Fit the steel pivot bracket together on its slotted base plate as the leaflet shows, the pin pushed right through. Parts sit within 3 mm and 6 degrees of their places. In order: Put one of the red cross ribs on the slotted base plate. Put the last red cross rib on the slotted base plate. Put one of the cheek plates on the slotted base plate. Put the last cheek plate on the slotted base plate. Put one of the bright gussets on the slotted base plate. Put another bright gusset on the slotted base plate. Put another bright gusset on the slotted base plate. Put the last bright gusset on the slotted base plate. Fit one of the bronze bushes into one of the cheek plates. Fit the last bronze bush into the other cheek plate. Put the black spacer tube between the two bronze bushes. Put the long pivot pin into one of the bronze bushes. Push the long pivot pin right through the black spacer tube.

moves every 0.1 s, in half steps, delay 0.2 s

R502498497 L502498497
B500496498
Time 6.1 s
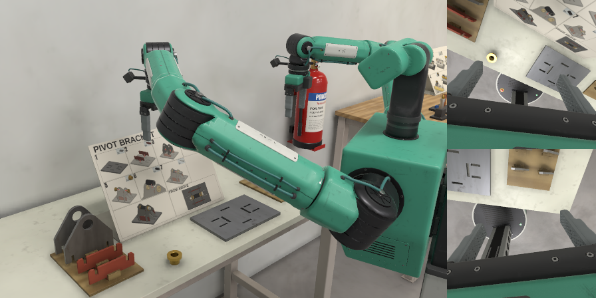C522 R563614622500600500549500587110e649572653 L458611558500600501550499587110e485571470

B501485495
B503470490
B504456485
B504448482
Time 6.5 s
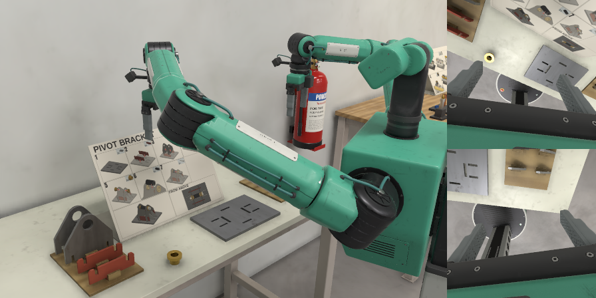C522 R566613625501600501549499587110e652573655 L459611561501600501550499586110e485571473

B504442480
B504442480
L499498492 B504447481
B503456484
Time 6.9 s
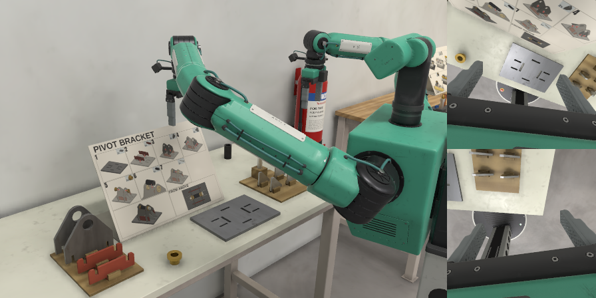C522 R584614651500600500554500584110e669573673 L474611594500600500555500583110e494571500

R494496491 B502467488
B501482494
hold
hold
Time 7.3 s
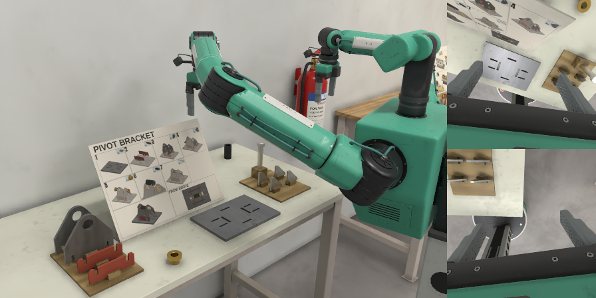C522 R598614668500600500558500582110e685572688 L486611615500600500559500581110e502571523

hold
hold
hold
hold
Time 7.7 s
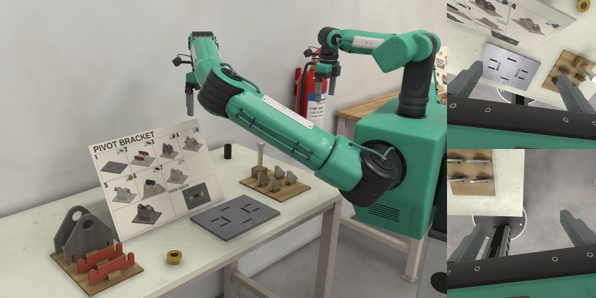C522 R597614666501600500558499582110e686572689 L485611614500600501559499581110e503571524

hold
hold
hold
hold
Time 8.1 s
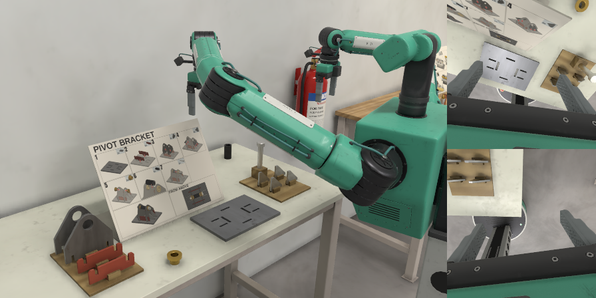C522 R598614668500600500558500582110e687572689 L486611615500600500559500581110e503571525

R515498503 L495506484500496500460
R530500507 L485514467500490500460
R544504510 L474524444500482500460
R552508514 L467532426500476500460
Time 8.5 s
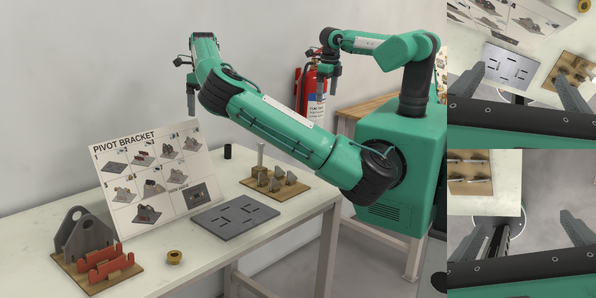C522 R599614668500600500558500582110e688573689 L485612613500600500557500582093e502571524

R540514510 L462538417500472500466
R522518504 L459542415500470500500e483520425
R507512500500500500500 L455544410500470500500e487520423
R501502498 L457540411500472500500e490522426
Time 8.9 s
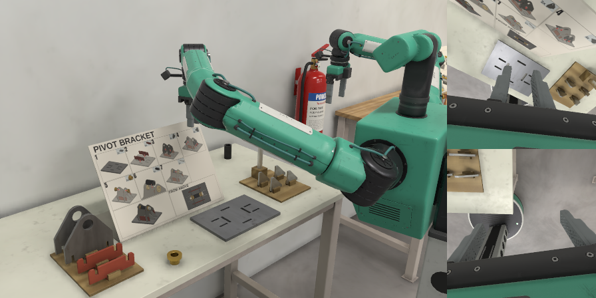C522 R608617671500600500558500582110e696582690 L477619598500600500541500591029e498574510

L458540412500470500500e493524428
L460540413500470500500e496526432
L458542412500470500500e498528432
L458542412500470500500e500528436
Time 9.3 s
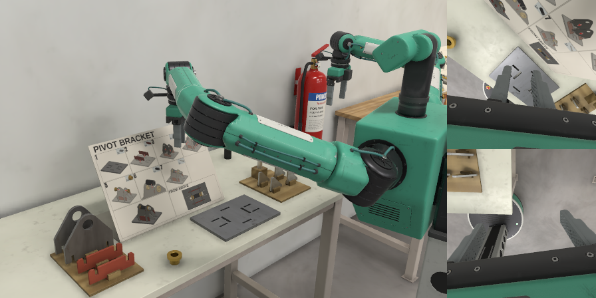C522 R609618671500600500558500582110e698584690 L468629579500600501519500598029e496579493

L458542412500470500500e504528438
L460542413500472500500e506526442
L460542413500472500500
L460540413500470500500
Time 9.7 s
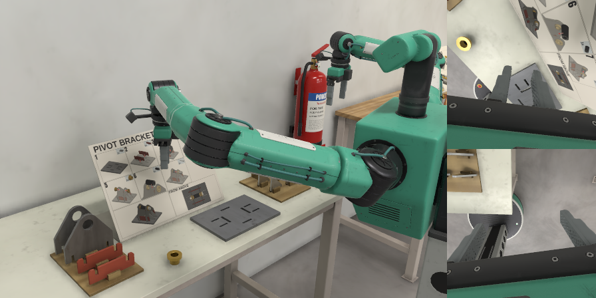C522 R609618671500600500558500582110e698584690 L460637562500600501499499600029e497585477

L460542413500470500500
L459542415500470500500
L459542415500470500500
L458542412499470502500e513520462
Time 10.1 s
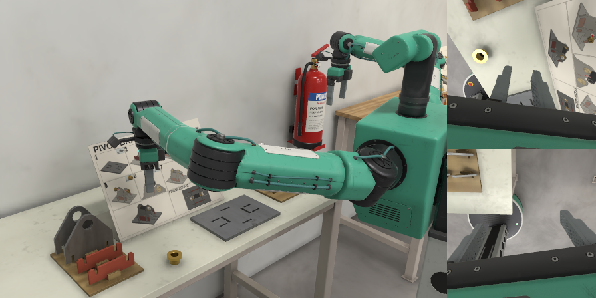C522 R609618671500600500558500582110e698583690 L450648541500600501475499597029e499591464

L460540413497472500500
L460538416500472500500
L460542416500470500500
L461546419499472502500
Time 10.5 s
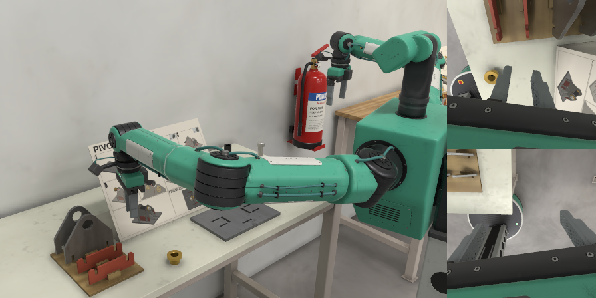C522 R609618671500600500558500582110e697584690 L440658523500600500454500589029e502597455

L463550425499474502500
L470550436499478502500
R503500500 L481542459500486500500e498510499
L493532480500494500500e498504503
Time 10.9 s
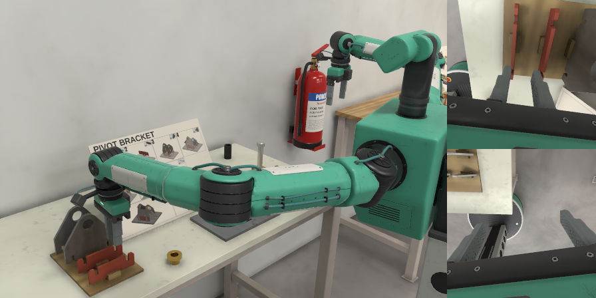C522 R608618671500600500558500582110e697584690 L432668505500600500437500577029e504602449

L499516494
L503504500
hold
hold
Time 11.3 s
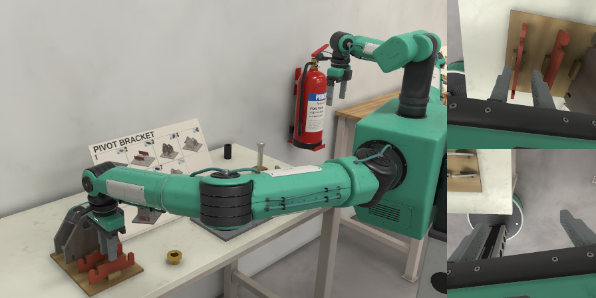C522 R608618671500600500558500582110e697584690 L430675501501600500433500574029e504604448

hold
hold
L503496500
R506498499 L504494501
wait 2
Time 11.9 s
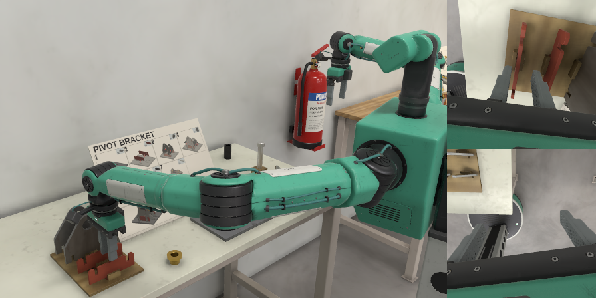C522 R608618671500600500558500582110e697584690 L430675501500600500433500574029e504604448

hold
L506508495502498501500
L510518490
L509528492500498503500
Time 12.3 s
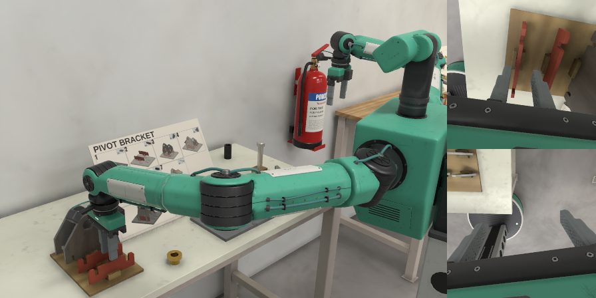C522 R609618671500600500558500582110e698584690 L431674502500600500433500574029e504604448

L505534496
L503534500
L502526501
L502512501
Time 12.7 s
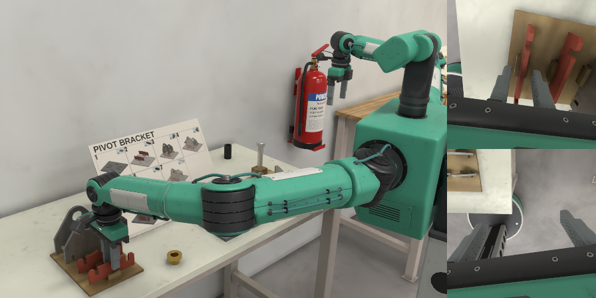C522 R609618671500600500558500582110e698584690 L432681500499600500432499573029e505606446

hold
hold
L501498498500500500470
hold
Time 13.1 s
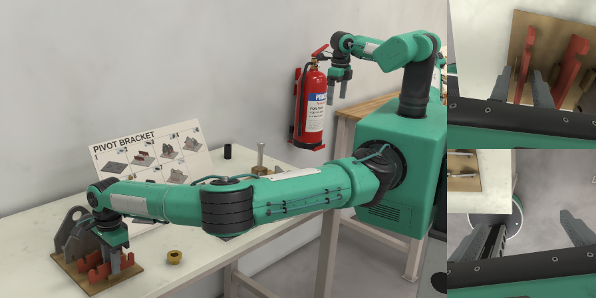C522 R609618671500600500558500582110e698584690 L432684500499600500432499574029e505607447

hold
hold
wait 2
L503490500
L503476500
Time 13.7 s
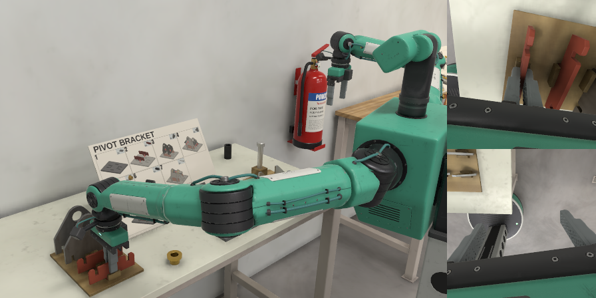C522 R609618671500600500558500582110e698584690 L431684500499600500432499574005e505607447

L502464501
L502462501
L503470500
L503484500
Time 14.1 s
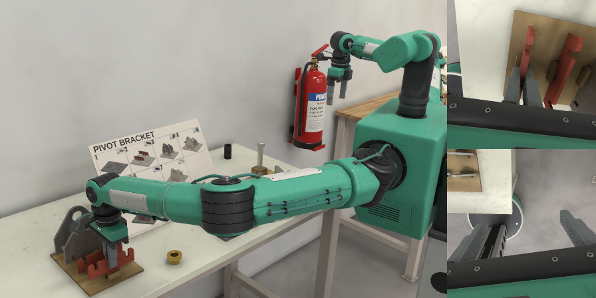C522 R609618671500600500558500582110e698584690 L431680500499600500432499574005e505607446

hold
hold
hold
L504480508500502500500
L510468520
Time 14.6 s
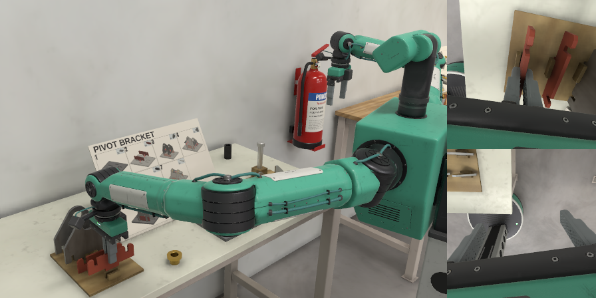C522 R609618671500600500558500582110e698584690 L431677500499600500432499574005e506606446

L537472540500500497500e498486506
L565484553e504486498
L582494561e502494497
L590498564e502498497
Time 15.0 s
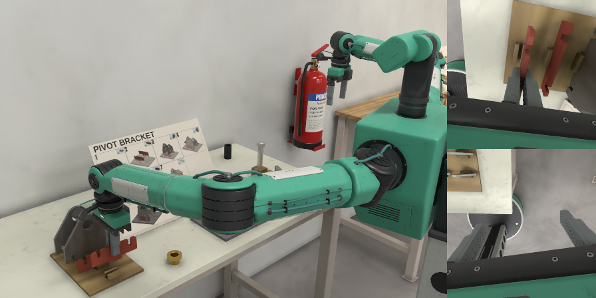C522 R609618671500600500558500582110e698584690 L435673505500600500433500574005e505604446

L591500565e499496502
L590502564e494492511
L588500565e491492516
L588500565e487496520
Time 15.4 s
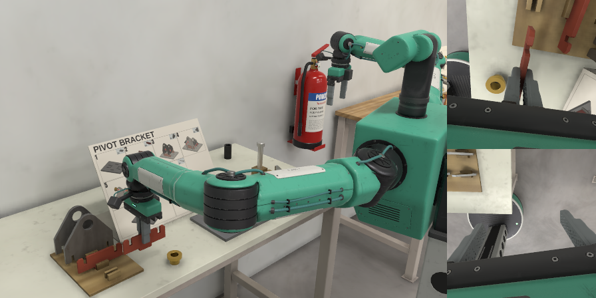C522 R609618671500600500558500582110e698584690 L453673519500600500433500574005e506603445

L590500564e485490527
L588500563
L587500564498498499500
L588502565
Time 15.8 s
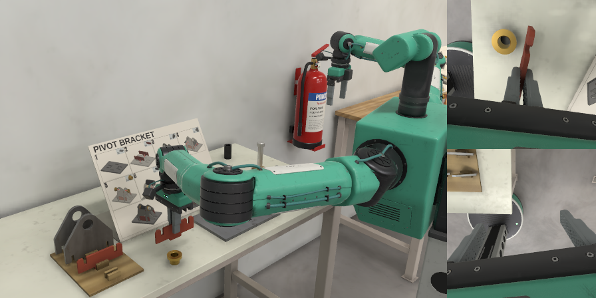C522 R609618671500600500558500582110e698584690 L471674533500600500433500574005e504601449

L588500565e476480557
L590500564e476478567
L590500564e475480571
L588500563e476486579
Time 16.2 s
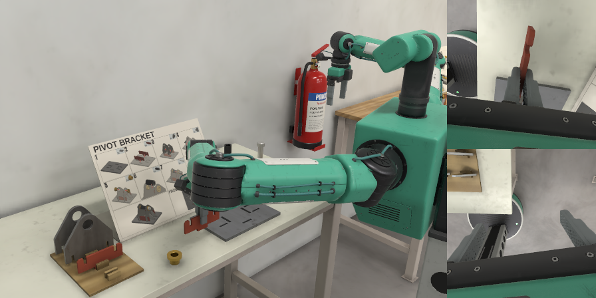C522 R609618671500600500558500582110e698584690 L490674548500600500432500573005e500598459

L585502563e479482586
L585504563500500500500
L583510559
L571518552
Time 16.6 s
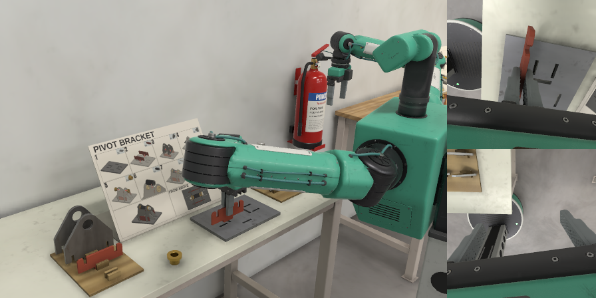C522 R609618671500600500558500582110e698584690 L509675562500600500432500573005e494594475

L548526533
L525528516
L508516503
hold
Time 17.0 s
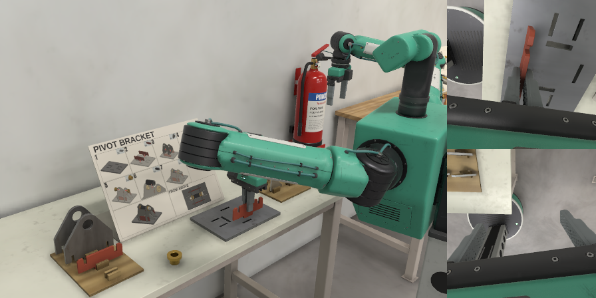C522 R609618671500600500558500582110e698584690 L523678574500600499432500574005e491594493

L501498496500498500500
hold
hold
L501496498
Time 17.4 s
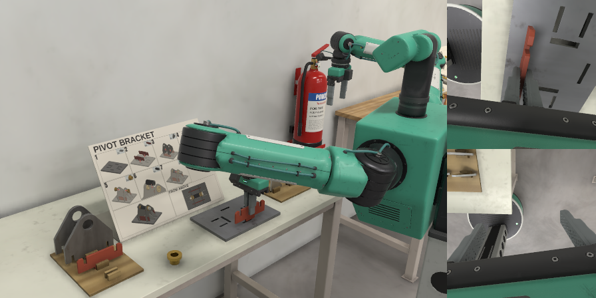C522 R609618671500600500558500582110e698584690 L524682575500600500432500573005e491595495

hold
L500496497
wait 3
R501498498 L494502498502502501500
L488504496502504501500
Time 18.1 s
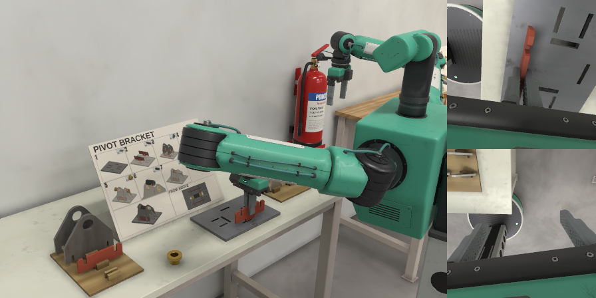C522 R609618671500600500558500582110e698584690 L524682575500600500432500573005e491595495

L491506496
L497504498
L499502502
L499498502
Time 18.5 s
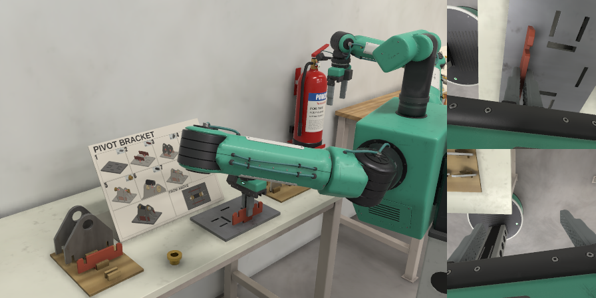C522 R609618671500600500558500582110e698584690 L522683574500600500433500574005e491596494

L499498502
L497498500
L501502498
L502506497502500501500e500498503
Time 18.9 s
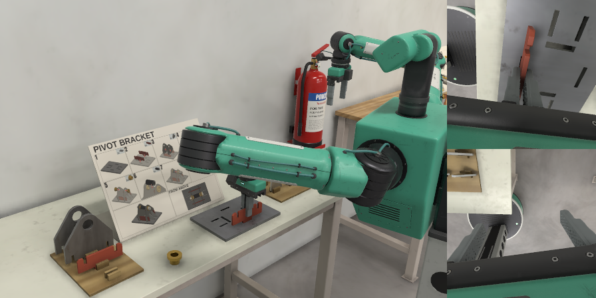C522 R609618671500600500558500582110e698584690 L522684575500600500433500574005e491597494

L501508496
L501508498
hold
hold
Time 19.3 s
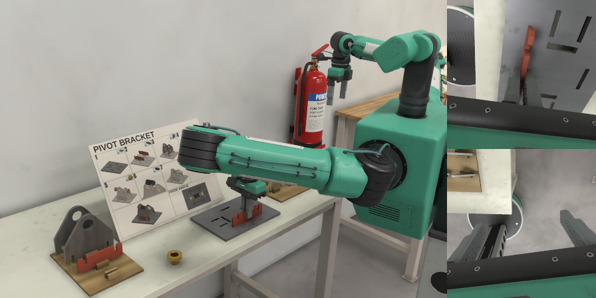C522 R609618671500600500558500582110e698584690 L522685575500600501433499574005e491597494

hold
L500502497500500500524
hold
hold
hold
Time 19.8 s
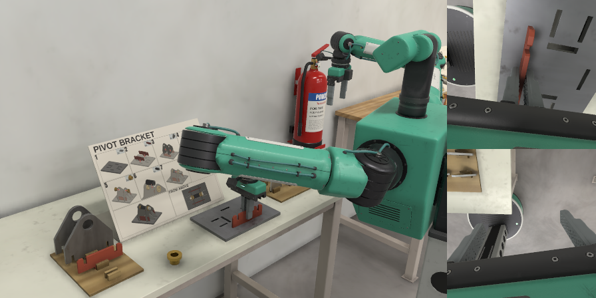C522 R609618671500600500558500582110e698584690 L522686575499600500433499574018e491597495

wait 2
L501480498
L500460497
L487438490499500502500
L471430479496500505500
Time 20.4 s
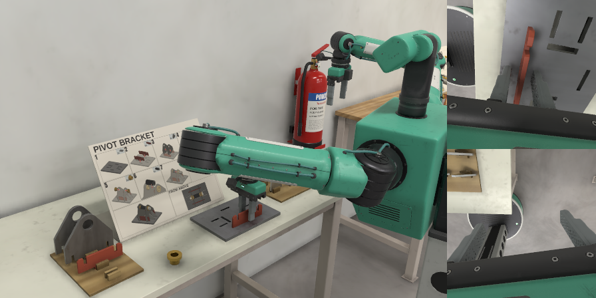C522 R609618671500600500558500582110e698584690 L522685575499600500433499574029e491596494

L443450463495500506500e511476451
L416478448491500508500e510490446
L404492441490500510500e510500446
L405496440489500512500e510504450
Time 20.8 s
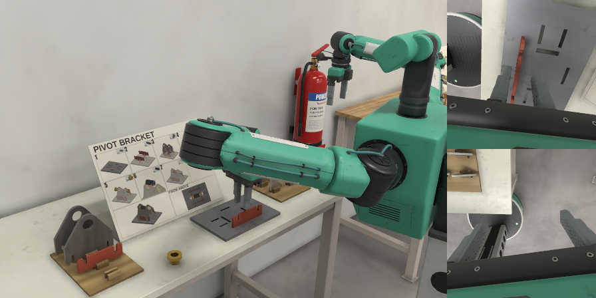C522 R609618671500600500558500582110e698584690 L515672570496600498433499574029e493591486

L405494440490500513500e511502451
L405494440490500513500
L405496440489500512500
L404494441489500512500
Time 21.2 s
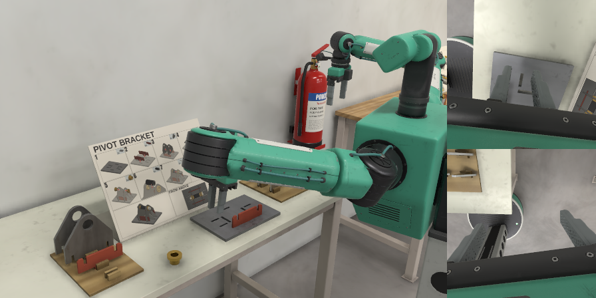C522 R609618671500600500558500582110e698584690 L495671558489599491433499574029e496591474

L406494443490500513500
L404494441490500513500
L406494443490502513500e505518476
L406494443489502512500e503518482
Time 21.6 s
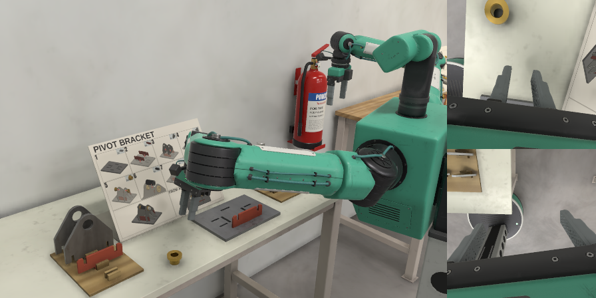C522 R609618671500600500558500582110e698584690 L474670545481597483433499574029e498593465

L407494441489500512500
L406494443490500513500
L406496443490500513500
L407498444490500513500
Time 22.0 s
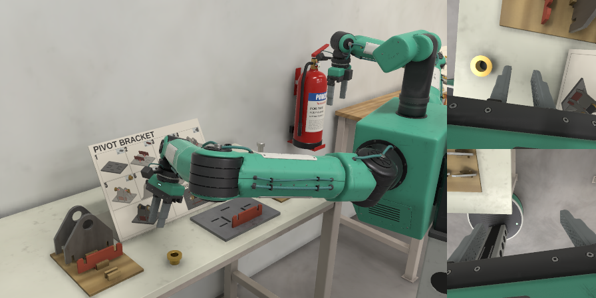C522 R609618671500600500558500582110e698584690 L453669532473593476433500574029e499596461

L414504449490502513500e495518504
L424512454492502511500e492522507
L447522468494500508500
L473524485498500506500
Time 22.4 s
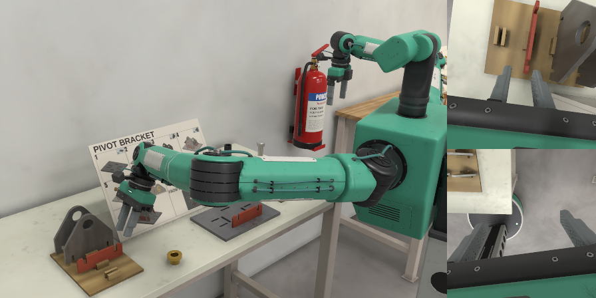C522 R609618671500600500558500582110e698584690 L433669519466589469433500574029e499599459

L491516496
hold
hold
hold
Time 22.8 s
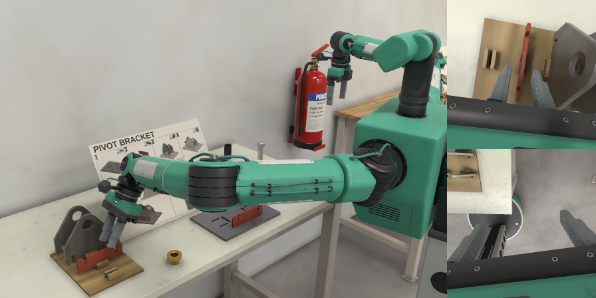C522 R609618671500600500558500582110e698584690 L425674514463587467433499574029e498602460

hold
hold
L503498502
hold
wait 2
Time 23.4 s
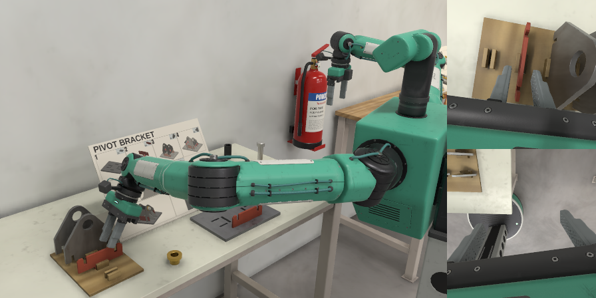C522 R609618671500600500558500582110e698584690 L425674515462587467433499574029e498602460

L500508500
L498520499498498499500
L500528500
L500532500
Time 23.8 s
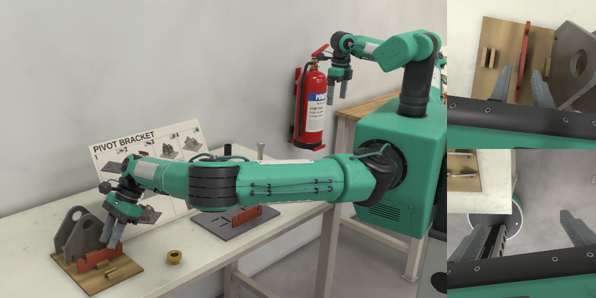C522 R609618671500600500558500582110e698584690 L425676515463587467433499574029e498602461

L501528498
L504522498
L503510500
hold
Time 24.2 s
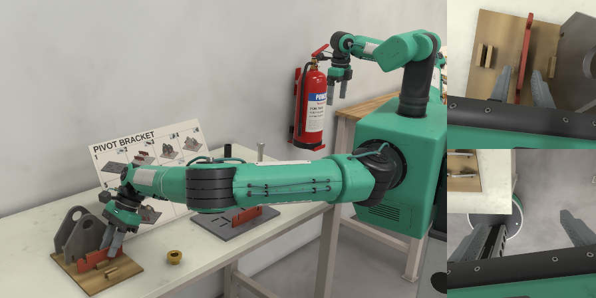C522 R609618671500600500558500582110e698584690 L425682515463586466432500573029e497604463

hold
L503498500500500500470
hold
hold
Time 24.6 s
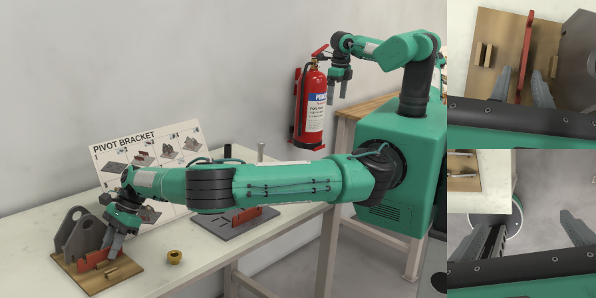C522 R609618671500600500558500582110e698584690 L425683515463587466432500573029e497605463

hold
L501496498
L501484498
L501470498
L502462501
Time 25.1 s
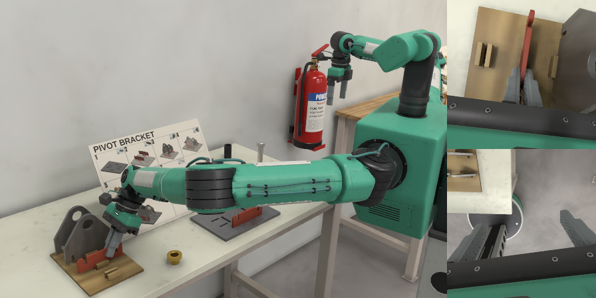C522 R609618671500600500558500582110e698584690 L425683515463587466432500573005e497605463

L503464500
L503476500
hold
hold
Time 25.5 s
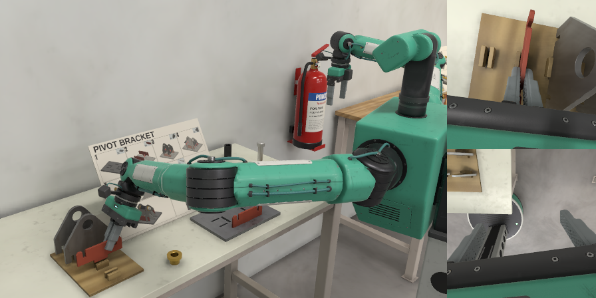C522 R609618671500600500558500582110e698584690 L425677515463587466432500574005e497603462

L508482503
L517468510500502503500
L539472531
L561484555e493486522
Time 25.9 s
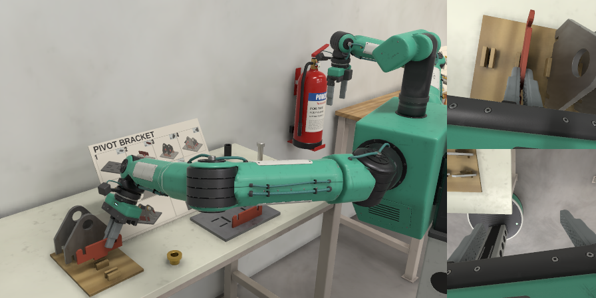C522 R609618671500600500558500582110e698584690 L425676515464587466432500573005e498603461

L575494570e488484536
L578498573e486488542
L580498574e484492548
L580498574e485490551
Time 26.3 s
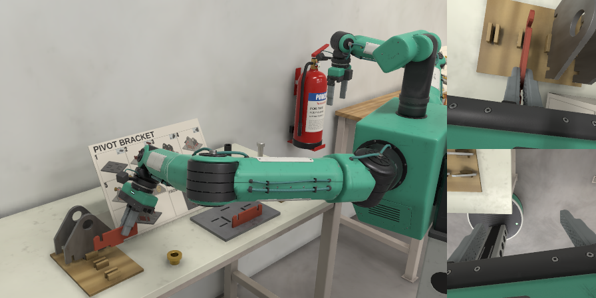C522 R609618671500600500558500582110e698584690 L436672526462586467433499574005e497600464

L580498574
L580500574
L578500573
L578498573
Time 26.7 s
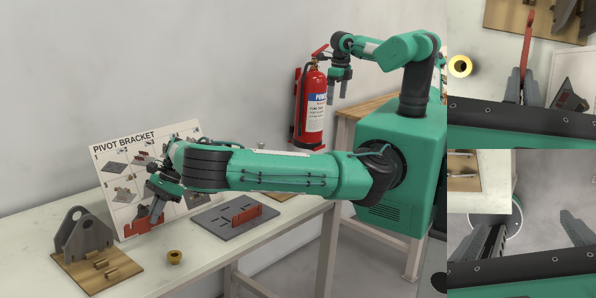C522 R609618671500600500558500582110e698584690 L453672543462586467433499574005e494598474

L580498574e491490580
L578498573
L578498573
L577500571
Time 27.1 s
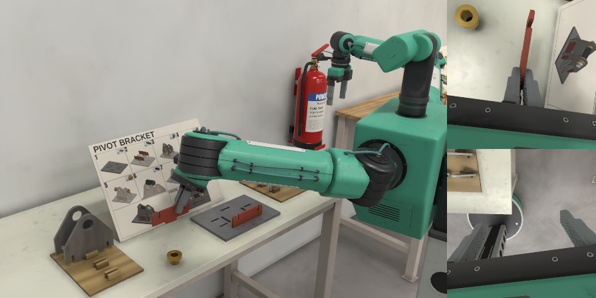C522 R609618671500600500558500582110e698584690 L470672559462586467433499574005e491597489

L578498573
L577500571499500502500
L577500571e513500594
L577502571e517502592
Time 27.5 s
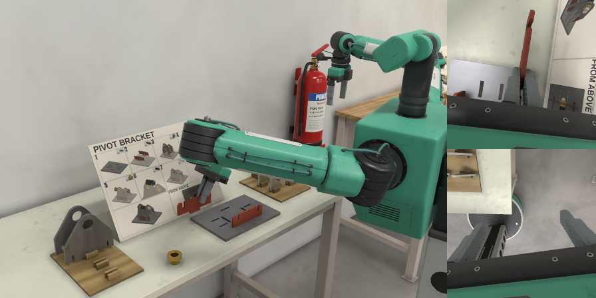C522 R609618671500600500558500582110e698584690 L487673576462587467433499574005e491596507

L573510566e519512589
L563518559e519518579
L541524538e514518552
L521526515e507516528
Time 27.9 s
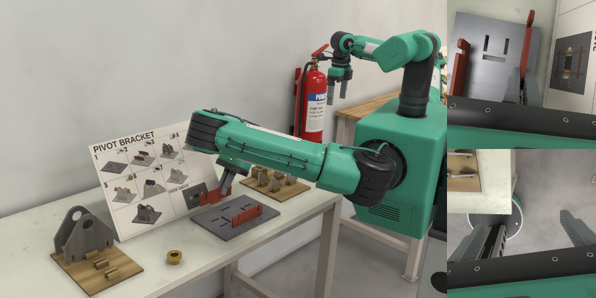C522 R609618671500600500558500582110e698584690 L503674592462586467433499574005e494598528

L506516502
hold
hold
hold
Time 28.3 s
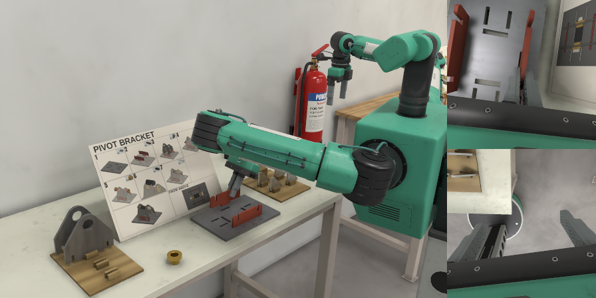C522 R609618671500600500558500582110e698584690 L509679598462586467433499574005e496601535

hold
hold
L499498494
hold
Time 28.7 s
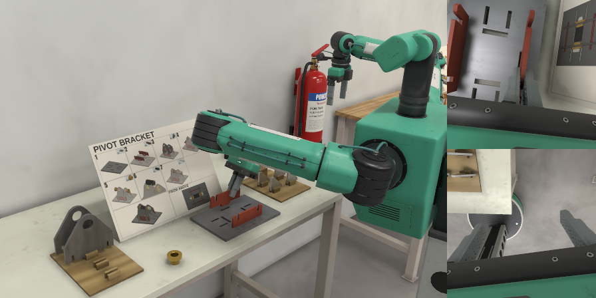C522 R609618671500600500558500582110e698584690 L509679598462586467433499574005e496601535

hold
hold
L502502497
L502508494503500500500
L502512494
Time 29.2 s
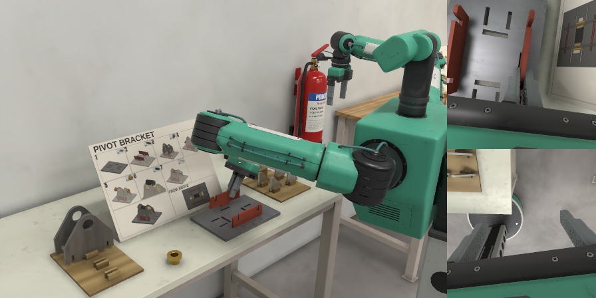C522 R609618671500600500558500582110e698584690 L509679597462586467433499574005e496601535

L501510496501498498500
L502506497
L501504498
hold
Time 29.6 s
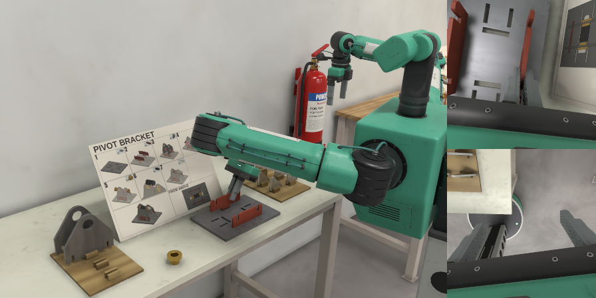C522 R609618671500600500558500582110e698584690 L509682597463587468433499574005e496602534

L497500500
hold
L497500500
L500500497
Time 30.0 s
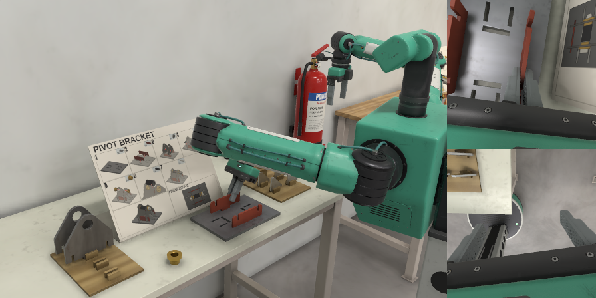C522 R609618671500600500558500582110e698584690 L509683597463587467432499573005e496603535

L501504496
L501510496
L501514496
L501506496
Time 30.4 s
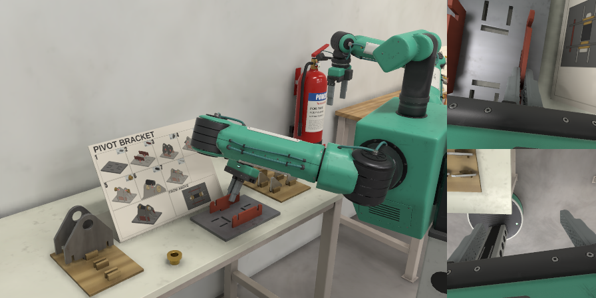C522 R609618671500600500558500582110e698584690 L509683597463587467432499574005e496603535

hold
hold
hold
L501502496500500500524
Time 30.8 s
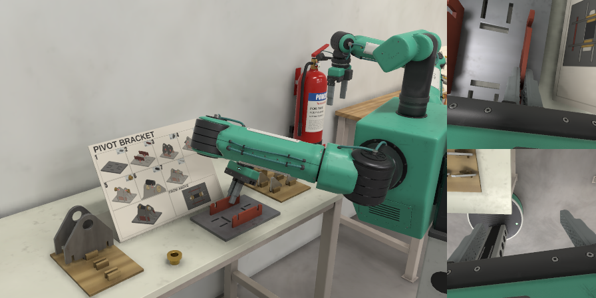C522 R609618671500600500558500582110e698584690 L509685597463587468432498574005e496604535

hold
hold
hold
hold
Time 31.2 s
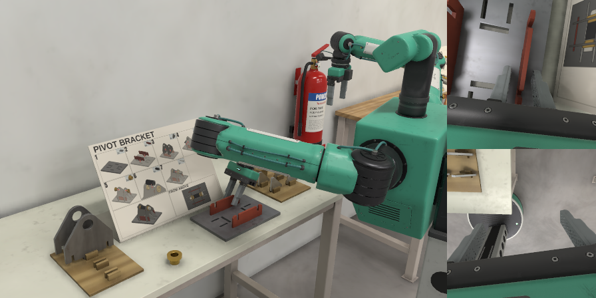C522 R609618671500600500558500582110e698584690 L509685597463587468432499574029e496604535

hold
L501482498
L498462496
L490440490501500498500
L477430481502500497503
L453440463505500494500
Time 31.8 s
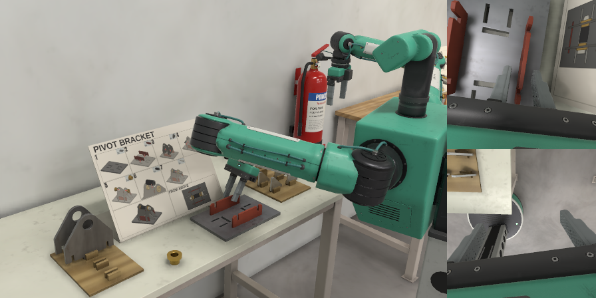C522 R609618672500600500558500582110e698584690 L508680597463587468432499574029e496602534

L433462446506500492500
L424476439507500490500
L419478438509500492500
L421478439509500492500e493494408
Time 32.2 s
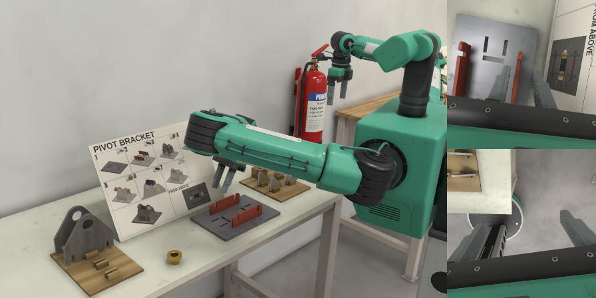C522 R609618671500600500558500582110e698584690 L497669588467590471433499574032e493596520

L422478440507500490500
L422478440507500490500
L422478440509500492500
L421478439509500492500
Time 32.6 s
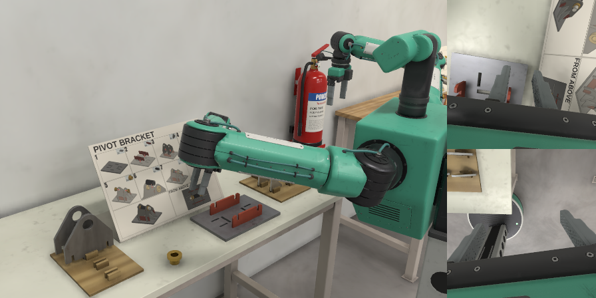C522 R609618671500600500558500582110e698584690 L480665575474594477433500574032e491595499

L420478441509500492500
L423478443509500492500
L424476441506498492500e509498457
L421476439506498492500
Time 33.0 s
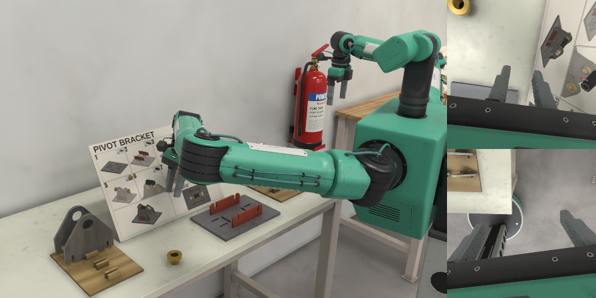C522 R609618671500600500558500582110e698584690 L462660562480597483433499574032e492597483

L421476442509500492500
L422478440509500492500
L422478440508500493500
L420476441508500493500
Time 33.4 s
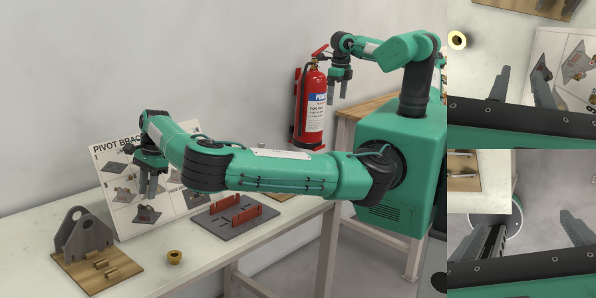C522 R609618671500600500558500582110e698584690 L447656550486598488432500574032e494598474

L421476442509500492500
L424478441508500493500
L424480441508500493500e493496522
L426486443508500493500
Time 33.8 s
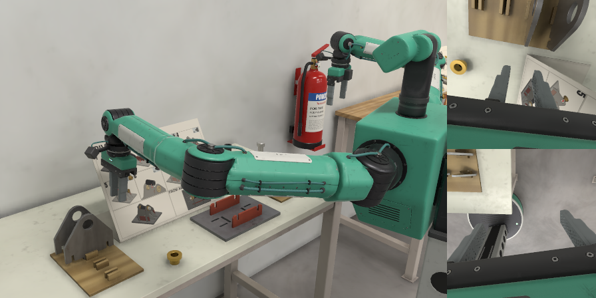C522 R609618671500600500558500582110e698584690 L428651535494600495432500574032e495599471

L434496451506500495500
L455512467502500497500
L477520483501500498500
L495514494
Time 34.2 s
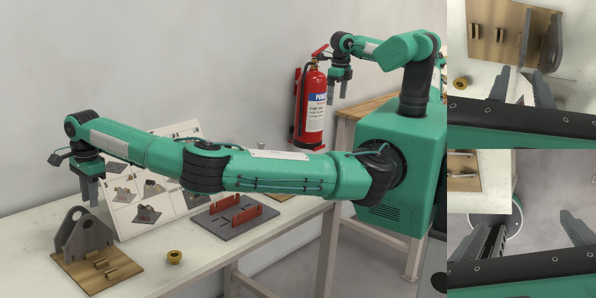C522 R609618671500600500558500582110e698584690 L413650524500600500432500574032e493600476

hold
hold
hold
hold
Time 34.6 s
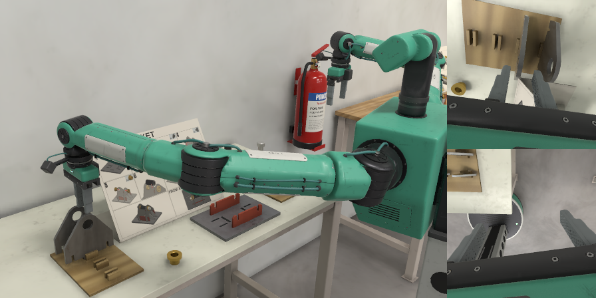C522 R609618671500600500558500582110e698584690 L411653522501600500432500574032e492602478

hold
L503498502
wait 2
L504498501
hold
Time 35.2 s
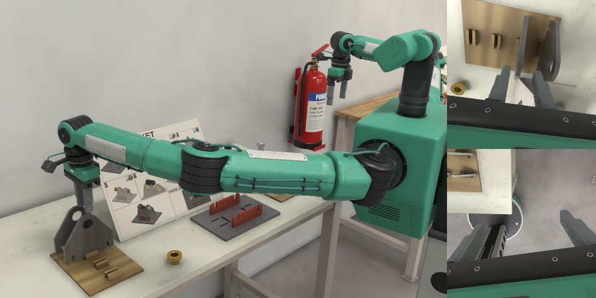C522 R609618671500600500558500582110e698584690 L411653523501600500432500574032e492601478

hold
L504512495
L504530491
L503542492
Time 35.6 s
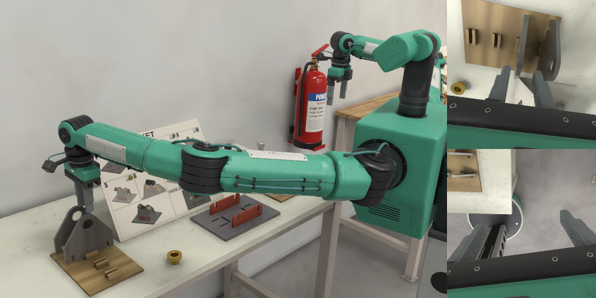C522 R609618671500600500558500582110e698584690 L411653523501600500432500574032e492601478

L502546497
L503550500
L503548500
L503540500
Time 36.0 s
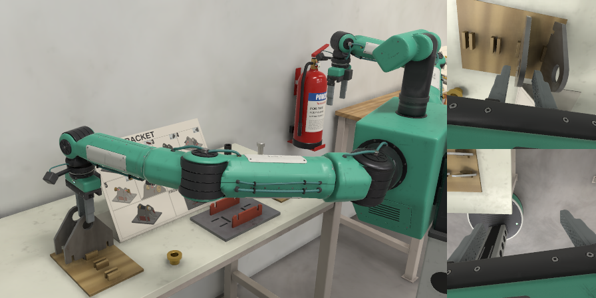C522 R609618671500600500558500582110e698584690 L412662522501600500432500574032e492605477

L503532500
L503518500
hold
hold
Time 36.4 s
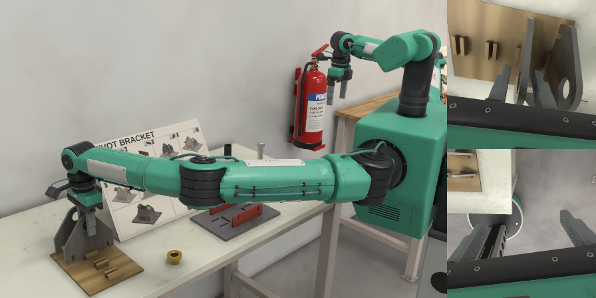C522 R609618671500600500558500582110e698584690 L412671522501600500432500574032e492609476

L503498500499502502467
L503498500
L503498500500500500500
hold
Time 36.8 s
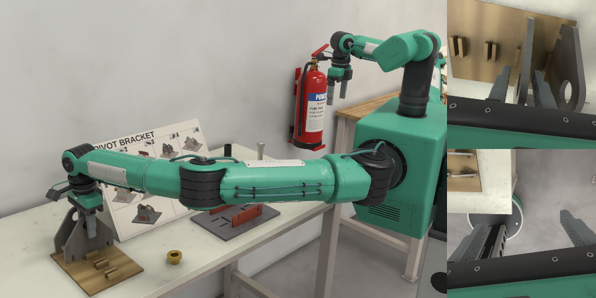C522 R609618671500600500558500582110e698584690 L412672522500600500433500574031e492609476

L503494500
L501482498
L501468498
L503458500
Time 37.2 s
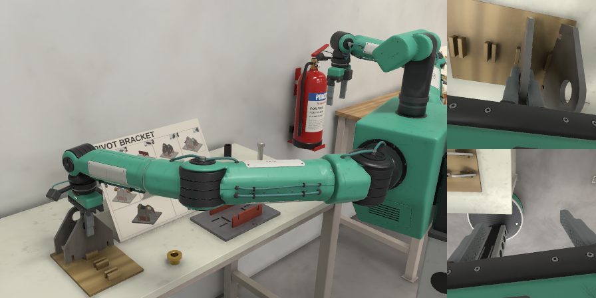C522 R609618671500600500558500582110e698584690 L412672522500600500433500574008e492609476

L506458502
L504466501
hold
hold
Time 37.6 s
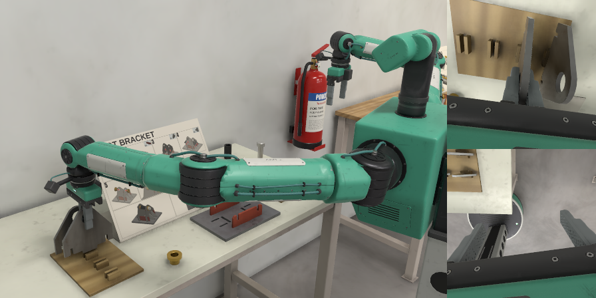C522 R609618671500600500558500582110e698584690 L412666522500600500433500574008e492607476

hold
hold
hold
L506490499
L506488499
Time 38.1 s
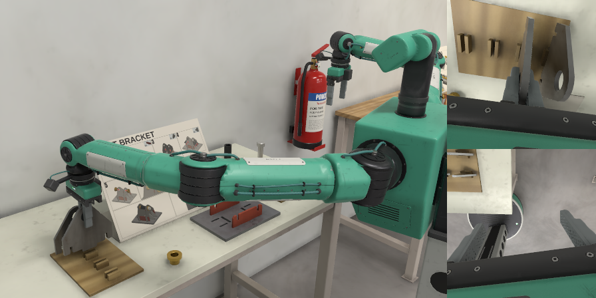C522 R609618671500600500558500582110e698584690 L411665522500600500433500574008e492607476

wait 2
L504492501
hold
L506482502
L508466506502502501500
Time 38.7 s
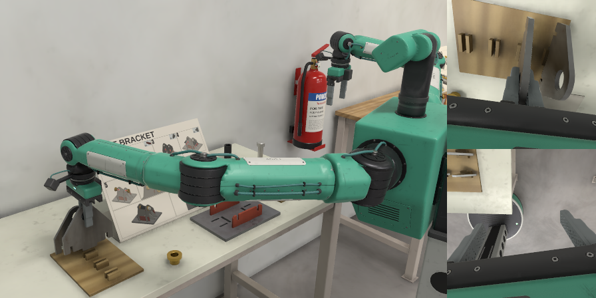C522 R609618671500600500558500582110e698584690 L412665522500600500433500574008e492607476

L527460520502510501500
L557468537500522500500e509482482
L582478548500532500500e511484471
L594484555500536500500e509494472
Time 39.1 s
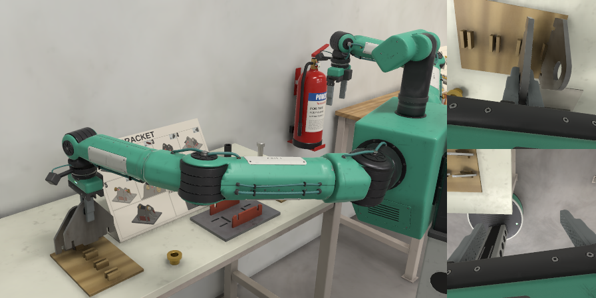C522 R609618671500600500558500582110e698584690 L414660524500600500435500576008e493605474

L598488555501538498500e505498479
L598490555501538498500e505496486
L598492555501538498500e502494497
L597490557501538498500e499494504
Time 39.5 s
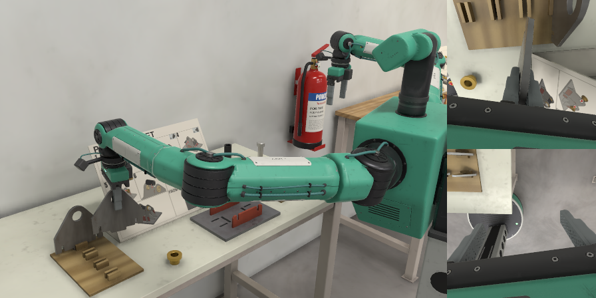C522 R609618671500600500558500582110e698583690 L432658536499600500457499590008e495603467

L597488557500538500500e497492510
L598488555500538500500
L597488554500538500500
L597488557501538498500
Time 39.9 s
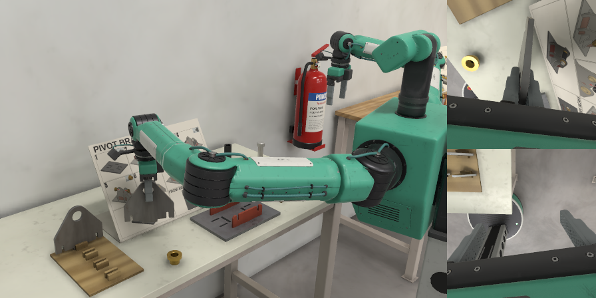C522 R609618671500600500558500582110e698584690 L452657548500600501484499599008e496601466

L597490557501538498500
L596490556500538500500e489488542
L596490556500538500500e490484544
L598488555500538500500e489486552
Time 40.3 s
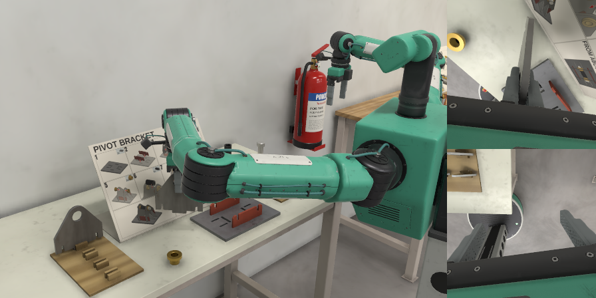C522 R609618671500600500558500582110e698584690 L470656559500600501509499600008e495601470

L597488554500538500500e490488554
L592488553500536500500e490488560
L592490553501536498500e492490568
L595492553501538498500e494490575
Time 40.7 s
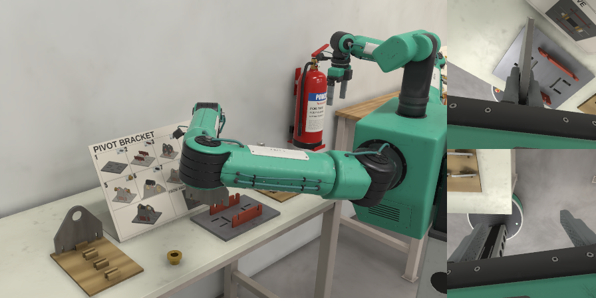C522 R609618671500600500558500582110e698584690 L493655573499600501540499592008e492598480

L592496551500536500500e496490576
L586504549500534500500e497496578
L569514538500528500500e498504563
L542522521500516500500e499510542
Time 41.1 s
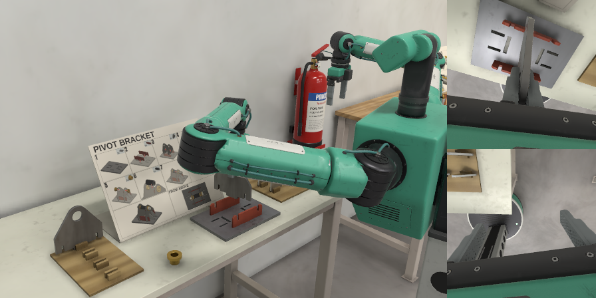C522 R609618671500600500558500582110e698584690 L512654585500600501564499577008e491595495

L517518507501506498500e500508520
hold
L499496494500500500500
L501494496
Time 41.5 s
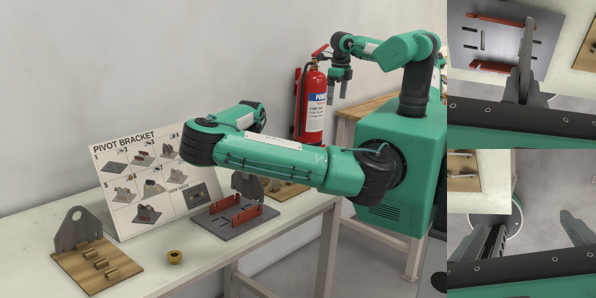C522 R609618672500600500558500582110e698584690 L523659592500600501574499567008e491597505

hold
hold
hold
L498494496
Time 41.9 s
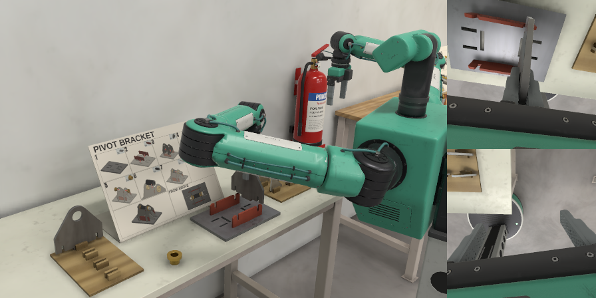C522 R609618671500600500558500582110e698584690 L522660592500600501574499567008e491597505

L496496495
hold
hold
hold
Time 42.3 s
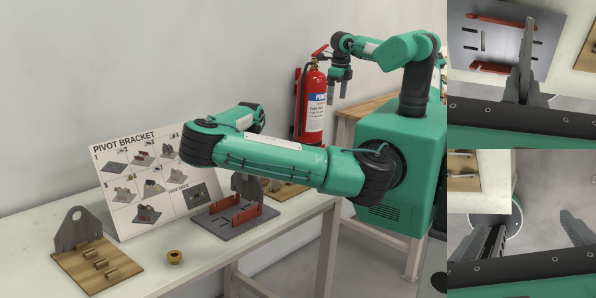C522 R609618671500600500558500582110e698584690 L522660591500600501574499567008e491597505

L501506498
L502518501502500501500
L502526501
L500524500
L500524497
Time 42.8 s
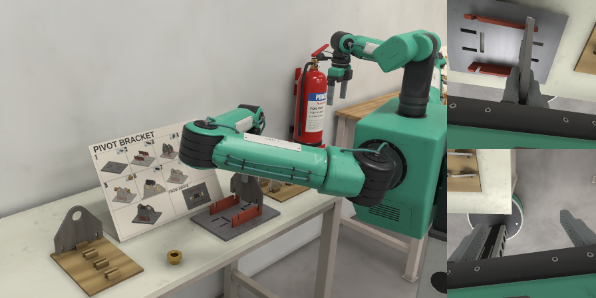C522 R609618671500600500558500582110e698584690 L522663592500600501574499567008e490598505

L501520496
L502512497
L501504498
L501498498
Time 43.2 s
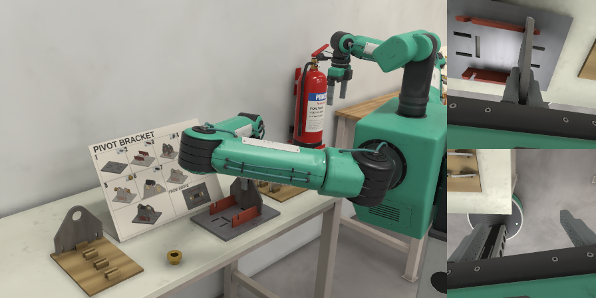C522 R609618671500600500558500582110e698584690 L522669592500600501574499567008e490602505

L503496500
hold
L503494500
L501496498
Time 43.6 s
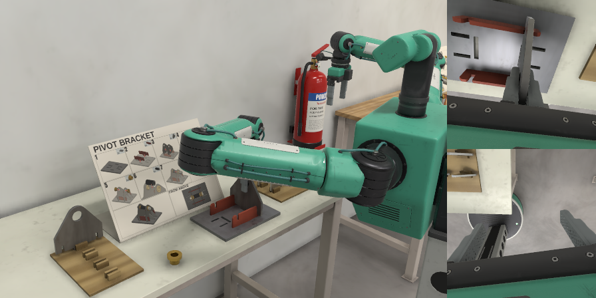C522 R609618671500600500558500582110e698584690 L522671592500600501574499567008e490603506

L501500498
L500506497
L500510497
hold
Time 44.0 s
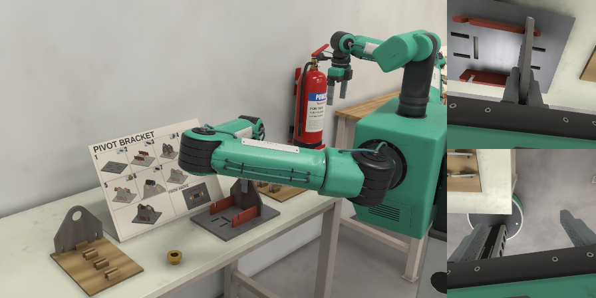C522 R609618671500600500558500582110e698584690 L522671592500600501574500568008e490603506

L500502500
L500498500
hold
L498502499500500500524
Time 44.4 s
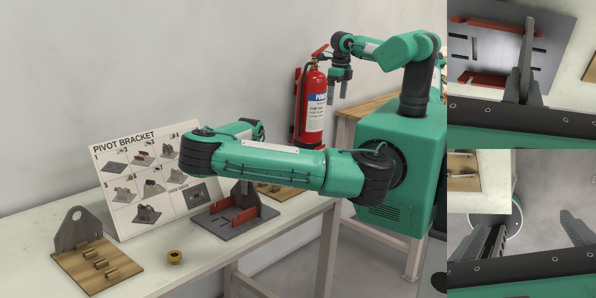C522 R609618671500600500558500582110e698584690 L522673592500600501574499567007e490604506

hold
hold
L502498497
hold
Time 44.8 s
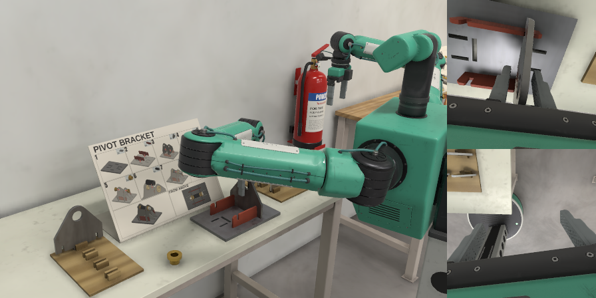C522 R609618671500600500558500582110e698584690 L522673592499600501574500568032e490604506

hold
hold
L501480498
L501460498e503478500
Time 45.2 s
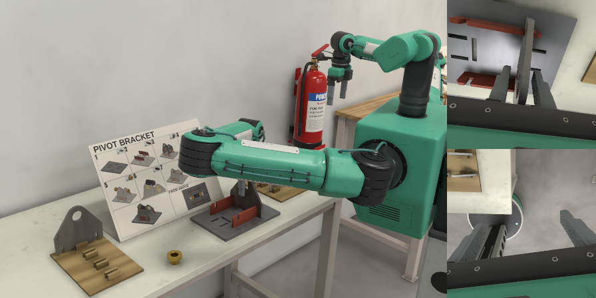C522 R609618671500600500558500582110e698584690 L522673592499600501574500568032e490604506

L500434497e505462496
L496416495
L478416486500492500500
L453430476500482500500
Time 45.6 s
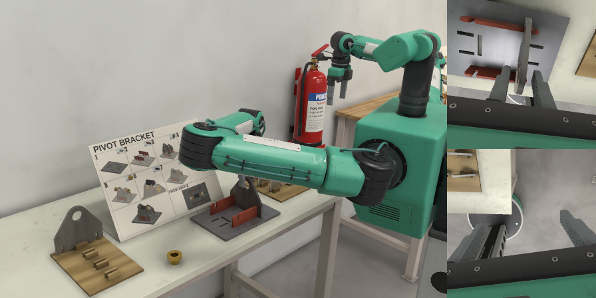C522 R609618671500600500558500582110e698584690 L522663592499600502574500567032e490599505

L429456465500472500500
L413484456498468499500
L406496453498466499500e502508440
L403496453500464500500e505506446
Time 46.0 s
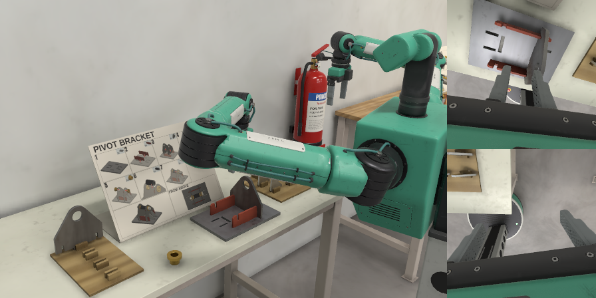C522 R609618671500600500558500582110e698584690 L510650586499600501562499578032e491594497

L404494454502464501500e506504452
L406496453499464502500
L406496453499464502500
L406496453500464500500
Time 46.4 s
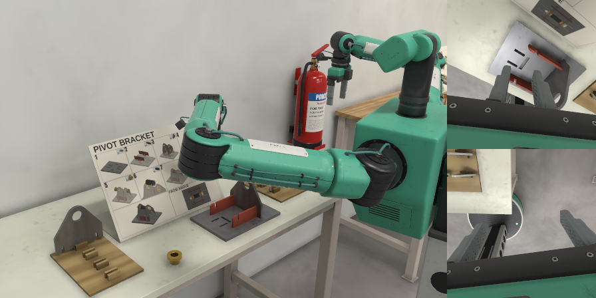C522 R609618671500600500558500582110e698584690 L489650576500600501540499592032e492595484

L406496453500464500500
L404494454499464502500
L404494454499466502500e503502490
L406494453500466503500e502498494
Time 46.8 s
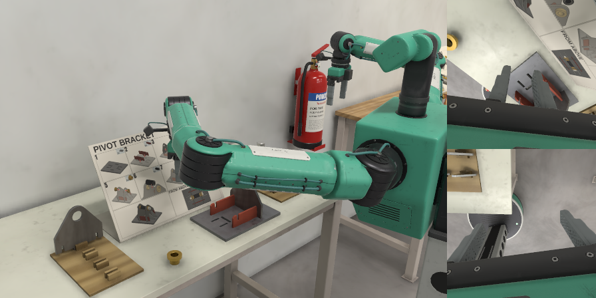C522 R609618671500600500558500582110e698584690 L468649566501600501513499599032e493598477

L404494454500464503500e500502500
L404494454499464502500e497502510
L404496454499464502500e495498521
L404494454499464502500
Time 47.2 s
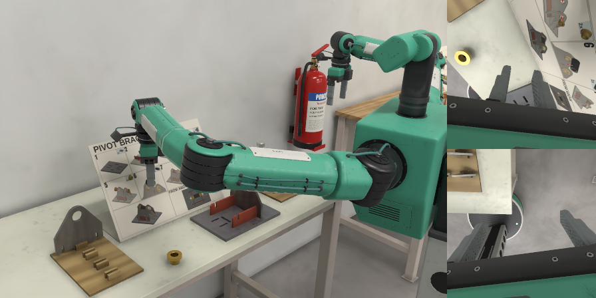C522 R609618671500600500558500582110e698584690 L447649555500600501487499599032e494598475

L406492455500464503500
L408494457500466503500
L404494454500464503500
L405496457499464502500
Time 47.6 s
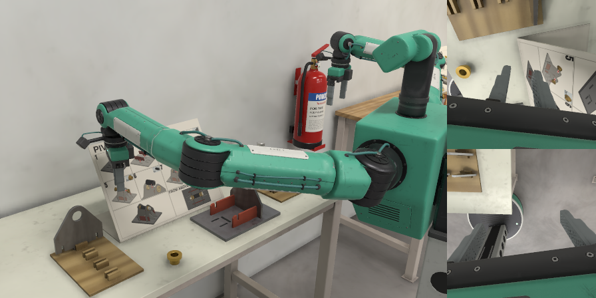C522 R609618671500600500558500582110e698584690 L427648545501600500460500592032e493598479

L416502463499470502500
L427508468500474503500
L448516476500480503500
L472524487498488503500
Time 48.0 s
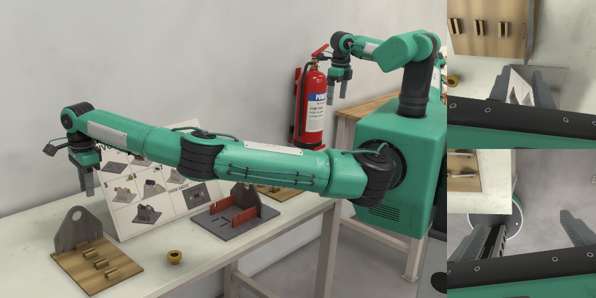C522 R609618671500600500558500582110e698584690 L409649537502600500441501581032e490600493

L489520494
hold
hold
hold
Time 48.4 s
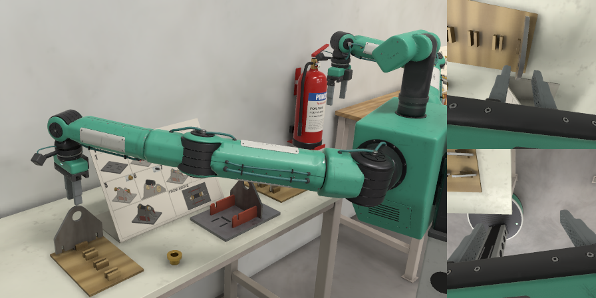C522 R609618671500600500558500582110e698584690 L401654533501600500433501574032e490604505

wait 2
L504498501
L507498500
L507498500
hold
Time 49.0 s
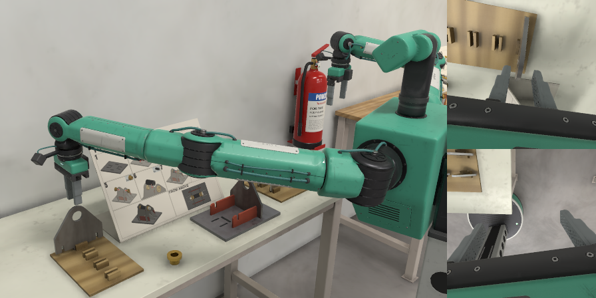C522 R609618671500600500558500582110e698584690 L401654533501600500433501574032e490604505

hold
L504514498503498500500
L505530496
L504542495501498498500
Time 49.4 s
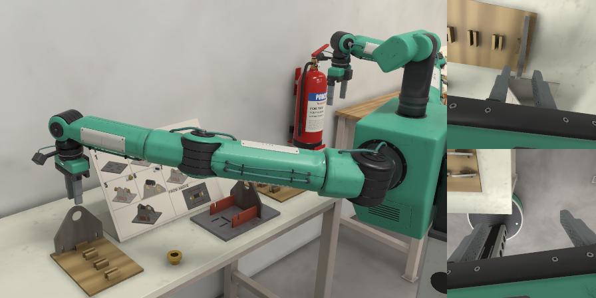C522 R609618671500600500558500582110e698584690 L401654533500600500433501574032e490604504

L502546497
L504550498
L506548499
L506540499
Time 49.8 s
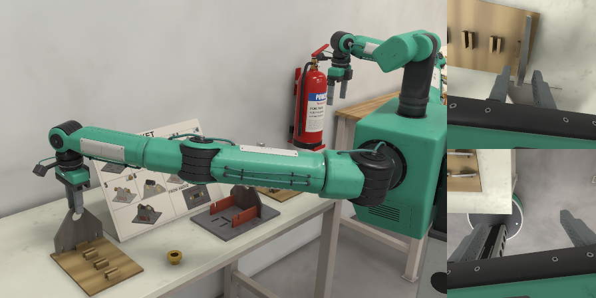C522 R609618671500600500558500582110e698584690 L401662533502600501432500573032e489608503

L504532498
L504518498
hold
hold
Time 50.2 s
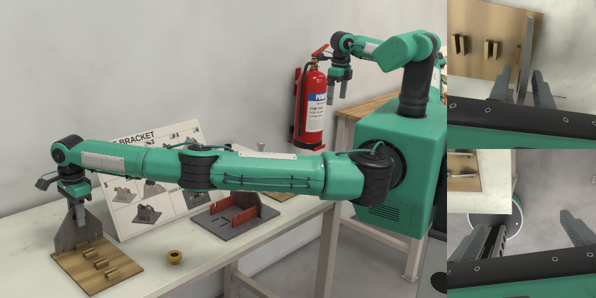C522 R609618671500600500558500582110e698584690 L402671533501600501432500573032e489612502

L504498501502500501468
hold
L504498498500500500500
hold
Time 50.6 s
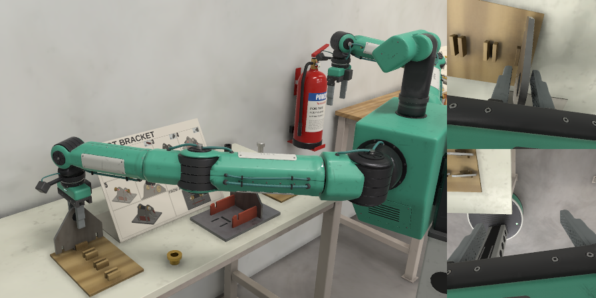C522 R609618671500600500558500582110e698584690 L402672533501600501432500573028e489613501

L503490500
L504476498
L504462498
L504454498
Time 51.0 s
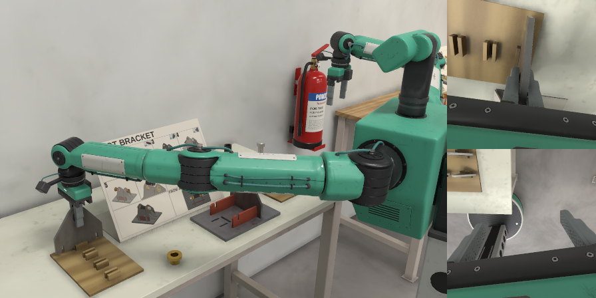C522 R609618671500600500558500582110e698584690 L402672533501600501432500573008e489613502

L506458499
hold
hold
hold
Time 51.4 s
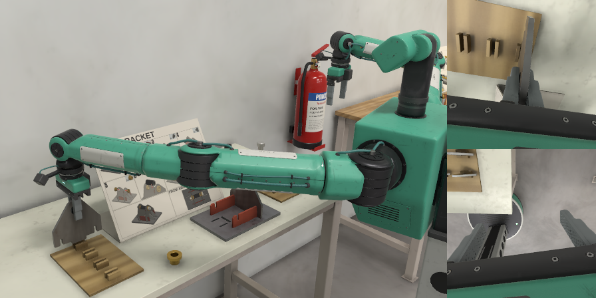C522 R609618671500600500558500582110e698584690 L401666533501600501432500573008e489610502

hold
hold
hold
L507488500
hold
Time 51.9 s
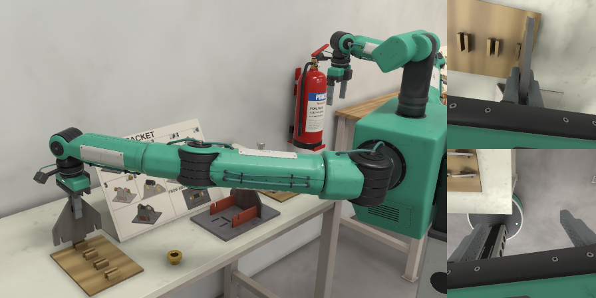C522 R609618671500600500558500582110e698584690 L401665533501600501432500573008e489609502

hold
L507492498
hold
L506488499
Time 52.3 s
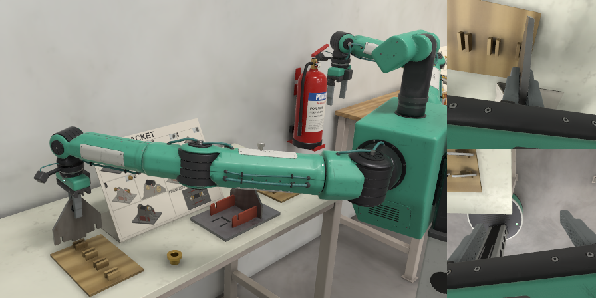C522 R609618671500600500558500582110e698584690 L402665533501600501432500573008e489609501

L508476499499502502500
L517462497499506502500
L542456491500514500500
L565458483500520500500
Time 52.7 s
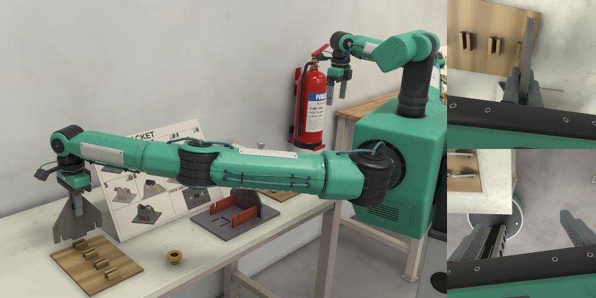C522 R609618671500600500558500582110e698584690 L402663533501600500433500574008e489608500

L584462477500526500500e520472393
L595462476501530498500
L602460476501532498500
L603460479501534498500
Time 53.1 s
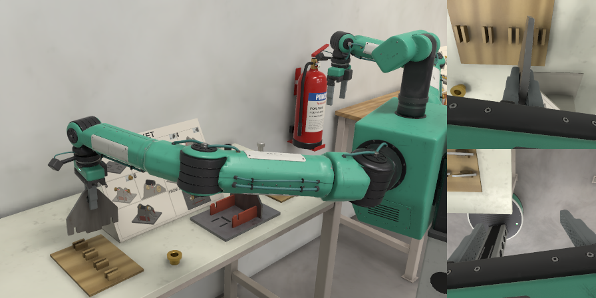C522 R609618671500600500558500582110e698584690 L416655530500600500446500584008e492602480

L603462479500534500500
L604462480500534500500
L604462487500536497500
L604466497500536497500
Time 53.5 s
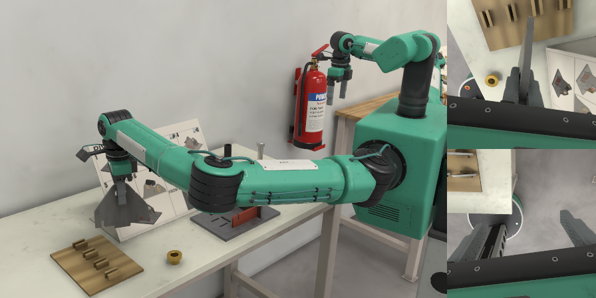C522 R609618671500600500558500582110e698584690 L437648525499600500469499595008e499601459

L601472508501538498500e521498465
L595478516501538498500e515496476
L593484529500538500500e506494492
L587490540500536500500
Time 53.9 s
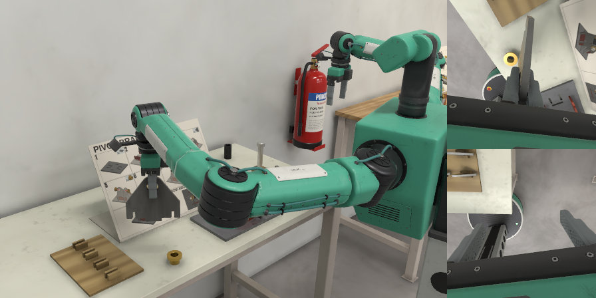C522 R609618671500600500558500582110e698584690 L456643525500600500492500600008e505602447

L584496552500538500500
L578502560501538498500
L573508569501536498500
L569512578500536500500e470482560
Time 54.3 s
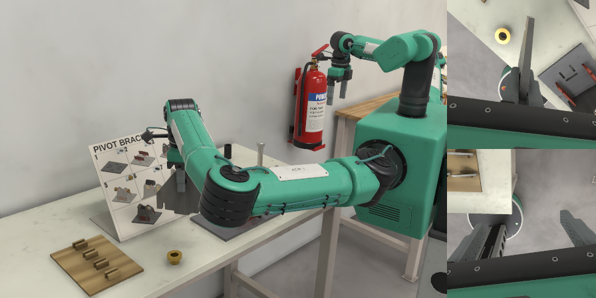C522 R609618671500600500558500582110e698584690 L477642535499600500524500597008e506601447

L564516585500536500500e468480571
L560518587500534500500e467484578
L559520586500534500500e469488579
L559522586500534500500e470492587
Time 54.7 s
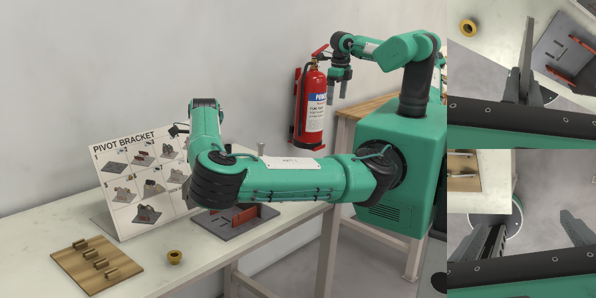C522 R609618671500600500558500582110e698584690 L490646552500600501548500587008e500598458

L555526580500532500500e475496588
L550532574501530498500e479500582
L537534555501522498500
L521530528502512501500
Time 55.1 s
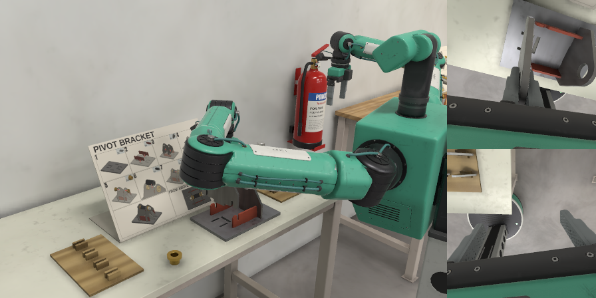C522 R609618671500600500558500582110e698584690 L502653570500600500569500573008e494596476

L508518509
L503504500
hold
hold
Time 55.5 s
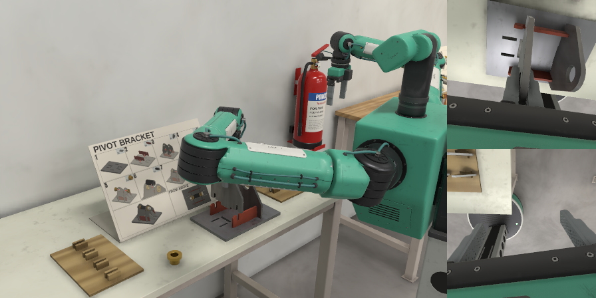C522 R609618671500600500558500582110e698584690 L506659577499600501574500567007e492598485

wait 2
L500494497
L498496496
L498496496
hold
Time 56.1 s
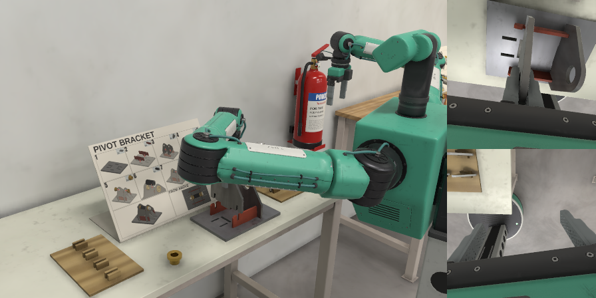C522 R609618671500600500558500582110e698584690 L506660577500600501574500567008e491598485

hold
L501504498498500499500
L502516497497498500500
L502524497
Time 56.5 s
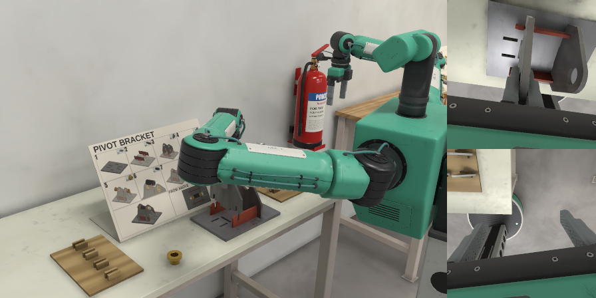C522 R609618671500600500558500582110e698584690 L505660576500600501574499567008e491599485

L502526497
L501524496
L500520497
L501512498
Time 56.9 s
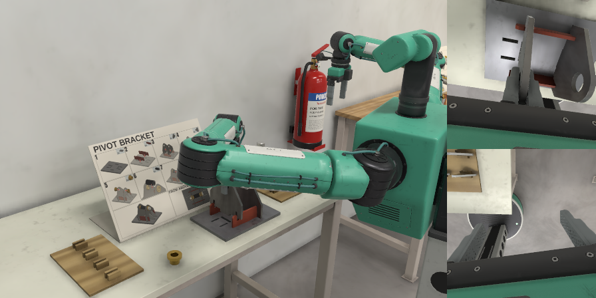C522 R609618671500600500558500582110e698584690 L505665576500600500574500568008e491601486

L501506498
L501498498
L503494500
L503494500
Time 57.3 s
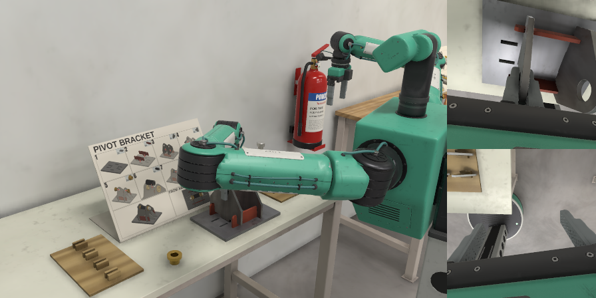C522 R609618671500600500558500582110e698584690 L505670576500600500574500568008e491603486

L503494500
L501498498
L501500498
L500504497
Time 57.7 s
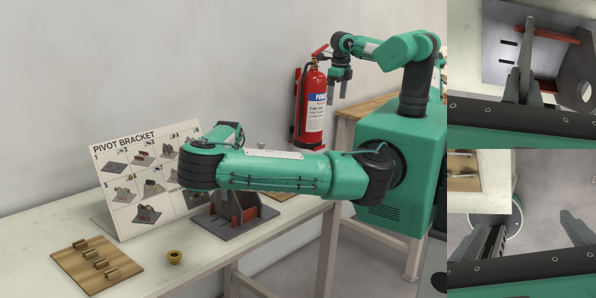C522 R609618671500600500558500582110e698584690 L505671576500600499574501568008e491603486

L500506497
L500502497
hold
hold
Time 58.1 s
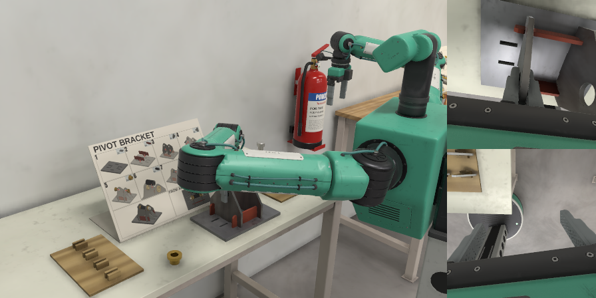C522 R609618671500600500558500582110e698584690 L505673576500600500574500568008e490605486

L501502498500500500524
hold
L501500498
hold
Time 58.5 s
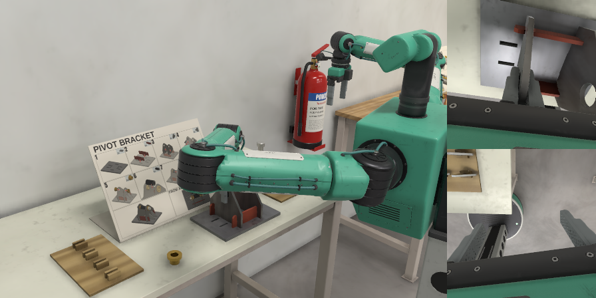C522 R609618671500600500558500582110e698584690 L505673576500600500574500568008e490605486

hold
hold
L501480498e502484501
L501458498
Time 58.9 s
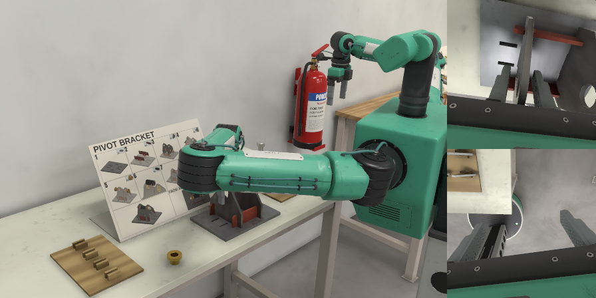C522 R609618671500600500558500582110e698584690 L505673576500600500574500568032e490605486

L501430498
L501408498500500500494
L502394501500498500500
L505400504499494502500e508452509
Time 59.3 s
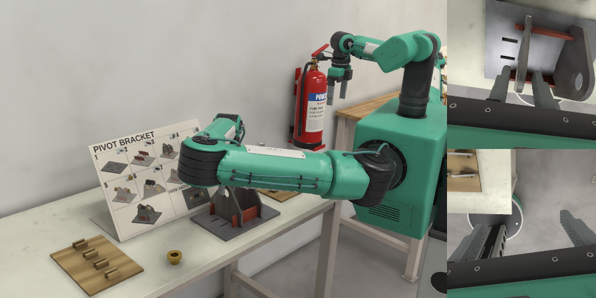C522 R609618671500600500558500582110e698584690 L505665576500600500574500568032e491600485

L519436519500484507500
L532480534500470510500
L537508540500464510500
L536516542499464512500
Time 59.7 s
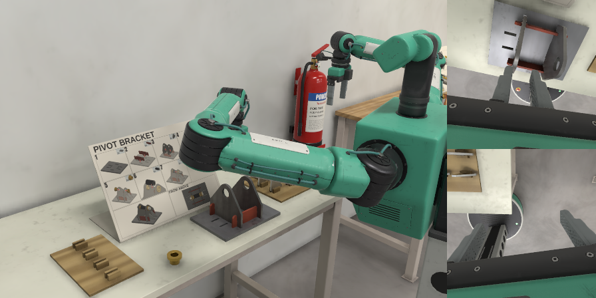C522 R609618671500600500558500582110e698584690 L508645579497600500567502574026e493591487

L537518540500464513500
L539518539502464511500
L539518539502464511500e508486570
L536518539502464511500e513482574
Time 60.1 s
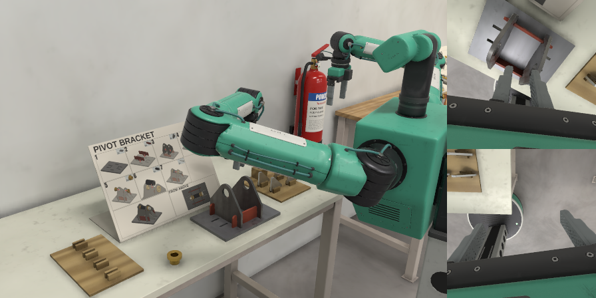C522 R609618671500600500558500582110e698584690 L516649589489599498544507590026e493588501

L536516539502464511500
L537516537502464511500
L537518537500464513500
L539518539500464513500
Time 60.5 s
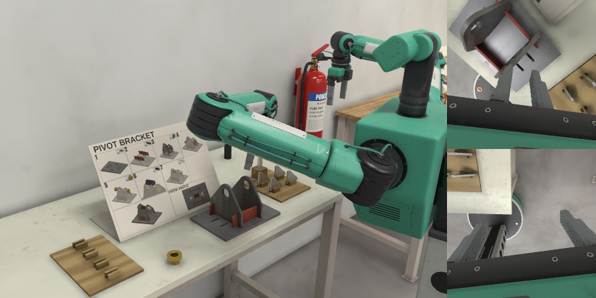C522 R609618671500600500558500582110e698584690 L524653598482598495517509598026e495584517

L537516537502464511500
L537516537502464511500
L537516537502464511500
L537516537502464511500
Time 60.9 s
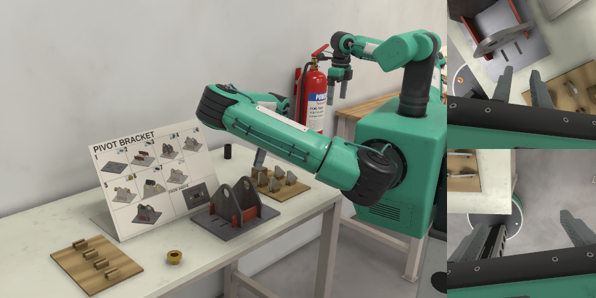C522 R609618672500600500558500582110e698584690 L532657607476596489489509599026e500583533

L539518539502464511500
L539518539502464511500
L539520539502464511500e547508572
L539524539503464512500
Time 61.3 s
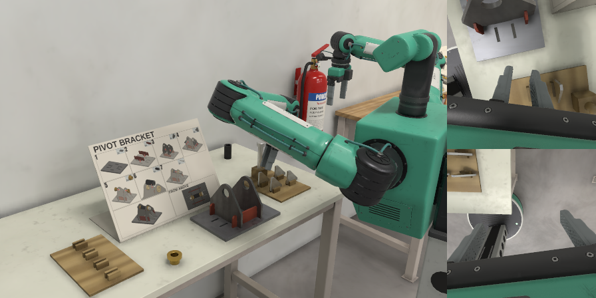C522 R609618671500600500558500582110e698584690 L540661616472594482462507592026e507584549

L538526536503466512500
L535530531502470511500
L523532522500478507500
L513530512500488503500
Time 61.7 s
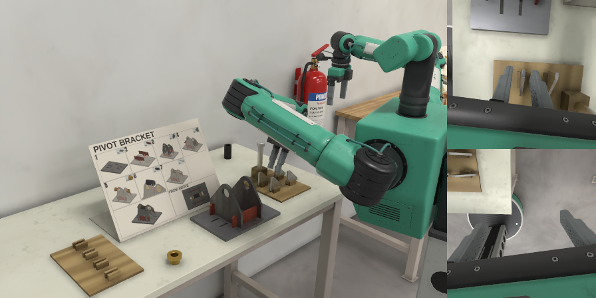C522 R609618671500600500558500582110e698584690 L548666624470592475441502580026e517586564

L504518501502496501500
hold
hold
L501498498
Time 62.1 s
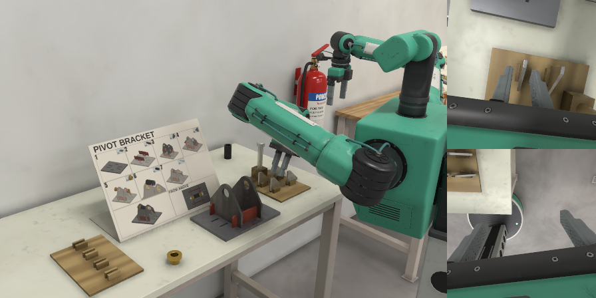C522 R609618671500600500558500582110e698583690 L551672628470591472432500573026e521591570

L500500500
L496504499501502498500
L491512498504502498500
L492526497
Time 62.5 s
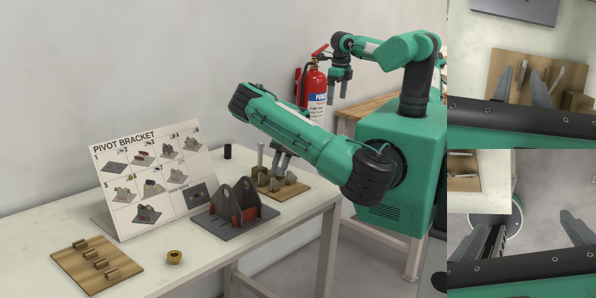C522 R609618671500600500558500582110e698584690 L551673628470591472432500574026e521591570

L498540496
L501542498
L501532498
L501518498
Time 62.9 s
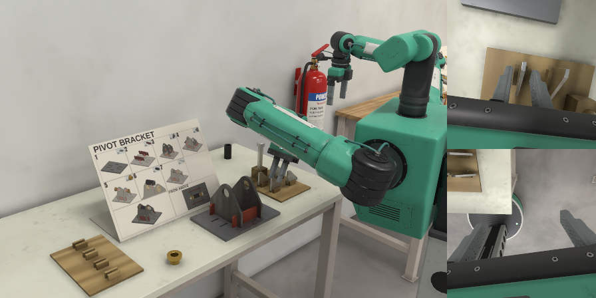C522 R609618671500600500558500582110e698584690 L550680628471592474433500574026e520594570

hold
hold
L501498496500500500474
hold
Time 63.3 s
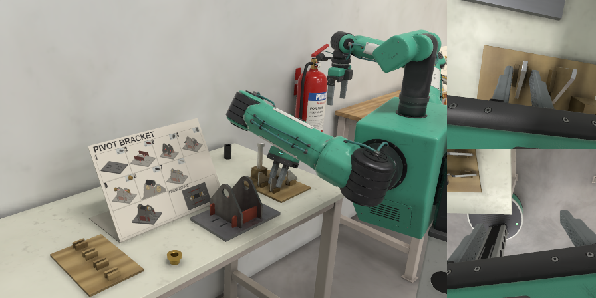C522 R609618671500600500558500582110e698584690 L550683628471592474433500574026e520597571

hold
hold
L501496498
L501484498
L501470498
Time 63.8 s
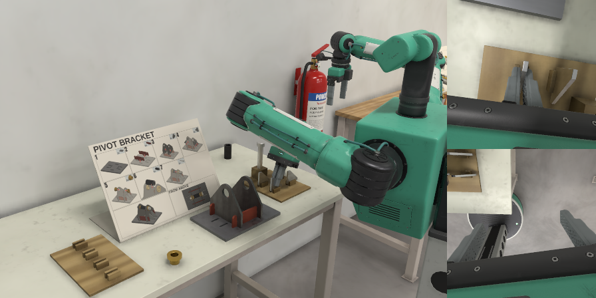C522 R609618671500600500558500582110e698584690 L550683628471592474433500574005e520597571

L500464497
L501468496
L500482497
hold
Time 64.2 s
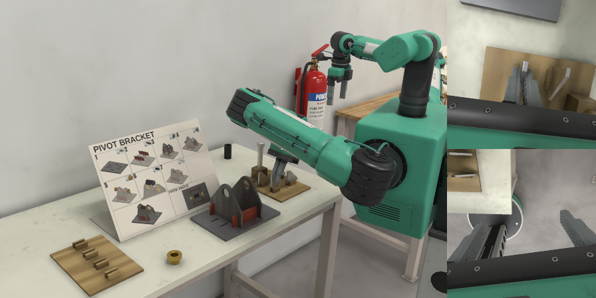C522 R609618671500600500558500582110e698584690 L550678628471592474433500574005e520594570

L501496498
hold
hold
hold
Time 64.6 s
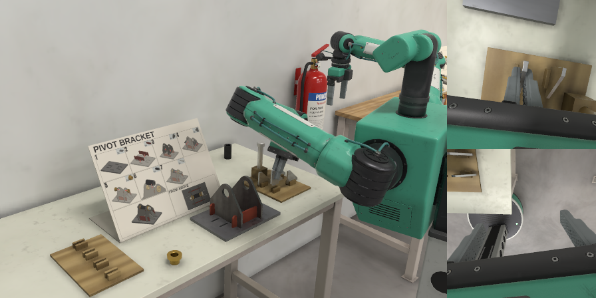C522 R609618671500600500558500582110e698584690 L550676628471592474433500574005e520593569

L500498497
L499498494
hold
L500498497
hold
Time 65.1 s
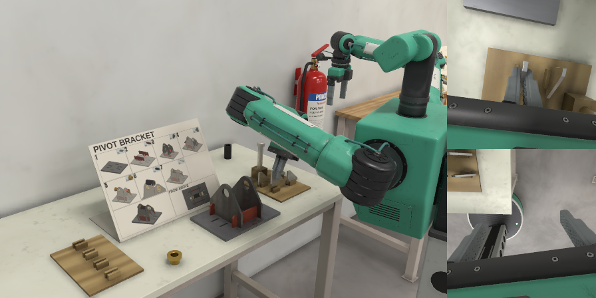C522 R609618671500600500558500582110e698584690 L550676628471592474433500574005e520593569

hold
L506484492500496500500
L508472486499488502500
L506472475499476502500
L503478465500468500500
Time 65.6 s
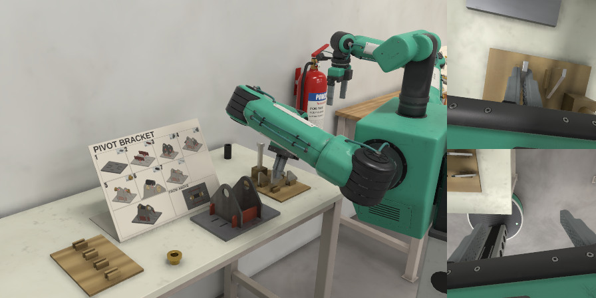C522 R609618672500600500558500582110e698584690 L550674627471592473431500572005e520592569

L501482461500464500500
L501484458500462500500
L501484458500460500500e482488474
L501484458500462500500e483488475
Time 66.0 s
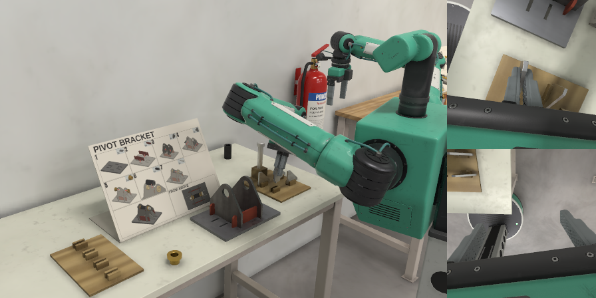C522 R609618671500600500558500582110e698584690 L551670620478592466416500554005e517590565

L501484458500462500500e480490470
L501484458500460500500
L500482460498460499500
L500482460500462500500
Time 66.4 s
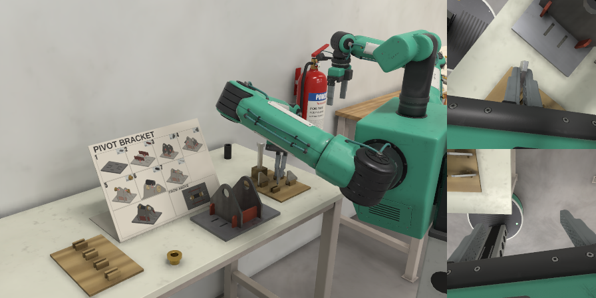C522 R609618671500600500558500582110e698584690 L551667612489592462404500527005e513587559

L500484460500462500500
L501484461500462500500
L500484463500462500500
L497484463500462500500
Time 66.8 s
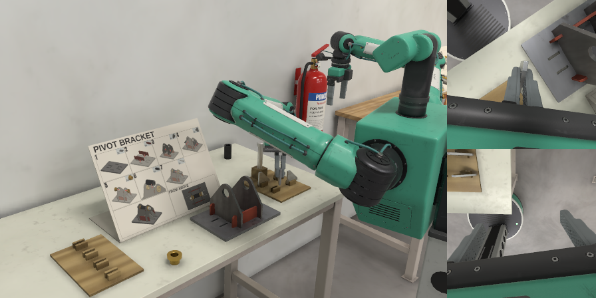C522 R609618671500600500558500582110e698584690 L551664603501592460400500498005e508585550

L495484464500462500500
L491484466500460500500
L489484467500462500500
L488484469501462498500
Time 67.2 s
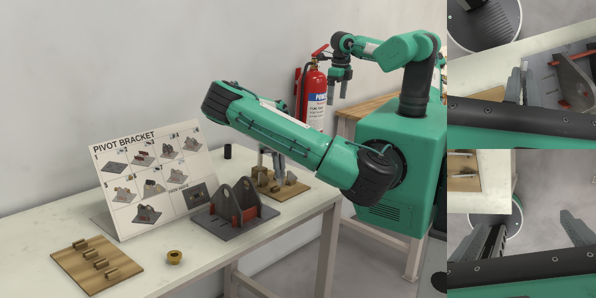C522 R609618671500600500558500582110e698584690 L550661596512592462405500469005e503582540

L487484470500462500500e486488448
L487484470498462499500e488486446
L484484471500462500500
L480484473500460500500
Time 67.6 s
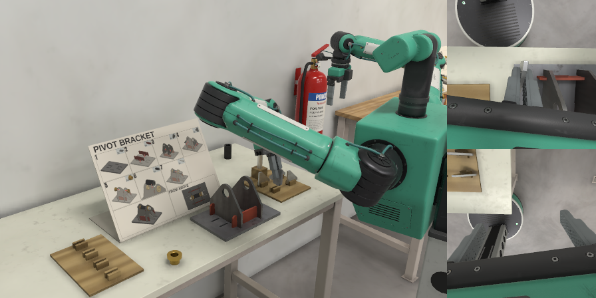C522 R609618671500600500558500582110e698584690 L547658590523592468418501443005e499580528

L479484475500462500500
L476482475500462500500
L475484477500462500500
L472484477500462500500
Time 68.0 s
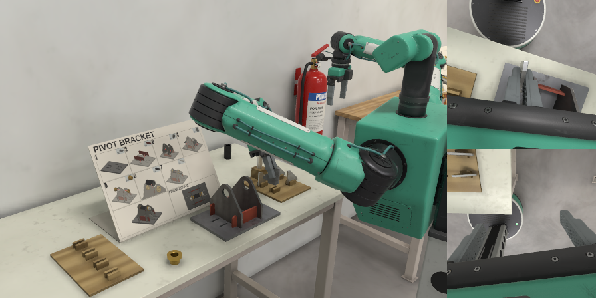C522 R609618671500600500558500582110e698584690 L543655584532592476438501421005e497578515

L469484477500462500500
L468484479500462500500
L467484481500462500500
L466484482500462500500
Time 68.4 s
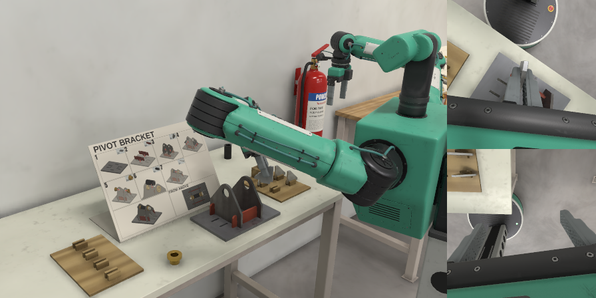C522 R609618671500600500558500582110e698584690 L538652580537592485460501408005e496577502

L463484483500462500500
L460484483500462500500
L460484483500462500500e510496450
L459484485500460500500
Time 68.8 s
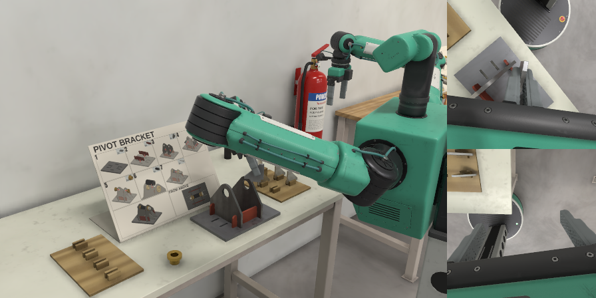C522 R609618671500600500558500582110e698584690 L529649576541591498492501400005e497577489

L459484485499462502500
L457484483499462502500
L457488483502462501500
L456490485502462501500
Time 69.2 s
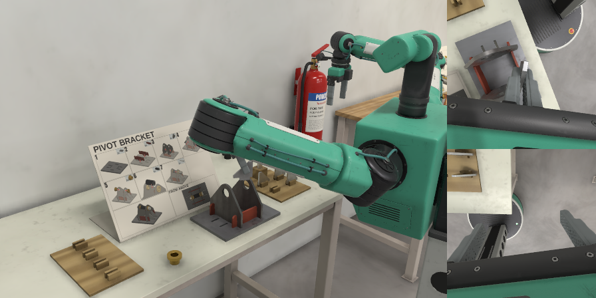C522 R609618671500600500558500582110e698584690 L520646573540591509521501402005e499577478

L457498483500462500500
L459508485500462500500e503520465
L459530485500462500500e498538466
L461554486500466500500e495542474
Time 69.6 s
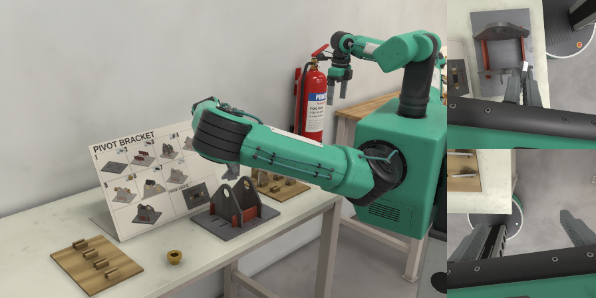C522 R609618671500600500558500582110e698584690 L510645570535591521549501413005e501578469

L474582488500476500500e487556483
L488600493500488500500
L498606496
L501594498
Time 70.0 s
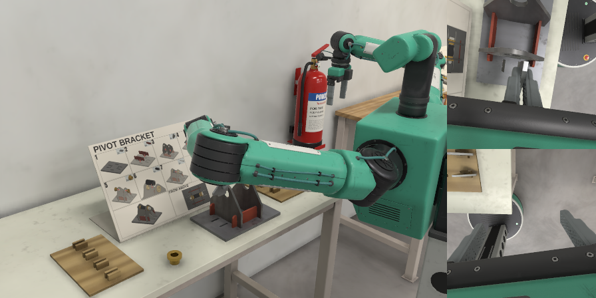C522 R609618671500600500558500582110e698584690 L503659568530591528566501425005e500588463

L504572498e487538510
L501546498e491536506
L501522498e495522504
hold
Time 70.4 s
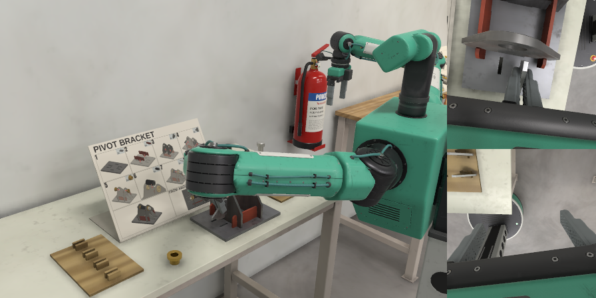C522 R609618671500600500558500582110e698584690 L502678568530591528567501426005e497597465

hold
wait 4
L503498500
hold
hold
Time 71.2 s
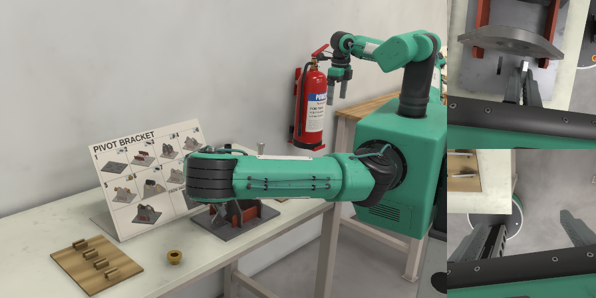C522 R609618671500600500558500582110e698584690 L502680567530591528567501426005e497600465

hold
L504504501502498501500
L509508504
L511510506
L509510504
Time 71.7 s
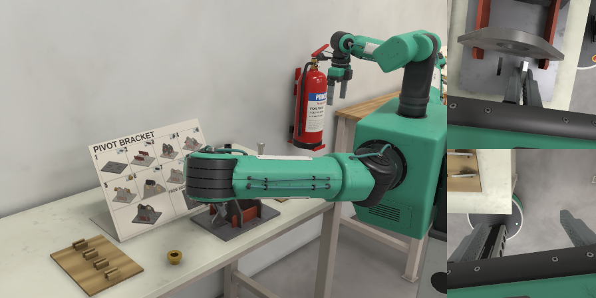C522 R609618671500600500558500582110e698584690 L503680568530591529567501426005e497600465

L506508502
L503504500
L502500497
L504500495
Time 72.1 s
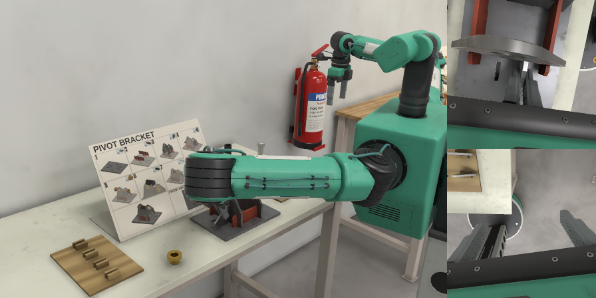C522 R609618671500600500558500582110e698584690 L504683569529591529567502426005e496601467

L504502495
L504500495
L502502497
L500506500
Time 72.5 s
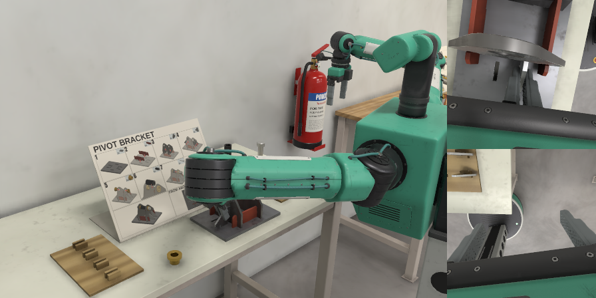C522 R609618671500600500558500582110e698584690 L505683569529591529567502426005e496601466

L500512500
L500510500
hold
L501504498
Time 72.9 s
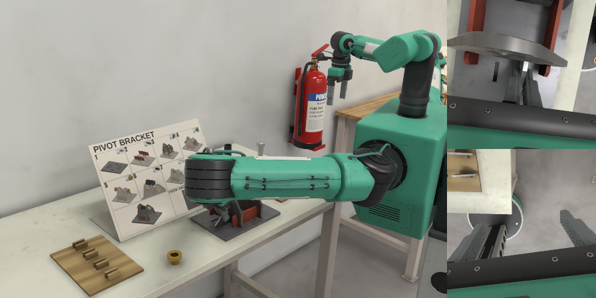C522 R609618671500600500558500582110e698584690 L505685569529591529567502426005e496601467

hold
hold
L501504498500500500521
hold
hold
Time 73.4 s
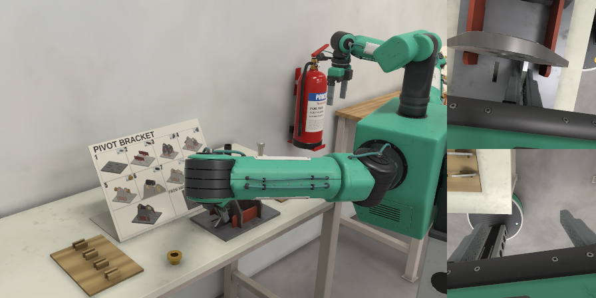C522 R609618671500600500558500582110e698584690 L505685569529591529567502426005e496601467

hold
hold
hold
hold
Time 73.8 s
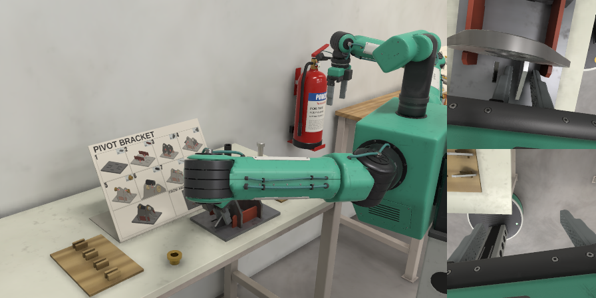C522 R609618671500600500558500582110e698584690 L505686569529591529567502426026e495602467

L498480496
L495458494
L490432490
L490412487
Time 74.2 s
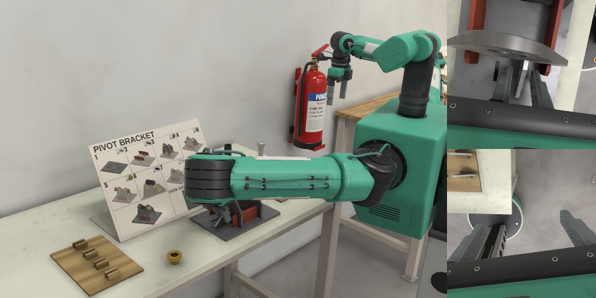C522 R609618671500600500558500582110e698584690 L504683568529591529567502426026e496601467

L491400488e514468481
L498396496e512466487
L512396507e509462502
L531408518496500502500
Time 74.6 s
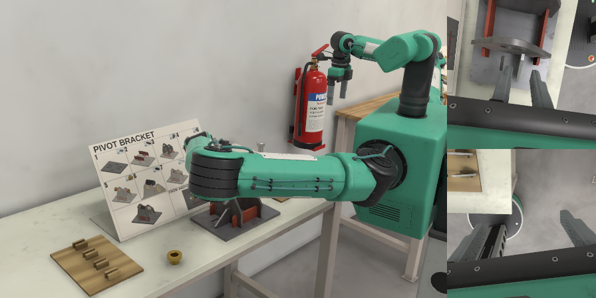C522 R609618671500600500558500582110e698584690 L502664566529591529567502426026e499596461

L558442533494500505500
L578478545492500507500
L589502551491500508500
L588514553491500508500e491454590
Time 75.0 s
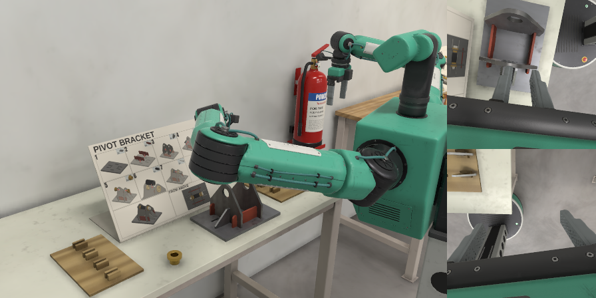C522 R609618671500600500558500582110e698584690 L508648570527592527568502426026e500587464

L584520555491500508500
L579522561490500510500
L570522570490500510500
L559522578493500510500
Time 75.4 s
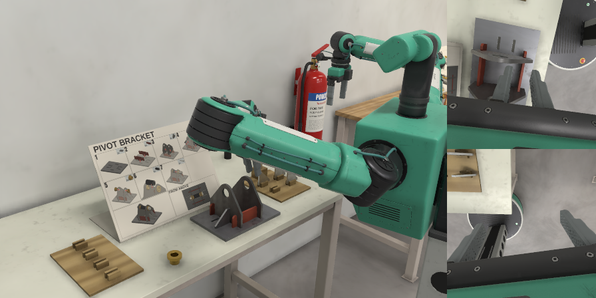C522 R609618671500600500558500582110e698584690 L527651583521596520567501426026e498578483

L543522587493500510500
L531522593490500510500
L517522597492500511500
L508520600493500510500e535504621
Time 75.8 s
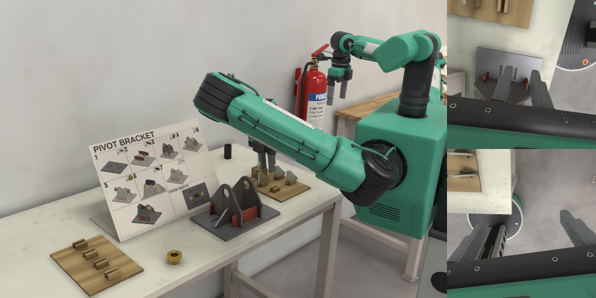C522 R609618671500600500558500582110e698584690 L541657603513598512567500426026e500571512

L499520599493500510500
L495522598493500510500
L494530592494500508500
L495534581497500508500
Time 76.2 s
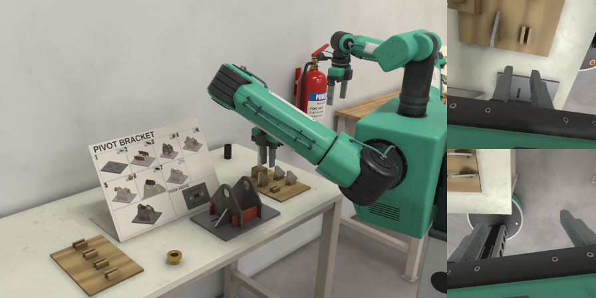C522 R609618671500600500558500582110e698583690 L542661625506600505567500426026e508572539

L496536552498500506500
L497530525
L495516504
hold
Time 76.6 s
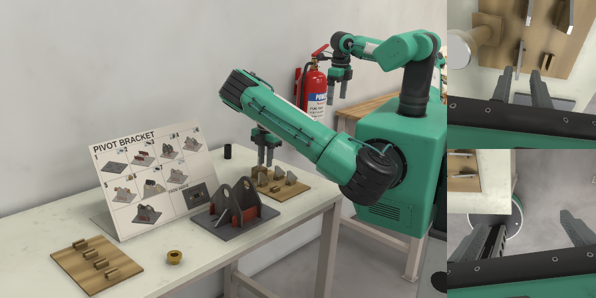C522 R609618672500600500558500582110e698583690 L542669640502600501567499426026e515579557

L500498497
hold
L501500498
L502514497499502502500
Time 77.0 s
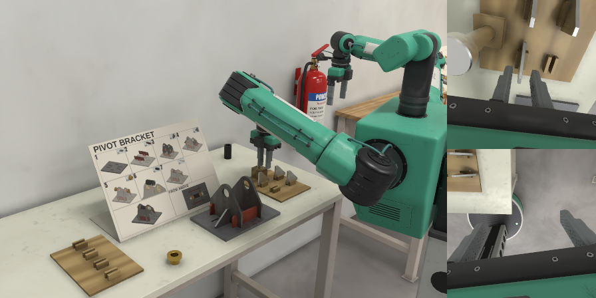C522 R609618671500600500558500582110e698583690 L541671641501600501568500426026e515580558

L502530497500502503500
L502540497500502503500
L500544497
L500542497
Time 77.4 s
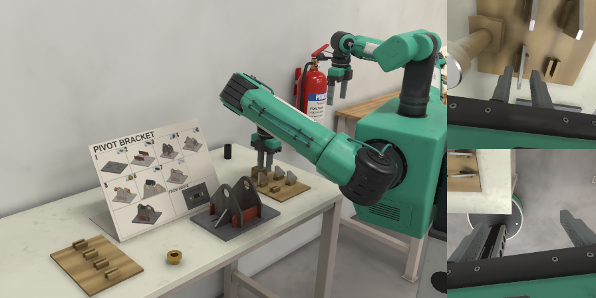C522 R609618671500600500558500582110e698583690 L542675641500600501567501426026e515582560

L500534497
L500518497
hold
hold
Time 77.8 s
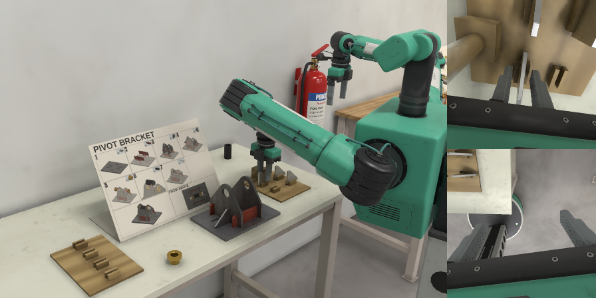C522 R609618671500600500558500582110e698583690 L542684641500600501567501425026e515587562

L501496498500500500474
hold
hold
hold
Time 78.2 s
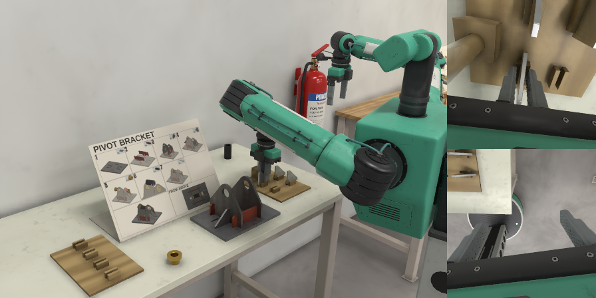C522 R609618671500600500558500582110e698583690 L542684641500600501567500425006e515587562

L500496497
L500484497
L500472497
L500466497
L501468498
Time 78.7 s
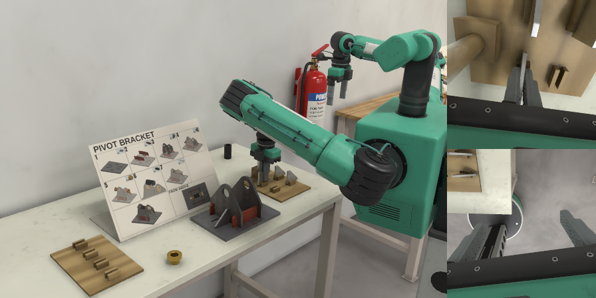C522 R609618671500600500558500582110e698583690 L542683641500600501567500425005e515586562

L501478498
hold
hold
L501498496
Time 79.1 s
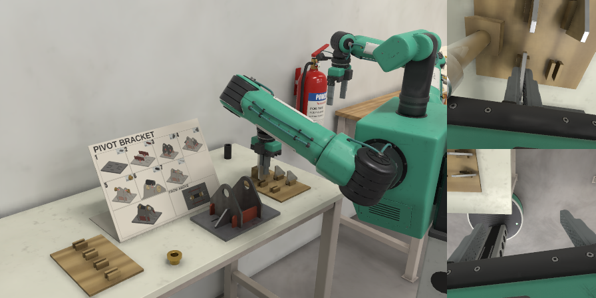C522 R609618671500600500558500582110e698583690 L542677641500600501567501425005e515583561

L501494496
L501478496
L498460493501502498500
L492440484501512498500
L485428477498524499500
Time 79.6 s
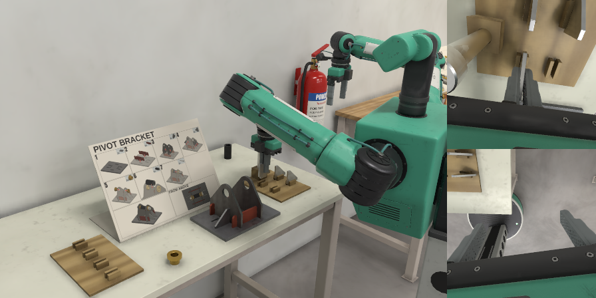C522 R609618672500600500558500582110e698583690 L542674641500600501566501425005e515582560

L483440473498532499500
L483460470500536497500
L481476469500538500500
L481482469500538500500
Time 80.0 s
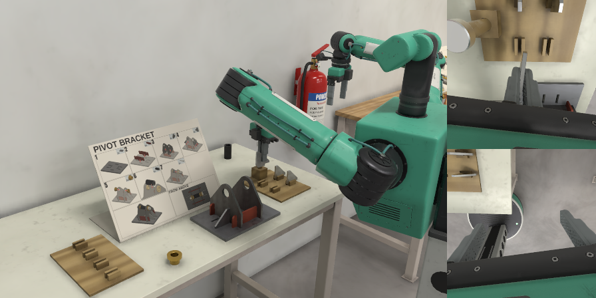C522 R609618671500600500558500582110e698583690 L538662636501600501551500414005e513577553

L481486469498538499500
L481488469498538499500
L481490469500538500500
L483490470500538500500
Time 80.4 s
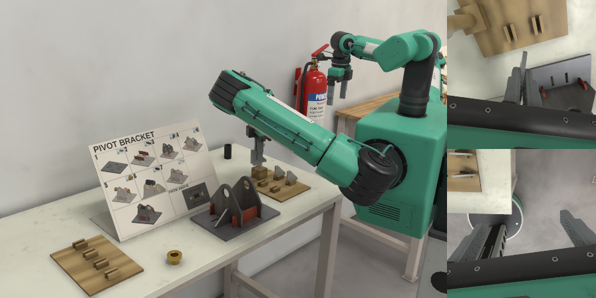C522 R609618671500600500558500582110e698584690 L534658630502600500524500403005e508577546

L483488470500538500500
L481488469500538500500
L481488469500538500500
L481488469498538499500
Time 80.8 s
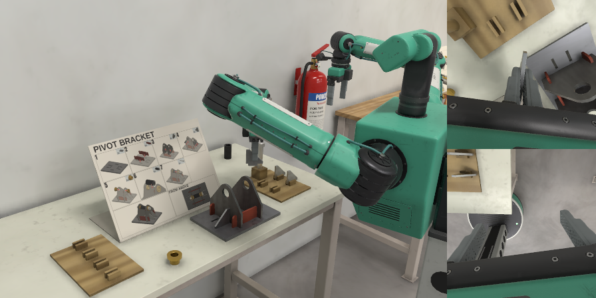C522 R609618671500600500558500582110e698584690 L530657624501600500499500400005e504578539

L481488469498538499500e490500473
L483488470500538500500
L483488470500536500500
L481488469500538500500
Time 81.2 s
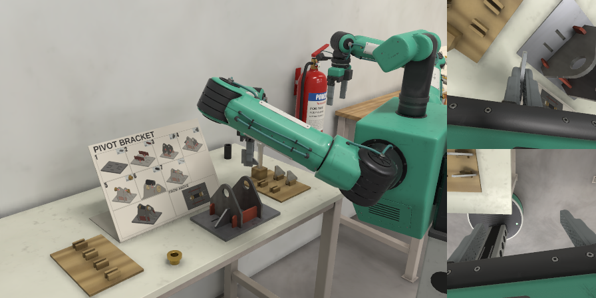C522 R609618671500600500558500582110e698584690 L526654617501600499467499406005e501578532

L480488470500538500500
L480488470500538500500
L483488470500538500500
L481488469500538500500
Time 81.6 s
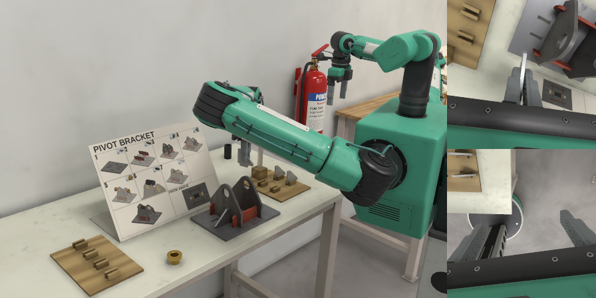C522 R609618671500600500558500582110e698584690 L521652611500600499442499419005e499579525

L481488469500538500500
L480488470500538500500
L481488469500538500500
L483488470500536500500
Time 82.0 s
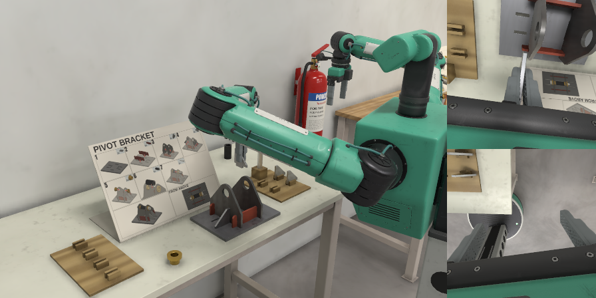C522 R609618671500600500558500582110e698584690 L517650605500600499421499439005e497581518

L481488469500538500500e495502469
L480490470500538500500
L481488471501538498500
L483488470501538498500
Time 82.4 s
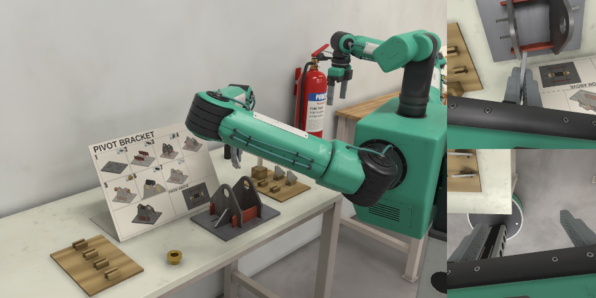C522 R609618671500600500558500582110e698584690 L513648599499600499407498464005e495582510

L481488469500538500500
L481490469500536500500
L481488471500538500500
L481488471500538500500
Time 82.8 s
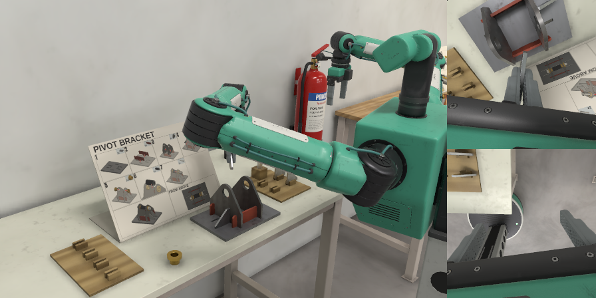C522 R609618671500600500558500582110e698584690 L508646593499600499400499492005e494584503

L483488470501538498500e500504470
L481488469501538498500
L481488469500538500500
L480488470500538500500
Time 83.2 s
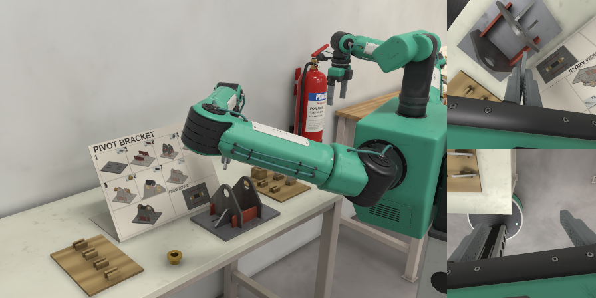C522 R609618671500600500558500582110e698584690 L504644586499600500402499521005e494585496

L481492471501536498500
L481494471501538498500
L481502469500538500500
L481516469500538500500
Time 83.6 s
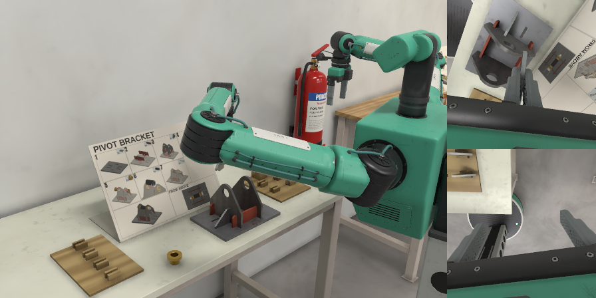C522 R609618671500600500558500582110e698584690 L500642580499600501412499548005e494587489

L483546473501536498500e498524476
L486572475501530498500
L492594484500518500500
L497604490500508500500
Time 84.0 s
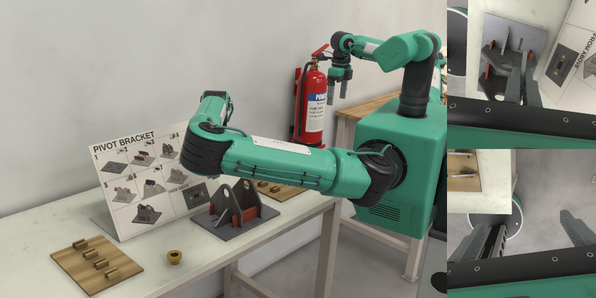C522 R609618671500600500558500582110e698584690 L496649574500600501428499570005e493592482

L501602496
L502592497e493538510
L504570498e494528511
L503544500e496516505
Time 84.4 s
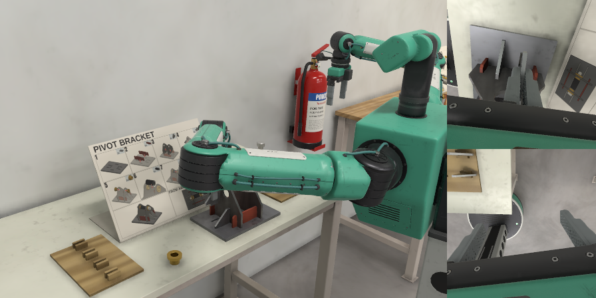C522 R609618671500600500558500582110e698584690 L494672573500600501433500574005e492602481

L501520498
hold
hold
hold
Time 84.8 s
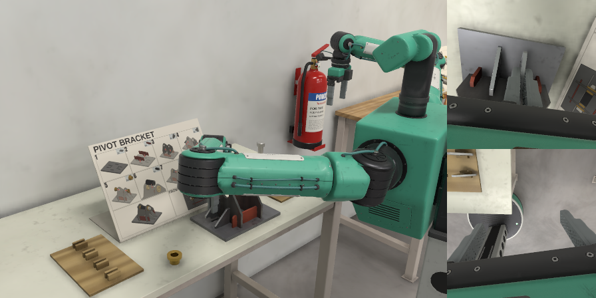C522 R609618671500600500558500582110e698584690 L495680573500600501433499574005e491606482

L503504500
L505510504
L504512505
L502510504
L502508501
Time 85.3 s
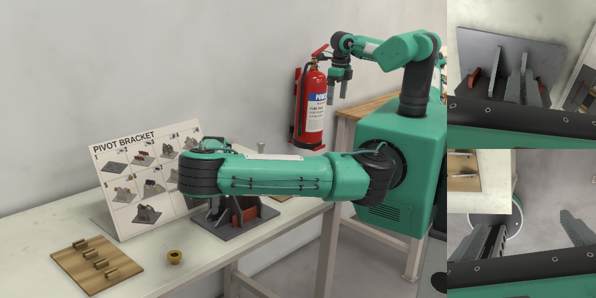C522 R609618671500600500558500582110e698584690 L495682574500600501433499574005e491606483

L501504498
L502502497
L504500495
L504500495
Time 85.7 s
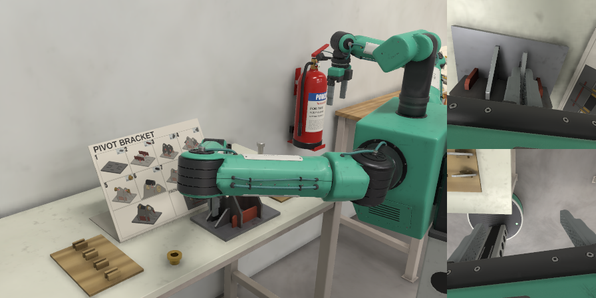C522 R609618671500600500558500582110e698584690 L495684574500600501433499574005e491607484

L504500495
L502504497
L501508498
L501512498
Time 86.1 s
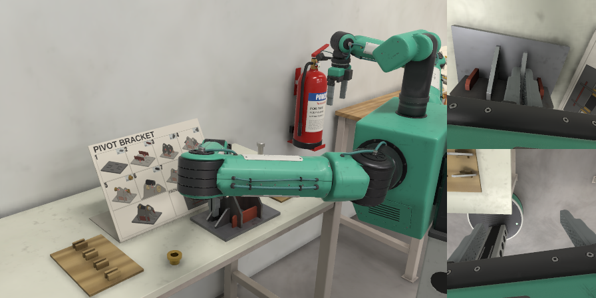C522 R609618671500600500558500582110e698584690 L496684574499600501433499574005e491607484

L501510498
hold
hold
hold
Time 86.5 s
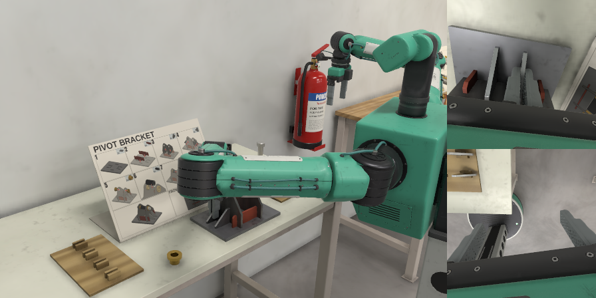C522 R609618671500600500558500582110e698584690 L496686574500600501433499574005e490608484

L501506498500500500521
hold
hold
hold
hold
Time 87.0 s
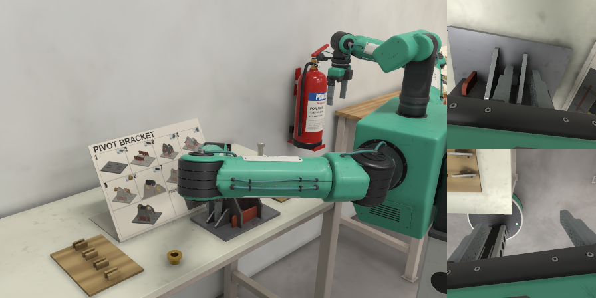C522 R609618671500600500558500582110e698584690 L496687574500600501433499574026e490609484

hold
hold
R494504495500506500460 L498482496
R488512493497514500460 L493462492
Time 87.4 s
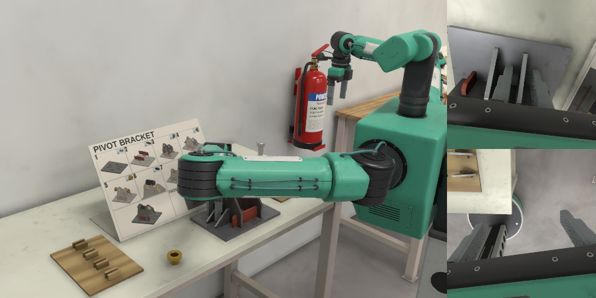C522 R609618671500600500558500582110e698584690 L496687574500600501433499574026e490609484

R478520489493524500460e482484501 L490438487
R471526486491532498460 L485426477500500500540
R466530485491536498460 L476438452
R465534484490536500480 L465466427500498500500e520490430
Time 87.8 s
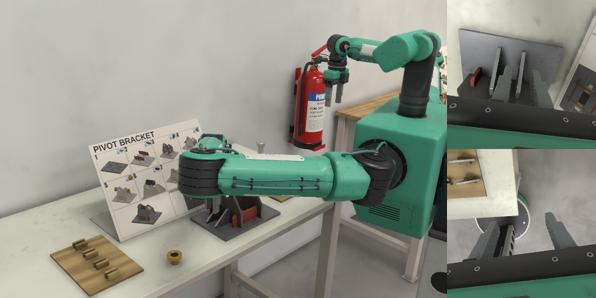C522 R606621670500600497566502575068e696582690 L494679573500600501433499574026e491606482

R462532484492536501500e469504512 L459490410
R463530485492536501500e468510513 L460502406498496499500
R463532485490538500500e470504510 L463508405
R463534485489538502500e471496506 L463510405499498502500
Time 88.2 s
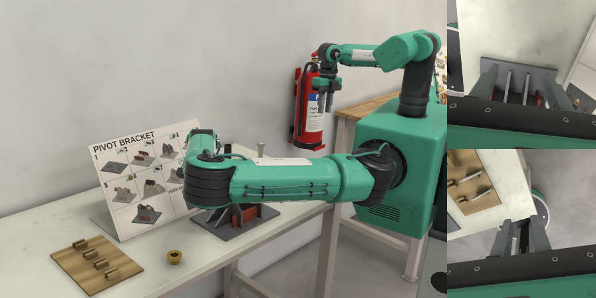C522 R597629667499599490585506552026e689581692 L486671556500600501432499573066e495603467

R463532485489536502500 L461512404499496502500
R465532487490536500500 L462512407
R464532488490538500500 L463520415500498500500
R462532487490538500500 L469526427500498500500
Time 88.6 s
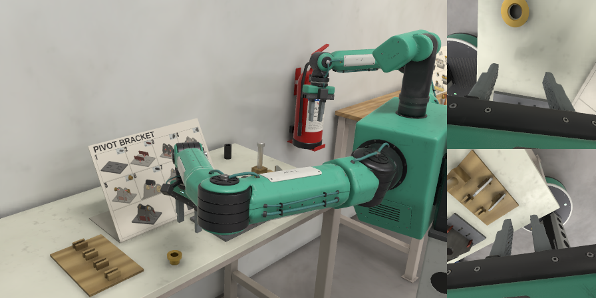C522 R590635664495599483595509528026e683581693 L479673538499600501430499571066e503607449

R462532487492536501500 L481530451
R464534488492536501500e470514510 L491528476
R466534489490538500500e472518511 L499514492
R464534488489538502500e470510507 L503504500
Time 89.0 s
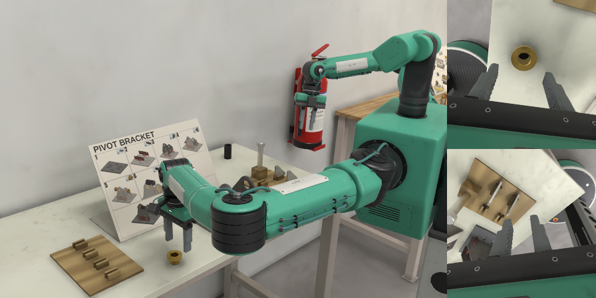C522 R580644661490597478599510496026e677580695 L472680522500600500429499570066e510611439

R464530488490536500500
R464532488490538500500 L503498500
R462532487492538501500
R462534487492536501500
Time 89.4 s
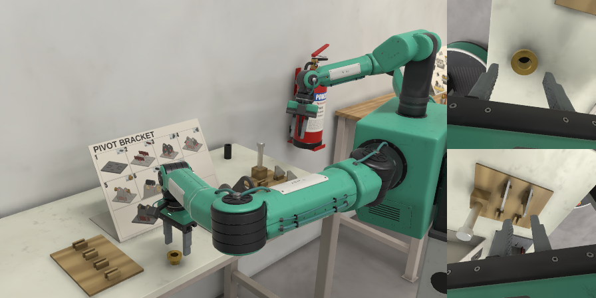C522 R572651659484595474594507468026e670582696 L472681521500600500429500570066e510611439

R463536490490536500500
R464540491489538502500e465526507
R466542489492536501500e471526509
R469544492492532501500e465516504
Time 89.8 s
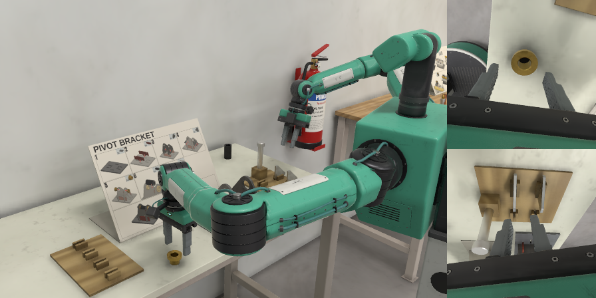C522 R563659656477594473582504442026e663583697 L472681521499600500429499570066e510611438

R478542493494522501500
R488536496497514500500
R497520498499506502500
hold
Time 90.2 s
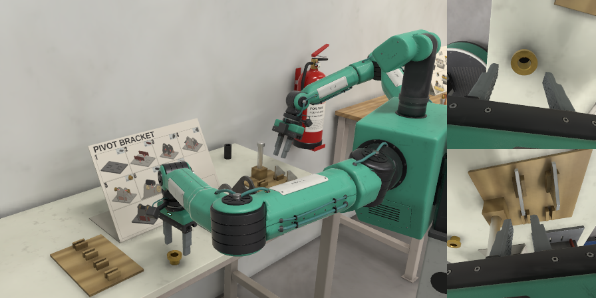C522 R557669655471592474568500427026e657587698 L472681521499600500429499570066e510612438

hold
R503498500
hold
hold
hold
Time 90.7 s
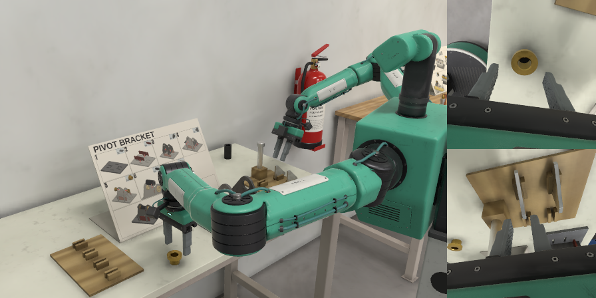C522 R557671654470592474567501426026e656588698 L472681521500600500429499570066e510612438

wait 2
R506514499499498502500 L502498501
R510532497497496500500
R507546498e491536508
R503550500e488544509
R503546500 L503498500
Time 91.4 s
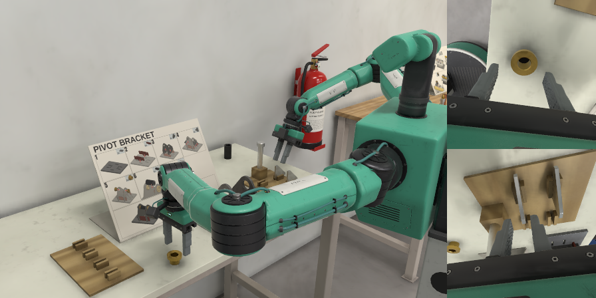C522 R557673654470592473568500427026e656590699 L472681521500600500429499570066e510612439

R503536500
R503518500
R503506500
hold
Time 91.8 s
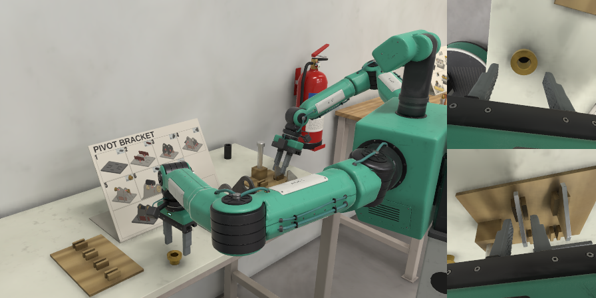C522 R558683654471591472568499427026e654597700 L472681522500600500429500570066e510612439

R503498500500500500474
hold
hold
hold
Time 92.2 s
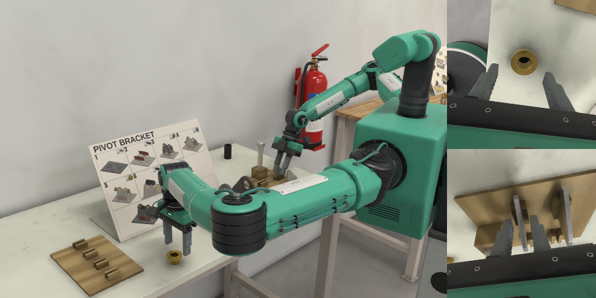C522 R558685654471591472568500427026e654598700 L472681521499600500429499570066e510612439

R503496500
R503484500
R501470498
R501466498
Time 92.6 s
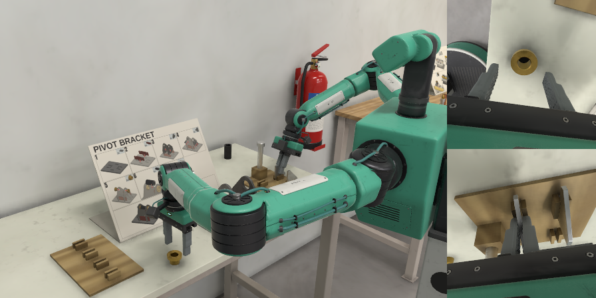C522 R558684654471591472568500427005e654597700 L472681521500600500429500570066e510612439

R503468500
R503480500
R503492500
hold
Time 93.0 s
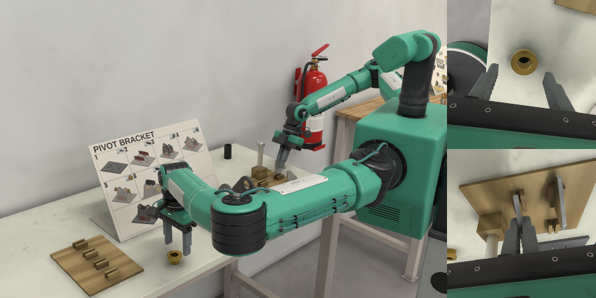C522 R558678654471591472568500427005e655595700 L472681521500600500429500570066e510612439

hold
R498482499
R492466494502502501500
R478462469
R464468441500502500500e442468487
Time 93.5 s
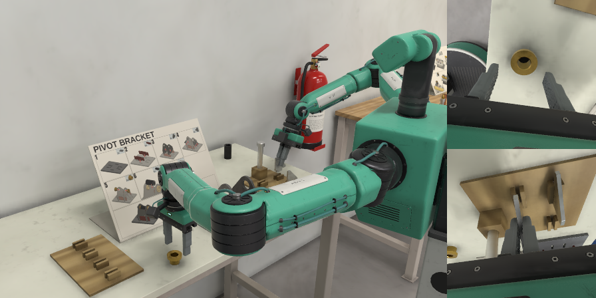C522 R557675654471591472568500427005e656595700 L472681522500600500429500570066e510612439

R451480422499502502500e415470480
R447490414e409472475
R448494409
R449492410
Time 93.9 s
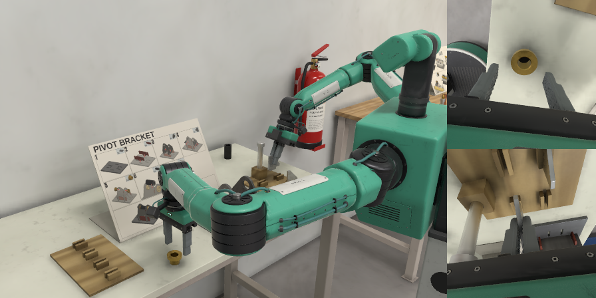C522 R548670641470591473567500426005e645589697 L472681521499600500429500570066e510612439

R449492410
R449494408
R449500410500500503500e410488451
R451506414e413492446
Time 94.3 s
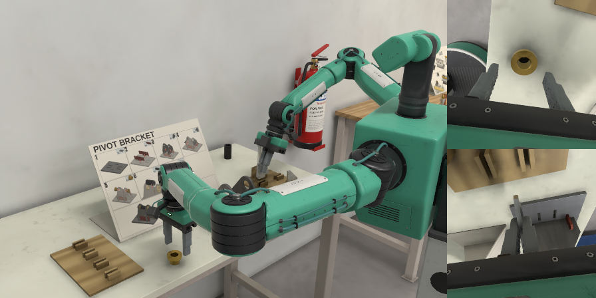C522 R536669621470591473567500426005e624584689 L472681521499600500429500570066e510612439

R457524423e420506451
R467540441499498502500e434522461
R482542467e456524475
R496534489499500502500
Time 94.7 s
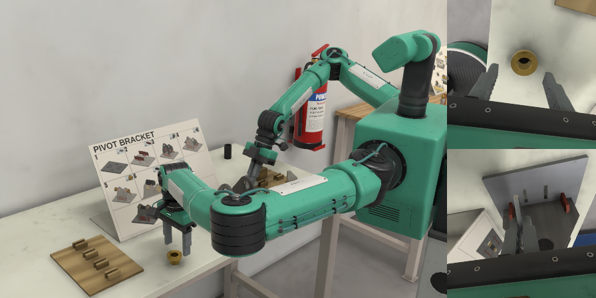C522 R526673603469591473567501426005e605583678 L471681521500600500429499570066e510612439

R504518498
hold
hold
hold
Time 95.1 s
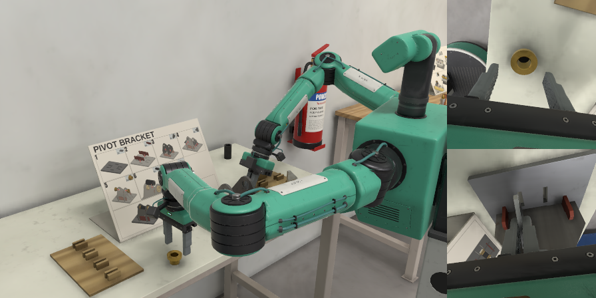C522 R524680600469591473568501426005e599586674 L472681522499600500429500571066e510612439

R503506500
R504514498500498500500
R505518496501498498500
R505516496
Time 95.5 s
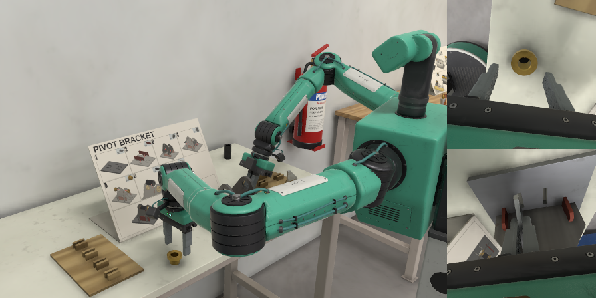C522 R524681600469591473568501426005e599587674 L472681521500600500429499570066e510612439

R504512498
R503506500
R502502501
R500500503
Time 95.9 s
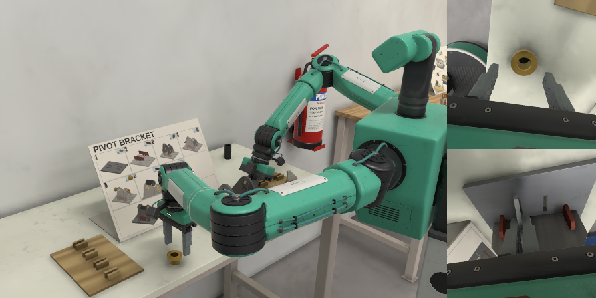C522 R525684600470592473568501427005e597589674 L472681521500600500429500570066e510612439

R499498504
R500498503
R500502503500500500500
R502506501
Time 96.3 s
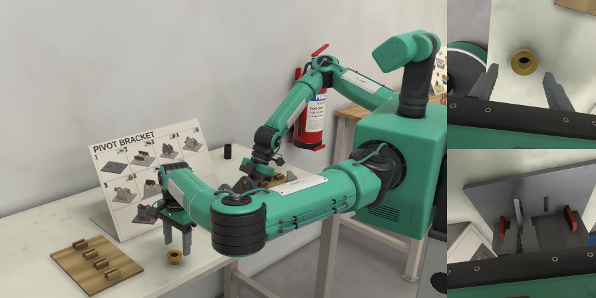C522 R525685600470592473568500427005e597589674 L472681521500600500429499570066e510612439

R503510500
R503516500
hold
hold
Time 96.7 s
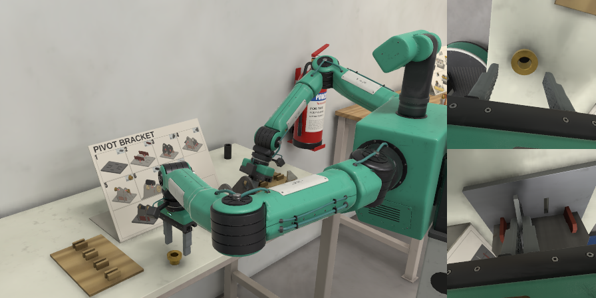C522 R525686600470592473568500427005e597590674 L472681521499600500429499570066e510612439

hold
R501502498500500500521
hold
hold
hold
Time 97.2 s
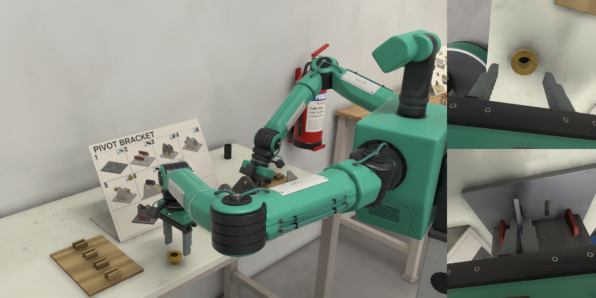C522 R525687600470592473568500427016e597591674 L472681521499600500429499570066e510612439

hold
hold
R503498502
hold
hold
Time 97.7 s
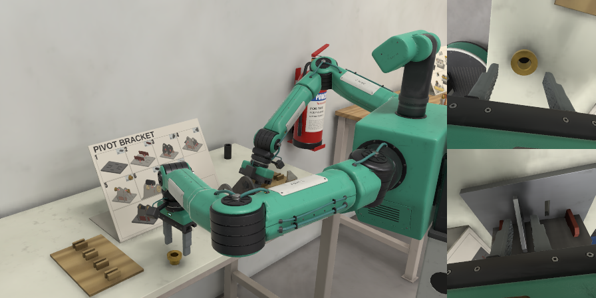C522 R524687600470592473568500427026e596591674 L472681521500600500429499570066e510612439

R506482502
R510460507
R518436513e529464511
R526424522
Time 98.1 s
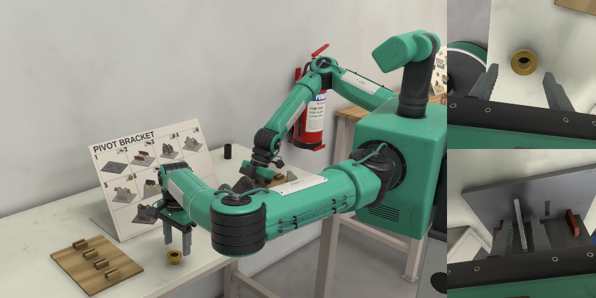C522 R525687600471592473568500427026e597590674 L472681521500600500429499570066e510612439

R546438542
R564460562
R574476572
R577486574e594498547
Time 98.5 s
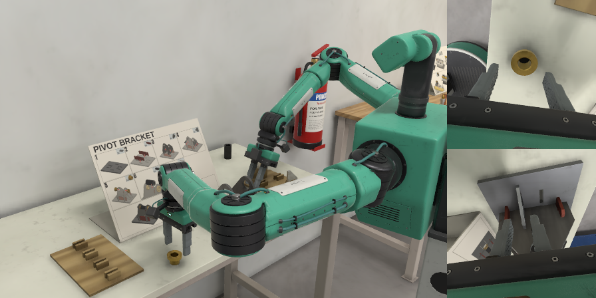C522 R530672605470592473568501427026e607582679 L472681521500600500429499570066e510612439

R577490574
R579492575
R577494574
R576496576e606522528
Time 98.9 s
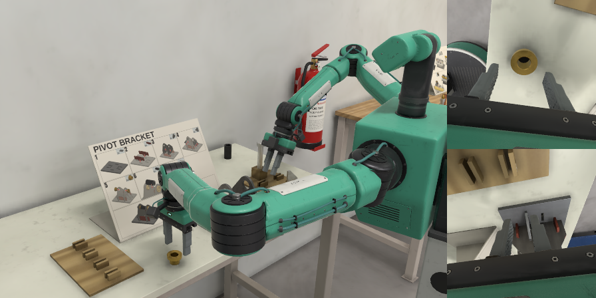C522 R546668621470591473568500427026e629582690 L472681521500600500429499570066e510612439

R572504571e602520520
R564512562
R543522542
R522526521
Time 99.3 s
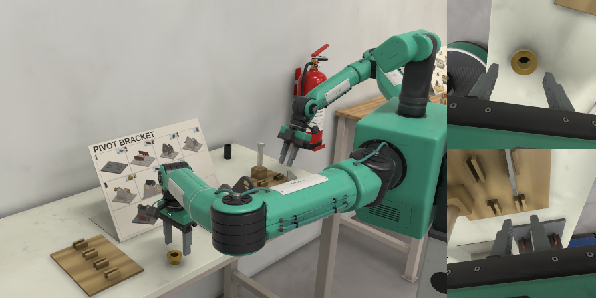C522 R562668637470591472568500427026e654586697 L472681521500600500429499570066e510612439

R510518507
hold
hold
hold
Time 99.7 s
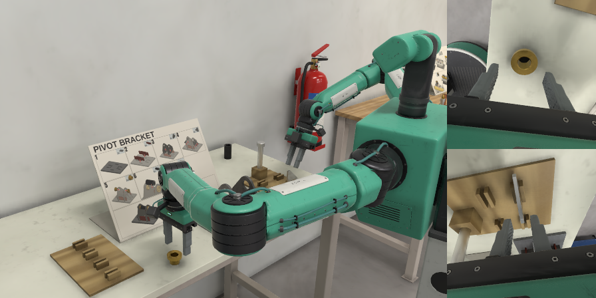C522 R568672643470591472568500427026e662591699 L472681521500600500429500570066e510612439

hold
R500514500e492516504
R498528499499500502500e490536507
R500540500
R502542501
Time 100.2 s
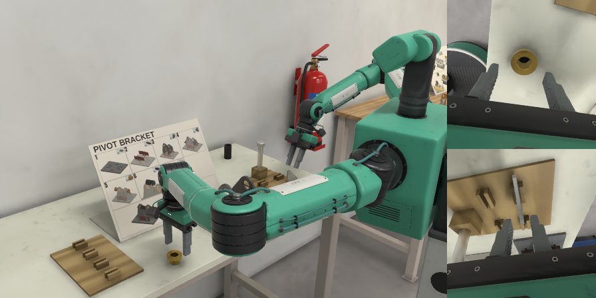C522 R568673643470591472568500427026e661592699 L472681521499600500429499570066e510612439

R503538500
R501530498
R501516498
R503504500
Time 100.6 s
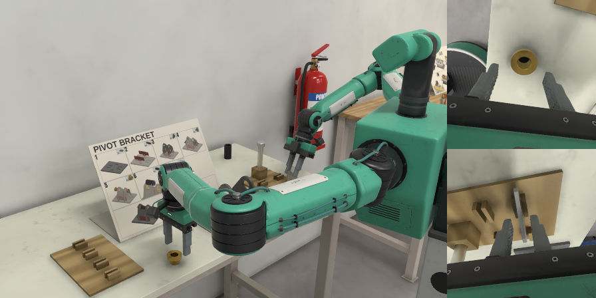C522 R568682643470591472568500427026e660598701 L472681522500600500429500570066e510611439

hold
R503498500500500500474
hold
hold
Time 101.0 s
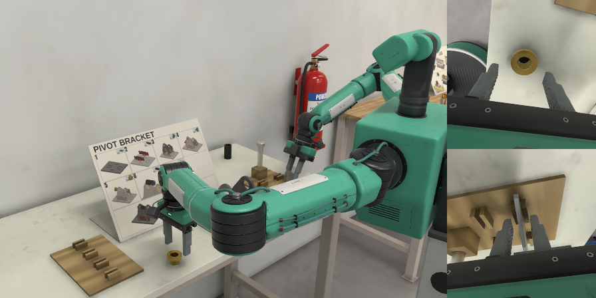C522 R568684643470591472568500427026e659599701 L472681521500600500429499570066e510611439

hold
R502496501
R502484501
R501472498
R501466498
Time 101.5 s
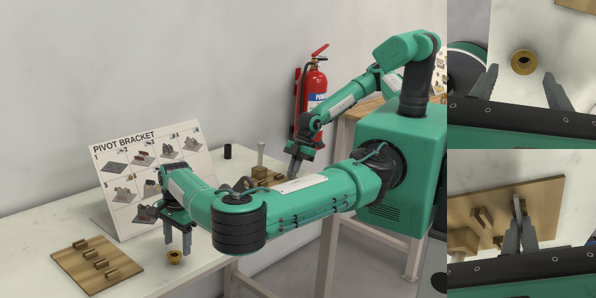C522 R568684643470591472568500427005e659599701 L472681521500600500429500570066e510611439

R503468500
R503480500
R503492500
hold
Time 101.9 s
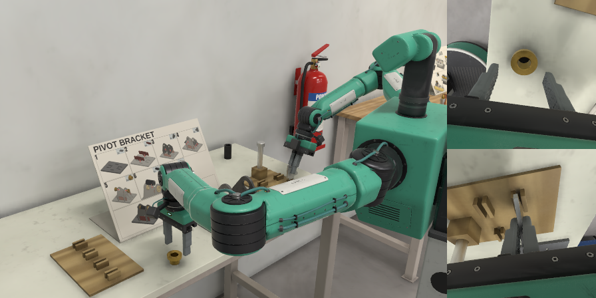C522 R567678643470591472568500427005e661597700 L472681521500600500429500570066e510611439

hold
R499482494
R492468484e482478494
R472474457501500498500
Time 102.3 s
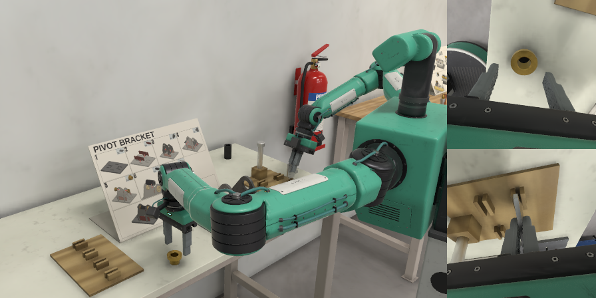C522 R567677643470591472568500427005e661596700 L472681521500600500429500570066e510611439

R452490430
R441498414
R439502410e381478469
R439500410502500501500
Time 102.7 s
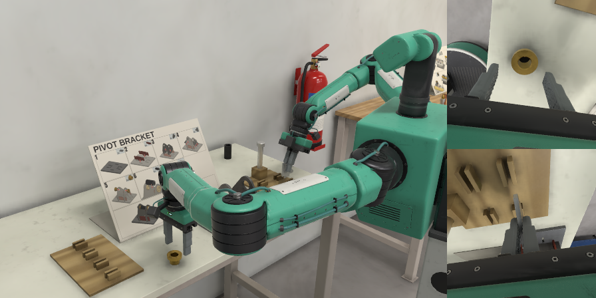C522 R560673632471592472568500427005e650591698 L472681521499600500429500570066e510612439

R439500410
R438502409
R439504410e394498444
R445512417e404504444
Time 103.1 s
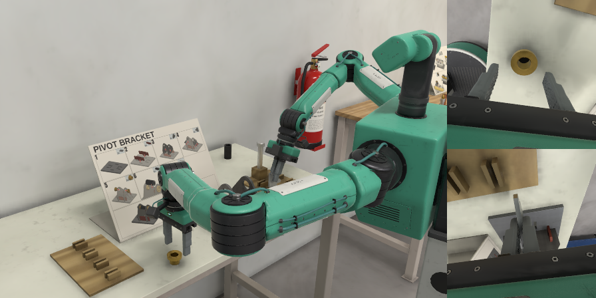C522 R548674615471592474568500427005e624587690 L472681521499600500429499570066e510612439

R452518427e418512447
R468526452
R485528477
R496516495
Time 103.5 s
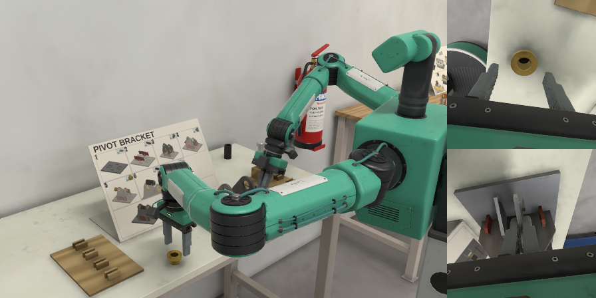C522 R534678595471592473569500427005e603588678 L471681521500600500429500570066e510612439

hold
hold
hold
R501504498
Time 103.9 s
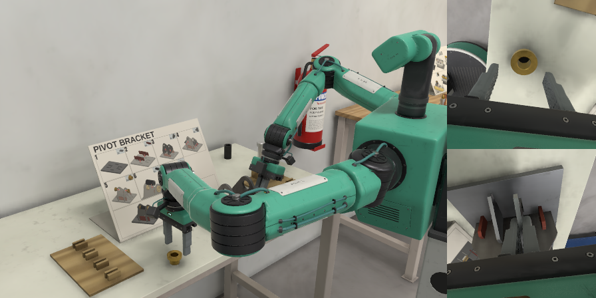C522 R533681594471592473568500427005e599590676 L472681522499600500429499570066e510612439

R499510494
R499512494499500502500
R498508496
R501506498499500502500
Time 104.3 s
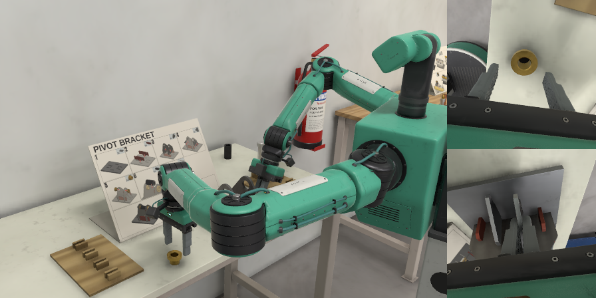C522 R532683593471592473568500427005e598591675 L472681521500600500429499570066e510612439

R503504500
R502502501
R500502503
R499502504
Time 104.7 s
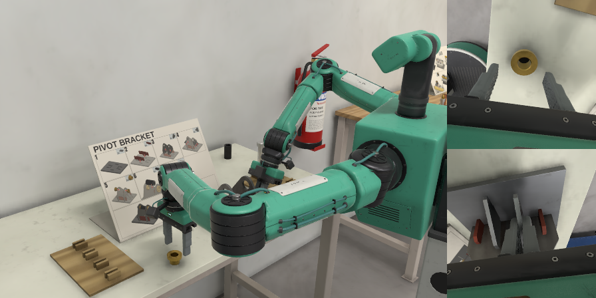C522 R532684592470591472569500427005e597593675 L472681521500600500429499570066e510612439

R499502504
R502502501
R503506500
R503512500
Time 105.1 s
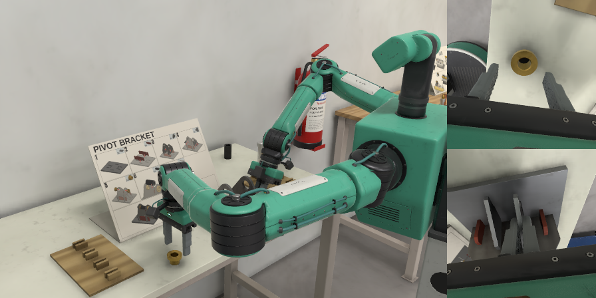C522 R531684593470591472569500427005e597593675 L472681521500600500429499570066e510612439

R503512500
R503506500
hold
hold
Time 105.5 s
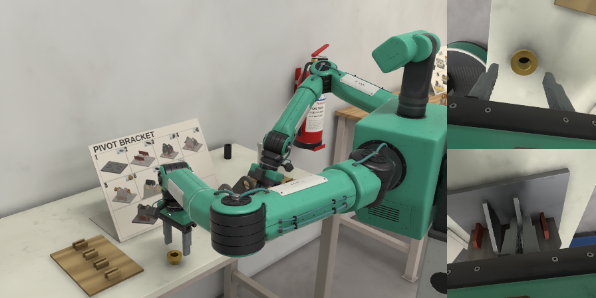C522 R531686592470591472569500427005e597594675 L472681521500600500429500570066e510612439

R504504501501500498521
hold
hold
hold
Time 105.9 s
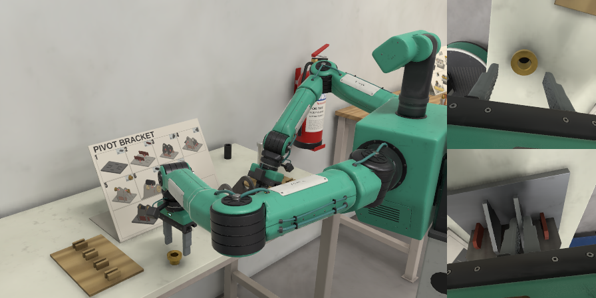C522 R532687592470591473568500427018e597595675 L472681521500600500429499570066e510612439

hold
hold
hold
R505482504
R510462507e514476505
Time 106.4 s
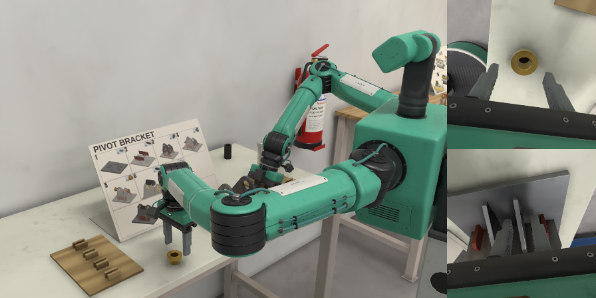C522 R532687592470592473568500427026e596595675 L472681521500600500429499570066e510612439

R514436515e527460510
R513422527500502500540
R502428551501510496500
R491444580503518490500
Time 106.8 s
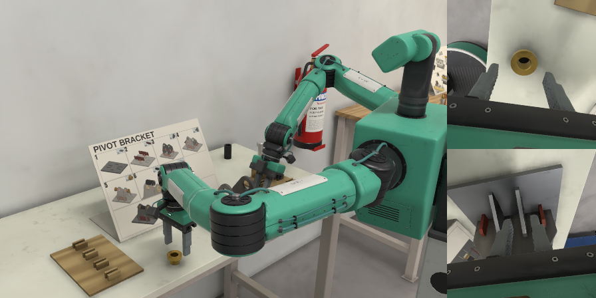C522 R533677595470592473568501427026e600589676 L472681521500600500429499570066e510612439

R481460596504520488500
R478470601504522488500
R476472599505522486500e522492511
R477472602505522486500e515492506
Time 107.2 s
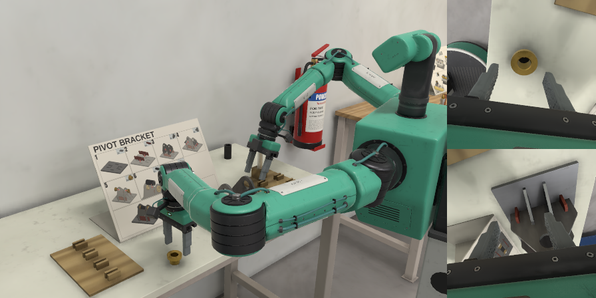C522 R530666612474594479558498419066e610584682 L472681521500600500429499570066e510612439

R476474599506524489500e512492504
R473478600506524489500
R469480599505524486500
R463486597505524486500
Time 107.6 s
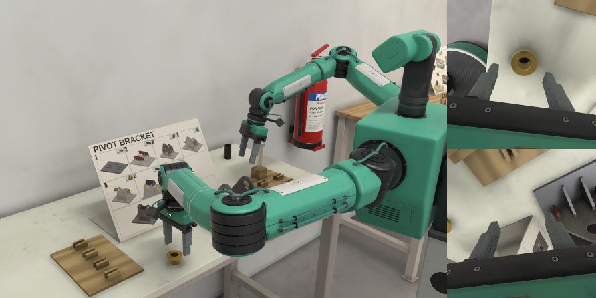C522 R524661634479597486543496410066e614582684 L472681521500600500429499570066e510612439

R454496593507524488500
R447506588507524488500
R438520574507524488500
R430534560506522489500
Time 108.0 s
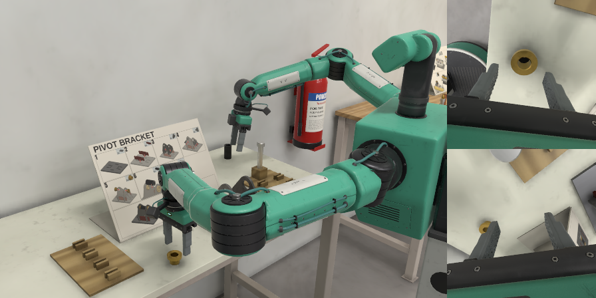C522 R514659655488599493525496403066e611584682 L472681521499600500429499570066e510612439

R424548546506520489500
R424558536504518491500
R431564526505514494500
R443562520505512496500
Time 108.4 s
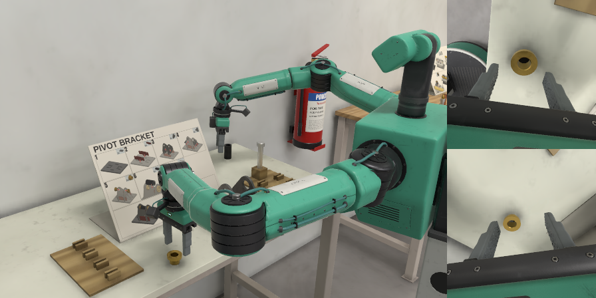C522 R501665666495600497511497401066e595593673 L472681521499600500429499570066e510612438

R466552512504508498500
R486538505
R498520503
R500506500502500501500
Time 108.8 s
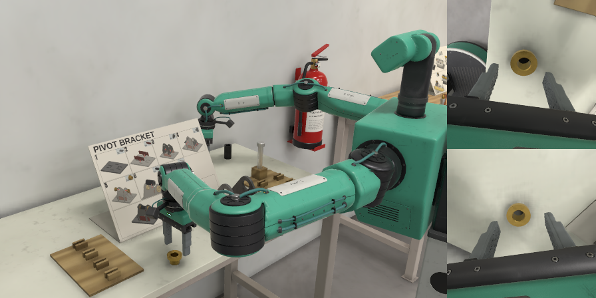C522 R488679671500600499501499400066e580608659 L471681521500600500429500570066e510612438

R503498500
R504498498
hold
R504500501 L502496501
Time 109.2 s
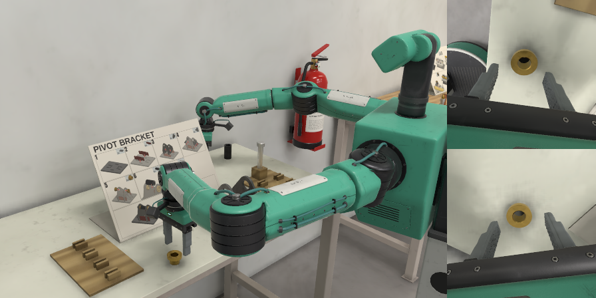C522 R487681671500600500501500400066e579610657 L472681521499600500429499570066e510612438

R505512504502500501500 L495494496500498500500
R506526505 L489496492
R505532504502502501500 L490510493
R503528502 L497526498
R503514500 L500528500
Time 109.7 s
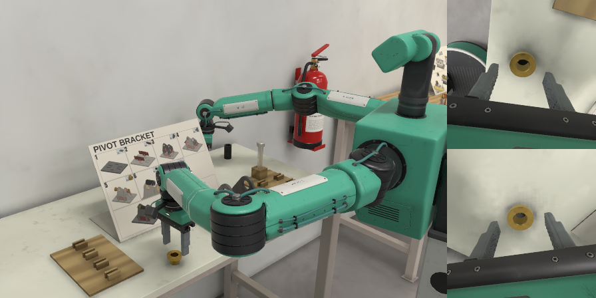C522 R487684672500600500502500400066e579612658 L470681520500600500428500570066e511612438

L502520501
L503510500
hold
hold
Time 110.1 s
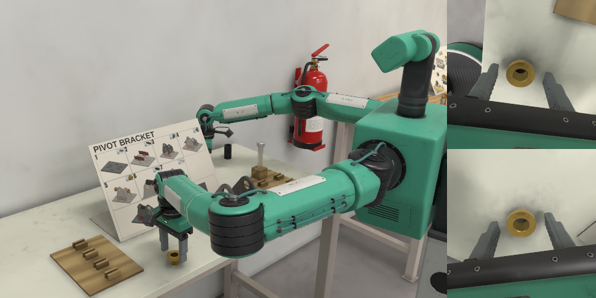C522 R487688672499600501501501400066e578614657 L469686520500600500428500570066e510613439

R504498501500500500460 L504496501500500500460
R504498501500500500460 L504496501500500500460
R506498499500500500460 L502498501502500501460
R504498498500500500460 L502498501502500501460
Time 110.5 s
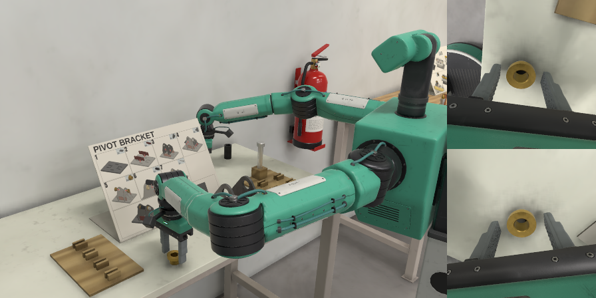C522 R487688672499600501501501400065e578614657 L469687520500600500428500570060e510613439

R503496500500500500490 L503496500
R503486500500500500490 L503486500
R506474499500500500490 L502472501
R506466499 L504466501e497486508
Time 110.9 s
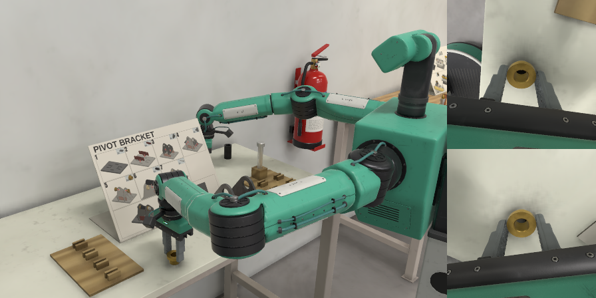C522 R487688672500600501501501400041e578614657 L469687520500600501428499570041e510613439

R506468499 L504468501e498490503
R504480501 L503480500e498498503
R504492501 Le496500505
hold
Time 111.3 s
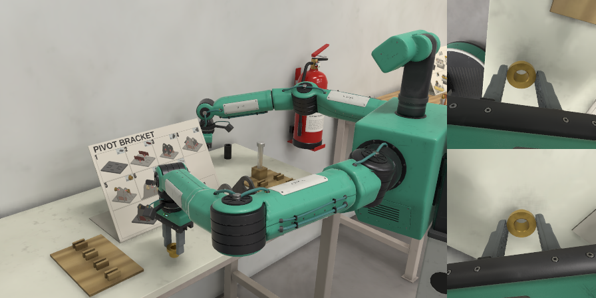C522 R487682672500600501501501400041e579611658 L469681520499600501428499570041e511611438

hold
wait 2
R506496499
R506496499 L504496501
hold
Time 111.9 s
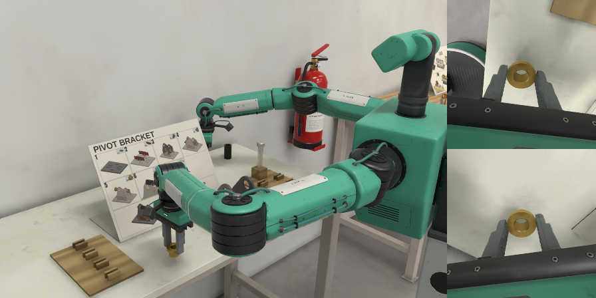C522 R487682672500600501501501400041e579610658 L469681520499600501428499570041e511611438

R506496499
hold
hold
R505480494498498503500 L511484508501500496500
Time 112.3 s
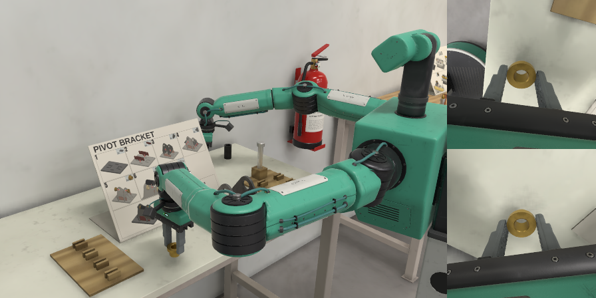C522 R488682672500600501501501400041e579610658 L469681520499600501428499570041e511611438

R507460488496496505500 L523472517503500492500
R515444473494494515500e536448539 L527470527512500487500
R524440458489490524500 L528476536520500480500
R531436448487488530500 L529482541523502475500
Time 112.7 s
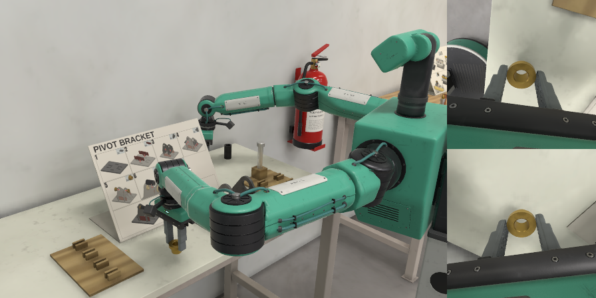C522 R488678671498600500502500400041e581607661 L471678522503600502428500570041e510611438

R533438445486488532500 L528486543525502473500
R533446445486488532500 L526488542525500473500
R532456444485486531500 L525486541526500475500
R532466444486486532500 L525484541527500473500e492502511
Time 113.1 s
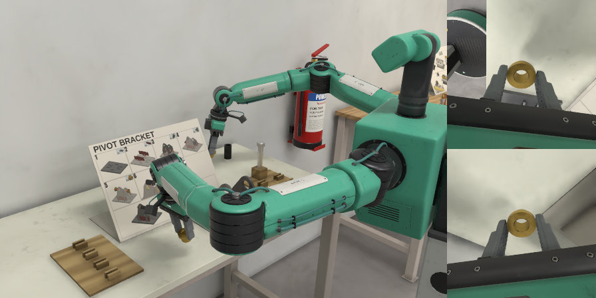C522 R493666661478597491511493401041e597593675 L477675530520596518429501571041e510611439

R532474444485486534500 L525484541525500473500e489500514
R533482445485488534500 L525484541525500473500e488504516
R536488445485488534500 L526484542527502473500
R533490445486486532500 L526484539526502475500
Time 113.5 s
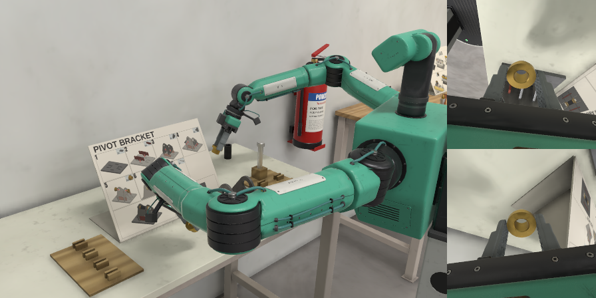C522 R499658648457588478523488404041e611591685 L482672539538585536430501571041e508612441

R533494445486486532500 L524482538525500473500
R534498443486488532500e536528522 L523482539525500473500
R536500445486488532500e530528517 L523482539526500475500
R536502445488486533500 L524482538527500473500
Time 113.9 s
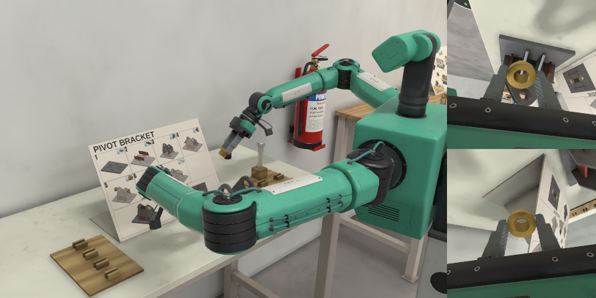C522 R506657636440572465536485408041e623596692 L487669548554567550431501573041e506615444

R536506447488486533500 L524482538525500473500
R536506445486488532500e527568517 L523482537525502473500
R539506444486488532500e531606518 L523482537526502475500e485518527
R540508443485486534500 L521484538527500473500
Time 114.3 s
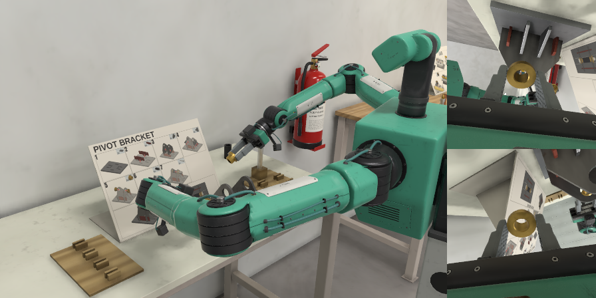C522 R514657624429552452548487413041e629601696 L491666556566545561432501573041e504618448

R540508443485486534500 L521486538525500473500
R540510443487488535500 L521496533523500475500
R540512445488488533500 L519500529522500477500
R538516449487488530500 L515510521515500483500
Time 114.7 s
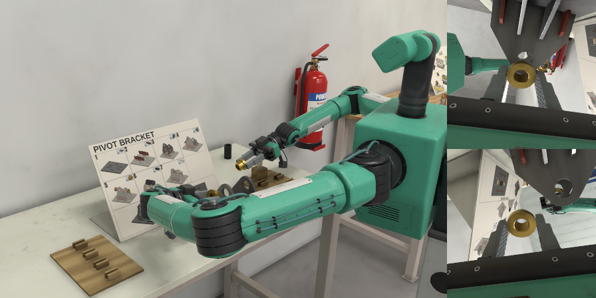C522 R521659612424528441559491420041e637627698 L496663565573518566433500574041e501624453

R534522453487488528500 L510516513509500492500
R525528466492492521500 L506512505505500496500
R514528481496496512500
R509516492
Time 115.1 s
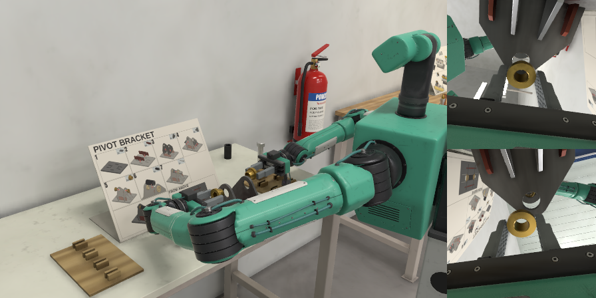C522 R529663601426505433567498426041e642647695 L498665569574501567433499574041e500630458

hold
R503498500
hold
hold
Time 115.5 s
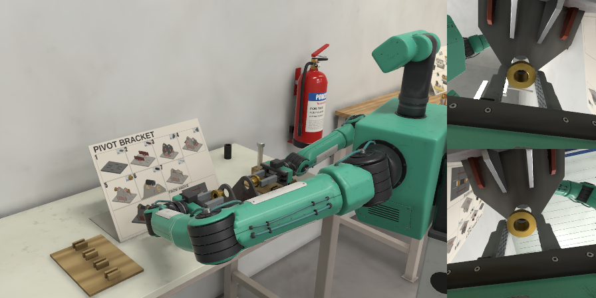C522 R531667599427500431569500427041e642651694 L498666570574500567433499574041e499630458

hold
R501498498
R500498500
R500498500
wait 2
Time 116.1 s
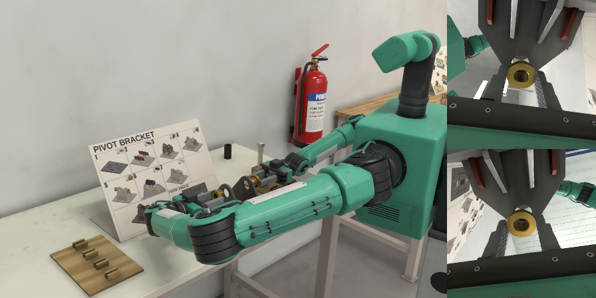C522 R530667599427500431569500427041e642651694 L498666569574500567433499574041e499630458

hold
R499498492 L509498504
R493496482 L516498509
R490496480 L517498510
R491496486 L516498509
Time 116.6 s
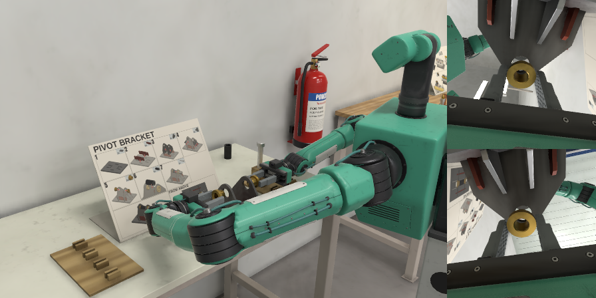C522 R530667597427500431569500427041e641651693 L499666570574500567433499574041e499631458

R494496491 L512498507
R498496493 L509496504
hold
R502498497 L503498502
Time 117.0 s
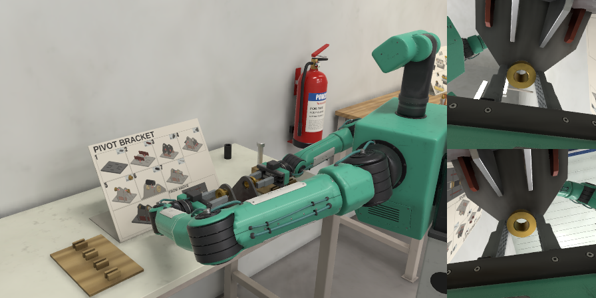C522 R527666594427500431569500427041e639655691 L502666572574500567433499574041e499631458

R504500498
L503500500
R501500498 L503498500
L506498499
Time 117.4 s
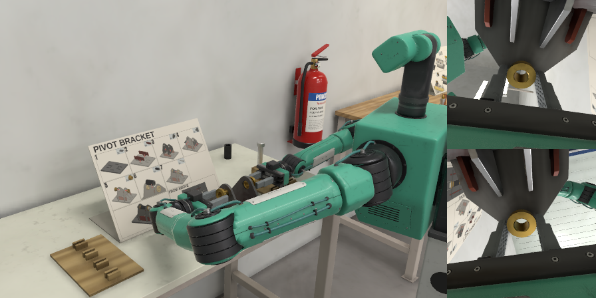C522 R527666594427499432568501427041e639656690 L502666572574500567433499574041e499631459

R500498497 L504498501
R501498496 L505498504
R496498492 L510498507
R493498490 L514498511e494494511
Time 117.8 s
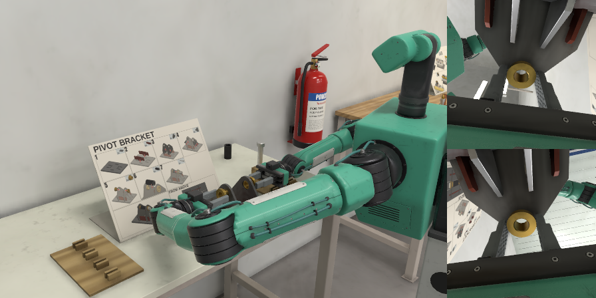C522 R527666594427499431569500427041e638656690 L502666572574500567433499574041e499631458

R491500488 L514498511e494494511
R493500490 L513498510499500502500e497500508
hold
L503498500
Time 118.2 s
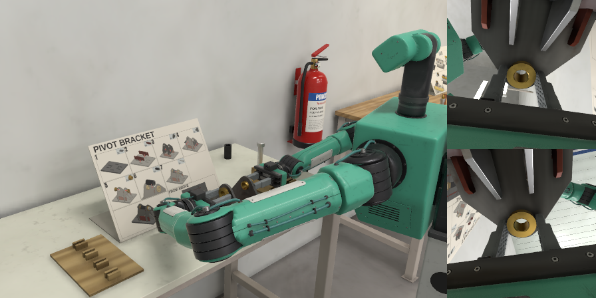C522 R525666592427499431569500427041e636658689 L504666574574500567433499574041e499630460

hold
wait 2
R504500498501500498525 L503500500500500500525
hold
R503500500500500500500
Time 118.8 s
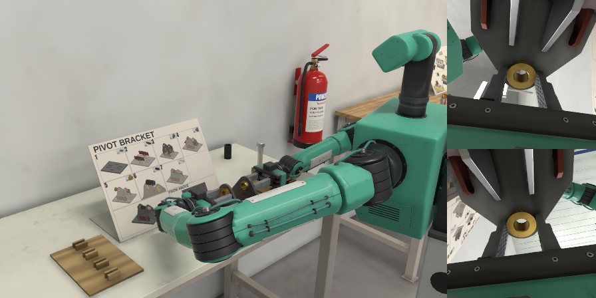C522 R524666592427499431569500427041e636658688 L505666575574500567433499574041e499631460

hold
hold
hold
hold
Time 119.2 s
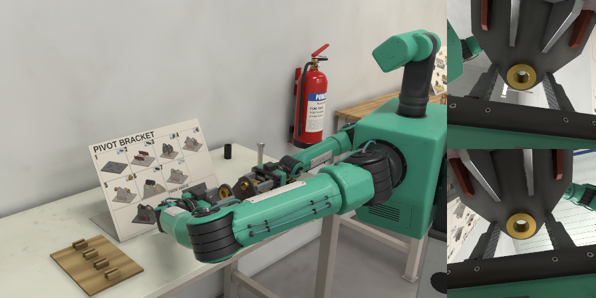C522 R524667592427500431569500427066e636659688 L505666575574500567433499574066e499631460

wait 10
R514492508 L490490490
R526484522 L478478479500500500494
R540474540502504497500 L473450473
R552466551504510491500 L477426478
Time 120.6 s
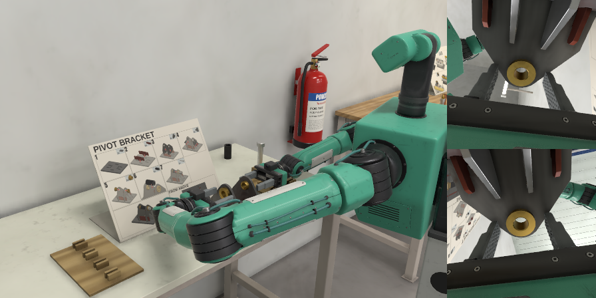C522 R525666592427500431569500427066e637658689 L504666574574500567433499574066e499630459

R556462559507516483500e587496517 L495414506497498500500
R557462564511520478500e586496511 L513416540495492504500e495468504
R553460566513522480500e577486510 L530438570492488504500e489472519
R551460565514522478500e568470513 L539460589489484504500e481482533
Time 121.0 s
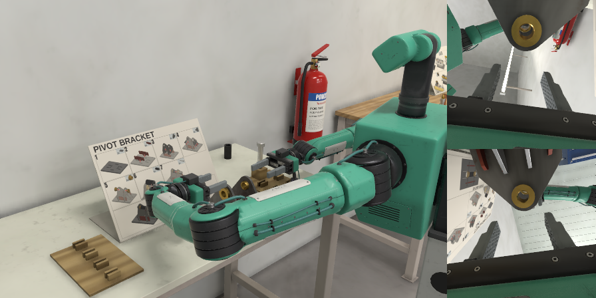C522 R536659605422510439561498421066e652655693 L499649572573501568432500573060e500626455

R551462565512522477500e560452517 L540476597489484504500e478486546
R551460565512522477500e556438519 L541484600489482504500e475486554
R554462565512522477500 L542488601488482506500e476480559
R554464565512522477500 L541488600488480506500
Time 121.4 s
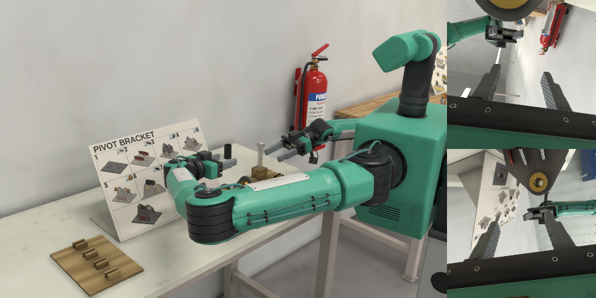C522 R547651619416529454547497412066e667649696 L507641591565509576424503565060e497620461

R552474561513522480500 L538490603488480506500
R545486553511518481500 L534496602488480506500
R531502535507512488500 L528502603488480506500
R516514519503506492500 L523506607487480508500
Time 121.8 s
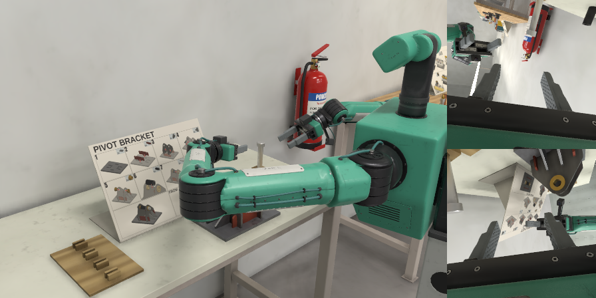C522 R558645633416546472531499405066e680635698 L515639614553518583416505553060e492616475

R507514508 L516512606487480508500
L510516607488480506500
L506520606488480506500
L501524603488480506500
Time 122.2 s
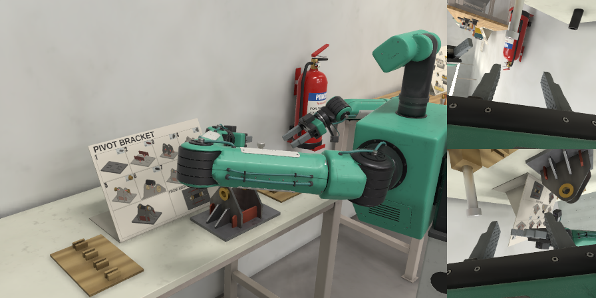C522 R561647637418551476527500404066e685632698 L519640634542526587410506542060e489607496

L494530602488480509500
L488534600488482509500
L485538601488482506500
L482542599489480504500
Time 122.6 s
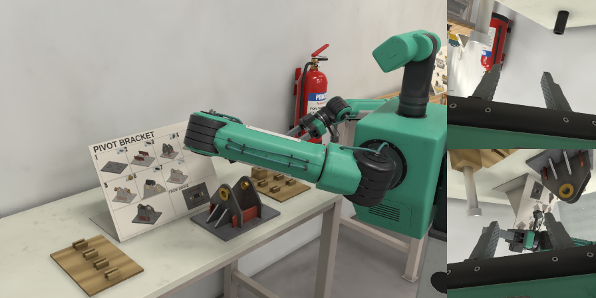C522 R561647637418551476527500404066e685632698 L519646660527537589404505527060e493597521

L479540596490482507500
L479540596490482507500
L479542596490482507500
L481544593491482506500
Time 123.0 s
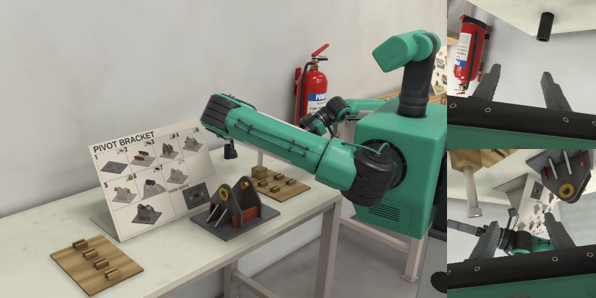C522 R561647637417551476527500404066e685632698 L515655682515545588401503515060e503593546

L483546587491484506500
L485548574494486505500
L493542547496490505500
L497536520
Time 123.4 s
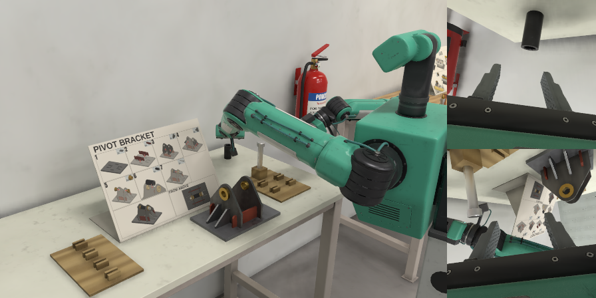C522 R561647638417551476527500404066e685632698 L511666702503552585400501503060e519596569

L498518503
hold
L501500498
hold
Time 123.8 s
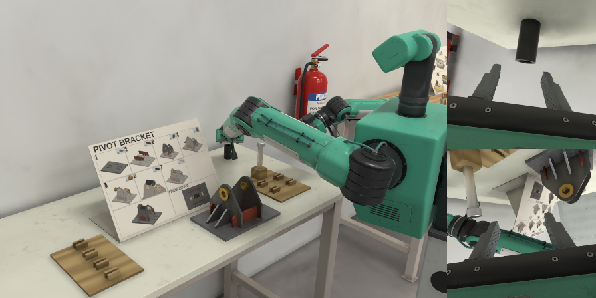C522 R561647637417551476527500404066e685632698 L510672707500553585400500500060e526604577

hold
hold
hold
R499498494 L499496494
R498498493 L498496493
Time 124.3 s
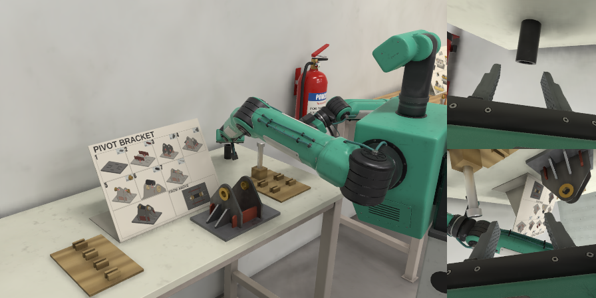C522 R561647637417551476527500404066e685632698 L510673707499553585400500500060e526604577

L498498493
hold
hold
hold
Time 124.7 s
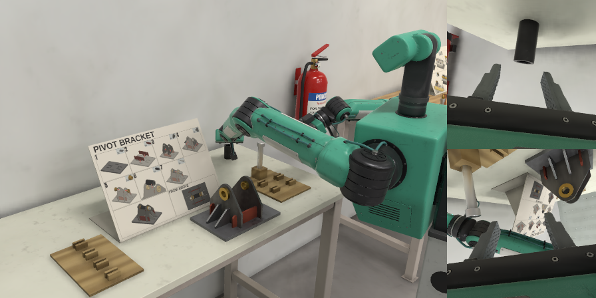C522 R561647637417551476527500404066e684632698 L509673707499553585400500500060e525604577

L500508500500498500500
L498518506501498498500
L500528510
L500534510
L501534508
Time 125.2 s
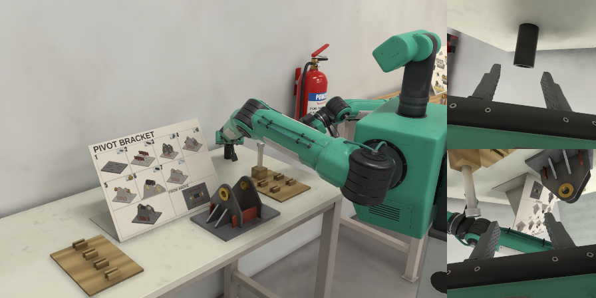C522 R561647637417551476527500404066e684632698 L509675708499553585400500499060e526606578

L504534508
L502530507
L500522503
L500510500
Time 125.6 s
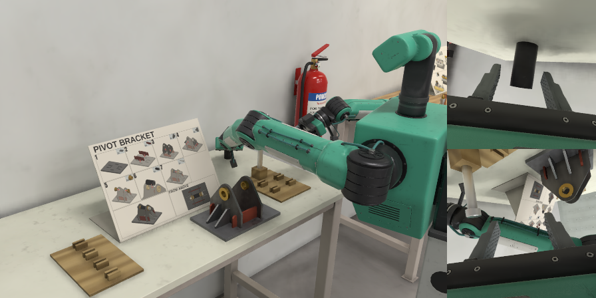C522 R561647637417551476527500404066e684632698 L509682710499553585400500499060e529616580

hold
hold
L502498497500500500460
L502498497500500500460
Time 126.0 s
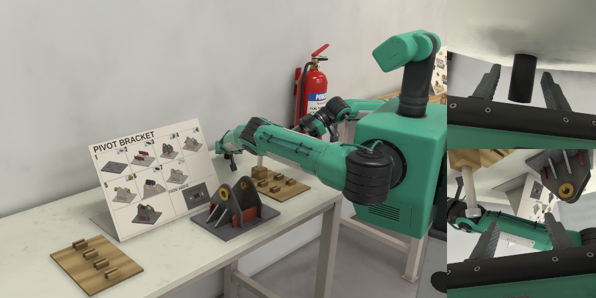C522 R561647637417551476527500404066e684632698 L509687711499553585400500498060e530620581

L501498496500500500460
L501496496500500500469
L501494496
L501484496
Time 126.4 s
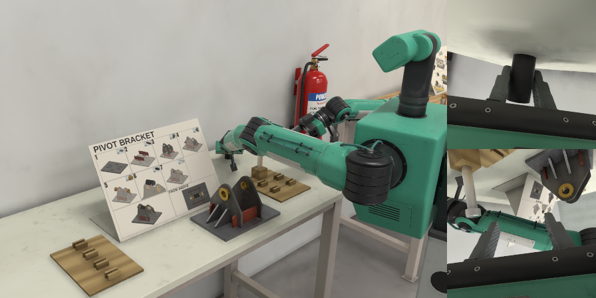C522 R561647637417551476527500404066e684632698 L509687711499553585400500498031e530620581

L501472496
R501498496 L501466496
Re502502501 L501468496e497492498
L501478496
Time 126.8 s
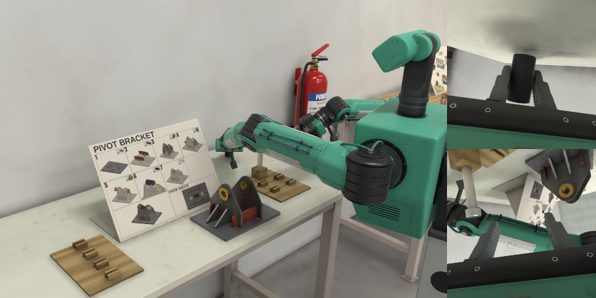C522 R561647637417551476527500404066e684632698 L509684711499553585400500499031e530618581

hold
hold
hold
L502480491501498498500
L503464482499496494500
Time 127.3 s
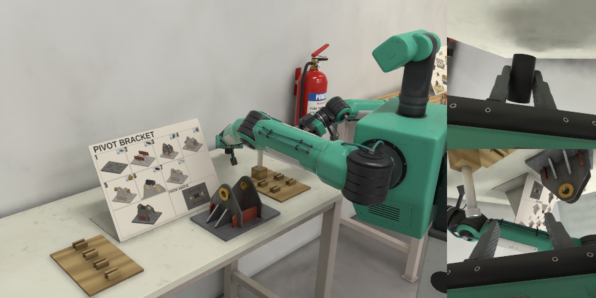C522 R561647637417551476527500404066e684633698 L509681711499553585400500499031e529615581

L507458463496488489500
L512464444493482482500
L512468434489476477500
L510472433489474474500
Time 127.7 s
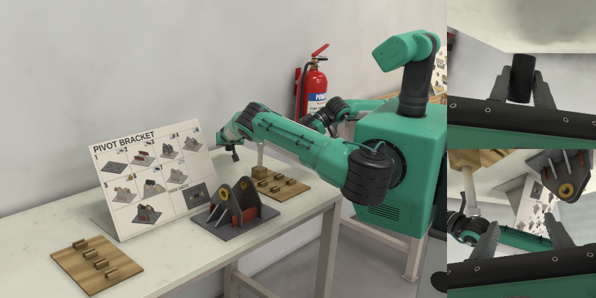C522 R561647637417551476527500404066e684633698 L510675708498554584400505494031e527605579

L511472431489474474500
L510474433491476476500
L507476443491480478500
L508480456492484484500
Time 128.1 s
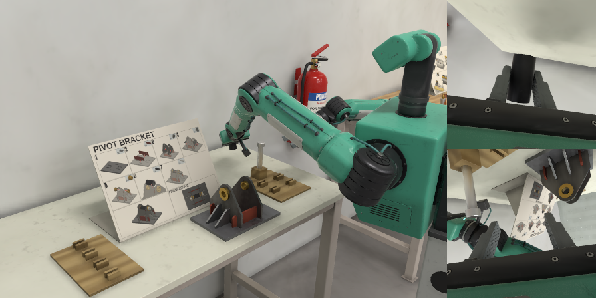C522 R561647637417551476527500404066e684633698 L513669694494561579405522476031e529583574

L510484463493486485500
L511482458493484485500
L510476446491480481500
L513472435489474477500
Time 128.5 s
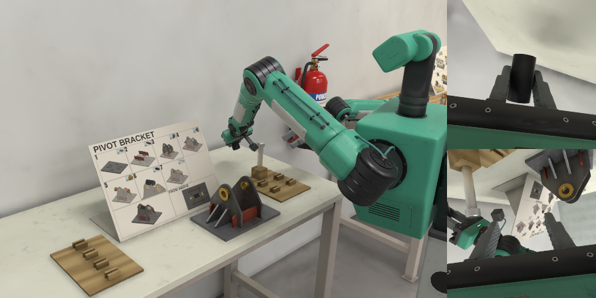C522 R561647637417551476527500404066e684633698 L516665684493566575413533463031e532572570

L516472432488472476500
L516472432488472476500
L516472432489474474500
L517472433489476474500
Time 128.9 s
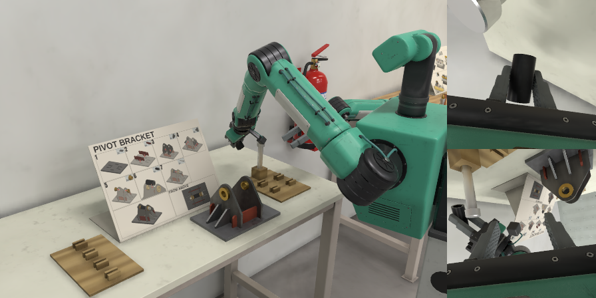C522 R561647637417551476527500404066e684633698 L518661674493571570425542449031e534560564

L517472433489476474500
L517472433489474474500
L518474431490474473500
L516474432490474473500e487474450
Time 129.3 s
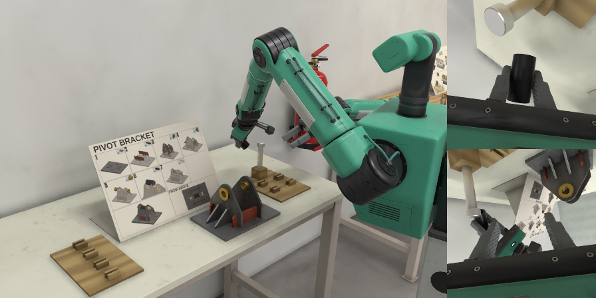C522 R561647637417551476527500404066e684633698 L522655658494579561447549431031e537550555

L513474432490476473500e487478450
L513476432489476474500e490478453
L513480432489474474500e490482453
L510480433490474473500e490484453
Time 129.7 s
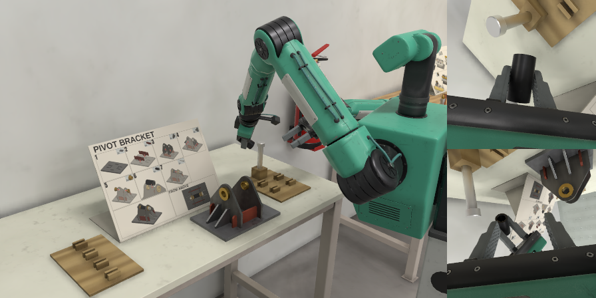C522 R561647637417551476527500404066e684633698 L525650644499584554471552419031e536542544

L507482433490476473500e487488453
L504484434490476473500e482490450
L503490432489476474500e475498447
L500492433489476474500e467506443
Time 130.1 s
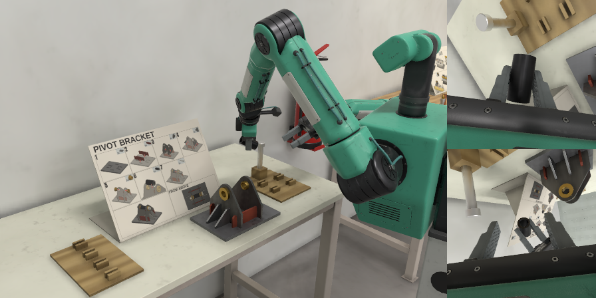C522 R561647637417551476527500404066e684632698 L527646630507588548497548412031e535537533

L496494435489476474500e461512441
L493498432490474473500e456518438
L487504433490474473500e452526434
L483508433489476474500e447536434
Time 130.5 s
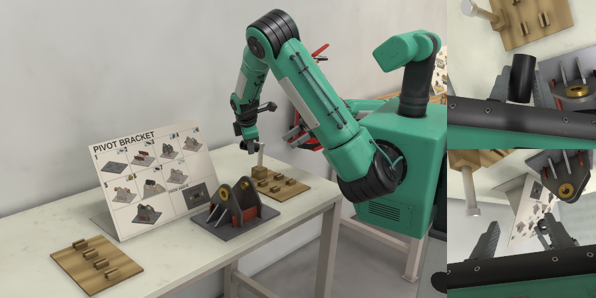C522 R561647637417551476527500404066e684632698 L527644616515589542522539410031e529537520

L479512435489476474500e447544431
L474516434489476474500e448550429
L473520435491476476500e450554430
L475526437491476476500e454556434
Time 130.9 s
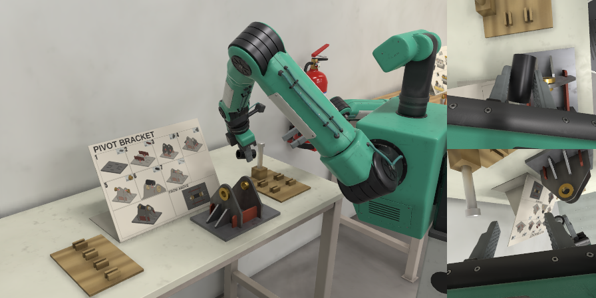C522 R561647637417551476527500404066e684632698 L523646602525589539545525414031e519544504

L478532439491478476500e460560440
L479534447493480480500e464560448
L487532468494488488500e469552467
L495526484496494495500e476540485
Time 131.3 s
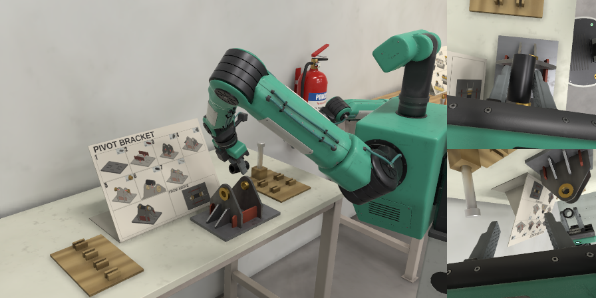C522 R561647637418551476527500404066e684632698 L517652588535586538563509423031e509556489

L499512494
hold
hold
hold
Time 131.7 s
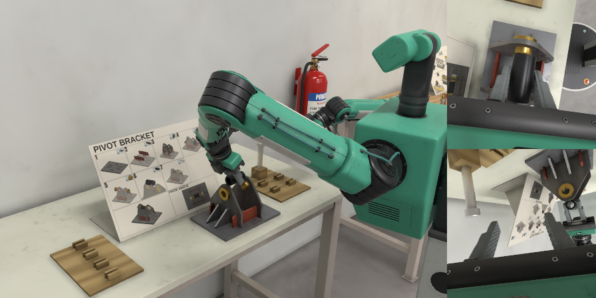C522 R561647637418551476527500404066e684632698 L515658584537585538568503427031e505564484

hold
hold
L502498501
hold
L503498500
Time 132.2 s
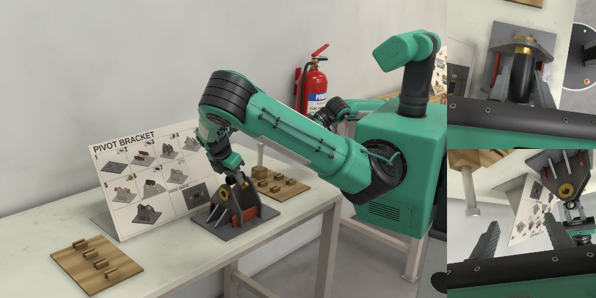C522 R561647637418551476527500404066e684632698 L515658584537585538568503427031e505564484

hold
hold
L505502504501502498500
L510508507501504498500e487522508
L510512507501504498500e484528505
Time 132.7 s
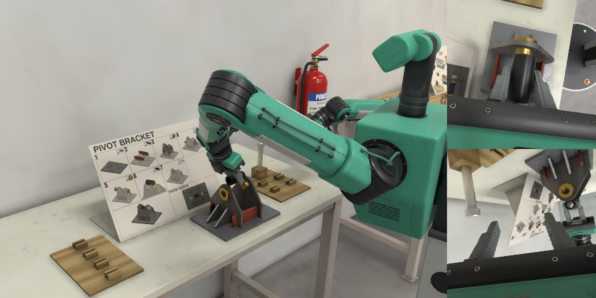C522 R561647637418551476527500404066e684632698 L515658584537585538568503427031e505564484

L506512502e486526502
L503514500e487524500
L501516498e487524500
L502520497e488524503
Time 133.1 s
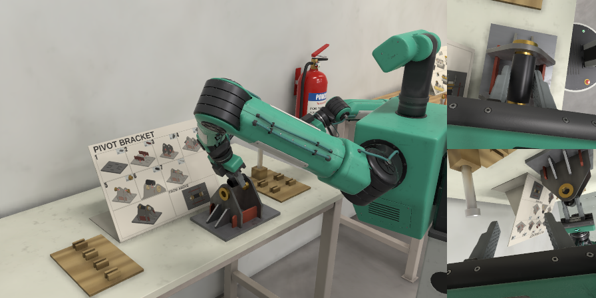C522 R561647637418551476527500404066e684632698 L516662586539584537567502425031e502568485

L502520497e488526503
L503520500e488526503
L501518498e489524504
L501510498e493516502
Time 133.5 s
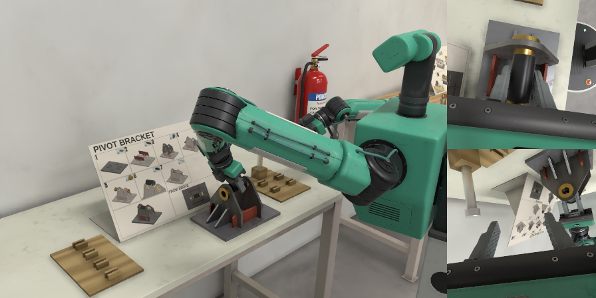C522 R561647637418551476527500404066e684632698 L516666586539584537567503425031e500573485

L501502498e496508502
Le498504503
hold
R501498498500500500480
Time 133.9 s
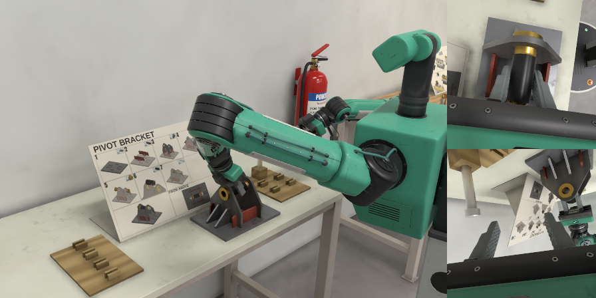C522 R561647637418551476527500404066e684632698 L516669586539584538567503426031e498576485

R496498505500496500500
R490494513500488500500
R483492523500478500500
R477488531500470500500
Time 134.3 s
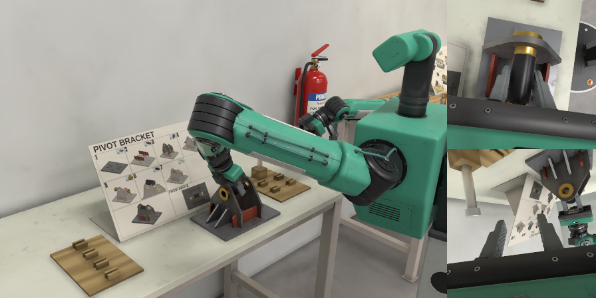C522 R560647637418551475528500404046e684632698 L516669586539584538567503426031e498576485

R475486537502468501500
R473484540502466501500
R473484540500464500500
R474488538500462500500
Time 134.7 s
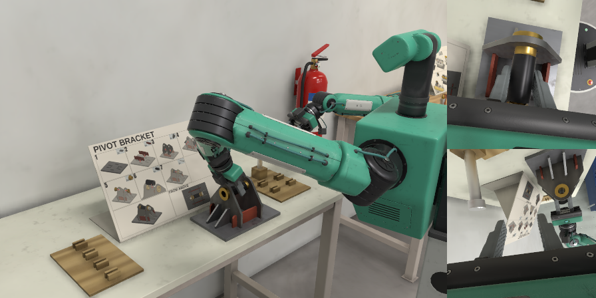C522 R555645645426552458549500413046e683630699 L516669586539584538567503426031e498576485

R474494538500462500500e444518506
R474500538502464501500
R475512541500464503500
R477530538499466502500
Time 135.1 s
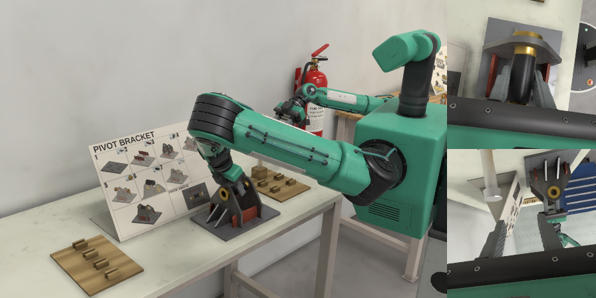C522 R549643654440552439571500430046e673634700 L516669586539584538567503426031e498576485

R480554530500472500500
R487568520503482500500
R496562509503492500500
R500542503
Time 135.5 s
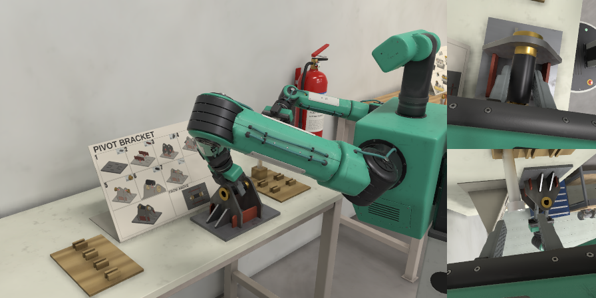C522 R543652662456551426586500448046e661639699 L516669586539584538567503426031e498576485

R501520498500500500500
R501504498
hold
hold
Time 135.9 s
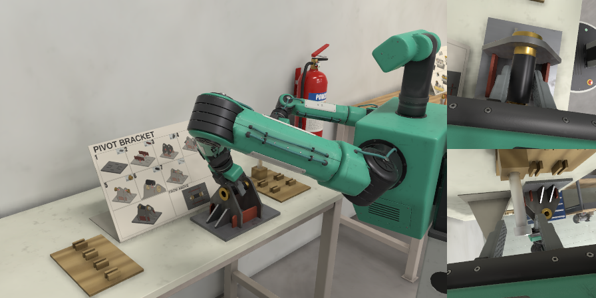C522 R543660663458552426587500450046e659643698 L516669586539584538567503426031e498576485

hold
hold
R503498500
hold
R503498500
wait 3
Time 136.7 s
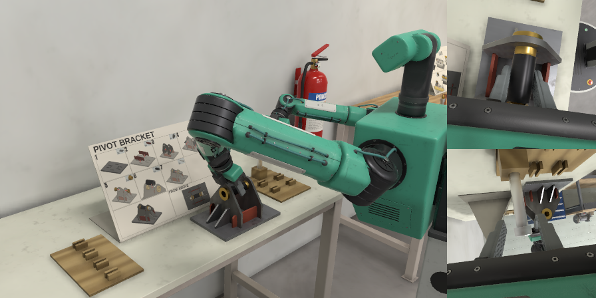C522 R543660663457552426587500450046e659643698 L516669586539584538567503426031e498576485

R494504491502498501500
R487510480
R483516473
R484518471
R487516473
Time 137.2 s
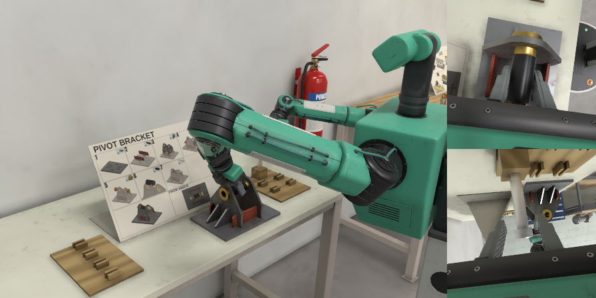C522 R542661662458552426587501451046e657644698 L516669586539584538567503426031e498576485

R491512478
R495506486
hold
hold
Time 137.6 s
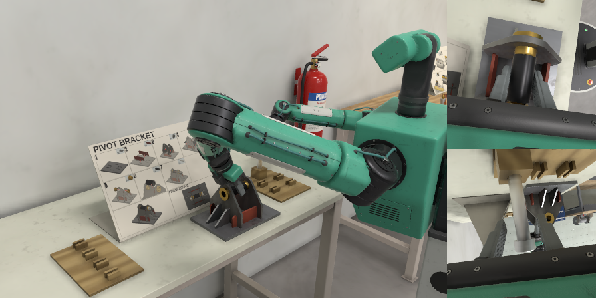C522 R539665656458552426587501451046e654646697 L516669586539584538567503426031e498576485

R503498500500500500460
R503498500500500500460
R501498498500500500460
R501498498
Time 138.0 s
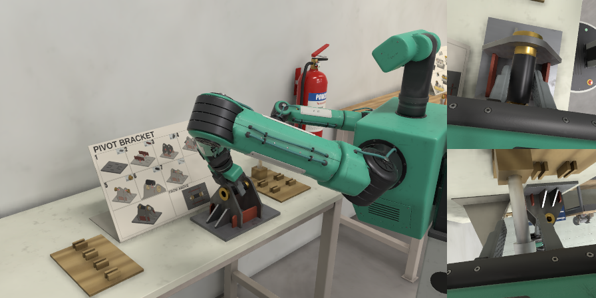C522 R538665656458552426587501451040e654647697 L516669586539584538567503426031e498576485

R501496498
R501484498
R501468498
R502452497e492478507
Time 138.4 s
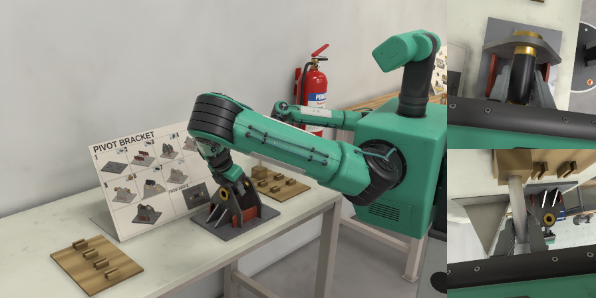C522 R538665656458552426587500451019e654647697 L516669586539584538567503426031e498576485

R504442498 L502496497
R503448500
R503462500499500502500
R501480498
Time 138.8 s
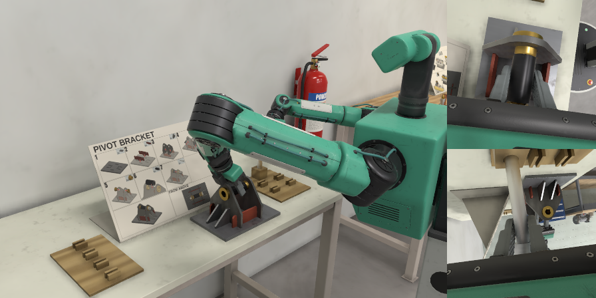C522 R538657656458552426587500451019e654643698 L516669586539584538567503426031e498576484

hold
hold
hold
R505480496500496503500
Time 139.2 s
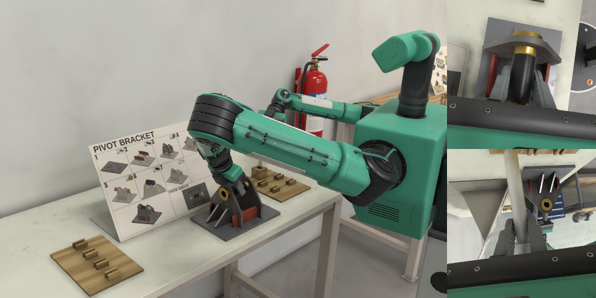C522 R538652656458552426587501451019e653641698 L516669586539584538567503426031e498576484

R508466493504492505500
R508472489510486510500
R509488482517480515500
R508498479519474519500
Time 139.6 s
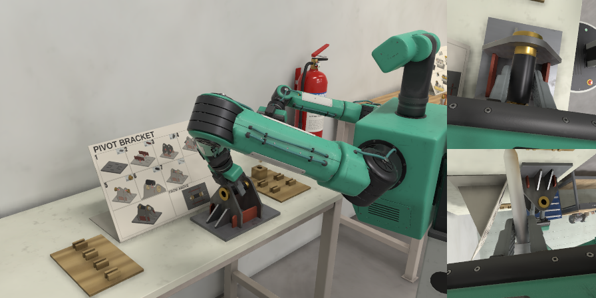C522 R539648655460552425589504455019e653640699 L516669586539584538567503426031e498576484

R508502479519472519500
R508504479519472519500
R508504479519474519500
R508504479519474519500
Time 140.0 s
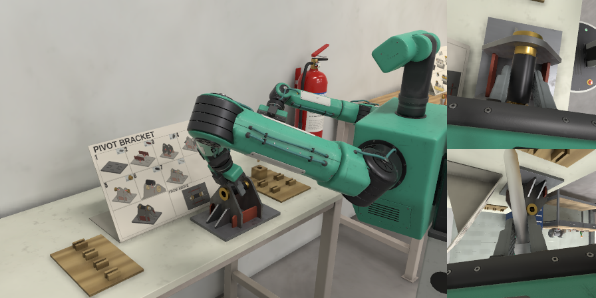C522 R540649652466557425594519472019e649640698 L516669586539584538567503426031e498576484

R508504479520472520500
R508502479520472520500
R507504480520474520500
R507504480519474519500
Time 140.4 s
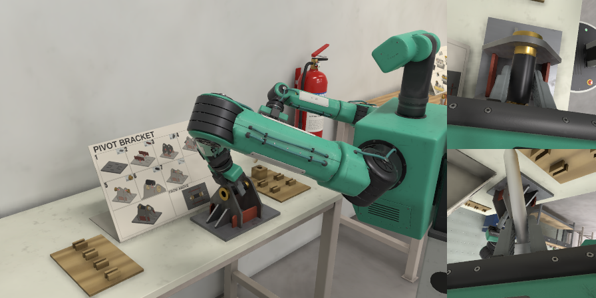C522 R542651647473565428593537498019e646640698 L516669586539584538567503426031e498576484

R507504480519472519500e484492498
R507504480520472520500
R509504482520474520500
R509504482519474519500
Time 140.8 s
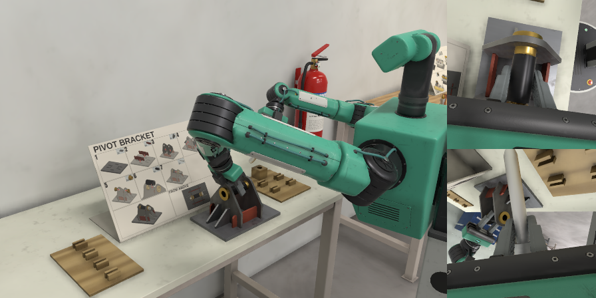C522 R543652643478571433584548523019e643639697 L516669586539584538567503426031e498576484

R506504482519474519500
R504504481520472520500
R506502482520472520500
R506502482519474519500
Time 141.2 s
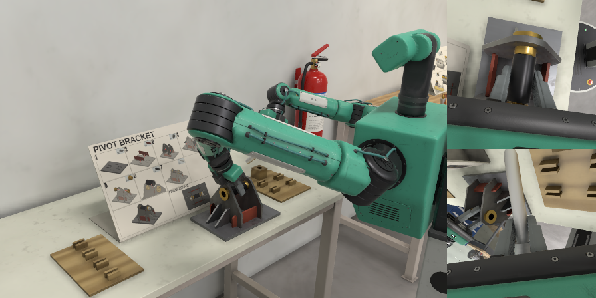C522 R544654639480577440570554547019e641639697 L516669586539584538567503426031e498576485

R506504482519474519500
R506504482520474520500
R506502482520474520500
R506502482520472520500
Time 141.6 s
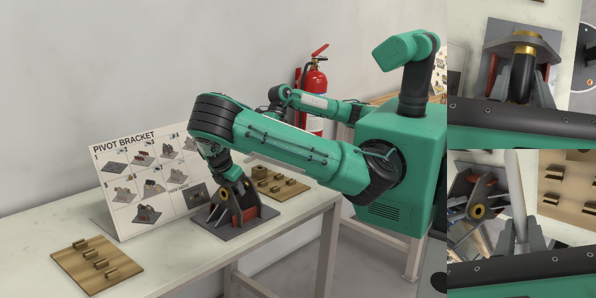C522 R545655636480582447553555565019e638639696 L516669586539584538567503426031e498576484

R504504481519472519500
R504504481520474520500
R505502484520474520500
R506500482520474520500
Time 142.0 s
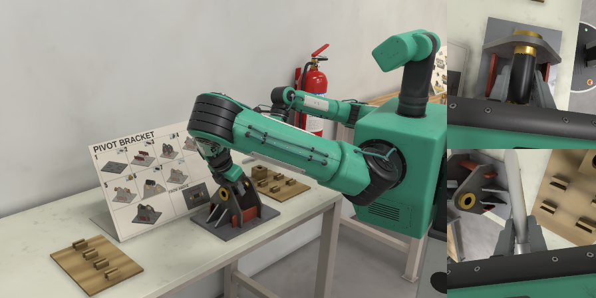C522 R545657631478587456527549583019e636638696 L516669586539584538567503426031e498576484

R504502481519472519500
R504502481519472519500
R504502481520474520500
R503502482520474520500
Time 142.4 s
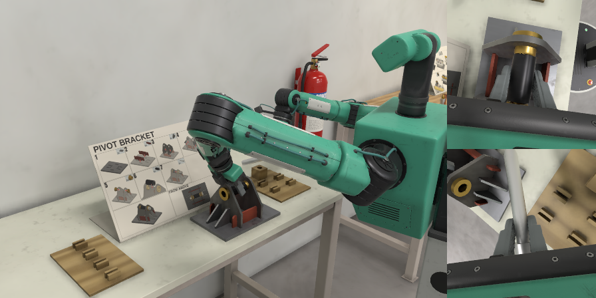C522 R546659628473589464502538593019e635638696 L516669586539584538567503426031e498576485

R503502482519472519500
R506502482519472519500
R506502482520474520500
R504500481519474521500
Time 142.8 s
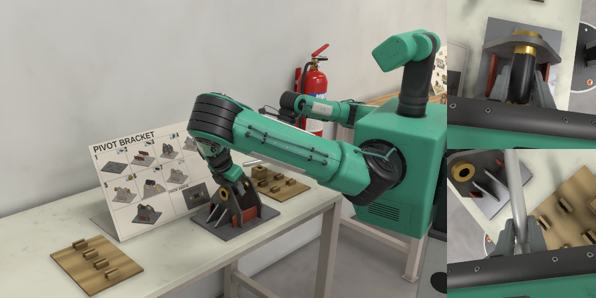C522 R546660624467590471478522595019e633638695 L516669586539584538567503426031e498576485

R503500480517474520500
R504502481519474519500
R504504481520472520500
R504504481520472520500
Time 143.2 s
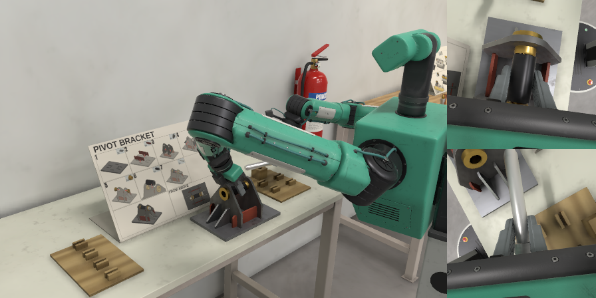C522 R547661620459588477458504591019e633638695 L516669586539584538567503426031e498576485

R504508481519474519500
R503510482519476519500
R503516482517476517500
R502522487510482513500
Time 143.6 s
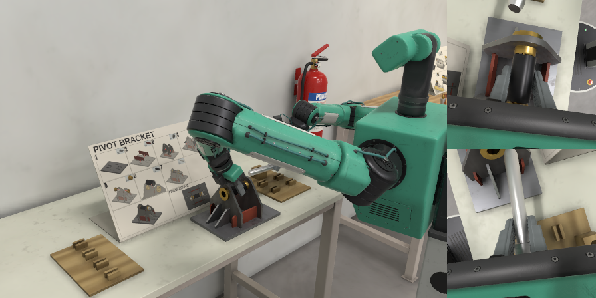C522 R547663616451585481441484579019e632638695 L516669586539584538567503426031e498576485

R503524492507490508500
R504514498
R504502498
R503496500499500502500
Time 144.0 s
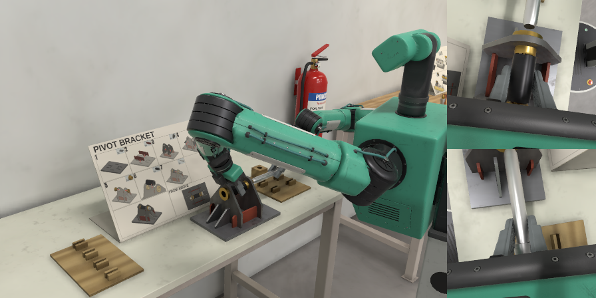C522 R547668614447583482434473570019e633641694 L516669586539584538567503426031e498576485

hold
R501496498
R493496492
R488498486
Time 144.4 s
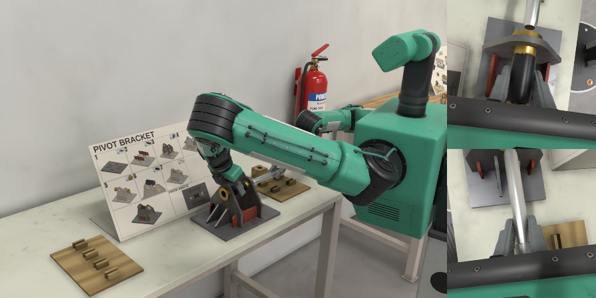C522 R547669614447583482434473570019e633642694 L516669586539584538567503426031e498576485

R488496486
R490496490
R492496491499498502500
R493496490
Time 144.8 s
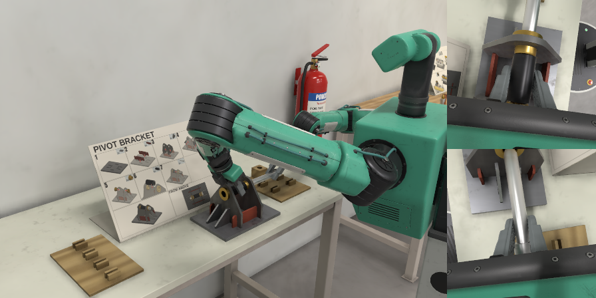C522 R545669611447583482434473570019e630642693 L516669586539584538567503426031e498576485

R492496487
R491496486
R489496484
R488496486
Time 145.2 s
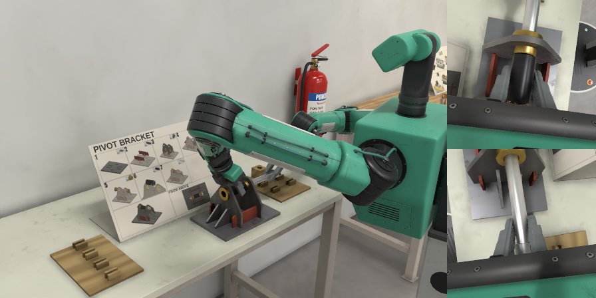C522 R542669609447582481434473570019e627642692 L516669586539584538567503426031e498576485

R488496486
R491496486
R489496484
R487496483
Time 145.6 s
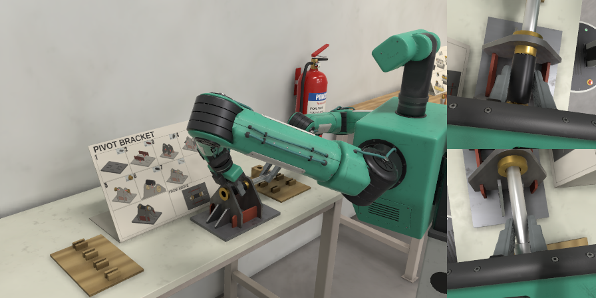C522 R539669606447582481434473570019e622643690 L516669586539584538567503426031e498576485

R481496479
R478496476
R479496475
R479496475
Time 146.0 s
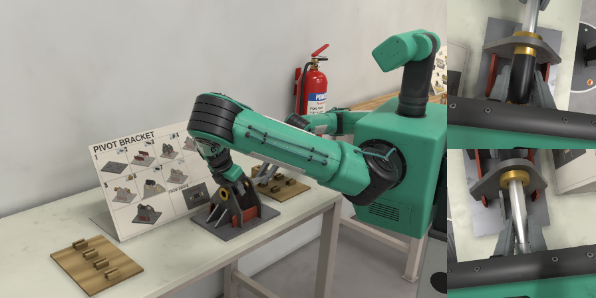C522 R535669602447582481434473570019e617643687 L516669586539584538567503426031e498576484

R481496476
R484496478
R491496486
hold
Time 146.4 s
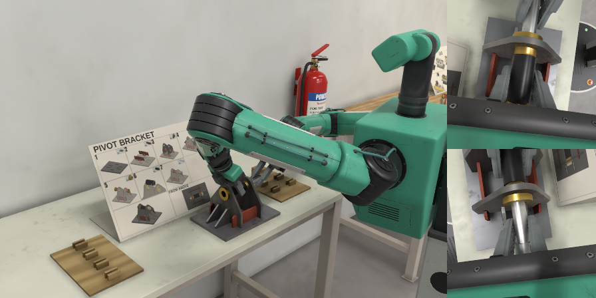C522 R530669598447583482434473570019e610643683 L516669586539584538567503426031e498576484

hold
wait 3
L503498500500500500519
hold
hold
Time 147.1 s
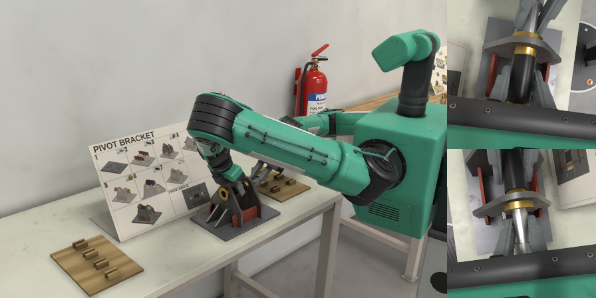C522 R528669597447583482434473570019e608643682 L516669586539584538567503426031e498576484

hold
L503490500e498508499
L504476501e497514488
L504454498e498516476
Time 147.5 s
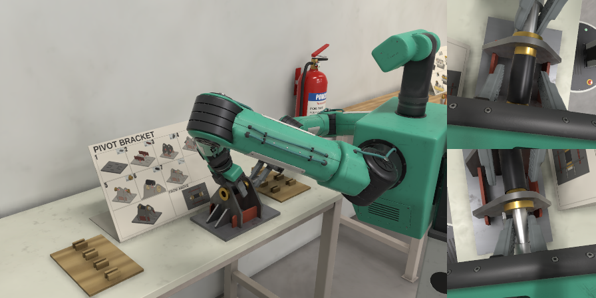C522 R528669597447583482434473570019e608643682 L516669586539584538567503426050e498576485

L502432497e501516466
L488432486501502498477e499532454
L462452464e499544444
L442478447e502544444
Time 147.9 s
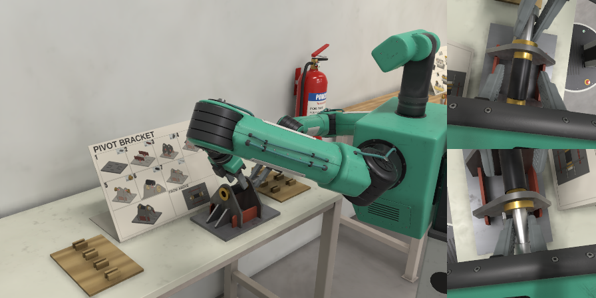C522 R528669597447583481434473570019e608643682 L516662585538584538567503426050e499578479

L436502442e502550447
L452530454e498550466
L478556476
L496562495
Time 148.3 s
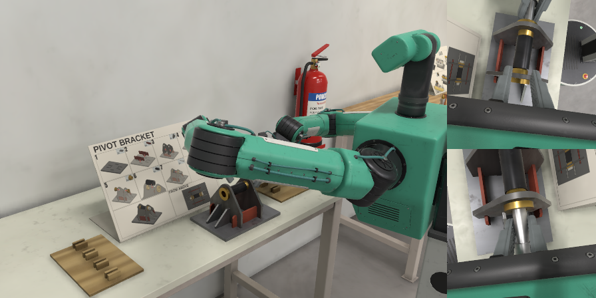C522 R528669597447583482434473570019e608643682 L504654575539584538567503425027e499588466

L503548500
L503528500
hold
hold
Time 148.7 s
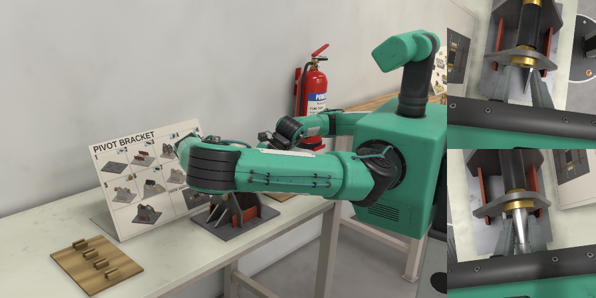C522 R528669597447583481434473570019e608643682 L501666572539584538567502425027e498594464

hold
hold
L504498501
L506498502
hold
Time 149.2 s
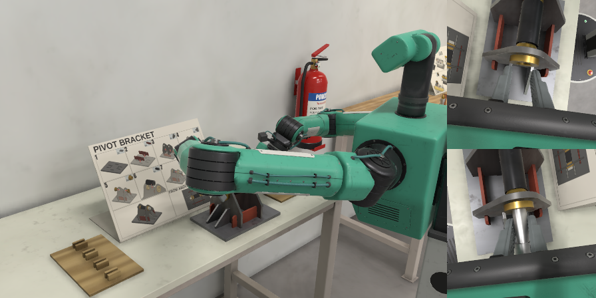C522 R528669597447583482434473570019e608643682 L501667572539584538567502425027e498595464

hold
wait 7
R502496497 L508496503
R501496496 L512496504
R499498494
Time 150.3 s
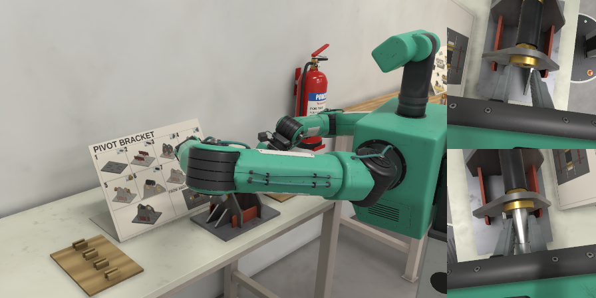C522 R528669597447583482434473570019e608643682 L501667572539584538567502425027e498595465

R498498493
R498496493
R499496494
R501496496
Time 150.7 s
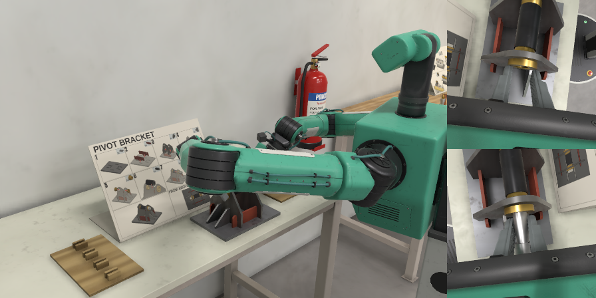C522 R527669596447583481434473570019e607643681 L502667573539584538567502425027e498594465

hold
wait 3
R504498498500500500523
hold
hold
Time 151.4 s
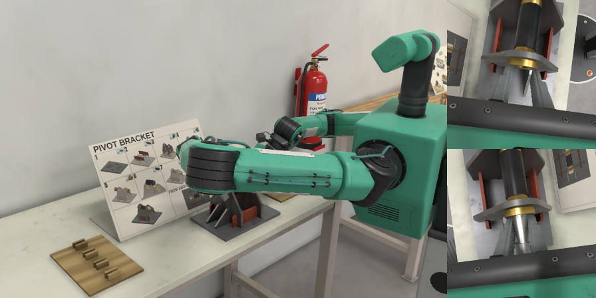C522 R527669595447583482434473570019e606643681 L502667573539584538567502425027e498594465

R502500501
R503500502
R513498512
R526496522
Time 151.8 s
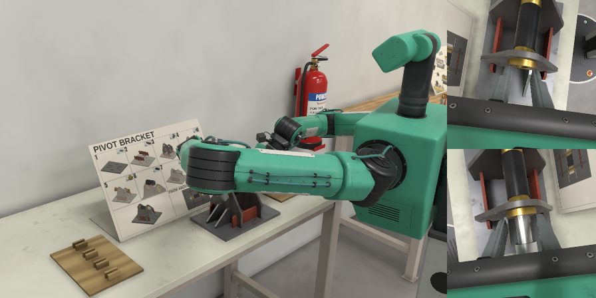C522 R527669595447583482434473570042e606643681 L502667573539584538567503425027e498594465

R539496531
R543496537
R538496533
R529496524
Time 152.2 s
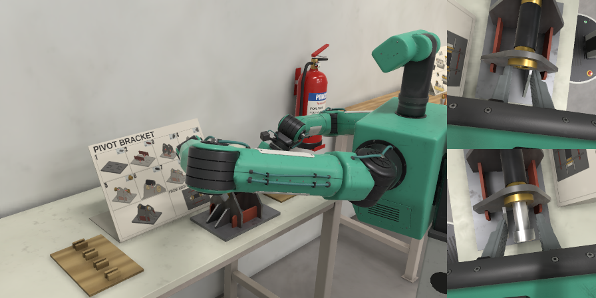C522 R531668599447583482434473570042e611642684 L502667573539584538567502425027e498594465

R518498513
hold
hold
R502498501500500500471
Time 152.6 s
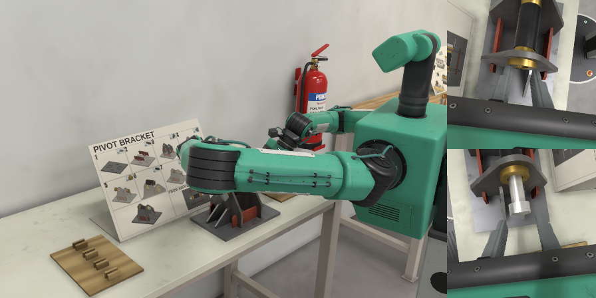C522 R537668604447583481434473570042e619641689 L502667573539584538567502425027e498594465

hold
R503498500
hold
hold
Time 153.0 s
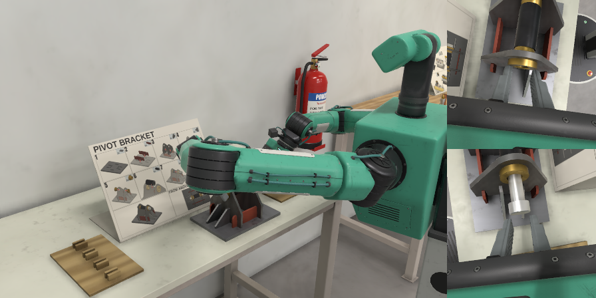C522 R537668605447583481434473570014e619641689 L502667573539584538567502425027e498594465

R496498495
R492498491
R490498487
R488498486
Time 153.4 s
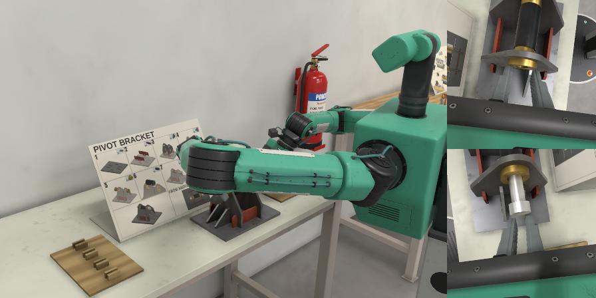C522 R537668604447583481434473570013e618641688 L502667573539584538567502425027e498594465

R483498483
R480498480
R483498480
R485498484
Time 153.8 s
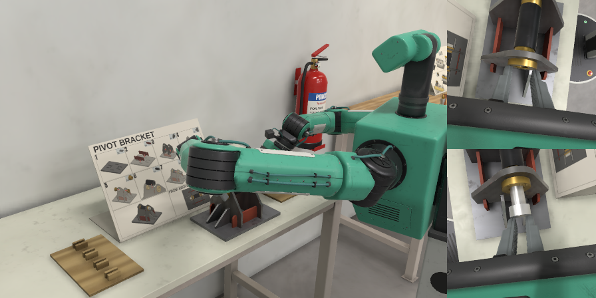C522 R534668601447583482434473570013e614641686 L502667573539584538567502425027e498594465

R490498487
R492498491
R496498495
hold
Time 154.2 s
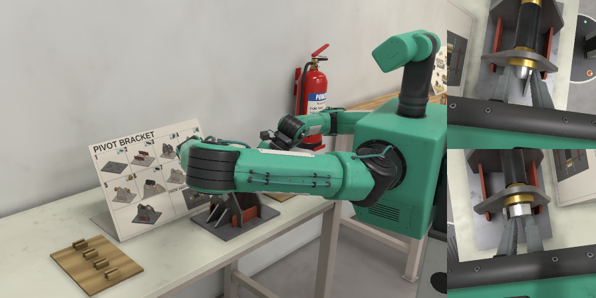C522 R530668597447583482434473570013e609641683 L502667573539584538567502425027e498594465

hold
hold
R501498498 L505498504500500500500
hold
R503500500 L504498501
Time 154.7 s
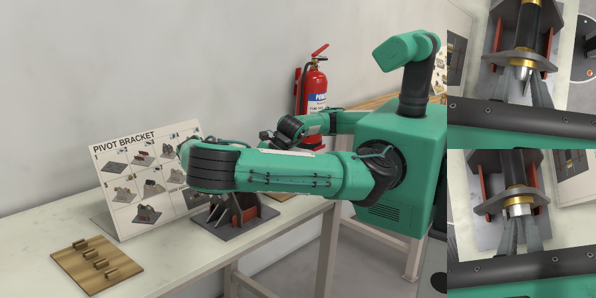C522 R530668597447583482434473570013e609641683 L502667573539584538567502426027e498594465

hold
L503498500
R504498501 L501498498
R506496505 L498496496
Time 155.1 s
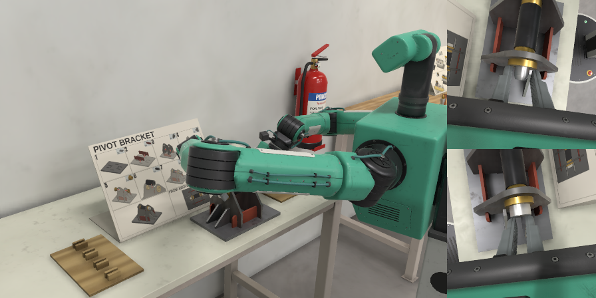C522 R530668597447583482434473570013e609641683 L502667573539584537567502426027e498594465

R514490511 L492490491
R523480519 L483480485
R533464529 L473462475
R539446534500500500540e535478526 L465446467500500500540
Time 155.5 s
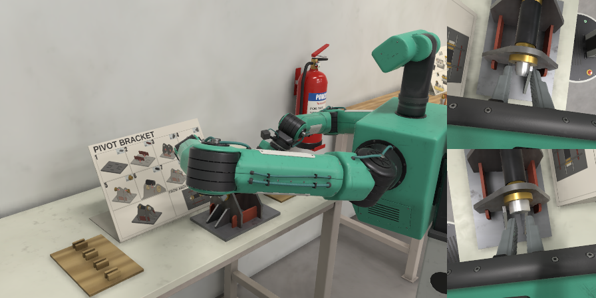C522 R531667599447583481434473570013e610641684 L500666571539584538567502426027e498594464

R542432534500500500540 L465432467500500500540
R536422532500500500540 L467422471499500502540
R533422529500500500540 L470422473499500502540
R531432525500500500540 L475432477500500500540e510482490
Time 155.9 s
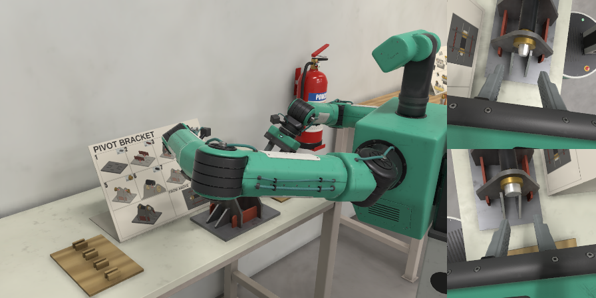C522 R539654606447583482434473570045e617636689 L493654564539584538567503426061e501593458

R523448519500500500536 L483448483500500500520
R516466512 L491466488
R508482506 L495482494
R503494502
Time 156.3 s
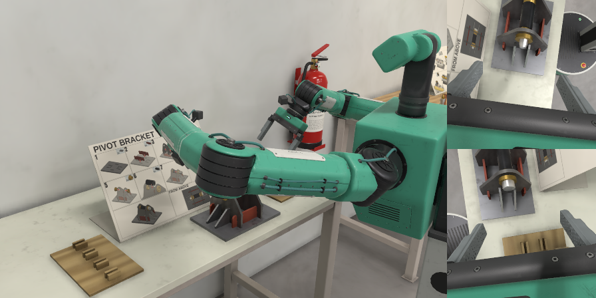C522 R544642611447583482434473570110e622627693 L488641559538584538567503426110e504590454

hold
hold
L504498501
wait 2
R503500502
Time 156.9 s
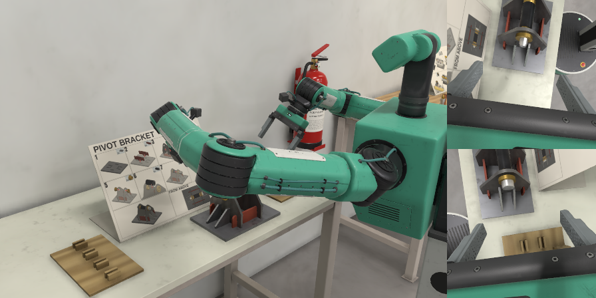C522 R545640611447583482434473570110e623626694 L487640559538584538567503426110e504590454

hold
hold
hold
hold
hold
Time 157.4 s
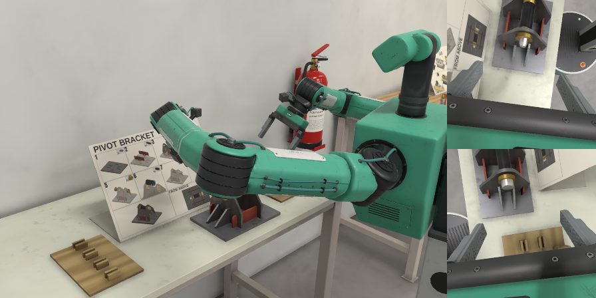C522 R545641612447583482434473570110e623626694 L487640559538584537567503426110e504590454

hold
hold
hold
hold
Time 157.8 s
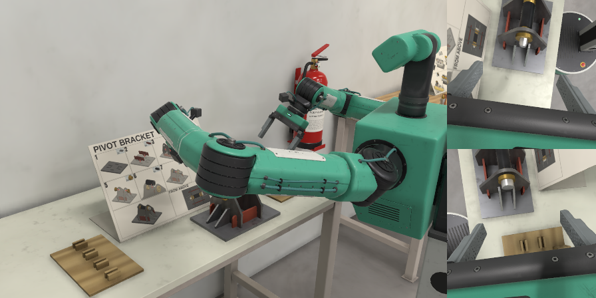C522 R545641612447583482434473570110e623626694 L487640559538584537567503426110e504590454

hold
hold
hold
hold
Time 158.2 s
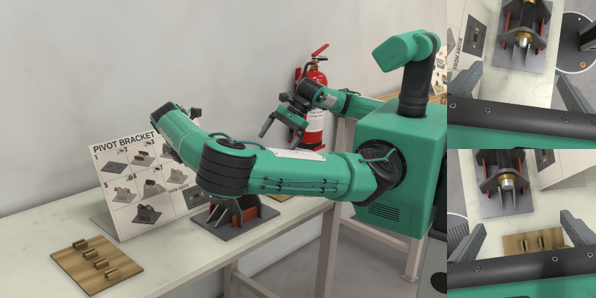C522 R545641612447583482434473570110e623626694 L487640559538584537567503426110e504590454

done
